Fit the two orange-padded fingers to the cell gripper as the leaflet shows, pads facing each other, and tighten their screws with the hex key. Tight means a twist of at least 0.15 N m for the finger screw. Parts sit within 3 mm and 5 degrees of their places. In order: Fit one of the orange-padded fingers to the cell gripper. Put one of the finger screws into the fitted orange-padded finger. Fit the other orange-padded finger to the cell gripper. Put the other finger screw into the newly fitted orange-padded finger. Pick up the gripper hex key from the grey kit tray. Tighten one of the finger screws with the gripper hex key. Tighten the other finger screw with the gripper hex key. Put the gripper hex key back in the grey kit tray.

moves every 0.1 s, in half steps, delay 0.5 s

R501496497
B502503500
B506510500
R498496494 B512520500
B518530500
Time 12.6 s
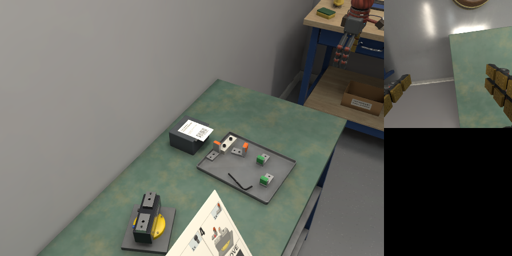C541 R637682550500600500440500420132e677553472

B524539500
B528547500
B531553500
B534557500
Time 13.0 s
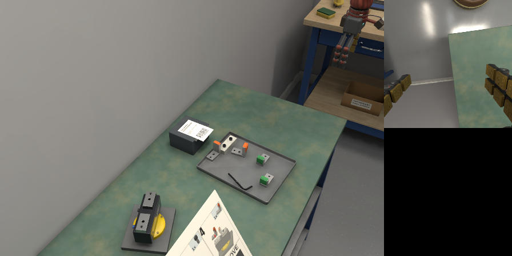C541 R635681549500600500440500420132e675553471

B535558500
B534557500
B533555501
B530551501
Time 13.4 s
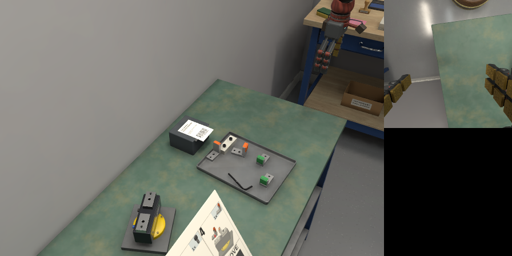C541 R615682541500600500440500420132e658553464

B527544500
B522536500
B516527500
B510517500
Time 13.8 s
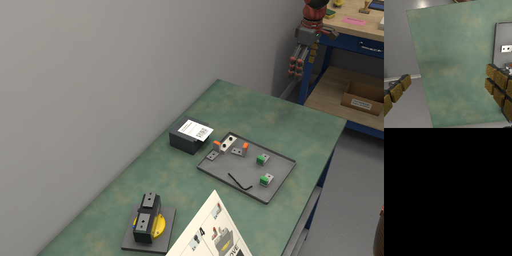C541 R589682530500600500440500420132e633553454

hold
hold
R504498500500498500460 B500500500
R495502493500494500460
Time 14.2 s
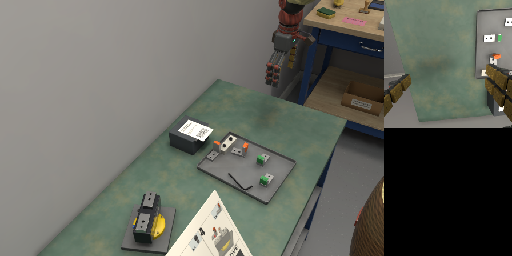C541 R570681522500600500440500420132e613553445

R485508485500484500460
R479516474500470500500
R475524465500454500500
R468536455500438500460
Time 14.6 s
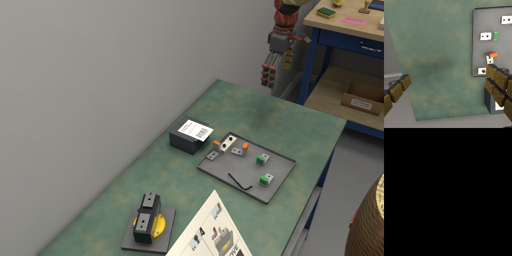C541 R568681521500600500440500420132e608553443

R463544446500424500460
R455550439501416502460
R452550437501412502460
R454552437500410500460
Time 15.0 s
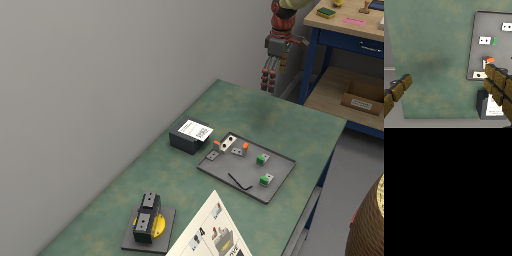C541 R564684518500600500454500411126e606553443

R452552437500410500460
R455552439499414503460
R459550443499420503500
R467544453501434502500
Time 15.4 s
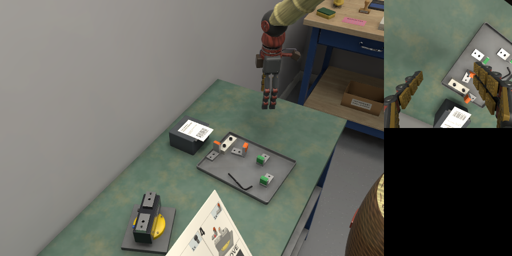C541 R556695507500600500509500400092e600556441

R476540462500450500500
R486536476500466500500
R493530488499480503500
R498524494499492503500
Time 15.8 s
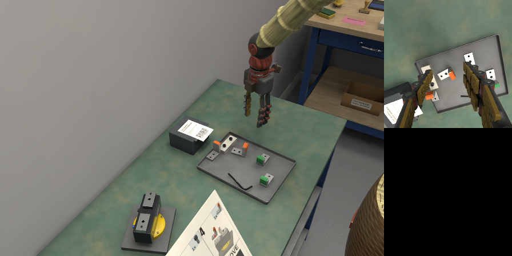C541 R545706495501600500567500426055e592560439

R501518497
R501512497500500500500
R501506497
hold
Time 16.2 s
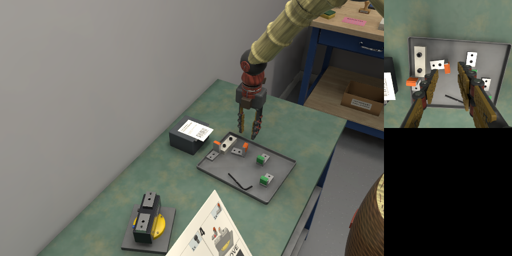C541 R540715488501600500588499453038e586565438

hold
hold
R502496499
hold
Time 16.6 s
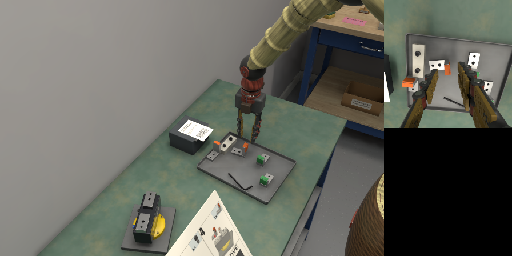C541 R540720488500600500589499455038e584568439

R504494498
R504492498
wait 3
R501506497
R498514496500498500500
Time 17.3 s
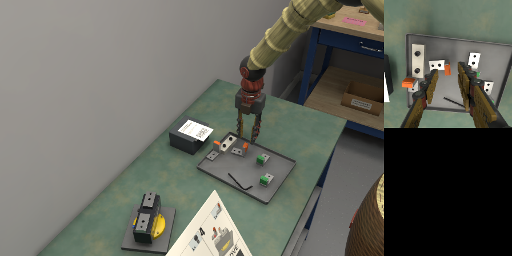C541 R540720488500600500589500455038e584568439

R498526494500494500500
R497532493501494502500
R499536492501496502500
R500530496
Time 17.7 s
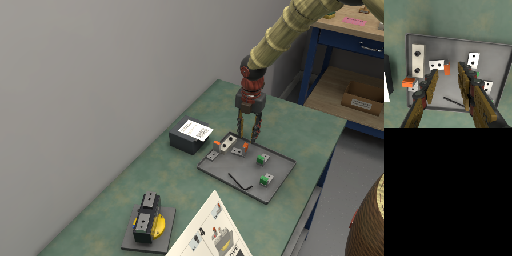C541 R540719488500600500589500454038e584568439

R502522499
R502516499
R502506499
hold
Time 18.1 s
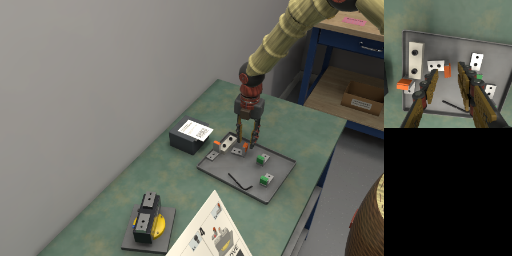C541 R539726487500600500590500457038e582572441

hold
R502496499500500500462
hold
hold
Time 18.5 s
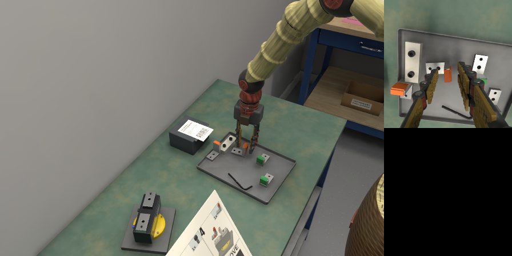C541 R539731487500600500591500458038e581576442

hold
hold
hold
hold
hold
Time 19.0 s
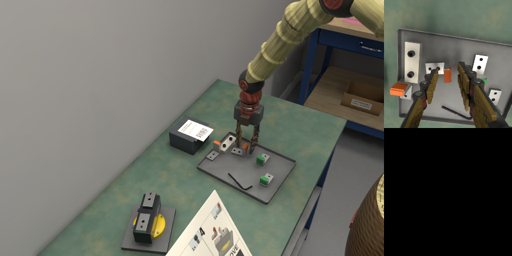C541 R539731487500600500591500458038e581576442

hold
hold
hold
hold
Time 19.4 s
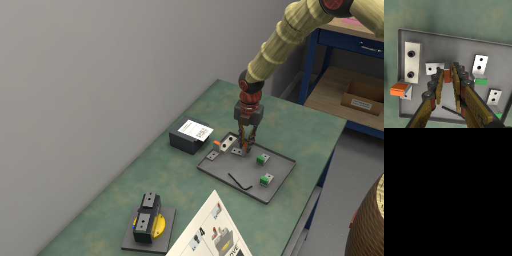C541 R539731487500600500591500458014e581576442

R502490499
R502480499
R502462499
R501446497
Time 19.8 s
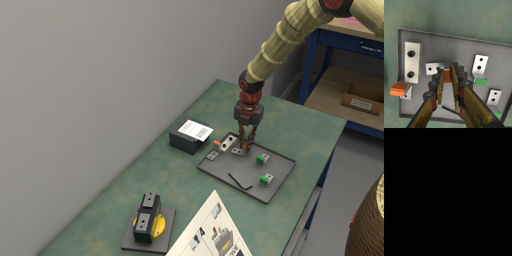C541 R539731487500600500591500458013e581576442

R498424496
R497406493500502500500
R486404486500506500500
R476418473499512498500
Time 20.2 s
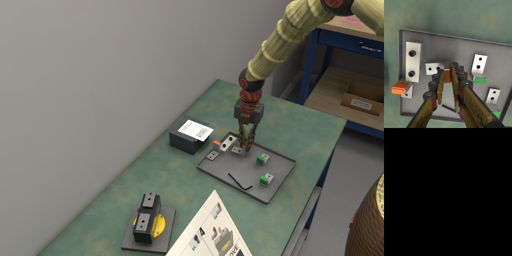C541 R539729487500600500591500458013e581575442

R460436460499518498500
R446450449499524498500
R435462436500530500500
R429470428498534501500
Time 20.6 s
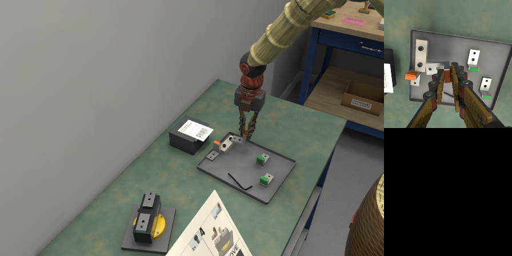C541 R538713486499600501590501457013e585565437

R426474427498534501500
R426474427498534501500
R426474427501534502500
R427474428501536502500
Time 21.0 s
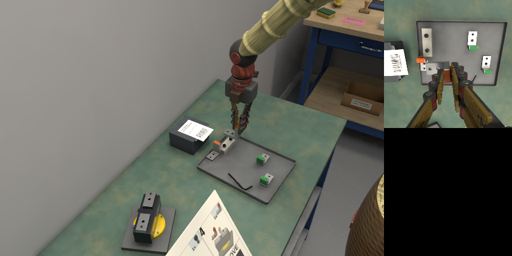C541 R529700477501600501583500444013e585557428

R427474428499536503500
R427474428498534501500
R425472429499534503500
R427474428499536503500
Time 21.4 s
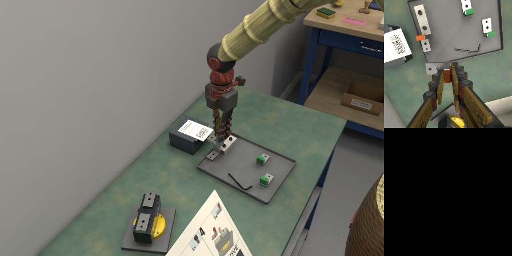C541 R512696462501600500566500425013e578556419

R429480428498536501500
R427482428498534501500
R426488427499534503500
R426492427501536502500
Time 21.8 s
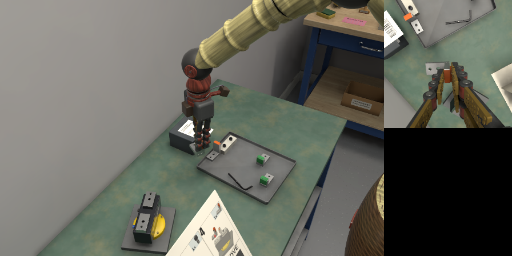C541 R496691447501600501545501411013e572557411

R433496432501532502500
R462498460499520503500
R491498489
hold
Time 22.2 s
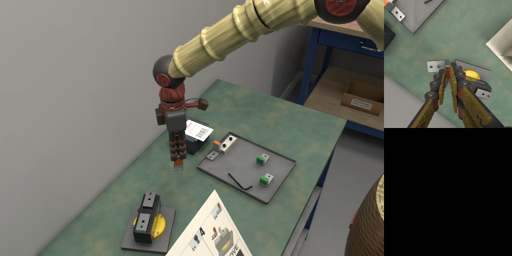C541 R479687432501600500520500402000e564560403

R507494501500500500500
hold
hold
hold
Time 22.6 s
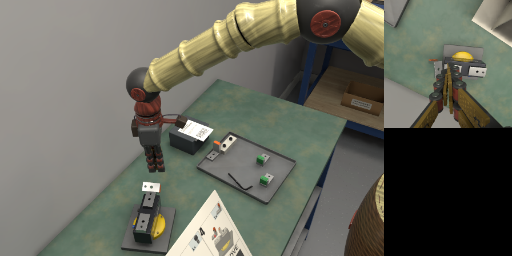C541 R467687420501600501501501400000e557566397

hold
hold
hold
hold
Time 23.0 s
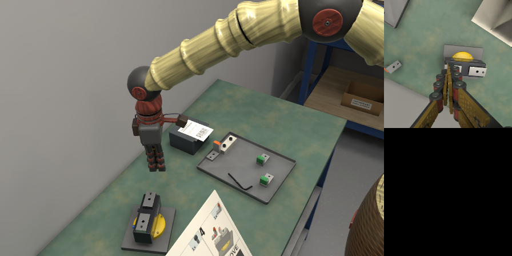C541 R467687421501600501501501400000e557566397

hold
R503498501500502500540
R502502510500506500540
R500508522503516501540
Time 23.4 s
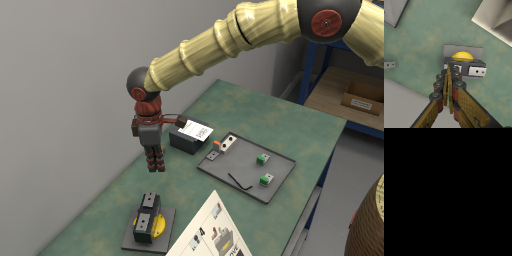C541 R467687420501600501501501400000e557566397

R498520542504530500540
R494532559507546501540
R490544576508558503540
R488548587510566504536
R490550591510572504500
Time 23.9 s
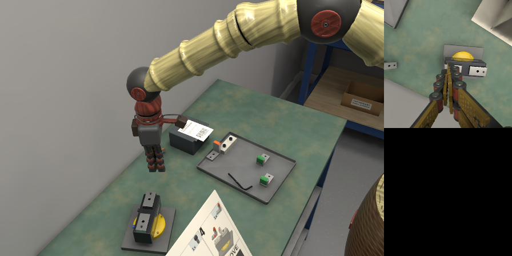C541 R467687421501600501499501400000e557567397

R490552591511572506500
R490552591512572508500
R491550593513572510500
R491550593513570510500
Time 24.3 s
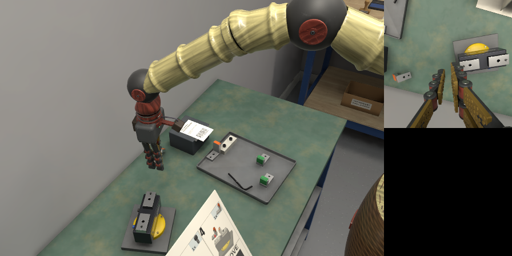C541 R465694433501600505469505405016e553573402

R490552591514570512500
R489552589514568512500
R489546584512566512500
R493540572512556512500
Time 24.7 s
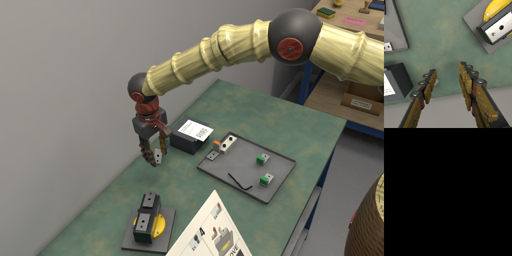C541 R463706452503599511426509434043e548587411

R495530556511544511500
R498518538508528508500
R500508522505518507500
hold
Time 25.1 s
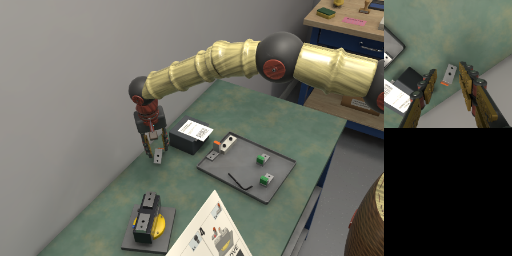C541 R460718472504598518402508480043e545604419

R505496502
hold
hold
R506504500
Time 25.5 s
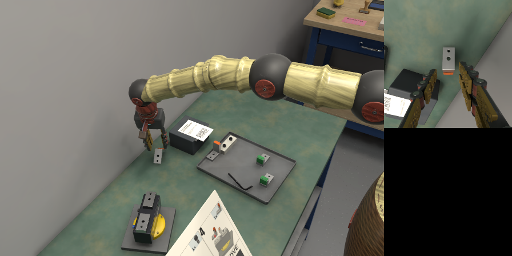C541 R458725484505597523401502514043e544619424

R506510500
R506520500
R507526501
R509530501
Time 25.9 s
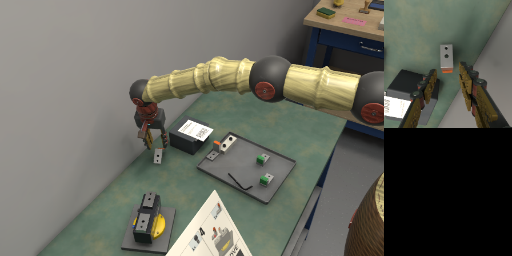C541 R458726486504597524401500517043e544619425

R506526500
R506518498
R506512498
R504502500
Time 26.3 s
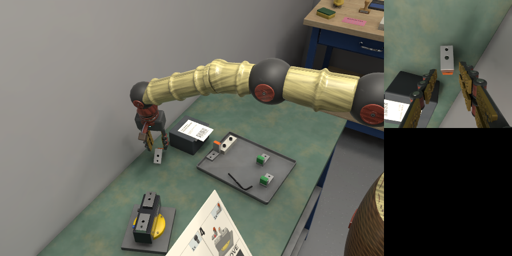C541 R458729486504597524401500517043e544622425

hold
hold
R506494498500500500460
R506494498500500500460
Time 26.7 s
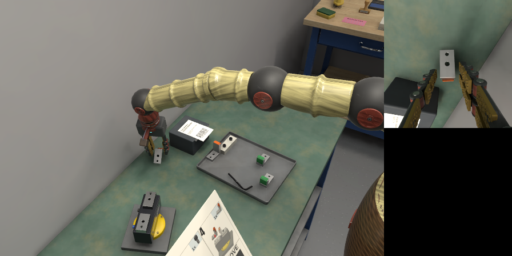C541 R459735486504597524401500517043e543627425

R506496498500500500460
R508496499
hold
R506494500498500501461
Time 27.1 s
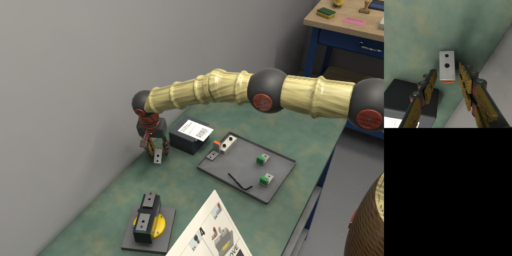C541 R458736486504597524401500517043e543628425

hold
R506496500
hold
hold
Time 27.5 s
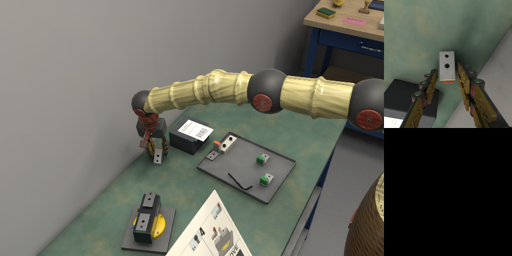C541 R458736486504597524401500517036e543628425

hold
hold
hold
hold
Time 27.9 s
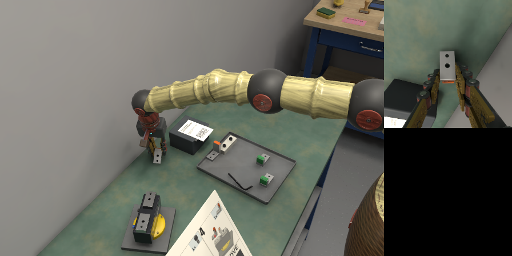C541 R458736486504597523401500517027e543629425

R510496498
R513496499
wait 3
R506488498
R506480493501504502500
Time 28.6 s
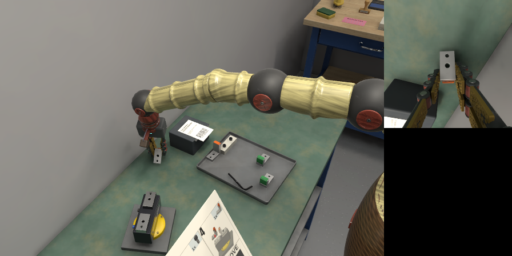C541 R459736486504597523401500517027e543628425

R516468470499518503500
R529464440498532501500
R535468418498540501500
R539482410496546500500
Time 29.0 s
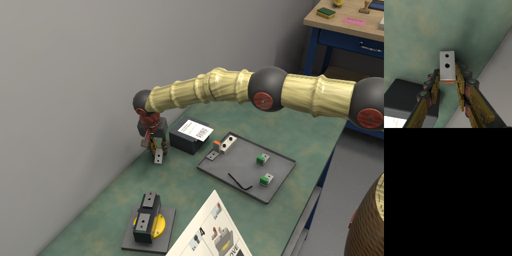C541 R459736486504597523401500517027e544627426

R540494408495550498500
R539500410497550497500
R539502410499548498500
R538502413499546498500
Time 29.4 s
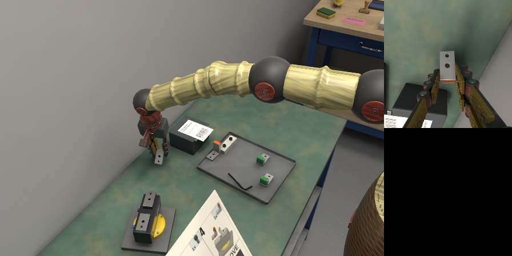C541 R461732480506597522404499529027e544617423

R532504426499540498500
R525508444501530497500
R518514464501520497500
R512518478499514498500
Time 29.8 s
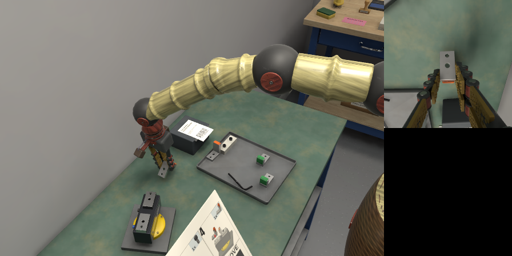C541 R469730461512598517420500559027e544607415

R508516488
R505508491500504500500
hold
R506498498
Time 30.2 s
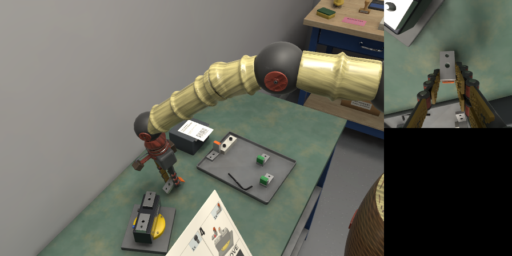C541 R474732445518597514440500580027e543602409

hold
R504496500
hold
hold
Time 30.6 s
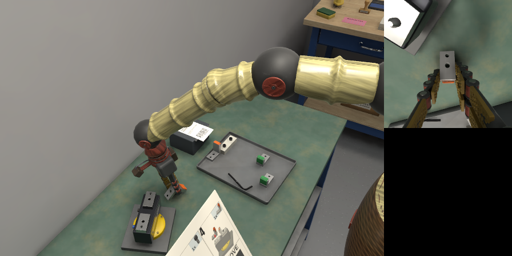C541 R475736442520597512445500584027e543604407

R503496501
R501496502
hold
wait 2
R502496499500500500517
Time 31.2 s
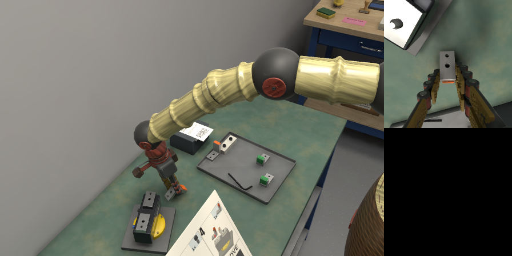C541 R476736441520597513445500584027e542604407

hold
hold
R504496500
hold
hold
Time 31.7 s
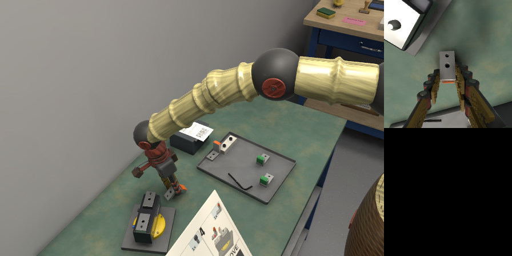C541 R475736442520597513445500584027e542605407

hold
hold
R503496501497500503500
R504496500493500509500
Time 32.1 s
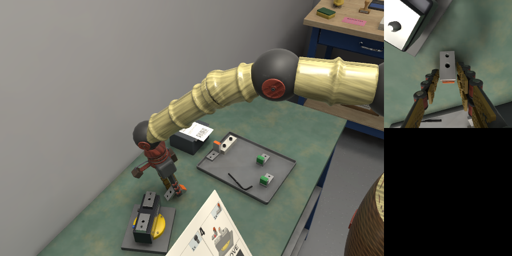C541 R475736442520597513445500584035e542605407

R508496503488500518500
R510494504480500530500
R511492506474500537500
R512492508471502540500
R511496506470502543500
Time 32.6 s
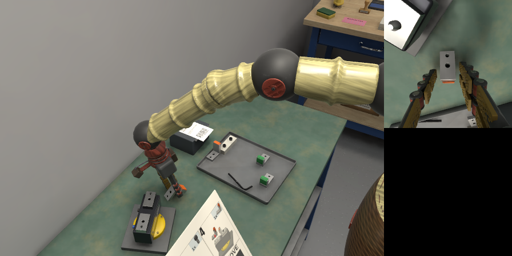C541 R475736442519597512445501584044e542605407

R511496506470500543500
R512498508470500543500
R512498508470502543500
R511500506471502545500
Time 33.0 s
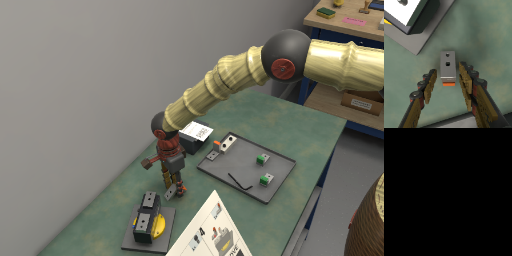C541 R476736442501600500445501583044e549596413

R509498505471500545500
R509498505471500545500
R507500506469500545500
R507500506472500542500
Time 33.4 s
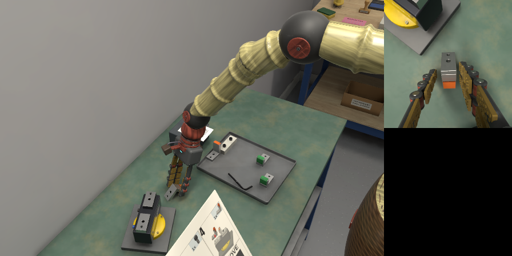C541 R478736443471594480445501583044e559592423

R506500504475500539500
R505498502480502530500
R507498501487502521500
R504494500493500514500
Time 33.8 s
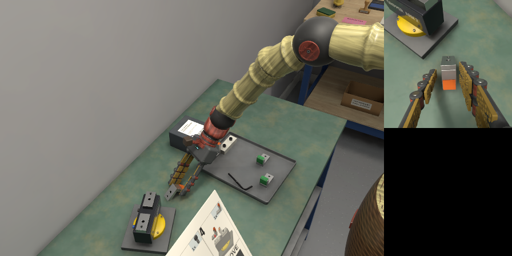C541 R480737444445575463445501583044e569601432

hold
hold
hold
hold
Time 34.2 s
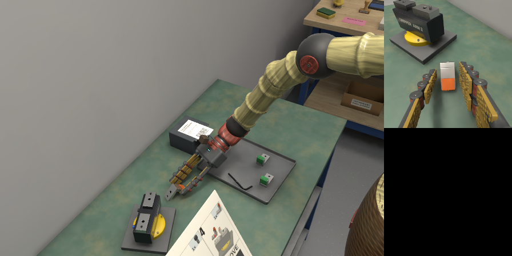C541 R481738445428551452445501583044e574614439

hold
R501498497
hold
hold
hold
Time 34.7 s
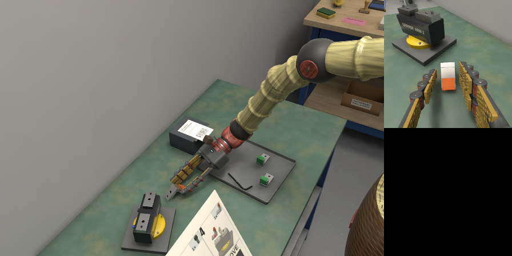C541 R481737446426545451445500583044e574618440

R499500498
R497504497500502500460
R498504496500502500460
R501498497500500500460
R502496499
hold
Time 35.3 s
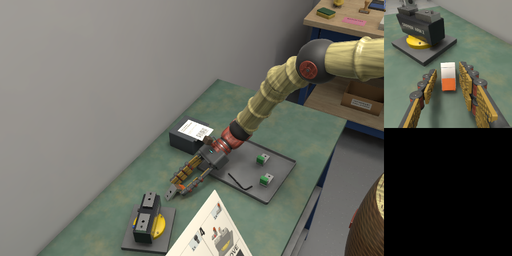C541 R481738445426545451445500583044e574618440

R503496501500500500461
hold
hold
hold
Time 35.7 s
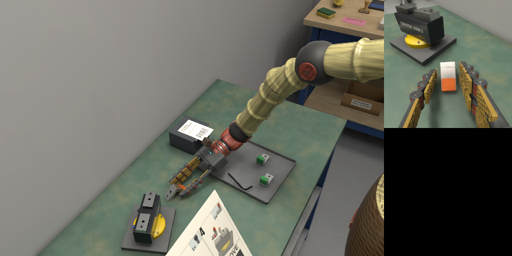C541 R480739445425545451445500584044e574619440

hold
hold
hold
hold
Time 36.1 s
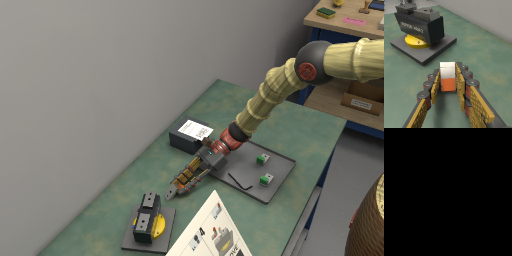C541 R480739445425545451445500584027e574619440

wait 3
R503488501
R503476501503498503500
R502458499525488513500
R501446497548474528500
R501452497567464535500
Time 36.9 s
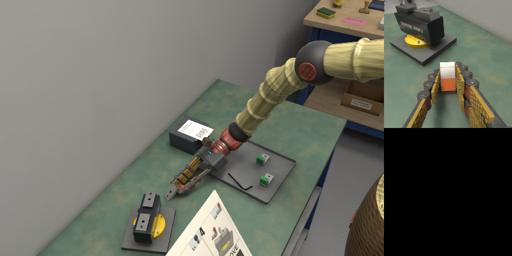C541 R480739445425545451445500584027e574619440

R501468497574460538500
R499478498579456539500
R497480499578456537500
R497480499578454537500
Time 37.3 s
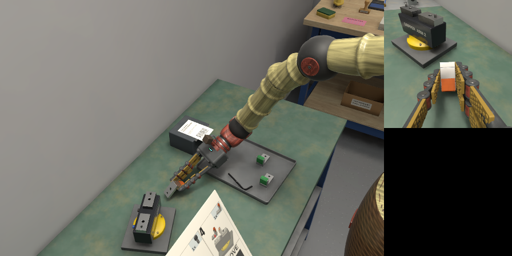C541 R480733445425546453441486580027e575615439

R499484498579452534500
R499488498579452534500
R499494498578452532500
R501502497578450531500
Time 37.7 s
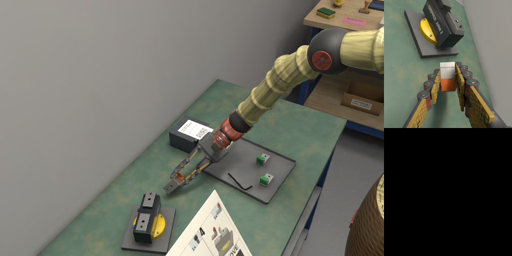C541 R480727445426551458434435538027e578607433

R499506498579448530500
R499508498579448528500
R499510498578448526500
R501508497577446524500e505514481
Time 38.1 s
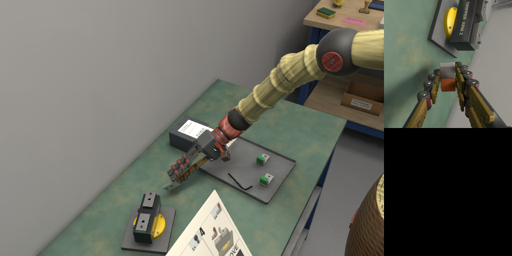C541 R479725444426556463451417472027e581605427

R502510499575448523500e495510489
R502512499561456518500e490506496
R502518499547466513500e486510502
R502518499527480508500e484514504
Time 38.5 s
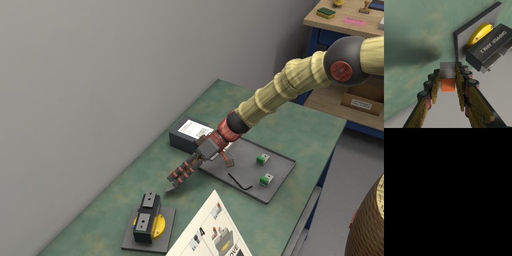C541 R478727444427561470487444418027e584607422

R504520500510494502506
R507514501503500501500
R512508502
R514508503
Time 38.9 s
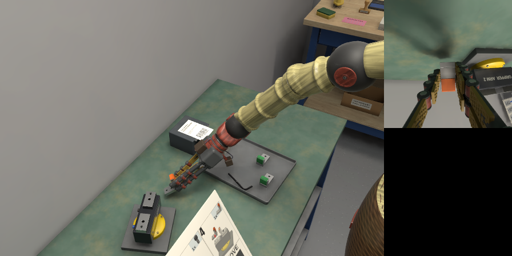C541 R477730444427564476524491403027e585608418

R514510503
R510508502
R507506501
R507502501
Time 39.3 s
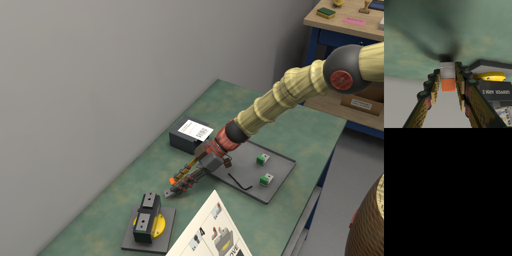C541 R478735444427565477530500404027e584610419

hold
R504498500
hold
hold
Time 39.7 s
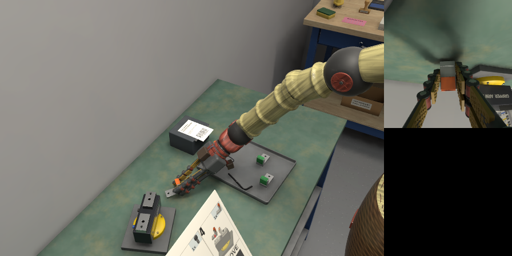C541 R480737444427565477529499404027e585612419

hold
R502496499500500500516
hold
hold
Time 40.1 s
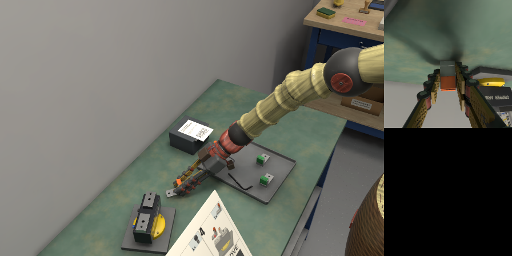C541 R480738444427565477529500404027e585613419

hold
hold
hold
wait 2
R504488500506494498500
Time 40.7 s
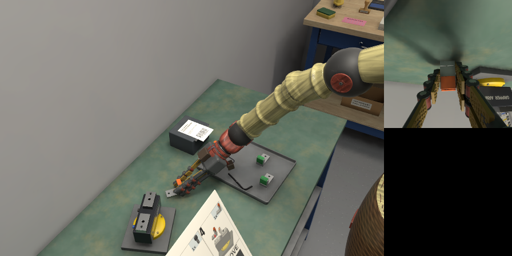C541 R480738444427565477529500404028e585613419

R504474500517486495500
R503462501530474490500
R504460498543460484500
R500464500552448479500
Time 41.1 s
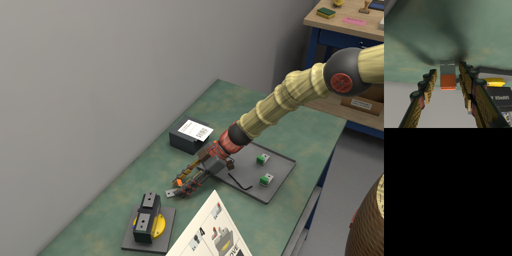C541 R480738444427565477529499404043e585613419

R498472501557438474500
R496478500555430471500
R497480499550426469500
R497480499545422468500
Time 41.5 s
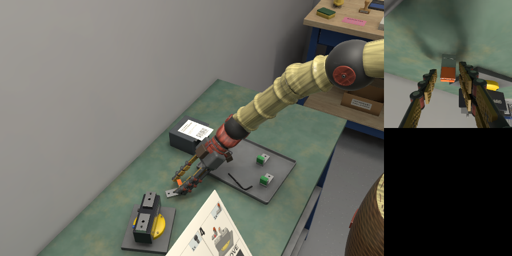C541 R480733444434572479542512410043e584607418

R499482498540420466500
R500482500533424465494
R500484500525432466500
R500486500516446472500
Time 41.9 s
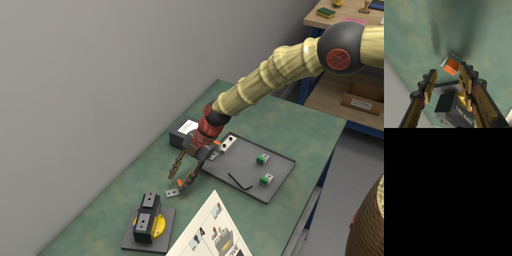C541 R479728444458590486580529448043e576595415

R503492501509462481500
R504494500504480490500
hold
R503494501500498500500
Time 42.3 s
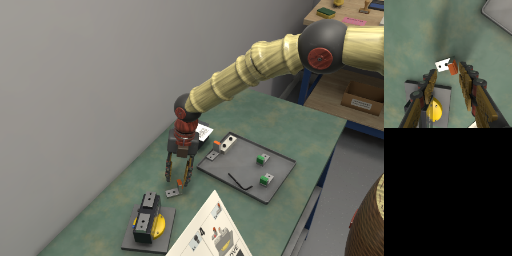C541 R478725444487599495599514506043e565592412

hold
hold
R504500500
R506504500
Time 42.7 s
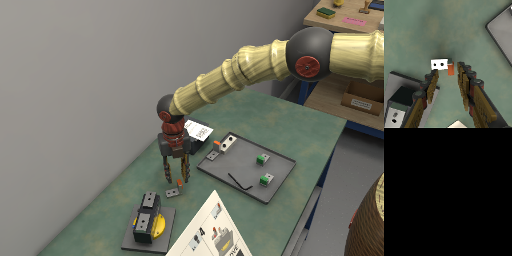C541 R478724444500600499596500529037e559595410

R511512500500498500500
R512518502
R510522502500498500500
R507524501
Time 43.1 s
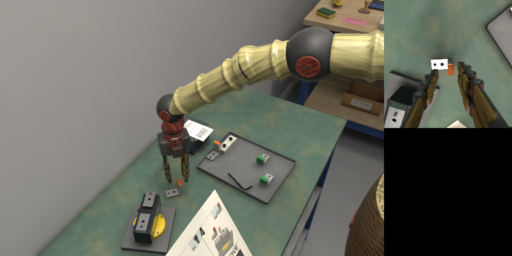C541 R478724444500600499595500530037e559595410

R504518500
R504510500
R503502501501500502500
hold
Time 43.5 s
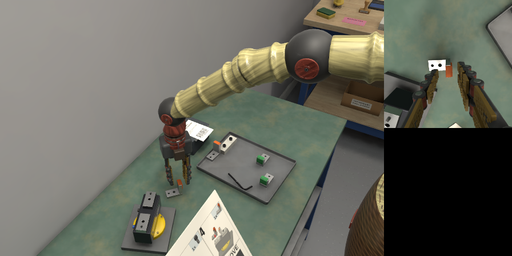C541 R479728444500600499595500531037e559597411

hold
R504496498500500500462
hold
hold
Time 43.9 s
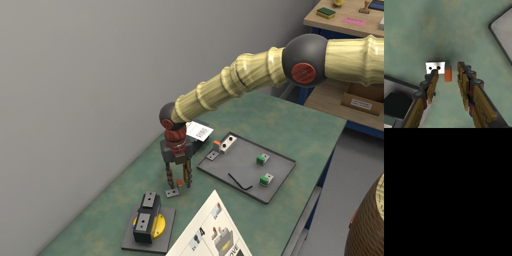C541 R480732444500600499595500531037e558599411

hold
hold
hold
hold
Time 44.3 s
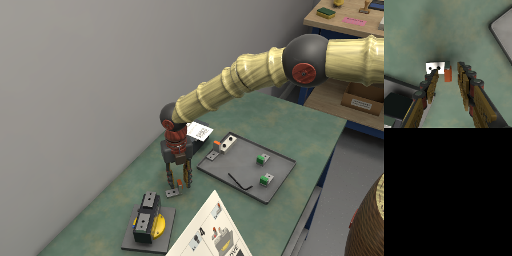C541 R480732444500600500595500531037e558599411

hold
hold
hold
hold
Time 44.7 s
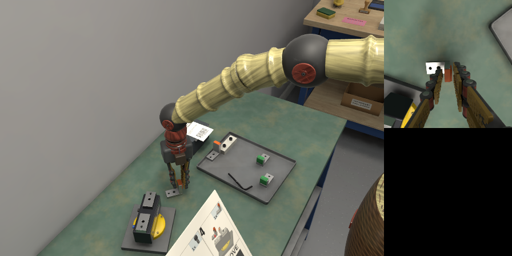C541 R480732444500600500595500531016e558600411

hold
R503488501
R503478501
R503462501
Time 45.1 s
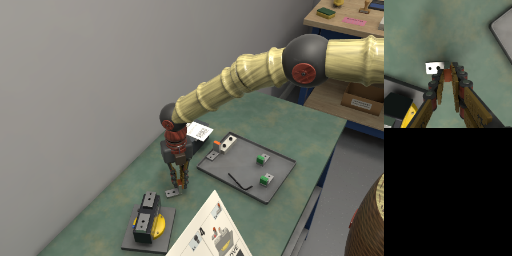C541 R480732444500600500595500531013e558600411

R504446500
R503420501
R502404499500504500500
R498398494500512500500
R495400487499522498500
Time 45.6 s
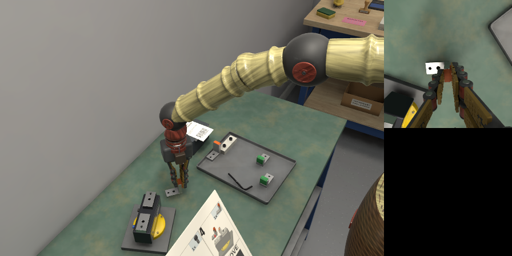C541 R480730444500600500595500531013e559598411

R488408481499534498500
R485416474499546498500e498482484
R480428467499558498500e493490483
R478438462500568500500e489494483
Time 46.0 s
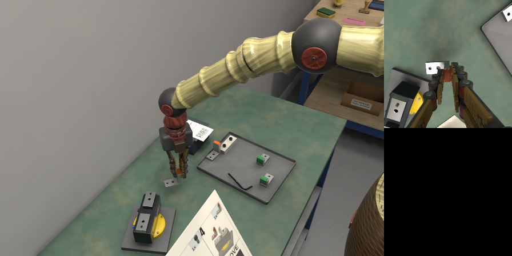C541 R480716444499600500595501530013e562589409

R473450457498574501500e483498481
R473464455498580501500e478508483
R471480451498584501500e473516483
R470490449500588500500e470522480
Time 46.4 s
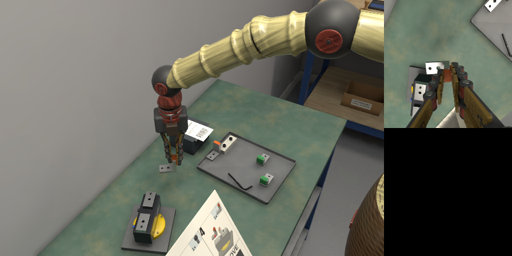C541 R477697440500600500600500507013e565579406

R470496449500590500500e468526481
R470496449500588500500e470526480
R471496451498586501500e471528482
R475502456498580501500
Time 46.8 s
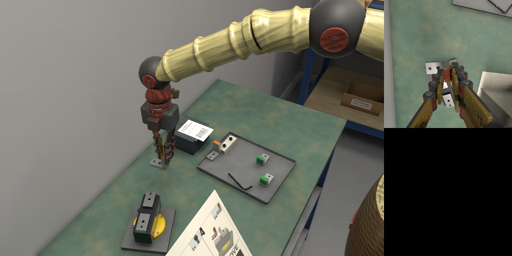C541 R471687432500600500589500455013e564576401

R480510463499566503500
R484518472501552502500
R492530482500536500500
R498538490498520501500
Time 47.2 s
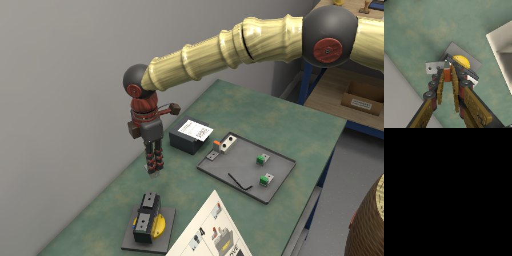C541 R463686421500600500545500411013e559579396

R501540497499508503500
R503532501
R504522500
R504512498
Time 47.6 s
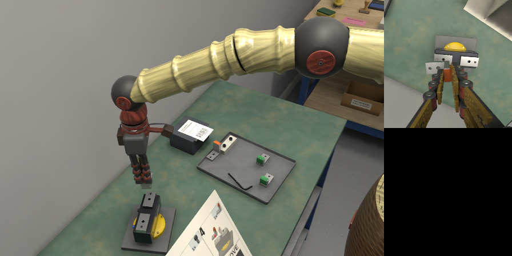C541 R458689413500600500497500400013e556582393

R504504498
hold
hold
hold
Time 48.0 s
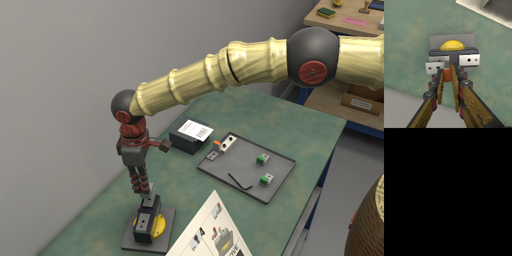C541 R457698412499600500487499401013e553587393

hold
R504498500
R505502502
R507508501
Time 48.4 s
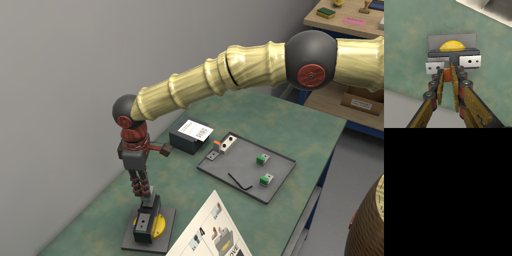C541 R457700411499600500487500401013e553588393

R507512501
R506512500
R504508500
R504506500
R503506501
R503504501
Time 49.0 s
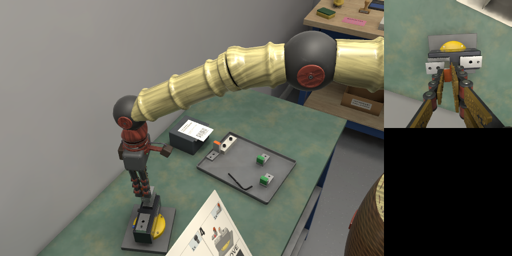C541 R457702412499600500487500401013e553589393

R502500499
hold
R504500500
hold
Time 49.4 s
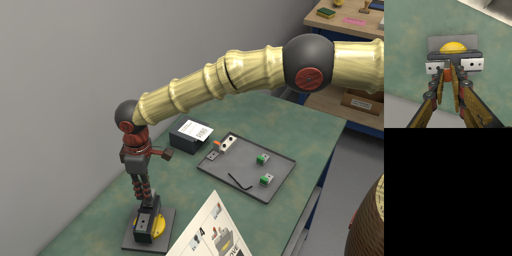C541 R458705412499600500487500401013e552590393

hold
R504500500498500501510
R504500500498500501507
hold
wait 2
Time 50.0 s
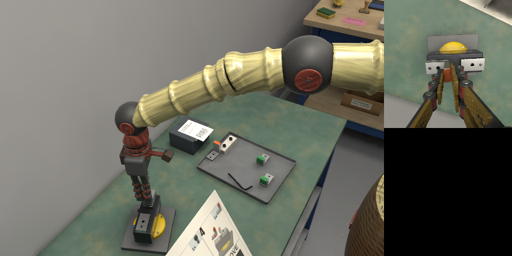C541 R458706412499600500487500401013e552591393

hold
hold
hold
hold
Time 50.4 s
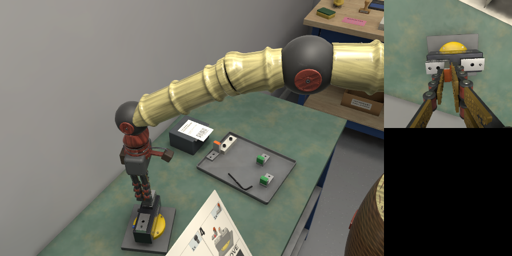C541 R458706412499600499487499401015e552591393

hold
hold
hold
R504486500
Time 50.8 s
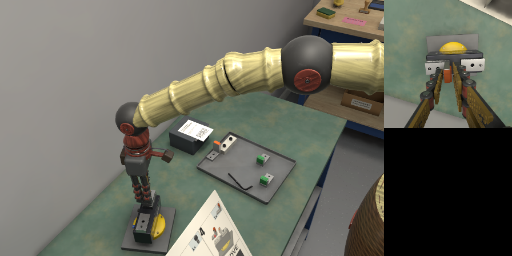C541 R458706412499600499487499401020e552591393

R504474500
R503460501
R505454502
R512458512500498500500
R521466526500494500500
R540478549500486500500
R556488572502480499500
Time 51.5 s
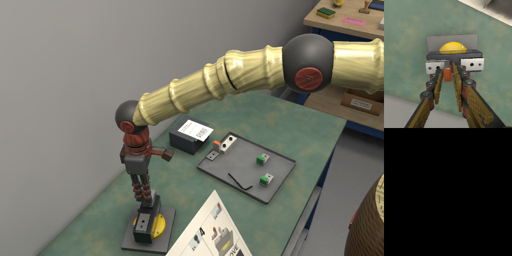C541 R458704412499600499487499401020e553590393

R566496587502476499500
R570498590500474500500
R570500590500474500500
R567504589502476499500
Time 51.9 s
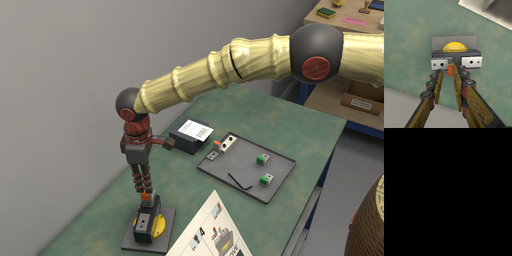C541 R459696414499600499489499401020e555584394

R567510589501476497500
R567516589501474497500
R568518591500474500500
R570516590500476500500
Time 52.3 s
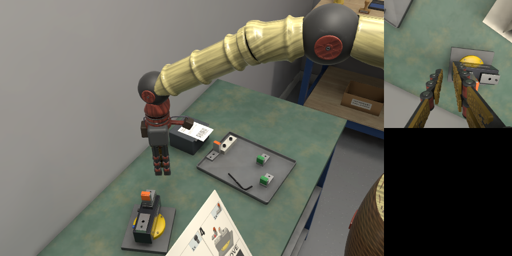C541 R472696431499600499506499400020e563578402

R570516590502476499500
R569520588502476499500
R568520586502474499500
R566520587502474499500
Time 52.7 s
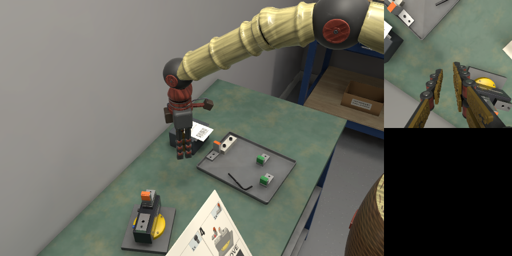C541 R486698449499600499524499403020e569576410

R567518589502476499500
R567520589502476499500
R566518587503476501500
R564522582502476499500
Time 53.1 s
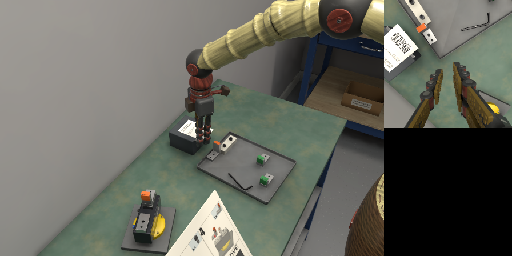C541 R500703468499600499542499409020e575577420

R555528570502480499500
R543538556500484500500
R528546536501490502500
R517554521503494501500
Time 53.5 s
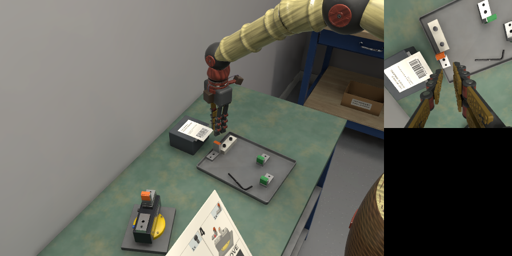C541 R514708487500600499558499418020e580579430

R509554507
R504548500
R501534497502500499500
R502520495
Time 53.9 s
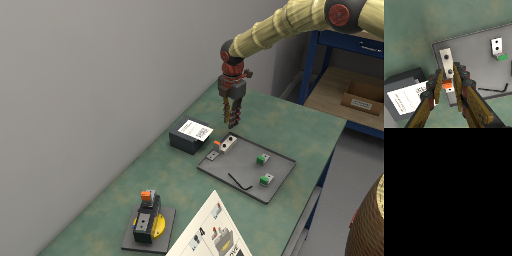C541 R526714502500600499569499428020e584585439

R501506497
hold
hold
hold
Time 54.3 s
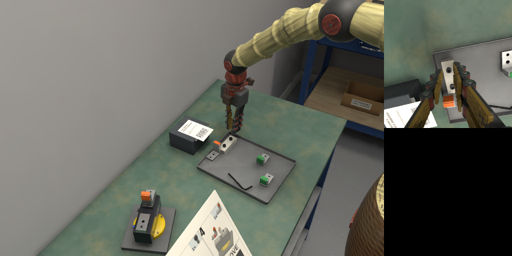C541 R528726505500600499571500430020e583592443

hold
hold
R499496498
hold
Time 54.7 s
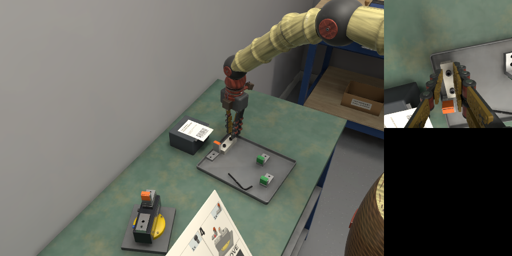C541 R528729505500600500571500430020e583594443

R501496497
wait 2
R503502497
R502510495
R502518495
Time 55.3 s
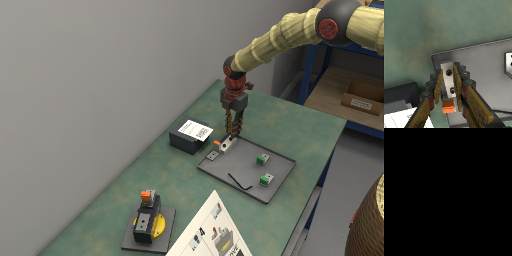C541 R528729505500600500571500430020e583594443

R500520496
R501518497
R501510497
hold
Re503532497
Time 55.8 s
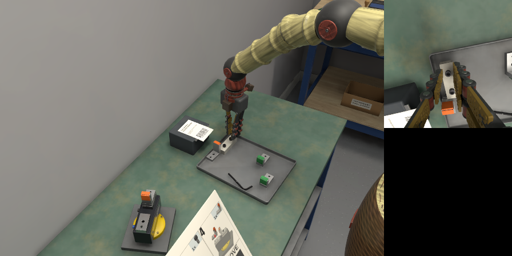C541 R528731504500600500571500430020e582595443

R502496499
R502498499500500500480
Re503524497
hold
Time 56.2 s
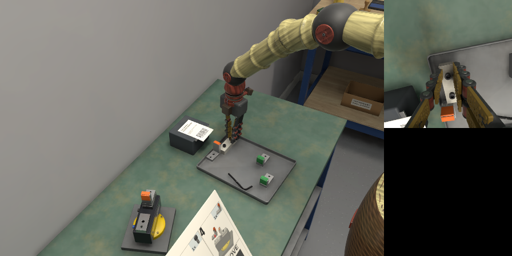C541 R528735504500600500571500430020e582598444

Re501518497
hold
hold
hold
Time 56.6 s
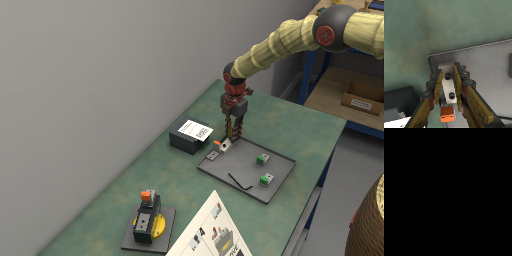C541 R528735504500600500571500430020e582598444

hold
hold
hold
R503490497
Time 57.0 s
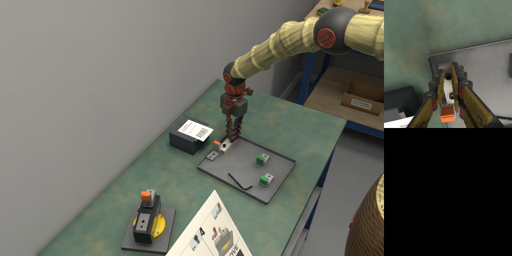C541 R528735504500600500571500430012e583599443

R501480497
R502468499
R502456499
R501430497
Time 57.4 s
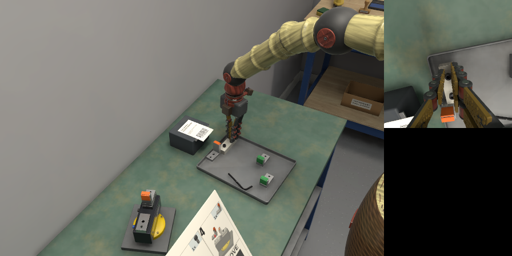C541 R528735504500600500571500430012e583599443

R498408494500498500500
R489402485500494500500
R482412473499490498500
R467430457499486498500
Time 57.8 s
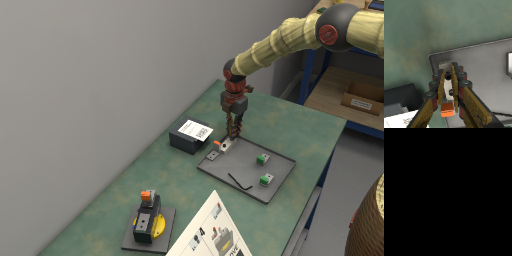C541 R528731504500600500571500430012e583597443

R454446441497480499500
R444462428497474499500
R438470419500472500500
R436472414500470500500
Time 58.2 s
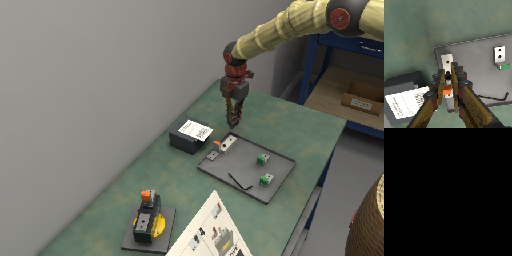C541 R527714502499600500573501432012e586586439

R436472414498470501500
R439472415498470501500
R438474418499470503500
R437474416499470503500
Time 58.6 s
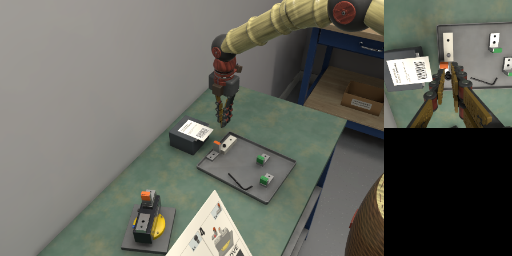C541 R516704490500600500583499444012e583579431

R437474416498470501500
R438472418498470501500
R436474418498470501500
R438478418498470501500
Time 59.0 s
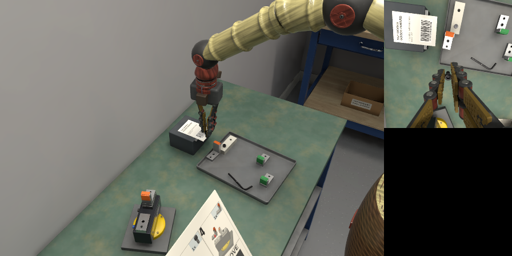C541 R502699472501600500593500464012e577576422

R438480418498470501500
R437486416499470503500
R437490416499468503500
R440496419500470500500
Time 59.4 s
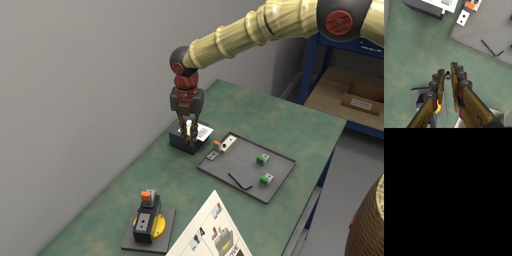C541 R487694455500600500599500485012e571575413

R443498424500472500500
R452506436499476503500
R464512450499482503500
R480520467499488503500
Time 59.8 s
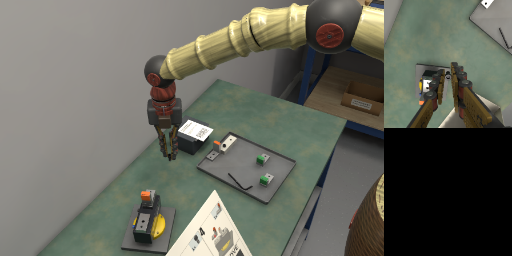C541 R473691437500600500600500507012e564576405

R490526482499492503500
R497526493
R501524497
R504516498
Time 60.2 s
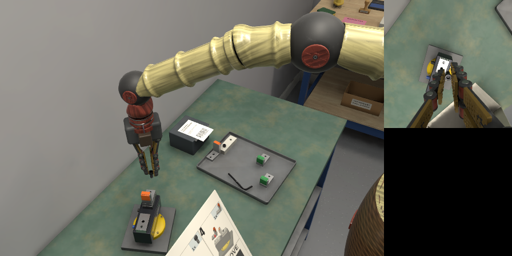C541 R460692422501600500596499527011e556582398

R504510500
R504502500
hold
hold
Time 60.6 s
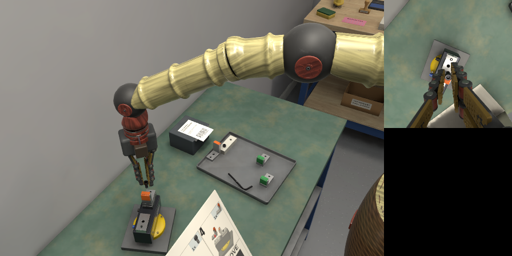C541 R458698419500600500595500531012e553586396

hold
hold
hold
R505496502
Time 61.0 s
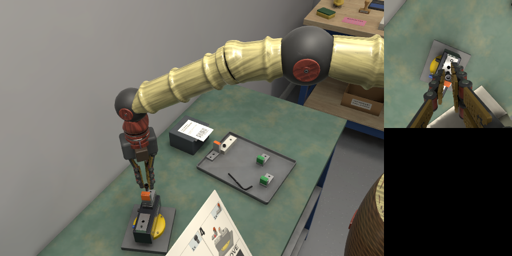C541 R458700418500600500595500531011e552588396

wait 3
R504498500
R504502500
R506508500
R504514500
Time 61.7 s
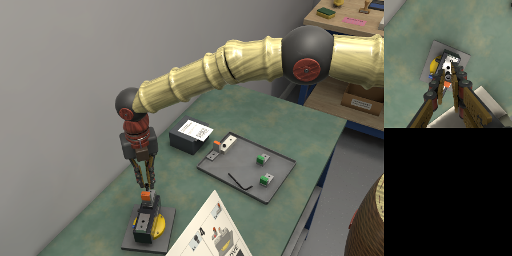C541 R458701419500600500595500531011e552588397

R504522500
R504524500
R504520500
R503514501
R504510500
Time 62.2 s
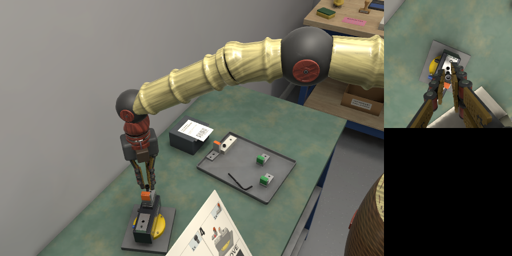C541 R458702419500600500595500531011e552588397

R504508500
R504508500
R503508501
R502504499
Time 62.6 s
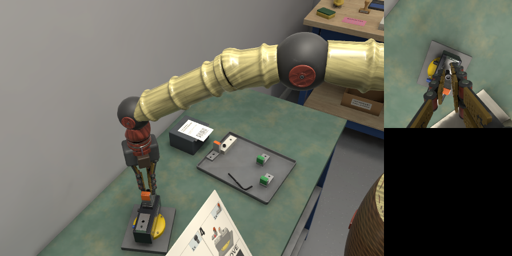C541 R458708419500600500595500531011e551591397

R503502501
R504498500
hold
hold
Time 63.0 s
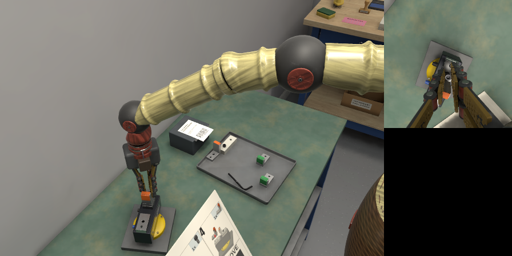C541 R458711419500600500595500531011e550593397

R504498500500500500510
R504498500500500500507
hold
hold
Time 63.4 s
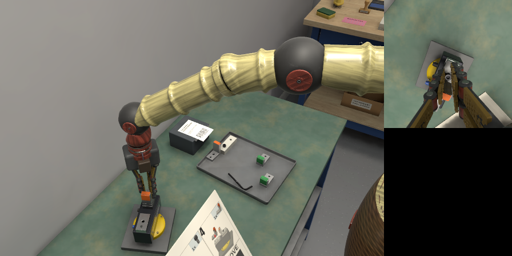C541 R458711419500600500595500531011e550594397

hold
hold
hold
R504498500
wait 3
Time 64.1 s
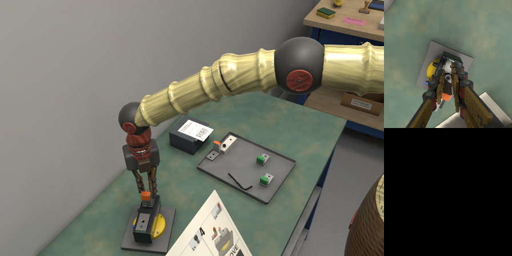C541 R458711419500600500595500531017e550594397

R503484501
R503474501
R503460501
R507452501500502500519
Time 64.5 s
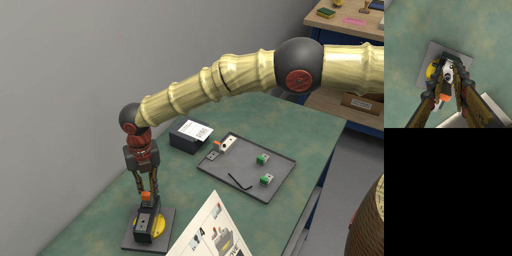C541 R458712419500600500595500531019e550594397

R513438510500512500500
R523432525500524500500
R538446549500546500500
R555472570499568498500
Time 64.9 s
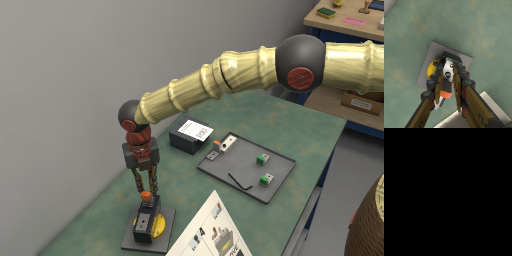C541 R458709419500600500595500531019e551592397

R566492585499582498500
R565496590499588498500
R569504588499590498500
R568508586502588499500
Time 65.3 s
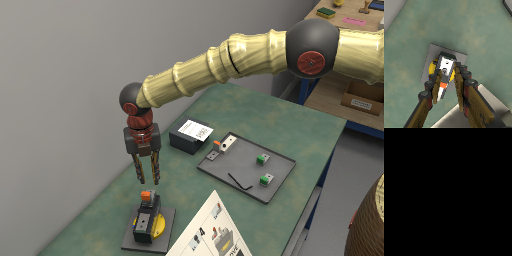C541 R460698421499600500597501523024e554585398

R568516586502586499500
R567522585501586497500
R566526587500586500500
R566528587500586500500
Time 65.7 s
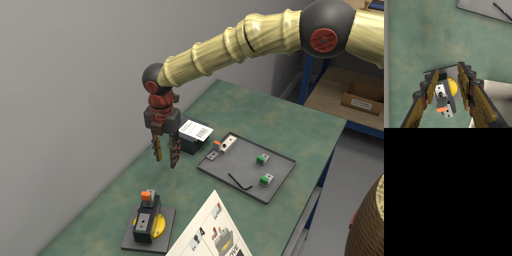C541 R474696440500600499592500460038e561578405

R566528587502586499500
R566526585501586497500
R566528581502584499500
R561526579502580499500
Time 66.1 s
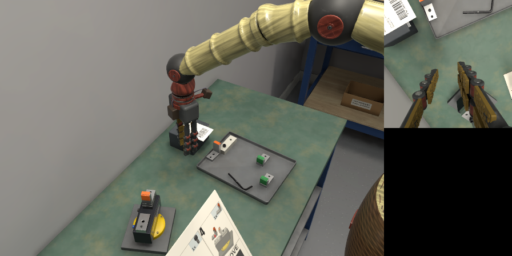C541 R488700458500600499549500413038e568577414

R554530567500568500500
R542534554500554500500
R530538535502536499500
R517538521502520499500
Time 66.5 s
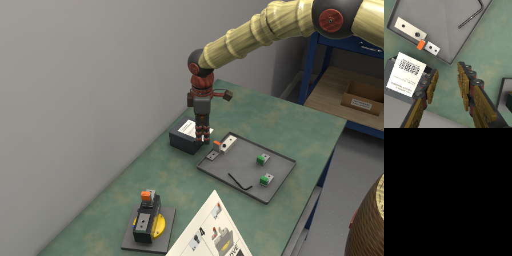C541 R502707476500600499488499401038e573579424

R509536507502510499500
R504530500
R503520497
R504510498
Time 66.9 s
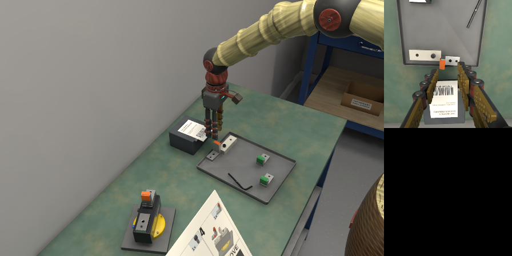C541 R512714489500600499445499416038e577583432

R504504498
hold
hold
hold
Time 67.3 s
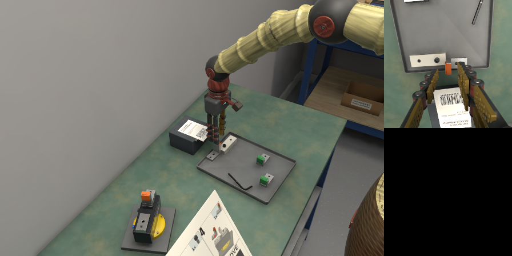C541 R513722491500600500440500420038e576588435

R502496499
hold
R501496497
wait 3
R503500501
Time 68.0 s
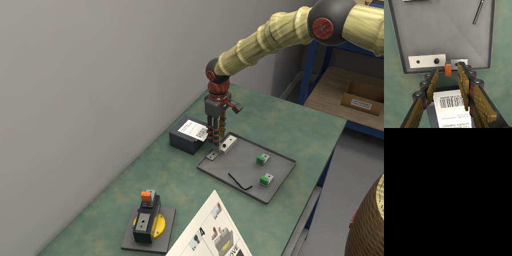C541 R513723491500600500440500420038e575589435

R503504501
R502510499500502500500
R500516500500504500500
R500522500
R503522501501502502500
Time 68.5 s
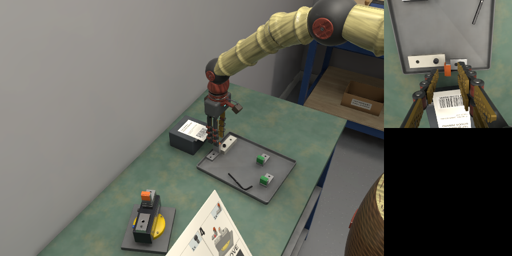C541 R513723490500600500440500420038e575589435

R504518498
R504510498
R504504498
hold
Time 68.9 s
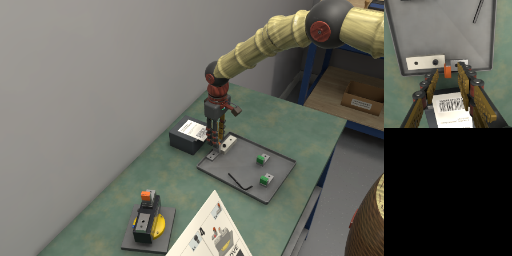C541 R513727491501600500439500421038e575591436

R502498499500500500462
hold
R502496499
hold
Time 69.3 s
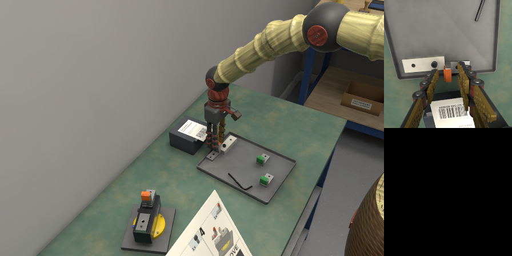C541 R513731491500600500438500421038e574594437

hold
hold
hold
hold
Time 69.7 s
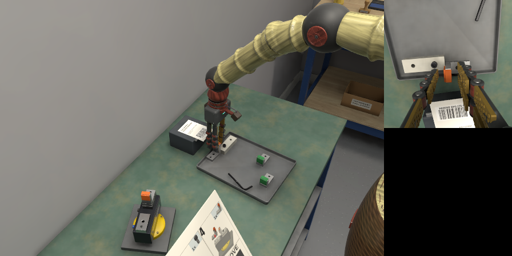C541 R513731491500600500438500421038e574594437

hold
hold
hold
hold
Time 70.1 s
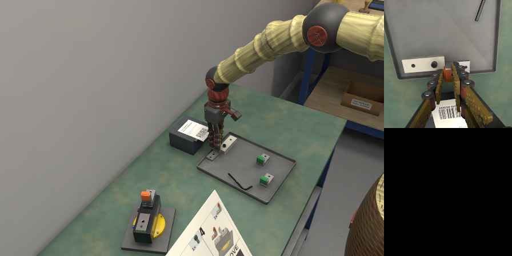C541 R513731491500600500438500421014e574594437

R502490499
R502480499
R502462499
R502444499
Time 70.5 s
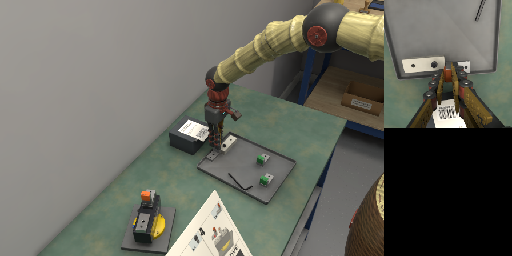C541 R513731491500600500438500421013e574594437

R501420497
R500404494
R491402482500496500500
R482414466499494498500
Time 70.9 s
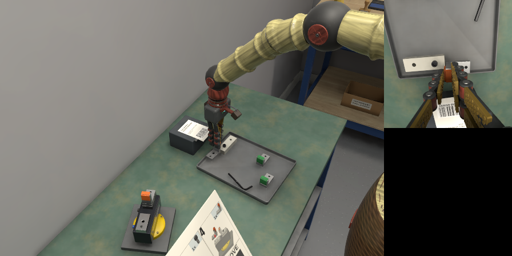C541 R513729491500600500438500421013e574593436

R469434446499490498500
R458450431497488499500
R450462417497486499500
R445466410500484500500
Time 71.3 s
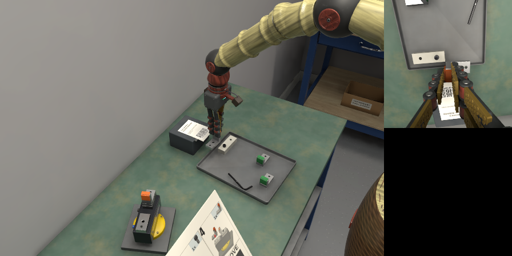C541 R512712490499600500438500421013e577583433

R446470406500484500500
R448470405498484501500
R447470407498482501500
R445470410499482503500
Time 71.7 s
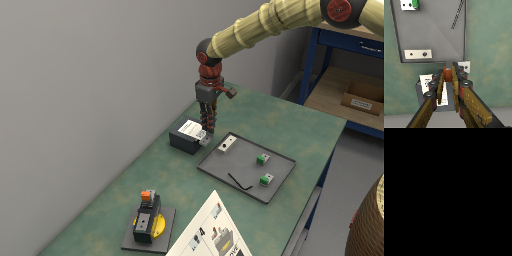C541 R505700478500600500444500417013e577575426

R447472409498484501500
R447472409498484501500
R447474407498484501500
R447478407498484501500
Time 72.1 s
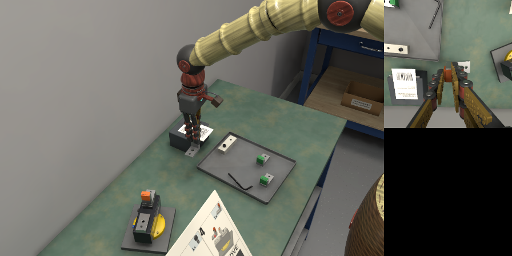C541 R492694458501600500455501411013e572571416

R446482406498484501500
R446486406499484503500
R447492409499484503500
R449496413499484503500
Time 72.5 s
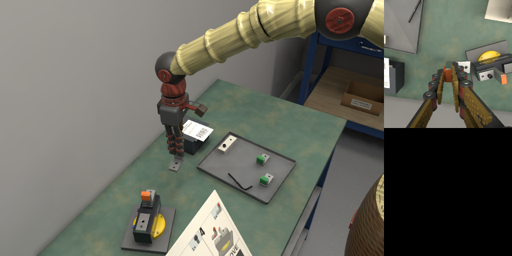C541 R480689439500600500466500406013e567570406

R459508426500486500500
R467518442500488500500
R479530461498492501500
R488538477
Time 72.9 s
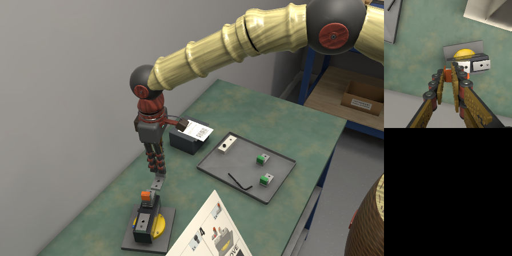C541 R467687419500600500478500403013e561572397

R499542492
R504538498
R504524500
R504514498
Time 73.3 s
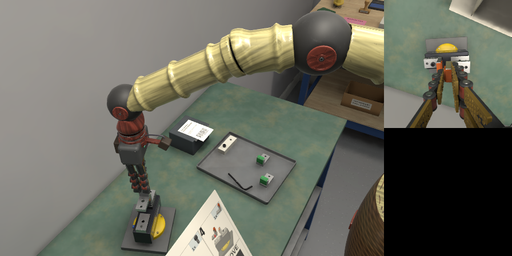C541 R458690405501600500487500401013e554578390

R504504498
hold
hold
Re496522500
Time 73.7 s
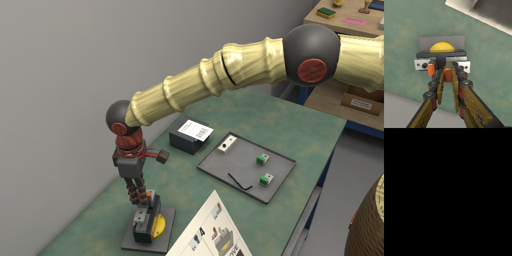C541 R456699403501600500488500401013e551583389

hold
R504498500
R503502501
R503506501
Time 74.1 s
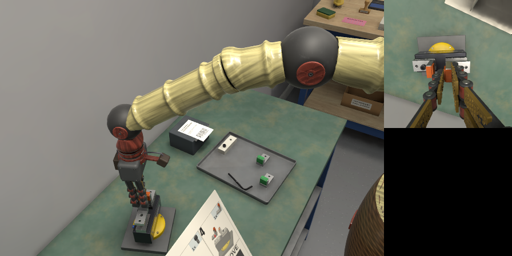C541 R456700402500600500488500401013e551584389

R503510503
R505510502
R505510502
R504506500
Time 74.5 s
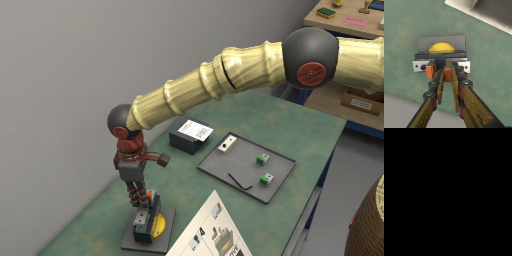C541 R457701402500600500488500401013e551585389

R504508500
R504506500
R504504500
hold
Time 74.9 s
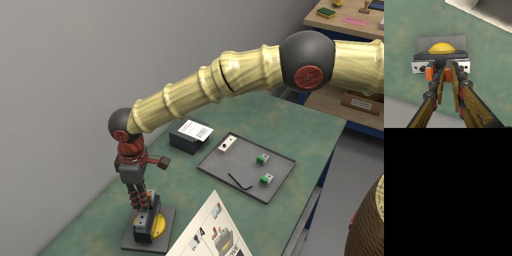C541 R456704403500600500488500401013e550586389

hold
R503500501500500500510
R503500501500500500507
hold
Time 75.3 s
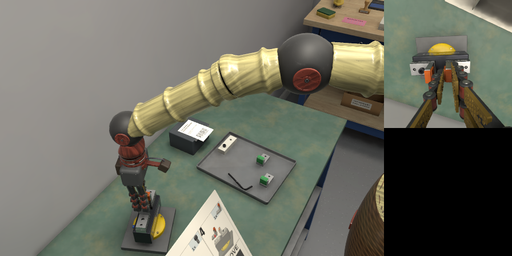C541 R457706403500600500488500401013e550588389

hold
hold
hold
hold
hold
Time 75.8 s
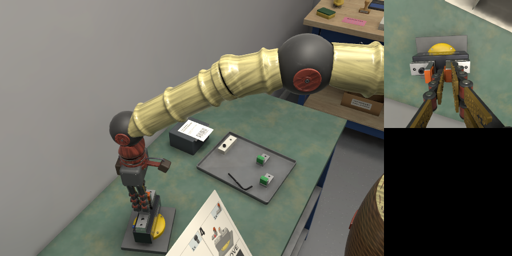C541 R457706403500600500488500401013e549588389

hold
hold
R504486498
R504474500
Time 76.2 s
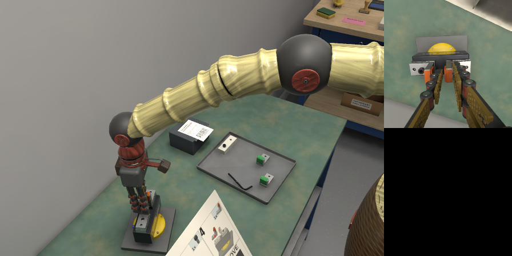C541 R456707403500600500488500401020e549588389

R504460500
R505454502500500500503
R511456511500502500500
R521466524500506500503
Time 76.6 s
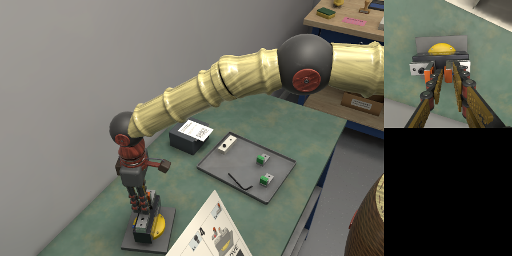C541 R457706403500600500488500401020e549588389

R535478548500512500503
R549486571500516500503
R560492583499520498500
R565496588500522500500
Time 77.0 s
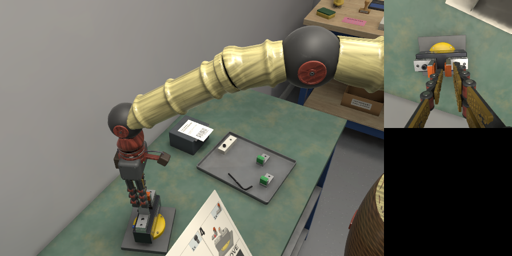C541 R457699403500600500488500401020e551584389

R565500588500522500500
R566504587500520500500
R565510588502520499500
R565514588502520499500
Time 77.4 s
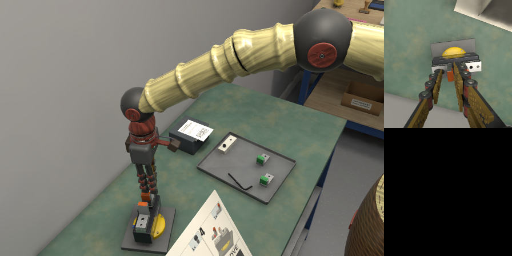C541 R465695414500600500479500402023e556578393

R565518588501522497500
R563518589500522500500
R564520586500520500500
R566520585502520499500
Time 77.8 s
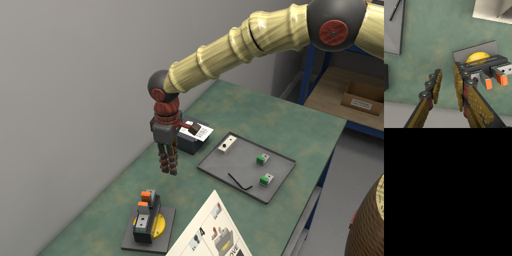C541 R478696433499600499464499407023e563573402

R562518587502520499500
R562518587502522499500
R564520586502522499500
R564520586502520499500
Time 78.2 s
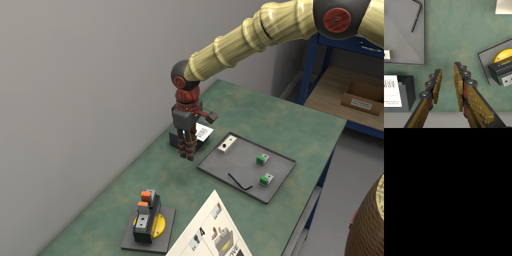C541 R491701451499600499449499414023e569572411

R561520585500520500500
R556524578500518500500
R548530564502516499500
R538538551502512499500
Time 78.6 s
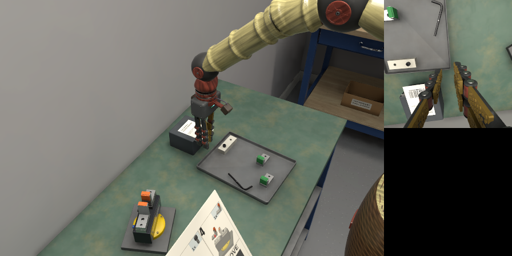C541 R504706469500600499437499423023e574573421

R526546532502508499500
R516554517502504499500
R507552506
R502546499
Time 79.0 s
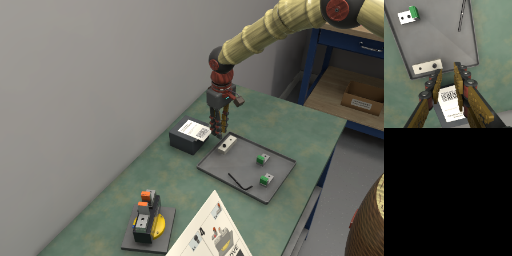C541 R517712486500600499427499432023e579577431

R503532497
R503518497501500502500
R502506499
hold
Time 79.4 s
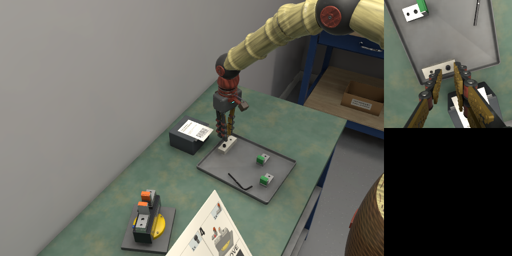C541 R521722493500600499423500436023e579584437

hold
hold
R502502499
R501510497
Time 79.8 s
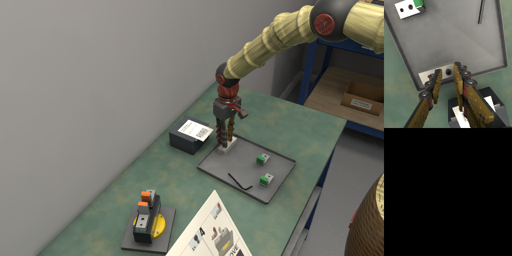C541 R521729493500600500423500436023e578589439

R501516497
R501520497
R502518499
R502512499
hold
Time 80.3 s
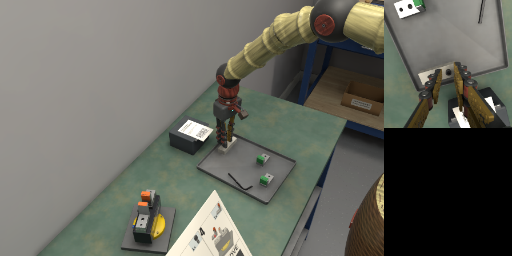C541 R521730493500600500423500436023e577589439

hold
R504496498500500500477
hold
R502498499
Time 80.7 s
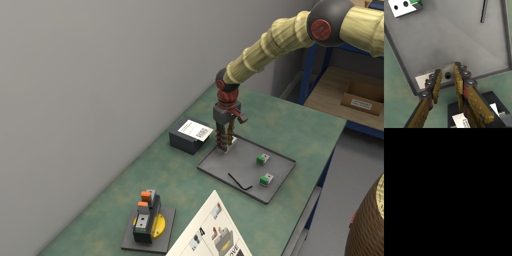C541 R521734493500600499423500436023e576592440

hold
hold
hold
hold
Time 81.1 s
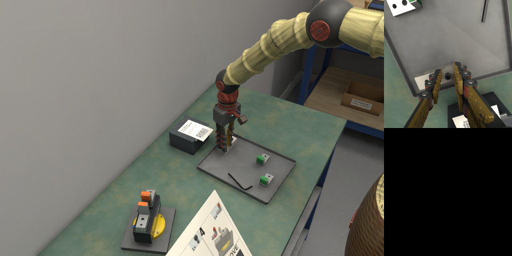C541 R521735493500600500423500436023e576593440

hold
hold
hold
hold
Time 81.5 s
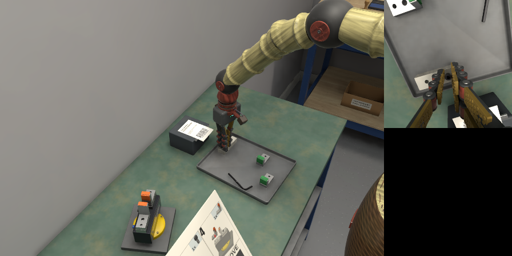C541 R521735493500600500423500436012e576593440

hold
hold
R502490499
R502482499
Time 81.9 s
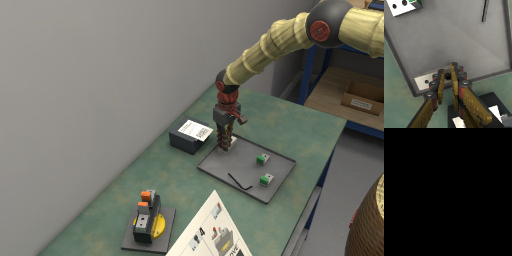C541 R521735493500600500423500436011e576593440

R502470499
R502456499
R501426497
R500404494500502500500
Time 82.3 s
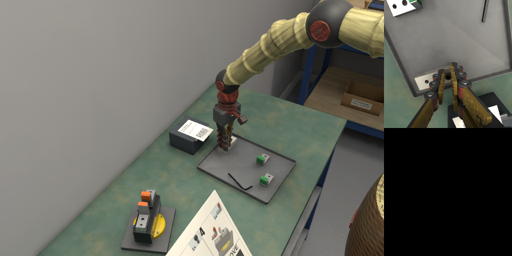C541 R521735493500600500423500436010e576593440

R491400484
R483412470499504498500
R469432450499506498500
R457448433499508498500
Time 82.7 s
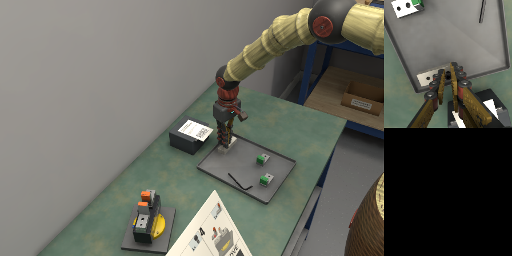C541 R521730493500600500423500436010e577589439

R449464419499508498500
R445468410498510501500
R444472406498510501500
R444474406498510501500
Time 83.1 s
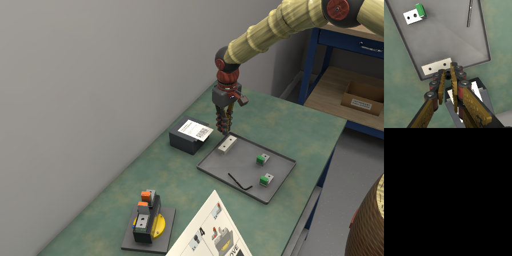C541 R519711489499600500422500437010e580577433

R442474407498510501500
R444474406498510501500
R445474408499510503500
R445474408499510503500
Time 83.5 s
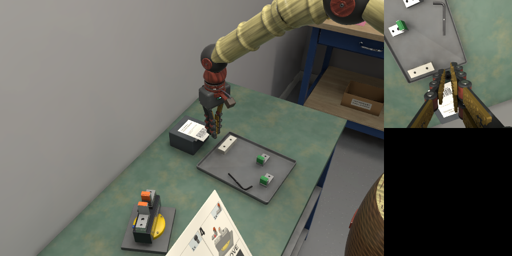C541 R508703474500600500418501442010e577571423

R445474408498510501500
R444476406498510501500
R442478407498510501500
R444482406500510500500
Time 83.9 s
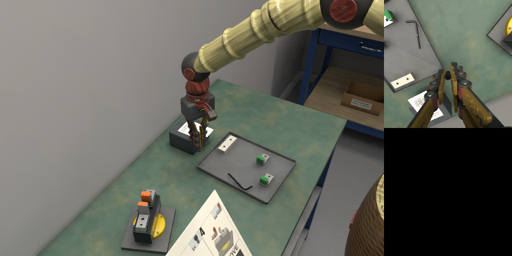C541 R495698454501600500414501448010e572569413

R444486406500510500500
R444488406498510501500
R445492408499510503500
R447496414499510503500
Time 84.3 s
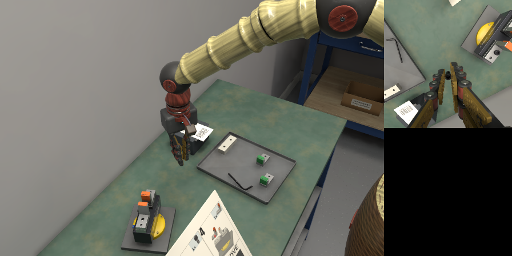C541 R482693434500600500411500455010e567568403

R456504425499510503500
R465510441498508501500
R477518460
R488524477
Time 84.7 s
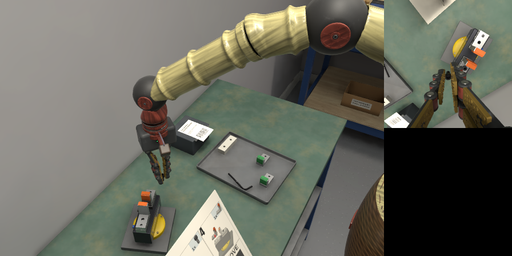C541 R469691415501600500408501462010e560571394

R498528490
R503526497
R504518500
R504510500
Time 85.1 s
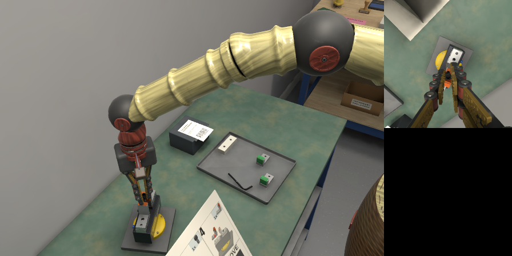C541 R459692398501600500405501468010e553577386

R504502500
R504498500
hold
hold
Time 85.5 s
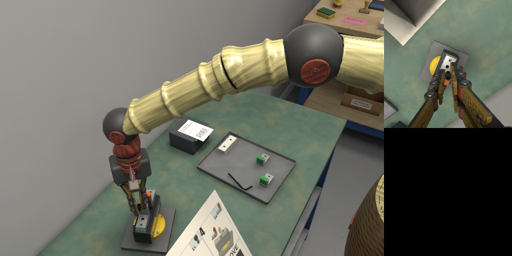C541 R456698395500600500405500469010e550581385

hold
hold
hold
R505496502
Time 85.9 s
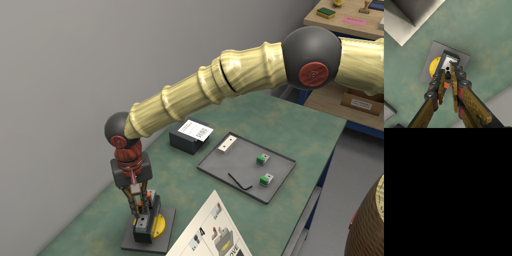C541 R456700395500600500405500469010e550582385

hold
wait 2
R504498500
R504502500
R504508500
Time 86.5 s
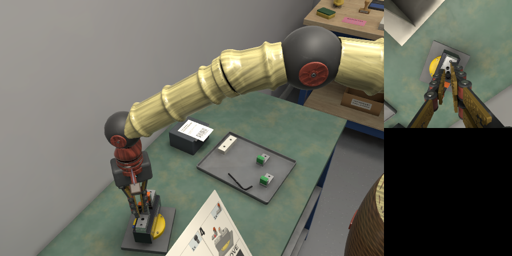C541 R456700395500600500405500469010e550582385

R503514503
R503522503501502502500
R504526500
R506522498
R504514498
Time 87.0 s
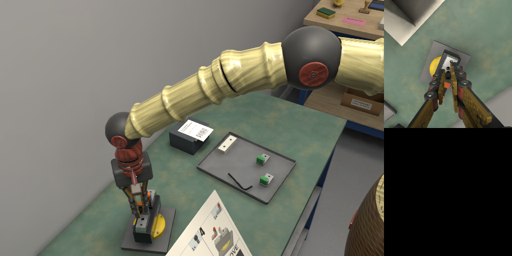C541 R457701395500600500405500469010e550582385

R503510501
R504508500
R504508500
R504506500
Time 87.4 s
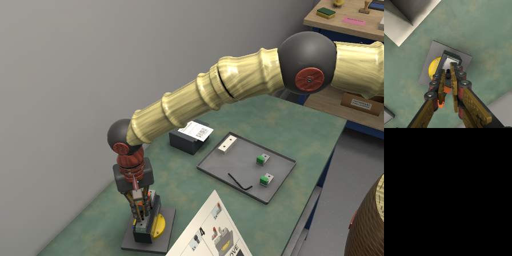C541 R457707396500600500405500469010e549585386

R503506501
R503502501
hold
hold
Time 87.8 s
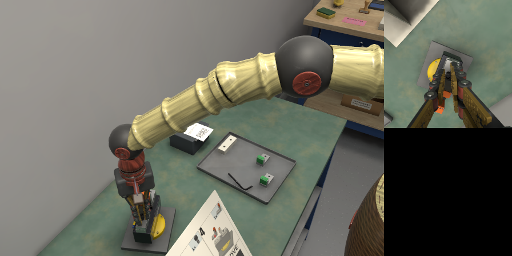C541 R457710396500600500405500469010e548587386

R504500500500500500510
R504500500500500500509
hold
hold
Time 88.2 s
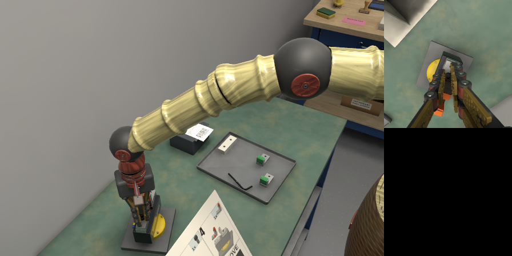C541 R456711396500600500405500469010e548588386

hold
hold
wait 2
R504488500
R504478500
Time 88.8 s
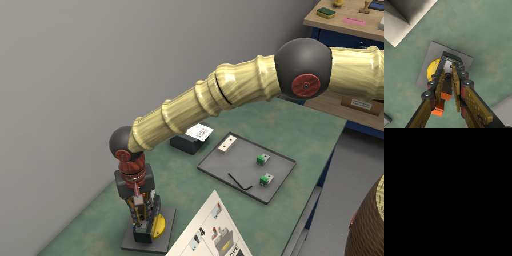C541 R457711396500600500405500469019e548588386

R503462501
R505450502500498500497
R513436510500492500500
R525432520500484500500
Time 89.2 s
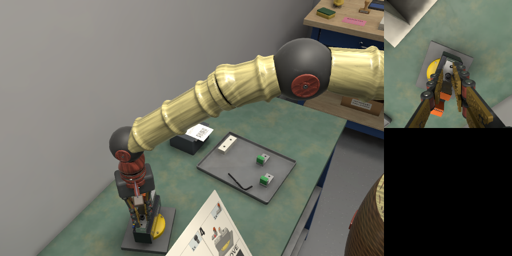C541 R457711396500600500405500469019e548588386

R545448540500468500500
R565472558499454498500
R579490571499446498500
R581496575500442500500
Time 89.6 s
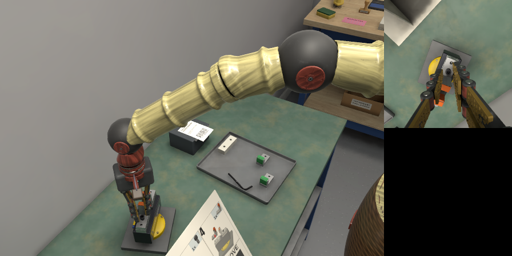C541 R457704396500600500405500468019e549584385

R583502574500440500500
R582506572501440497500
R581512570501440497500
R581520570502440499500
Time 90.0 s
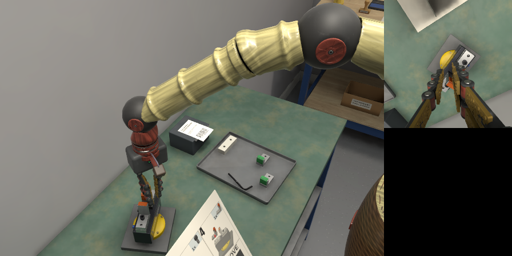C541 R467695405500600500417500445016e557574389

R580522573500440500500
R580524573500442500500
R580524573502442499500
R582526572502442499500
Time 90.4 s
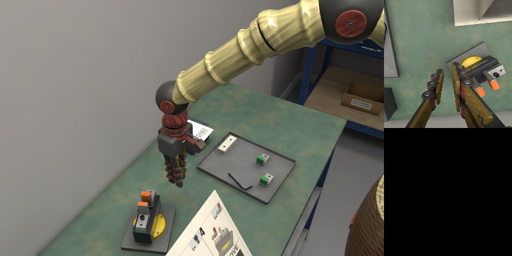C541 R484697420500600500448499415016e566566396

R579524571502440499500
R579526571502442499500
R572528565502446499500
R565536558502452499500
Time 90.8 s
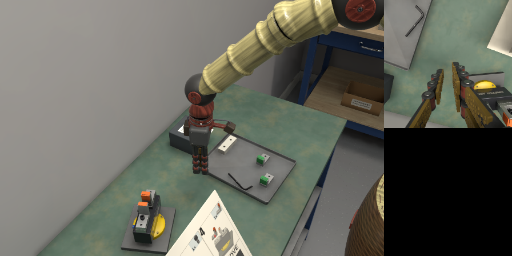C541 R501702435499600499488499401016e573564404

R551544544502462499500
R536552530502474499500
R522562517502486499500
R512568508500494500500
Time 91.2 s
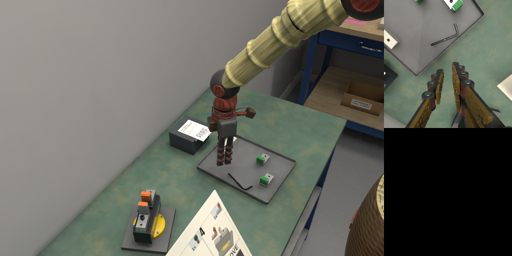C541 R517708450499600499530500405016e580563412

R505562502
R504552500
R504536498
R504522498
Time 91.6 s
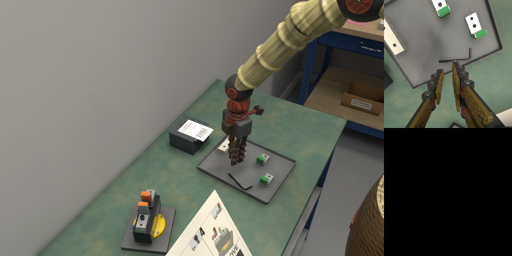C541 R527719459500600500553500415016e581568419

hold
hold
R503496501
hold
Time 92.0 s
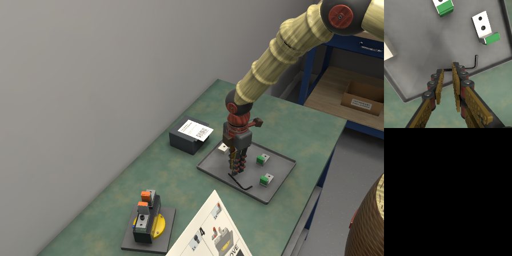C541 R527732459500600499554499416016e577577423

hold
hold
R502508499500498500500
R502518499
R502522499
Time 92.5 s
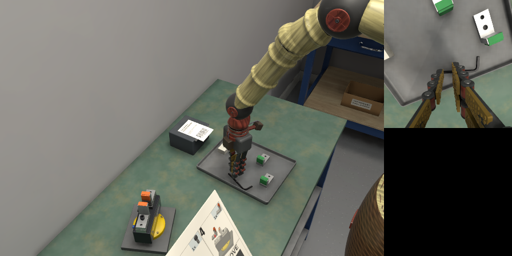C541 R527734459500600500554500416016e576579424

R501516502
R501508502
R503502503
R506500510
R508500520
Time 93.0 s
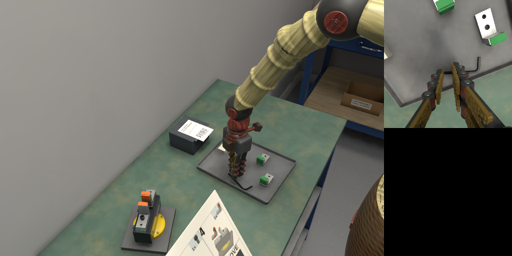C541 R527737459500600499554499416016e575581424

R508500518
R506498508
R504490500
R505484496
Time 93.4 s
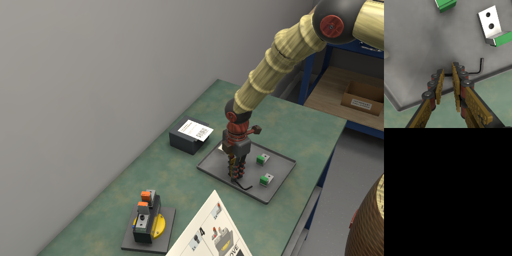C541 R527739459500600500554500416016e574583425

R515484485
R531488474
R536492468
R536492468
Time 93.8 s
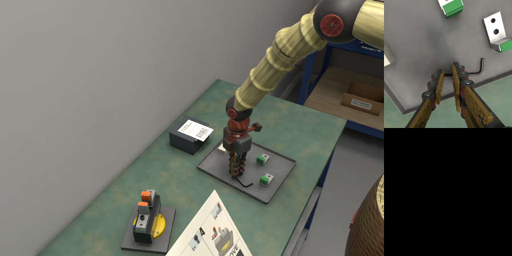C541 R528739462500600499554500416016e575583427

R536494468
R535492470
R527492476
R521494483
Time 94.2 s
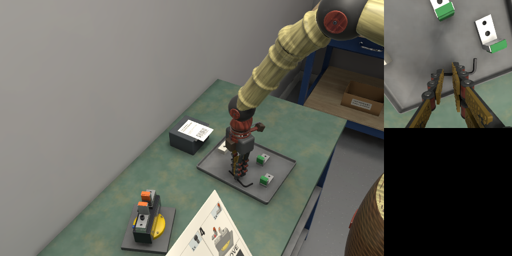C541 R530737459500600500554500416016e577580425

hold
hold
hold
hold
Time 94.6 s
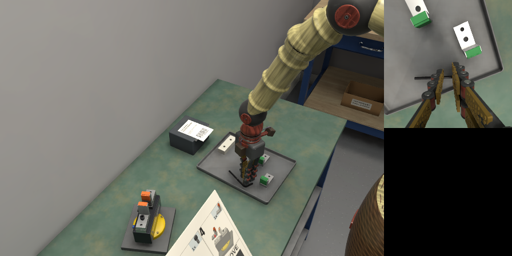C541 R537736453500600500554500416016e580576422

R504500500
R504502500
R504508498
R502512499
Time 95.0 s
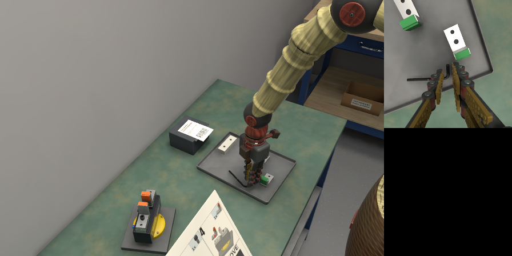C541 R540736450500600500554500416016e581575421

R503516501
R503516501
R504512500
R504506498
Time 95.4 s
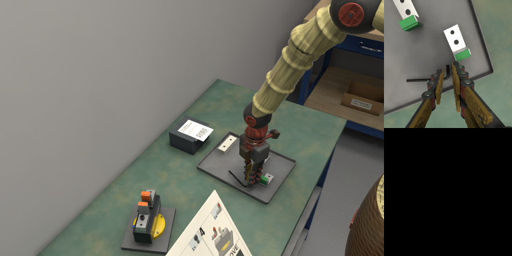C541 R540736450500600499554499416016e581575421

R504502498
hold
hold
R504502500500500500492
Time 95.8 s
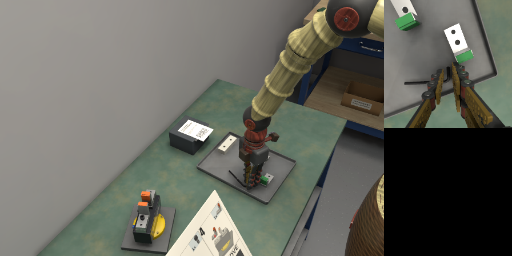C541 R540740450500600499554499416016e579578422

R504502500500500500492
R504502498500500500492
hold
hold
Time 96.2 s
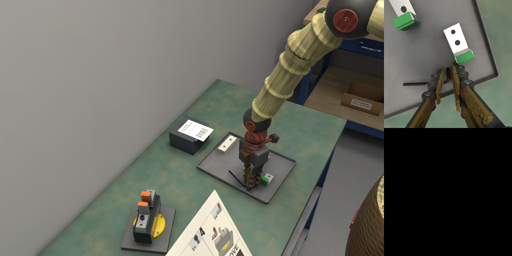C541 R540741450500600500554500416016e579578422

R504502500500500500485
hold
hold
hold
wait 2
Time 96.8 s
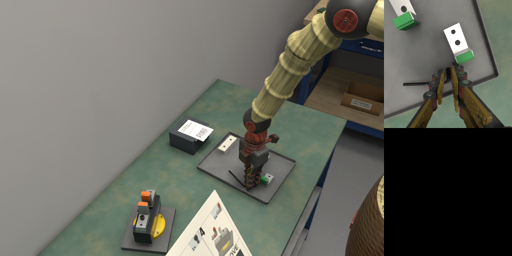C541 R540741450500600500554500416009e579578422

hold
hold
hold
R504494498
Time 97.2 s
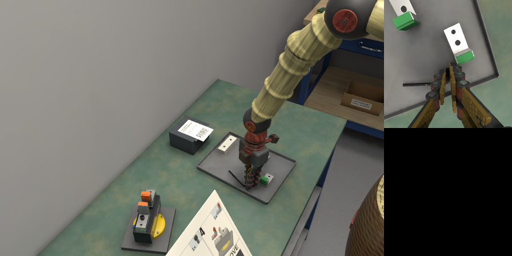C541 R540741450500600500555500416006e579579422

R504488498
R503474501
R503456501
R503428501
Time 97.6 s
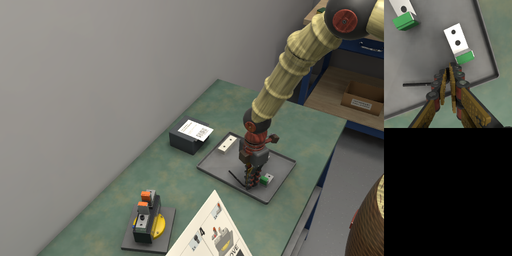C541 R540741450500600500555500416006e579579422

R500402500498502501500
R492392497494504502500
R484398494490508506500
R469408487484514513500
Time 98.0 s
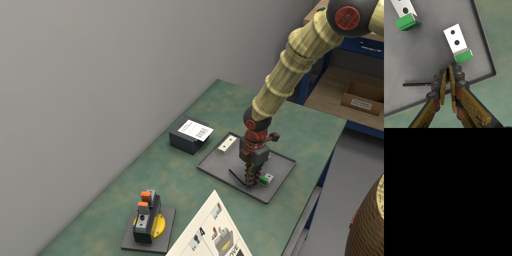C541 R540738450500600500555500416005e580577421

R453418481477522518500
R437430472469528524500
R425438466459532528500
R419442462452534526500
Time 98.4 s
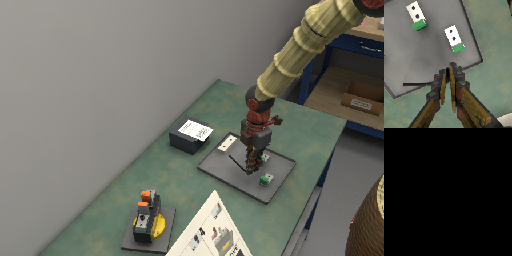C541 R539721450499600499553500415005e587564416

R417444463448534526500
R417446463444532521500
R417446463442530517500
R417448463440528512500
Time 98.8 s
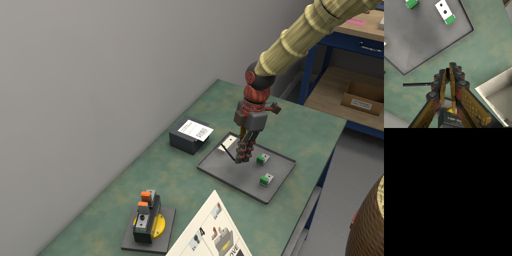C541 R528703445483597483538491408005e593556414

R417450463437526511500
R419456462436522507500
R421464461435518505500
R422476463434514502500
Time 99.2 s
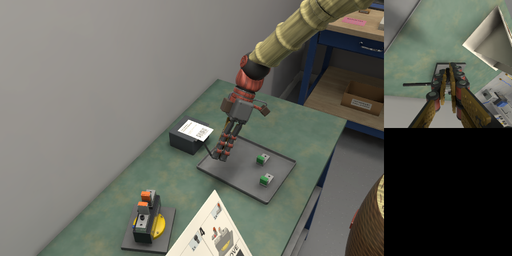C541 R510692437462582457520462410005e593559418

R422486463430512499500
R423492465431508496500
R429496464435504494500
R442502470446502494500
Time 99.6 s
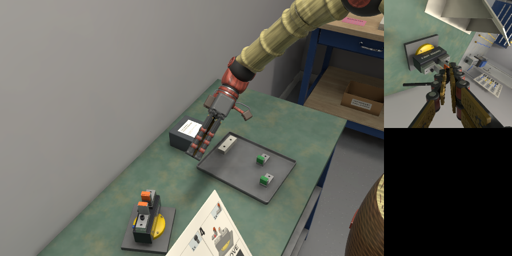C541 R492682429449555434508427432005e585568425

R455508475457502496500
R470516484470502500500
R485524489480502499500
R494528496
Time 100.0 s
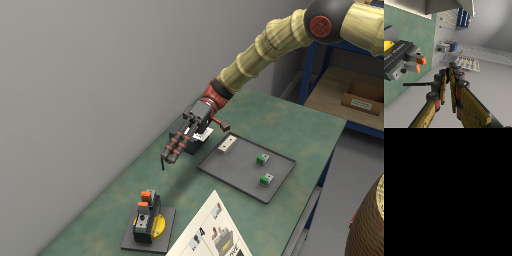C541 R475680422445522419503404472005e572586432

R502524499
R504518500500500500500
R503510501
hold
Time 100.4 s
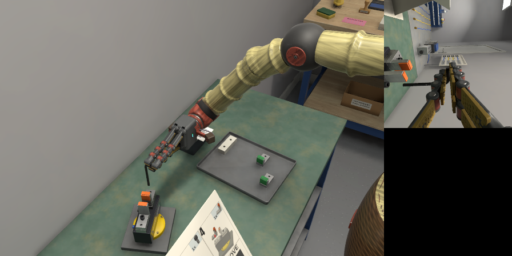C541 R466683418446500416501400500005e563604434

hold
hold
hold
R507502501
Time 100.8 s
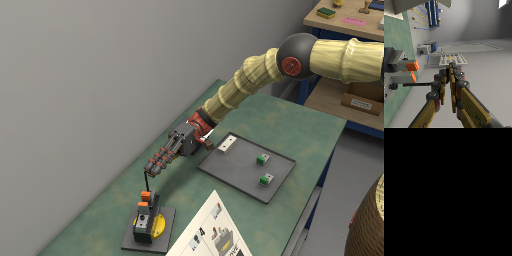C541 R465688418445498416500400502005e561611434

R508508503
R506508504
R503502501
R501500497
R501500497
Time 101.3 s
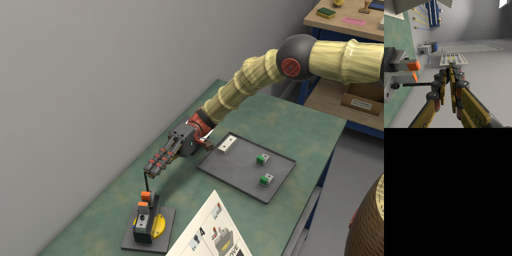C541 R465689418445498416500400502005e561611434

hold
R500498500
hold
R502498499
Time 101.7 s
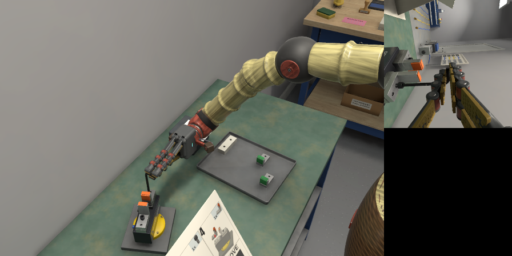C541 R465691418445498416500400502005e560613435

R502498499
R504498498
hold
R504496500
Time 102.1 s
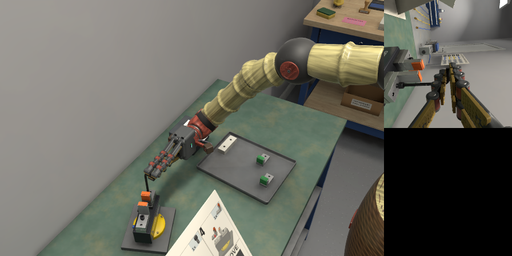C541 R465692418445498416500400502005e560614435

hold
hold
R504498500
R505500502500500500514
hold
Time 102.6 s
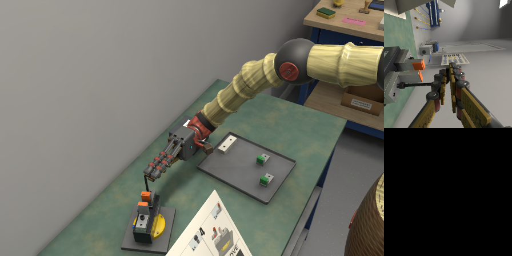C541 R465692418445498416500400502005e560614435

hold
hold
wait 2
R504496498500500500540
R506496500500500500540
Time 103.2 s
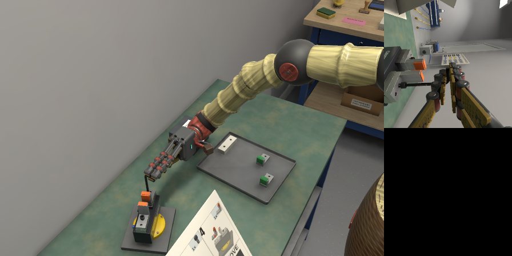C541 R465693418445498416500400502007e560615435

R508496499500500500540
R510494498507500497540
R511494495516500491500
R506490493529500481500
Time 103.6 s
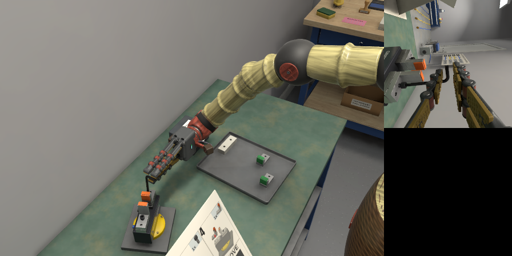C541 R465693418445498416500400502021e560615435

R501490493541498474500
R498486494549498471500
R500492494552498468500
R497492493552500468500
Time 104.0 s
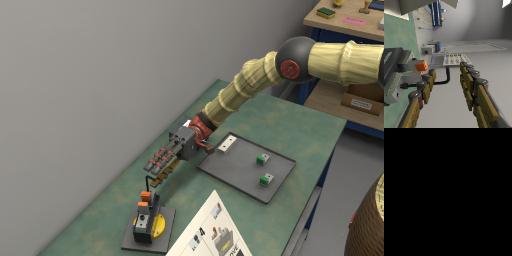C541 R466693417445502416498400499052e560613435

R495490493550500469500
R496492491550498469500
R496492491550498469500
R495492489550498469500
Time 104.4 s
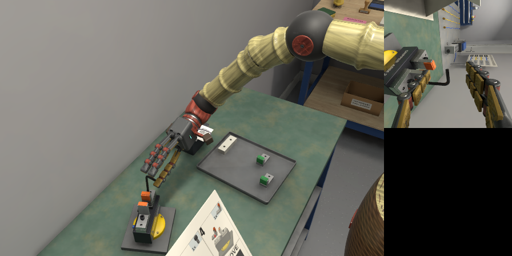C541 R466692416449536422480407471070e563595429

R495492489550498469500
R495494489551498470500
R494496490551500470500
R495496489548500469500
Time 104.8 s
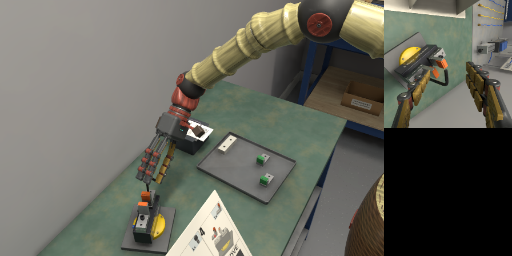C541 R464691414462571441460430441070e564578418

R495498489544500471500
R499498492533500480500
R503498497521500487500
R507496501510500494500
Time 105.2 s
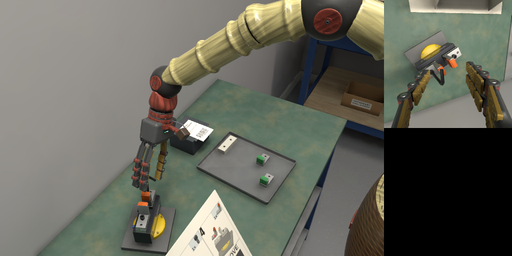C541 R462690412481594470449465422070e561569405

hold
R504498500
hold
hold
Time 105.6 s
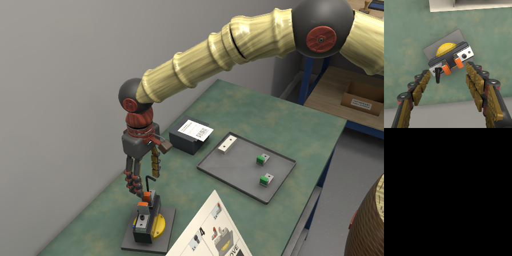C541 R460690410498600497445496416070e555571394

hold
hold
hold
R504496500
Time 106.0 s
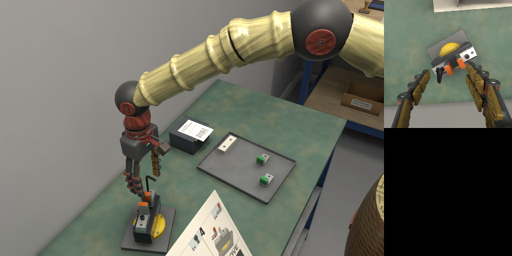C541 R461690410500600500445500416070e554572392

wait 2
R496496486500496500500
R490496472500492500500
R484496461500488500500
R478496462500484500500
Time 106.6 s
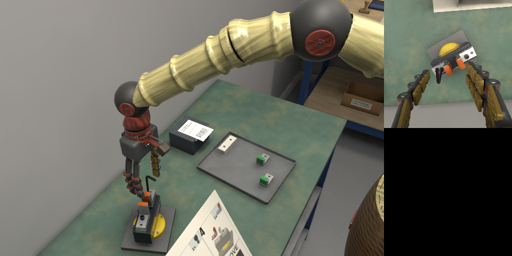C541 R461690410500600500445500416070e553572392

R469498476500484500500
R463498494501484502500
R468498516500482500500
R477496533498482501500
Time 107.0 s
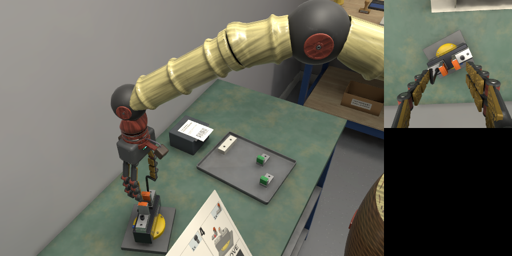C541 R459690406500600500448500414070e553573391

R497496545499484503500
R517494547501484502500
R539496536501484502500
R551494520501484502500
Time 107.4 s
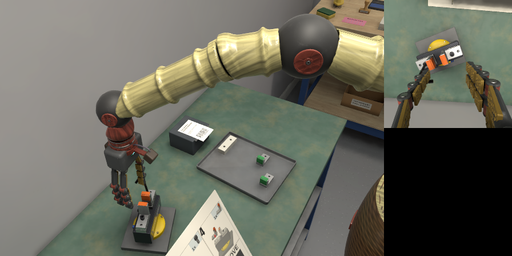C541 R451691402500600500459500409070e548578389

R556496500500484500500
R553496482500482500500
R539498464501482497500
R522496454502484499500
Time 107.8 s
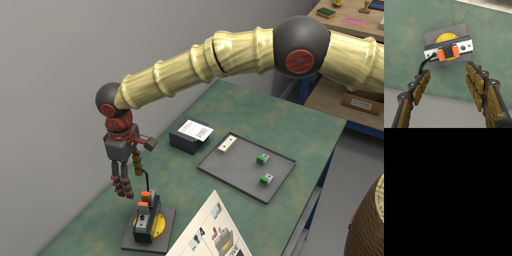C541 R451691411500600500471500404070e547581393

R502498454499484498500
R482496462500484500500
R467496479500484500500
R462496496500484500500
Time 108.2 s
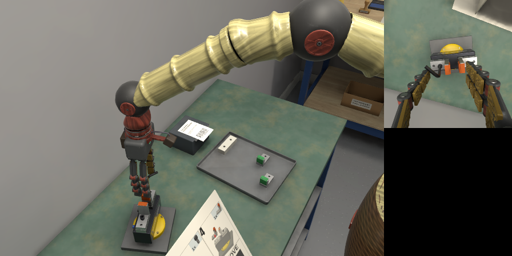C541 R462691410499600500483499401070e553572393

R469498519498484501500
R478496535498484501500
R498496546498484501500
R518494549501484502500
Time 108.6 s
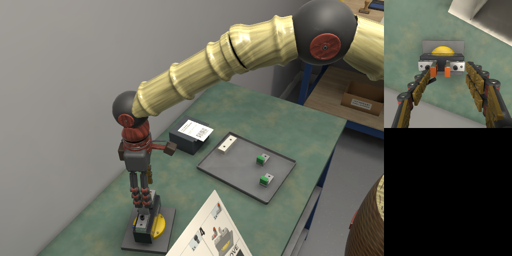C541 R460691401500600500495500400070e553572388

R538496540501482502500
R551494524500482500500
R555496503500484500500
R553496482502484499500
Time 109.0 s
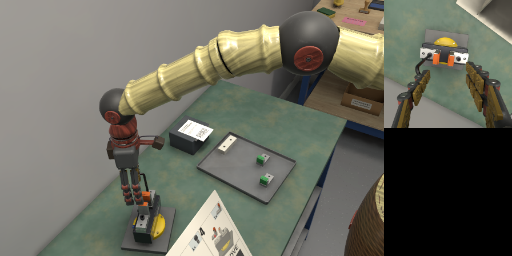C541 R453691406500600500507500400070e549578390

R540496466502484499500
R521496457500484500500
R499498457500484500500
R483498464499484498500
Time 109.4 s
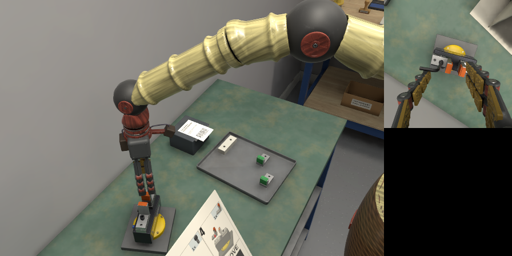C541 R461691413500600499519499402070e553574394

R468496481499484498500
R463498500500484500500
R465496521499482503500
R477496538498482501500
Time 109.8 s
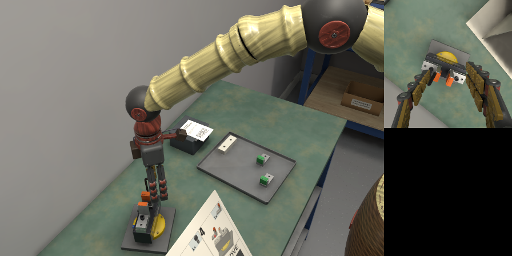C541 R467691405499600500531500405070e557568390

R497496549498484501500
R517496551501484502500
R537494541501484502500
R550494527501484502500
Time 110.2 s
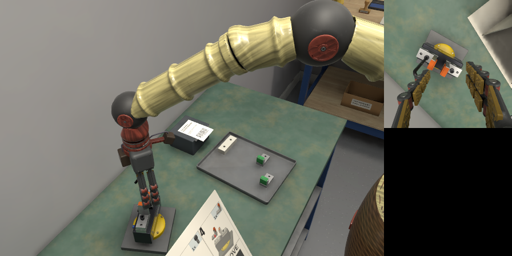C541 R460691403500600500542500409070e553572388

R556496505500484500500
R555496486500484500500
R537496469502484499500
R520498459502484499500
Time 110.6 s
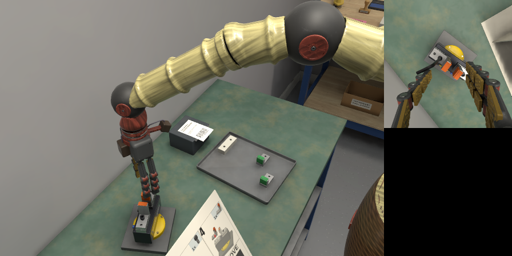C541 R460692412500600500553500415070e552574393

R498498458499482498500
R481498465499484498500
R467496483500484500500
R461496501500484500500
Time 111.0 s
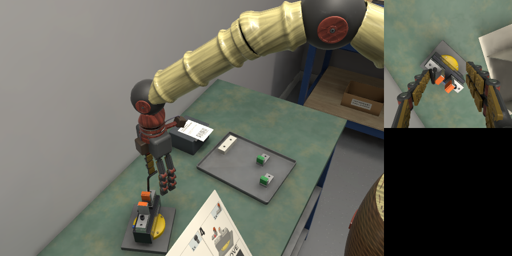C541 R470691412499600500563500422070e558567394

R462496524498482501500
R476498540498482501500
R495496552499484503500
R515496552501484502500
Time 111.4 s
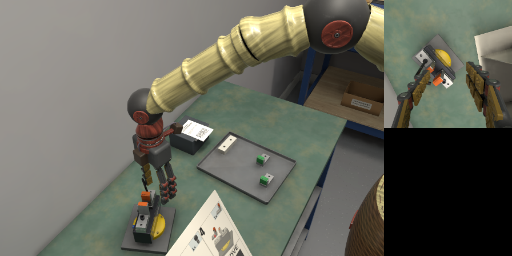C541 R468692404500600500572500430070e558567390

R535494544501484502500
R548494528501484502500
R547496513500488500500
R532496500500490500500
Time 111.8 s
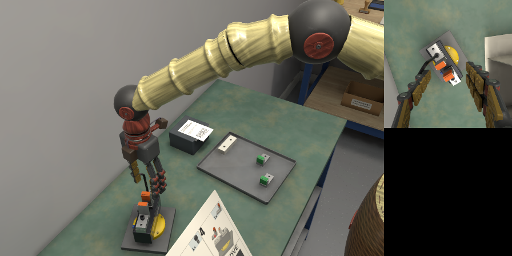C541 R461692410501600500580499440070e553573392

R496498502493494503500
R464500506484498509500
R449500513480500510500
R455500512482500510500
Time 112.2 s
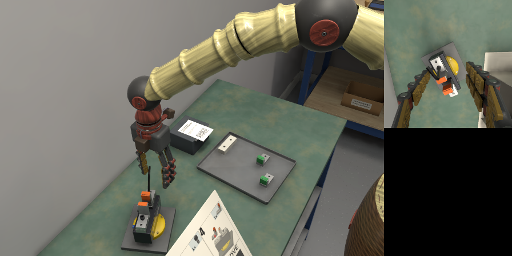C541 R468692418499600500587500450070e557570396

R474496506
hold
hold
hold
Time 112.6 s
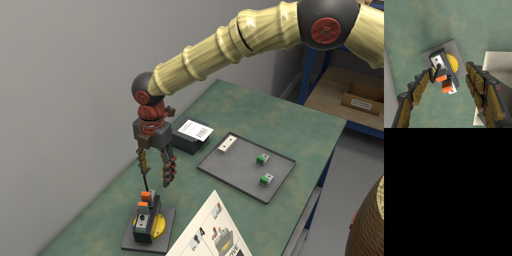C541 R465692418496600492588500453070e557570398

R503496501498500501500
hold
R502498504497500499460
R502498504495498498460
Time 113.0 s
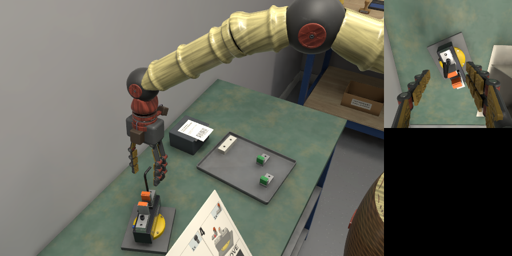C541 R460692420493599487588500453070e555574402

R502498504490496498460
R500498504490494498500
R500496504493496499460
R501496502496498500460
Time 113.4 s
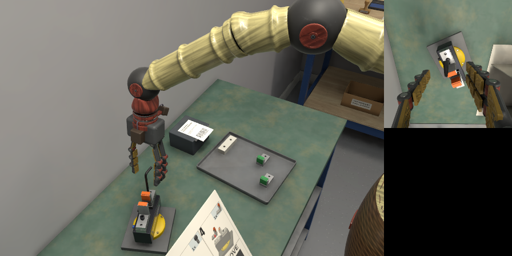C541 R460692420493599486588500453070e555574402

R504496500498500501460
R504496500500500500460
R504496500500500500467
hold
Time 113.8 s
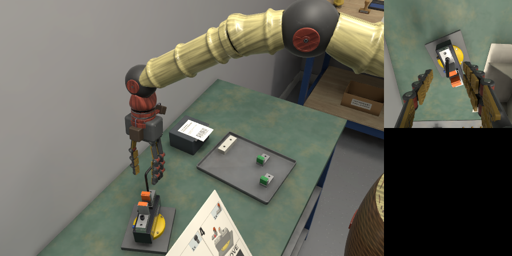C541 R459693420495598480590496456059e553577404

hold
hold
hold
hold
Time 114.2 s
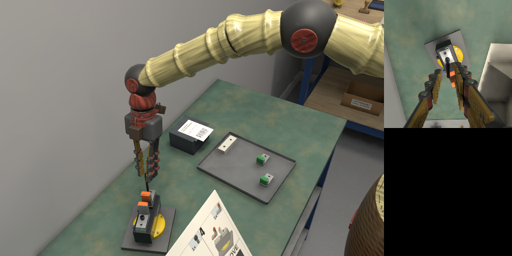C541 R459693421496598479590495457019e553578405

R506496498502514499500
R509496496504536500500
R512496493507558501500
R513496490507574501500
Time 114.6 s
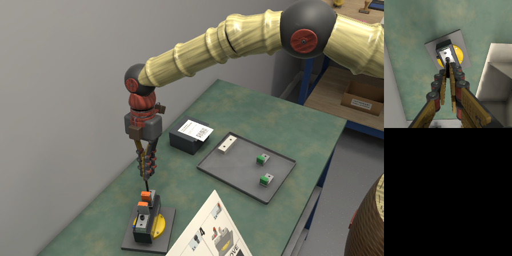C541 R459693421495598479590495457005e553578405

R511496489506582500500
R508496488506586498500
R504496490503590497500
R505496491501590497500
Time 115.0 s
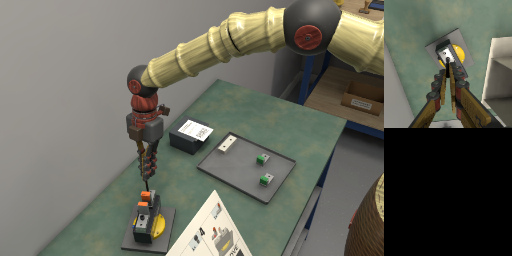C541 R459693420492598482581496442005e554576404

R503496492499590498500
R504496494497590499500
R503496492497586499500
R501496493500580500500
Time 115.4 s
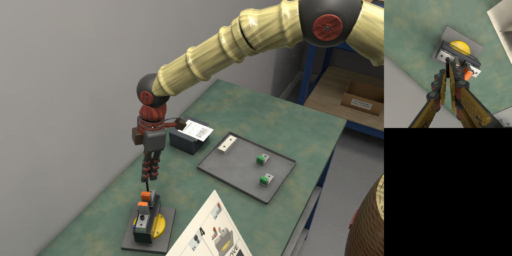C541 R461692418484599495533500406005e558569399

R502496495500574500500
R502496495498568501500
R501496497498558501500
R501496497500550500500
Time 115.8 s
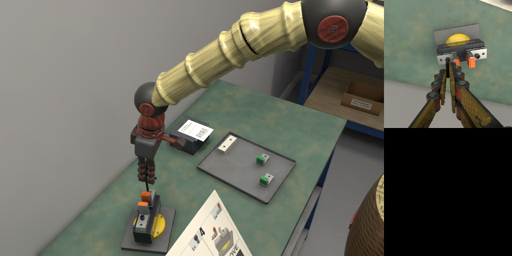C541 R460693416485599505469500405005e558567394

R503496497500538500500
R503496497500526500500
R504496498500516500500
hold
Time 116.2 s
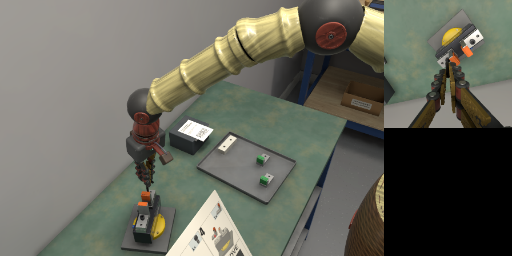C541 R460693415489599511426500432005e557568391

hold
R506496500500486500500
R506494500500470500500
R506488500500476500500
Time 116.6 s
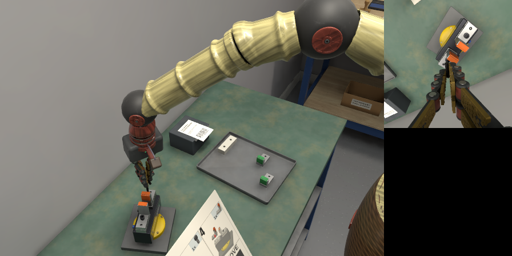C541 R459692415492599513413500451005e555570390

R504476500
R503458501499498498500
R502444499499496498500
R502444490500488500500
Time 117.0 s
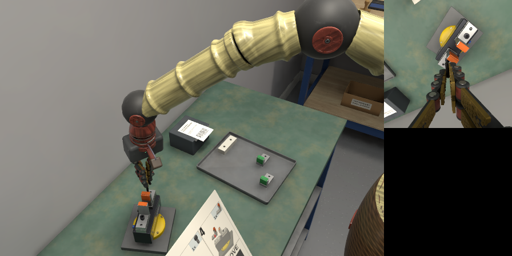C541 R460692415491599513416500446005e555570390

R502454478500478500500
R500470459500460500500
R499484444499446498500
R499494440500440500500
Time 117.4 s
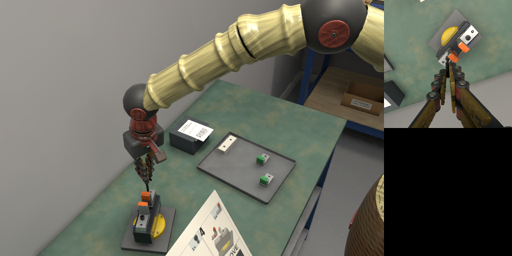C541 R460687415491599512420500439005e557567390

R499500440498440501500
R503510449498452501500
R505518461499468503500
R506526474499484503500
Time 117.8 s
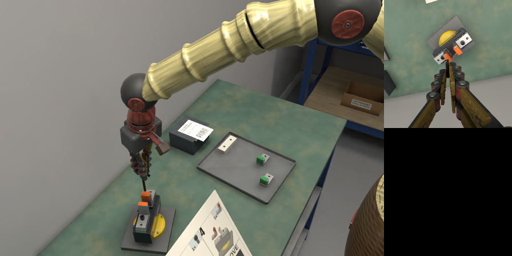C541 R459679408488599510436500424005e560562388

R506528484
R507524491
R504514494500500500500
hold
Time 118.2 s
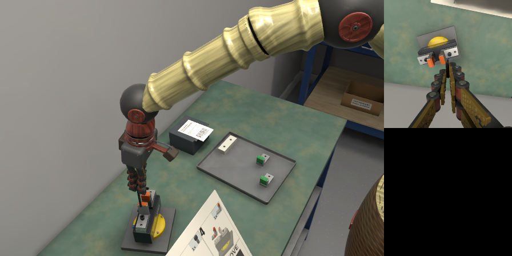C541 R458681397486599505469500405005e561561384

R504498500
R504496500
hold
R503496503
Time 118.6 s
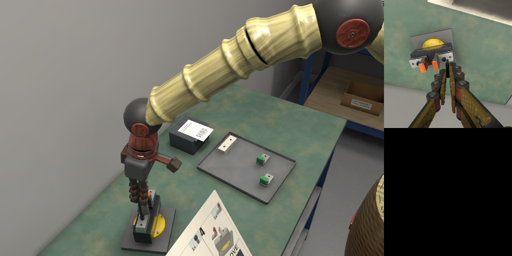C541 R459687393485599504473500404005e560563383

R504500514
R503504523
R503506518
R503506507
R504504500
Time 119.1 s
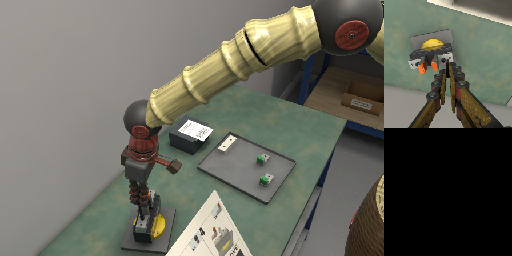C541 R459688393485599504473500404005e559564382

R504500498
R502500499
R500500500
R498502501
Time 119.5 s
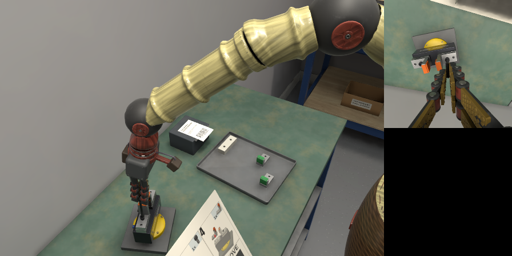C541 R459689396485599504473500404005e559565384

hold
R503500501
R504496500
R506496500
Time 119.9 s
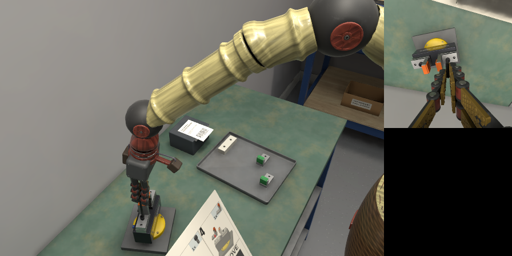C541 R459690396485599504473500404005e558565384

hold
R504496500
hold
hold
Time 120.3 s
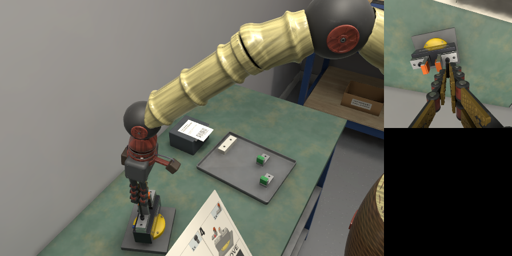C541 R458691396485599504473500404005e558566384

hold
R504498500500500500514
hold
hold
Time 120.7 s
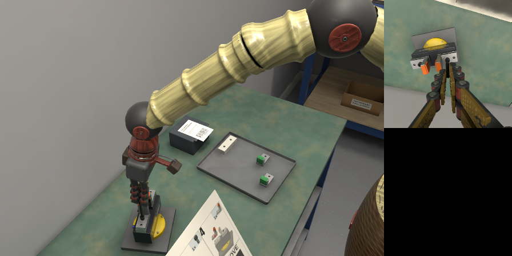C541 R458691396484599504473500404005e558566384

hold
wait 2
R504496500500500500540
R505494496498500496540
R508492488498500490540
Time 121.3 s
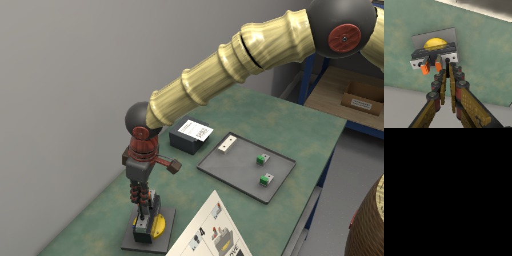C541 R459691396485599504473500404007e558566384

R509492481496500484540
R512492476494498481500
R509492481495498483500
R508492488498500490500
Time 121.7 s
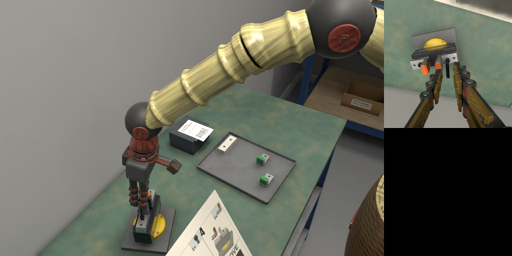C541 R459691396485599504473500404023e558566384

R507496497498500496500
R506494500
hold
hold
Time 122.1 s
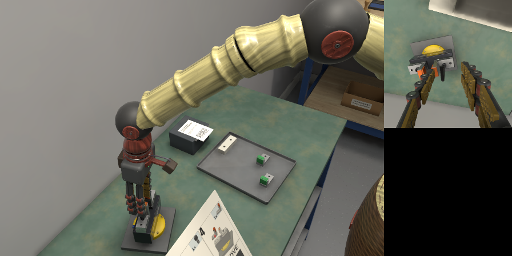C541 R460691393493600502473500404052e555569383

R501498487500496500500
R497498471500492500500
R494496459500488500500
R491496456500486500500
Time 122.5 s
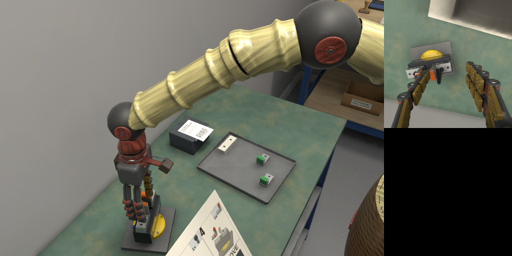C541 R460690391500600500474500403070e554570383

R479496465500484500500
R467496479500484500500
R463496505500484500500
R468498526498482501500
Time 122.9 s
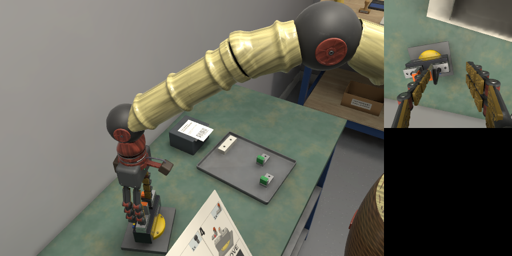C541 R460690388500600500477500403070e553571382

R483498542498482501500
R502496547499484503500
R527494543501484502500
R545494535501484502500
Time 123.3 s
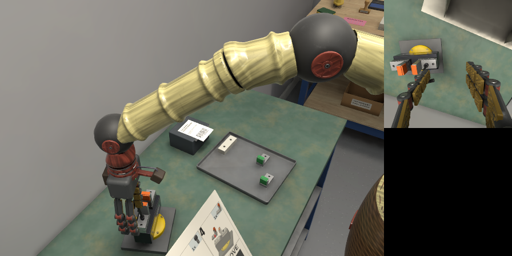C541 R455690381500600500488500401070e550574378

R554494516501484502500
R556496499500484500500
R547498478502482499500
R535498464502482499500
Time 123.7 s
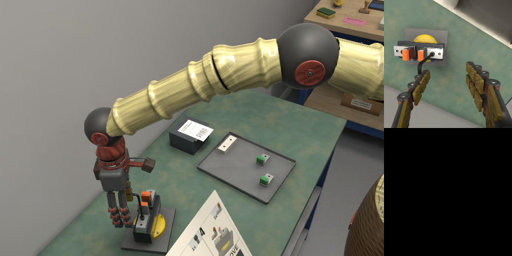C541 R450691388501600499500499400070e547578382

R516496455499484498500
R497496456499484498500
R476496469500484500500
R465496484500484500500
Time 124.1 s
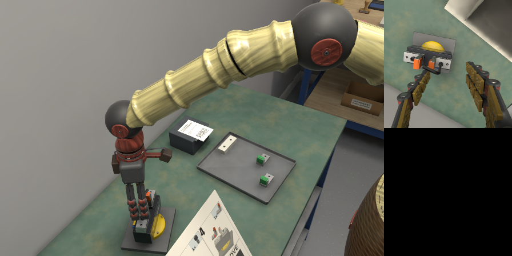C541 R460690392499600499512499401070e553571384

R464498506500484500500
R468496526498484501500
R483496544498484501500
R502496551501484502500
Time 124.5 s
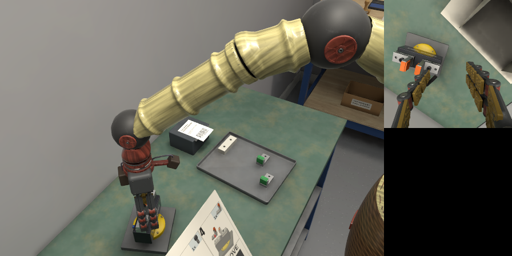C541 R463691384500600500525500403070e555569379

R524496547501482502500
R543496536501482502500
R553494519500484500500
R556496500500484500500
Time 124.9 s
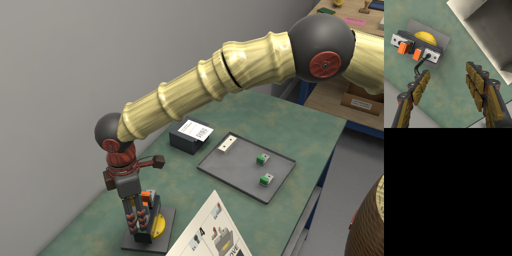C541 R455691384501600500536500407070e550574380

R547496478500484500500
R535498464502484499500
R513496458502484499500
R496498458499484498500
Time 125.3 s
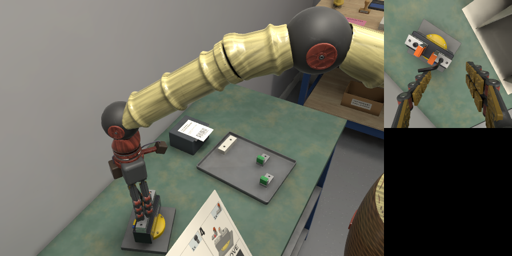C541 R458691393500600500548500412070e552572384

R477498471499484498500
R465498489500484500500
R461496510498482501500
R467496529498482501500
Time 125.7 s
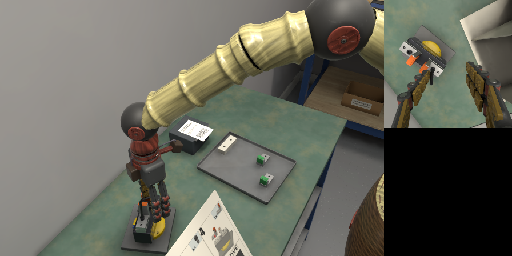C541 R467691390499600500558500418070e557566382

R482496544499484503500
R500494552501484502500
R523494549501484502500
R540496540500484500500
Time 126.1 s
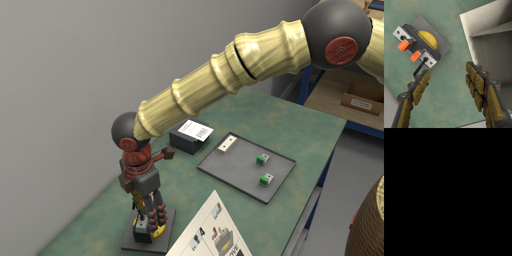C541 R463691384500600500567500426070e554569379

R551496520500484500500
R555496501500484500500
R546496481500484500500
R532496467500484500500
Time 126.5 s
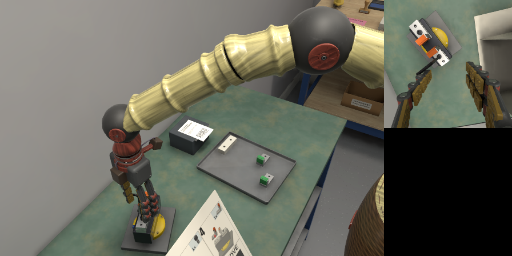C541 R458691392500600500576500435070e552572384

R513498458502482499500
R492496460502482499500
R473496472500484500500
R460496488498484501500
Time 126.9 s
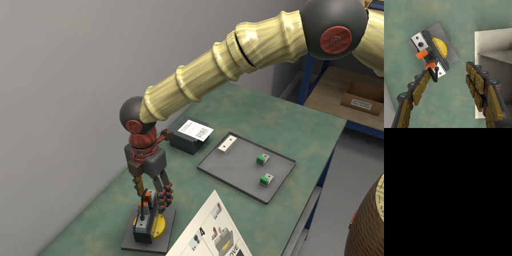C541 R467691397500600499583500444070e557567386

R460498512498484501500
R465498532500484500500
R482496546500484500500
R498496553501484502500
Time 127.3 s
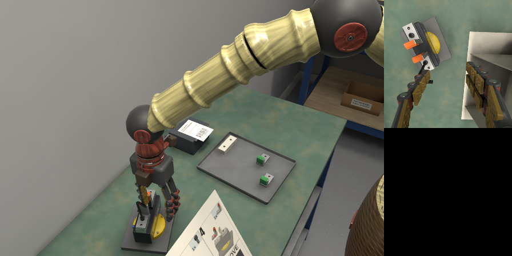C541 R470691389500600500589500455070e558565382

R521494550499484503500
R536494539501484502500
R540494524500486500500
R530496509500490500500
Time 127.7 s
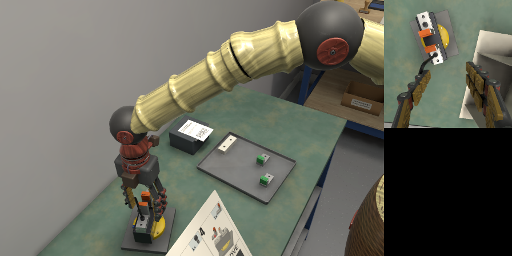C541 R461692390501600500594499466070e553571383

R495496498
R464498491502498499500
R450500490
R455500491
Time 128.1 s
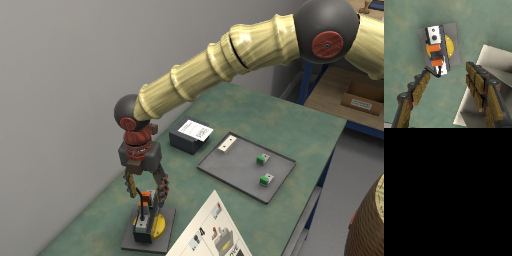C541 R463692400500600500598500478070e555569387

R476496495
R497494499
hold
hold
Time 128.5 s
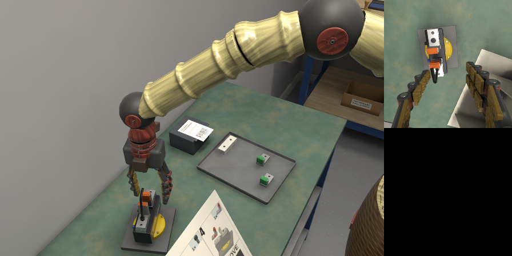C541 R463691401500600500598500483070e554570388

R503496501
hold
R500498500
R501498502
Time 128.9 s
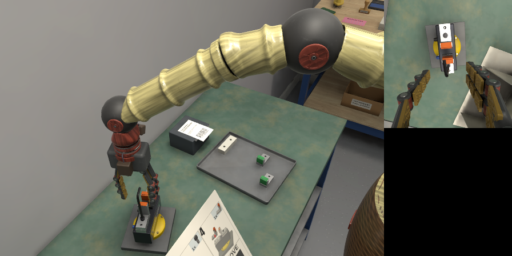C541 R456692399501600500598499483070e550575387

hold
hold
hold
hold
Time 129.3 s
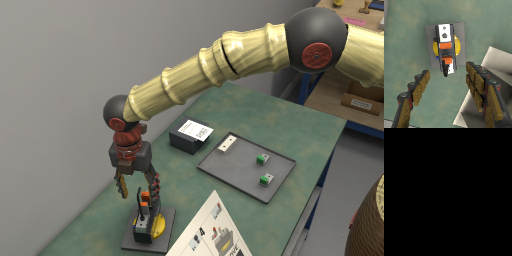C541 R456692399500600500598500483070e550575387

R501496502496494500460
R499496503492488497460
R500498504490484496460
R500498504490486498500
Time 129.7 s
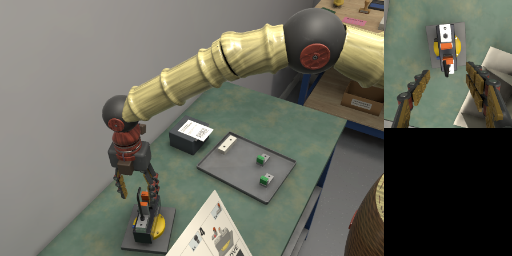C541 R456692400500600500598500483070e550575387

R502496504494492500500
R504494500498496501460
R506494500500498500460
R504496500500500500460
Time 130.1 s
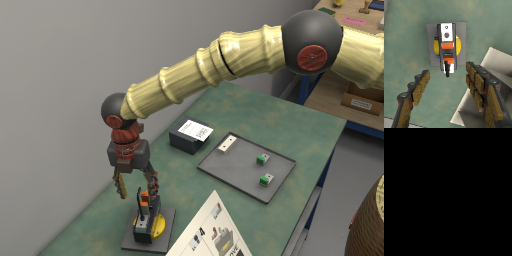C541 R456692400502600497599498488070e549576388

R503498501500502500460
R503496501500500500463
R504496500500500500500
hold
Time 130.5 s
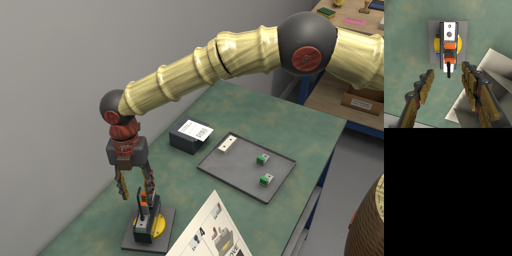C541 R455692400503600493600497494050e549578390

hold
hold
hold
R504496500500504500500
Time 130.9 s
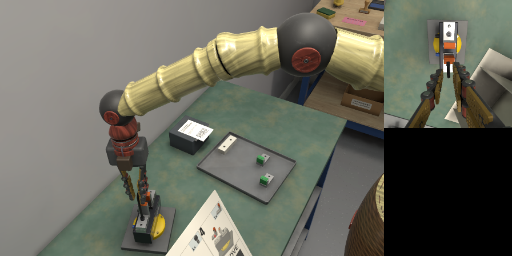C541 R455692400503600493600496494014e548579390

R506496500503526501500
R510496498505550502500
R513496495507570501500
R512496493507580501500
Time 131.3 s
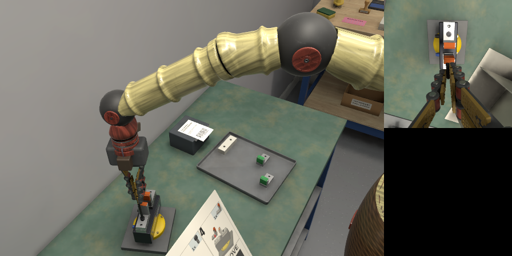C541 R455692400503600493600496494005e548578390

R510496492506586500500
R507496491506592498500
R506496493504594498500
R505496496500594500500
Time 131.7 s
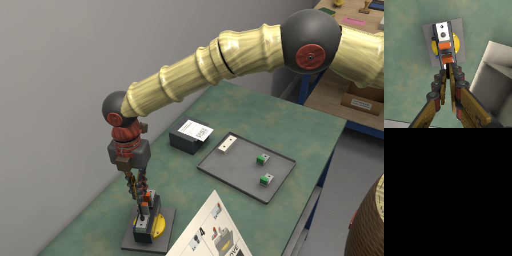C541 R456692400501600495595498469005e549577389

R505496496498592501500
R505496496498590501500
R504496494500586500500
R502496495500582500500
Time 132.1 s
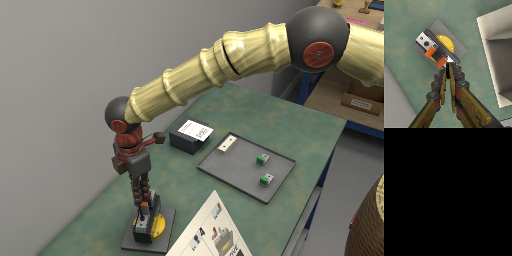C541 R457692398500600500558500418005e551574387

R502496495500574500500
R503496497501564502500
R501496497501554502500
R502496499500546500500
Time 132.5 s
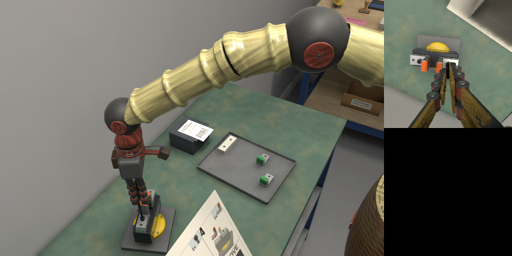C541 R458692397500600500495500400005e551574386

R502496499500534500500
R503496501500522500500
hold
R503496501
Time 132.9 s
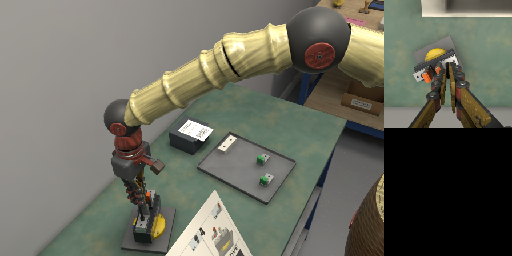C541 R457692396500600500448500415005e551574386

hold
hold
R503496501500484500500
R503496503500468500518
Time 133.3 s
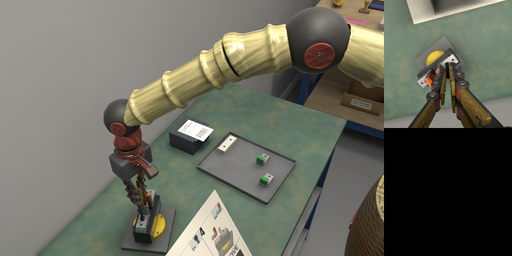C541 R457692396500600499432500427005e551574386

R503496503501474502500
hold
hold
R504496500
hold
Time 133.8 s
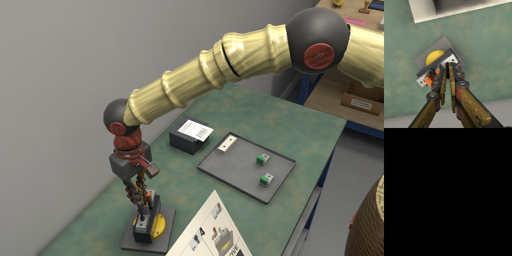C541 R457692396500600499437500422005e551574386

hold
hold
hold
R509496496
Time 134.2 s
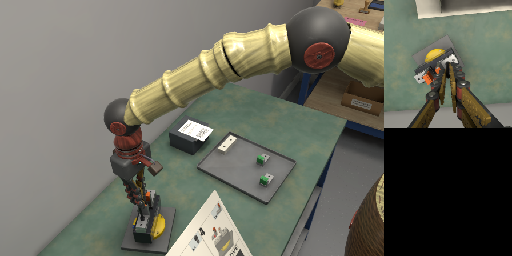C541 R457692396500600499444499417009e551574386

R514496492
R520494490495500504500
R521494489487500510500
R519494494472502520500
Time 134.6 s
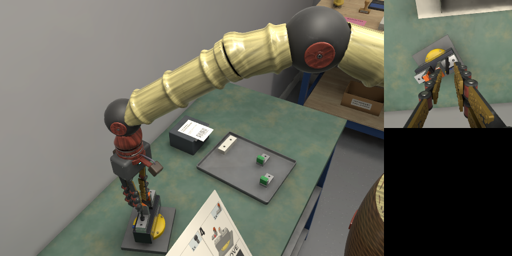C541 R457692396500600500444499417024e551574386

R516494502458504528500
R511494511451504533500
R506494510448504537500
R505498507448504537500
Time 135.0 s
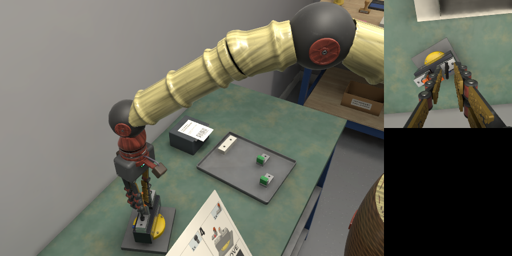C541 R459692394498600497444497417024e553572385

R507498506448504537500
R506498504450504536500
R504496505453504533500
R504496505463502526500
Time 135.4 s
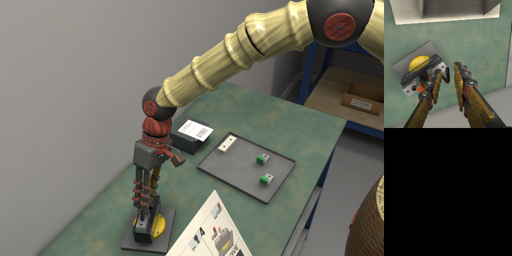C541 R462692394477592470447462425024e560566394

R504496505475502519500
R503494501487502510500
hold
hold
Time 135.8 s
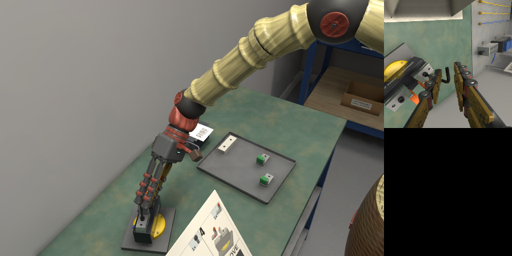C541 R463692395455568442459426446024e565571405

hold
R503496503
hold
R505496502
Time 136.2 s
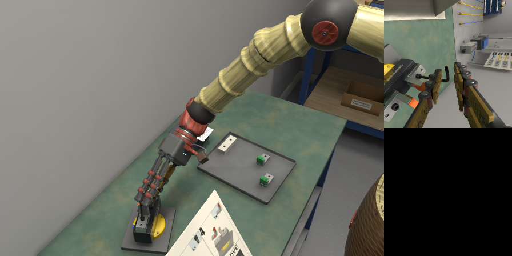C541 R463692396448553433467415458024e565578411

R507494501
hold
hold
hold
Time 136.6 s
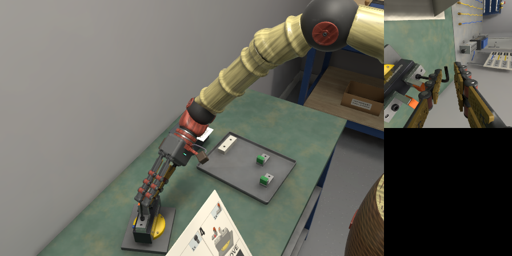C541 R463692396448553433467415458024e565579412

hold
R504498498502496504500
R506498498504492509500
R506500500506490510500
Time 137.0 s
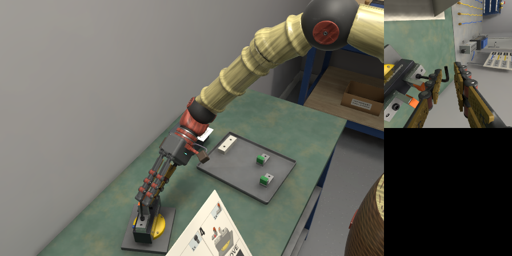C541 R463692396447553433467415458024e565578412

R506498500506492510500
hold
R504496498502498504500
hold
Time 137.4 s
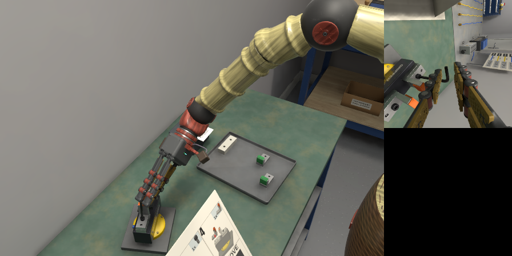C541 R463692396448553433469415457024e565579412

R503498501500500500476
hold
hold
hold
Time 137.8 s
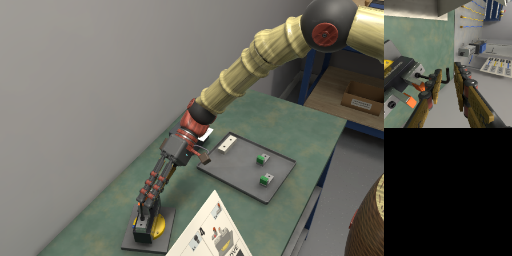C541 R464692396448552432476415453024e565579412

hold
hold
hold
R504496500
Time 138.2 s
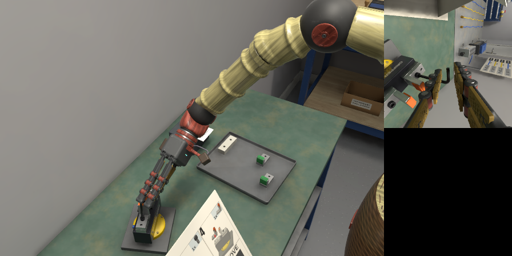C541 R464693396448552432477415453024e565580412

hold
hold
hold
hold
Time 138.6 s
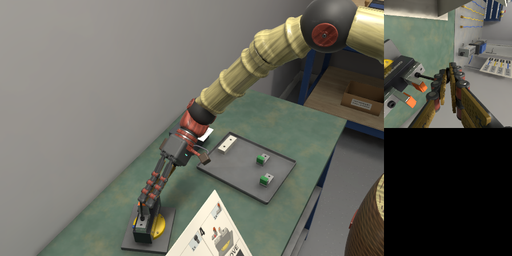C541 R464692396448552432477415453006e565580412

hold
hold
R506496498
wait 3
R506490498
R506484500
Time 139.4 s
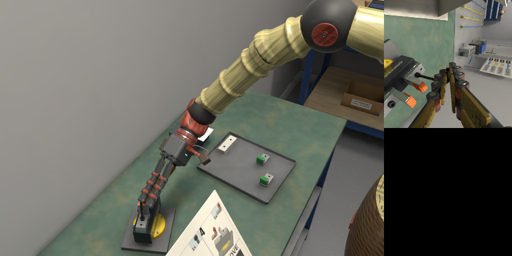C541 R464693396448552432477415453005e565579412

R508470499
R510452498
R514430503502498504500
R522434512510496502500
R530448526517494504500
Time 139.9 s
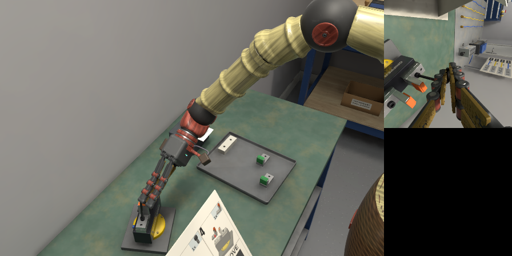C541 R464693395448552433477415452005e565579412

R539464538526490505500
R558480552536486504500
R574490563545482505500
R585502569550478505500
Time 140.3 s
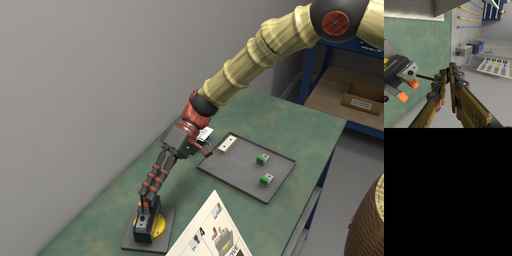C541 R466683396448553433478416451005e569573410

R587512570549474503500
R583524570548472500500
R580536568546472496500
R580544569544472492500
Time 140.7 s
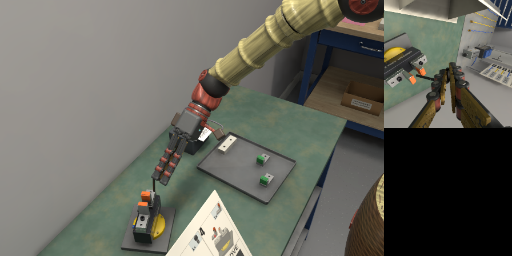C541 R475677404450565442484428433005e578563409

R582544568542470491500
R581544566538468488500
R582546568538468487500
R581548566534466484500
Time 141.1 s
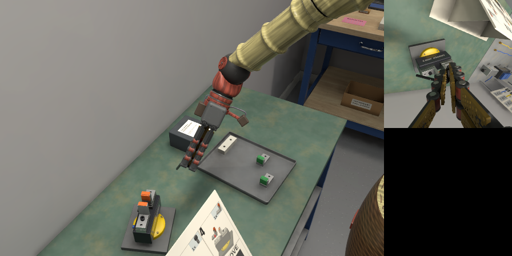C541 R493681419458581459500455411005e588555408

R581550564531466481500
R578550563528466480500
R575552562524468479500
R567556552520472481500
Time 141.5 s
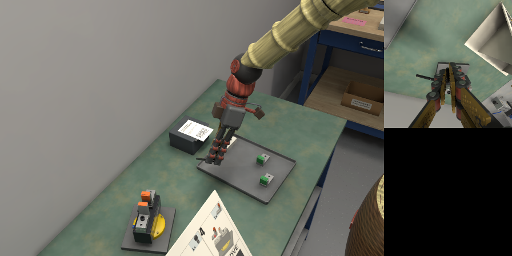C541 R510691432471592476519480404005e592553408

R554560542516476482500
R538566530512484488500
R525570518508490492500
R516570506505494496500
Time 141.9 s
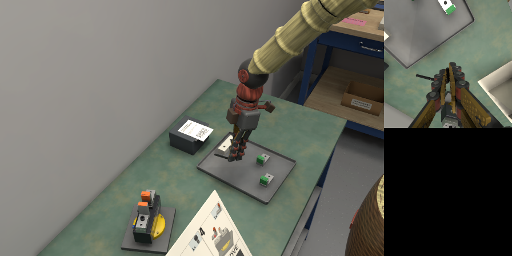C541 R526702446487599490540496409005e592554411

R508564499
R506552493
R508540492
R508530492
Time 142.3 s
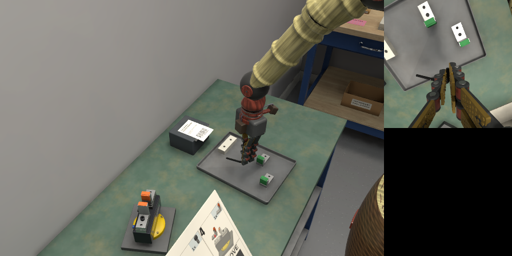C541 R536715454499600498553499415005e588561417

R510528492
R508528492
R507528495
R505526496
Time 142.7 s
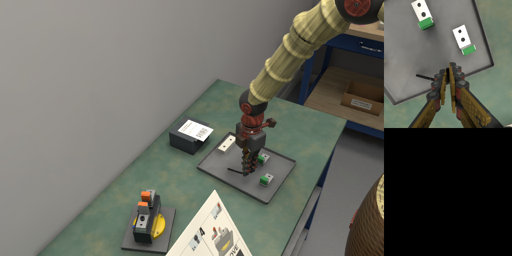C541 R537727454501600500555499416005e582569420

R506524498
R504518498
R506512498500500500510
R504504498500500500507
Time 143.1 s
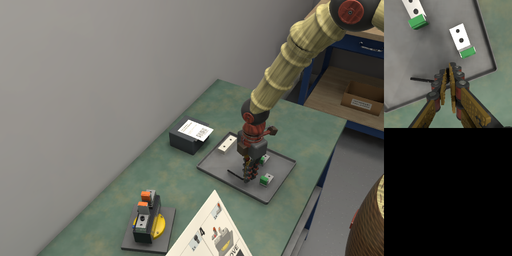C541 R538734452500600500555500416005e580574421

hold
hold
hold
hold
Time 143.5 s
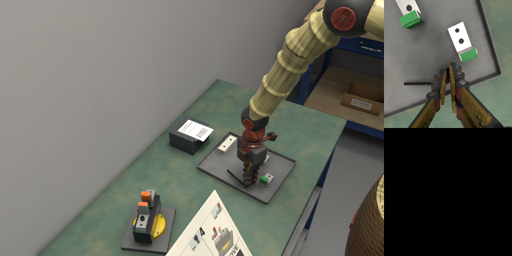C541 R538740451500600500555500416005e578578423

hold
hold
R504482500
R503464501
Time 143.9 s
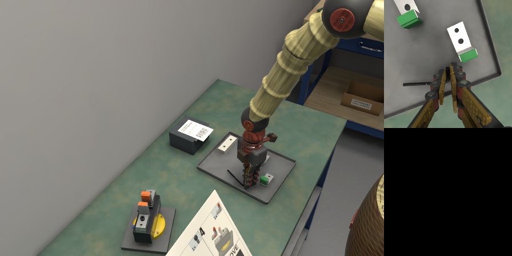C541 R538740451500600500555500416011e578578423

R503438501
R503420501500500500540
R503404501500500500540
R502398499500500500540
R502400499498500501540
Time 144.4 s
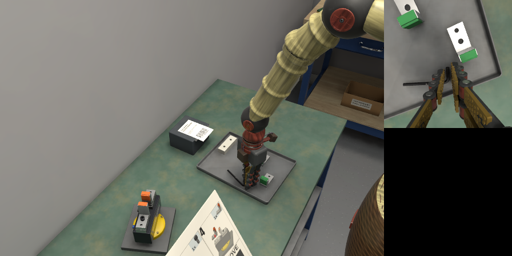C541 R539740451500600500555500416013e578578422

R503408501497500499540
R503430501499500498540
R501450502499500498540
R503476501499500498540
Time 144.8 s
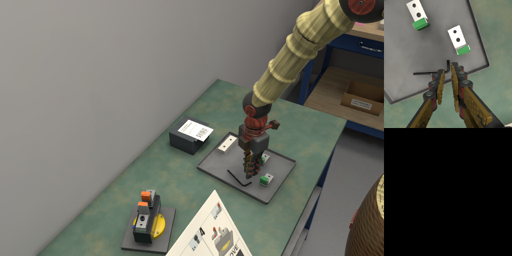C541 R539724451500600500555501416013e584566418

R503490501499500498534
hold
hold
hold
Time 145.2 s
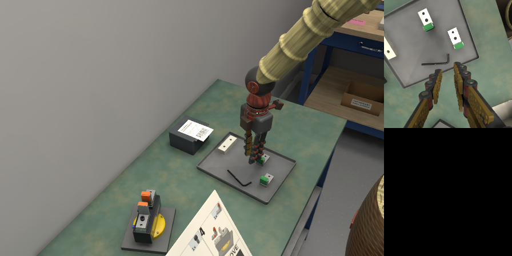C541 R539706451499600500555501416027e592555412

hold
hold
hold
hold
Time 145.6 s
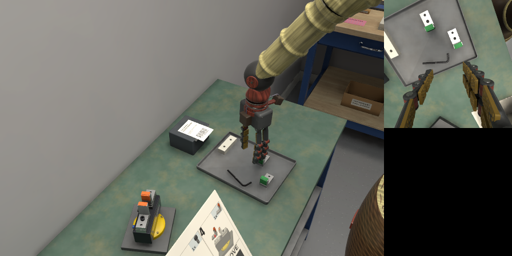C541 R538703451500600500555500416062e593553412

hold
hold
hold
R503496501
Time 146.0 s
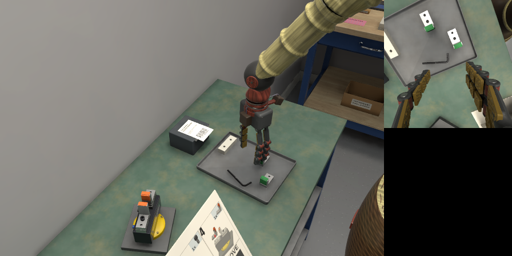C541 R539703451500600500555500416070e593553412

hold
hold
hold
hold
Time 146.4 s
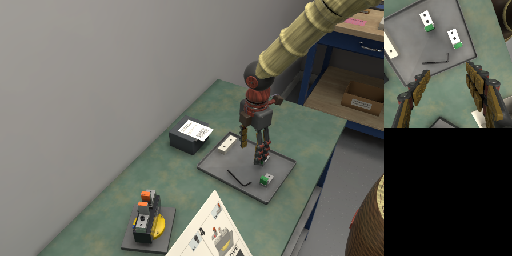C541 R539703451500600500555500416070e593553412

done
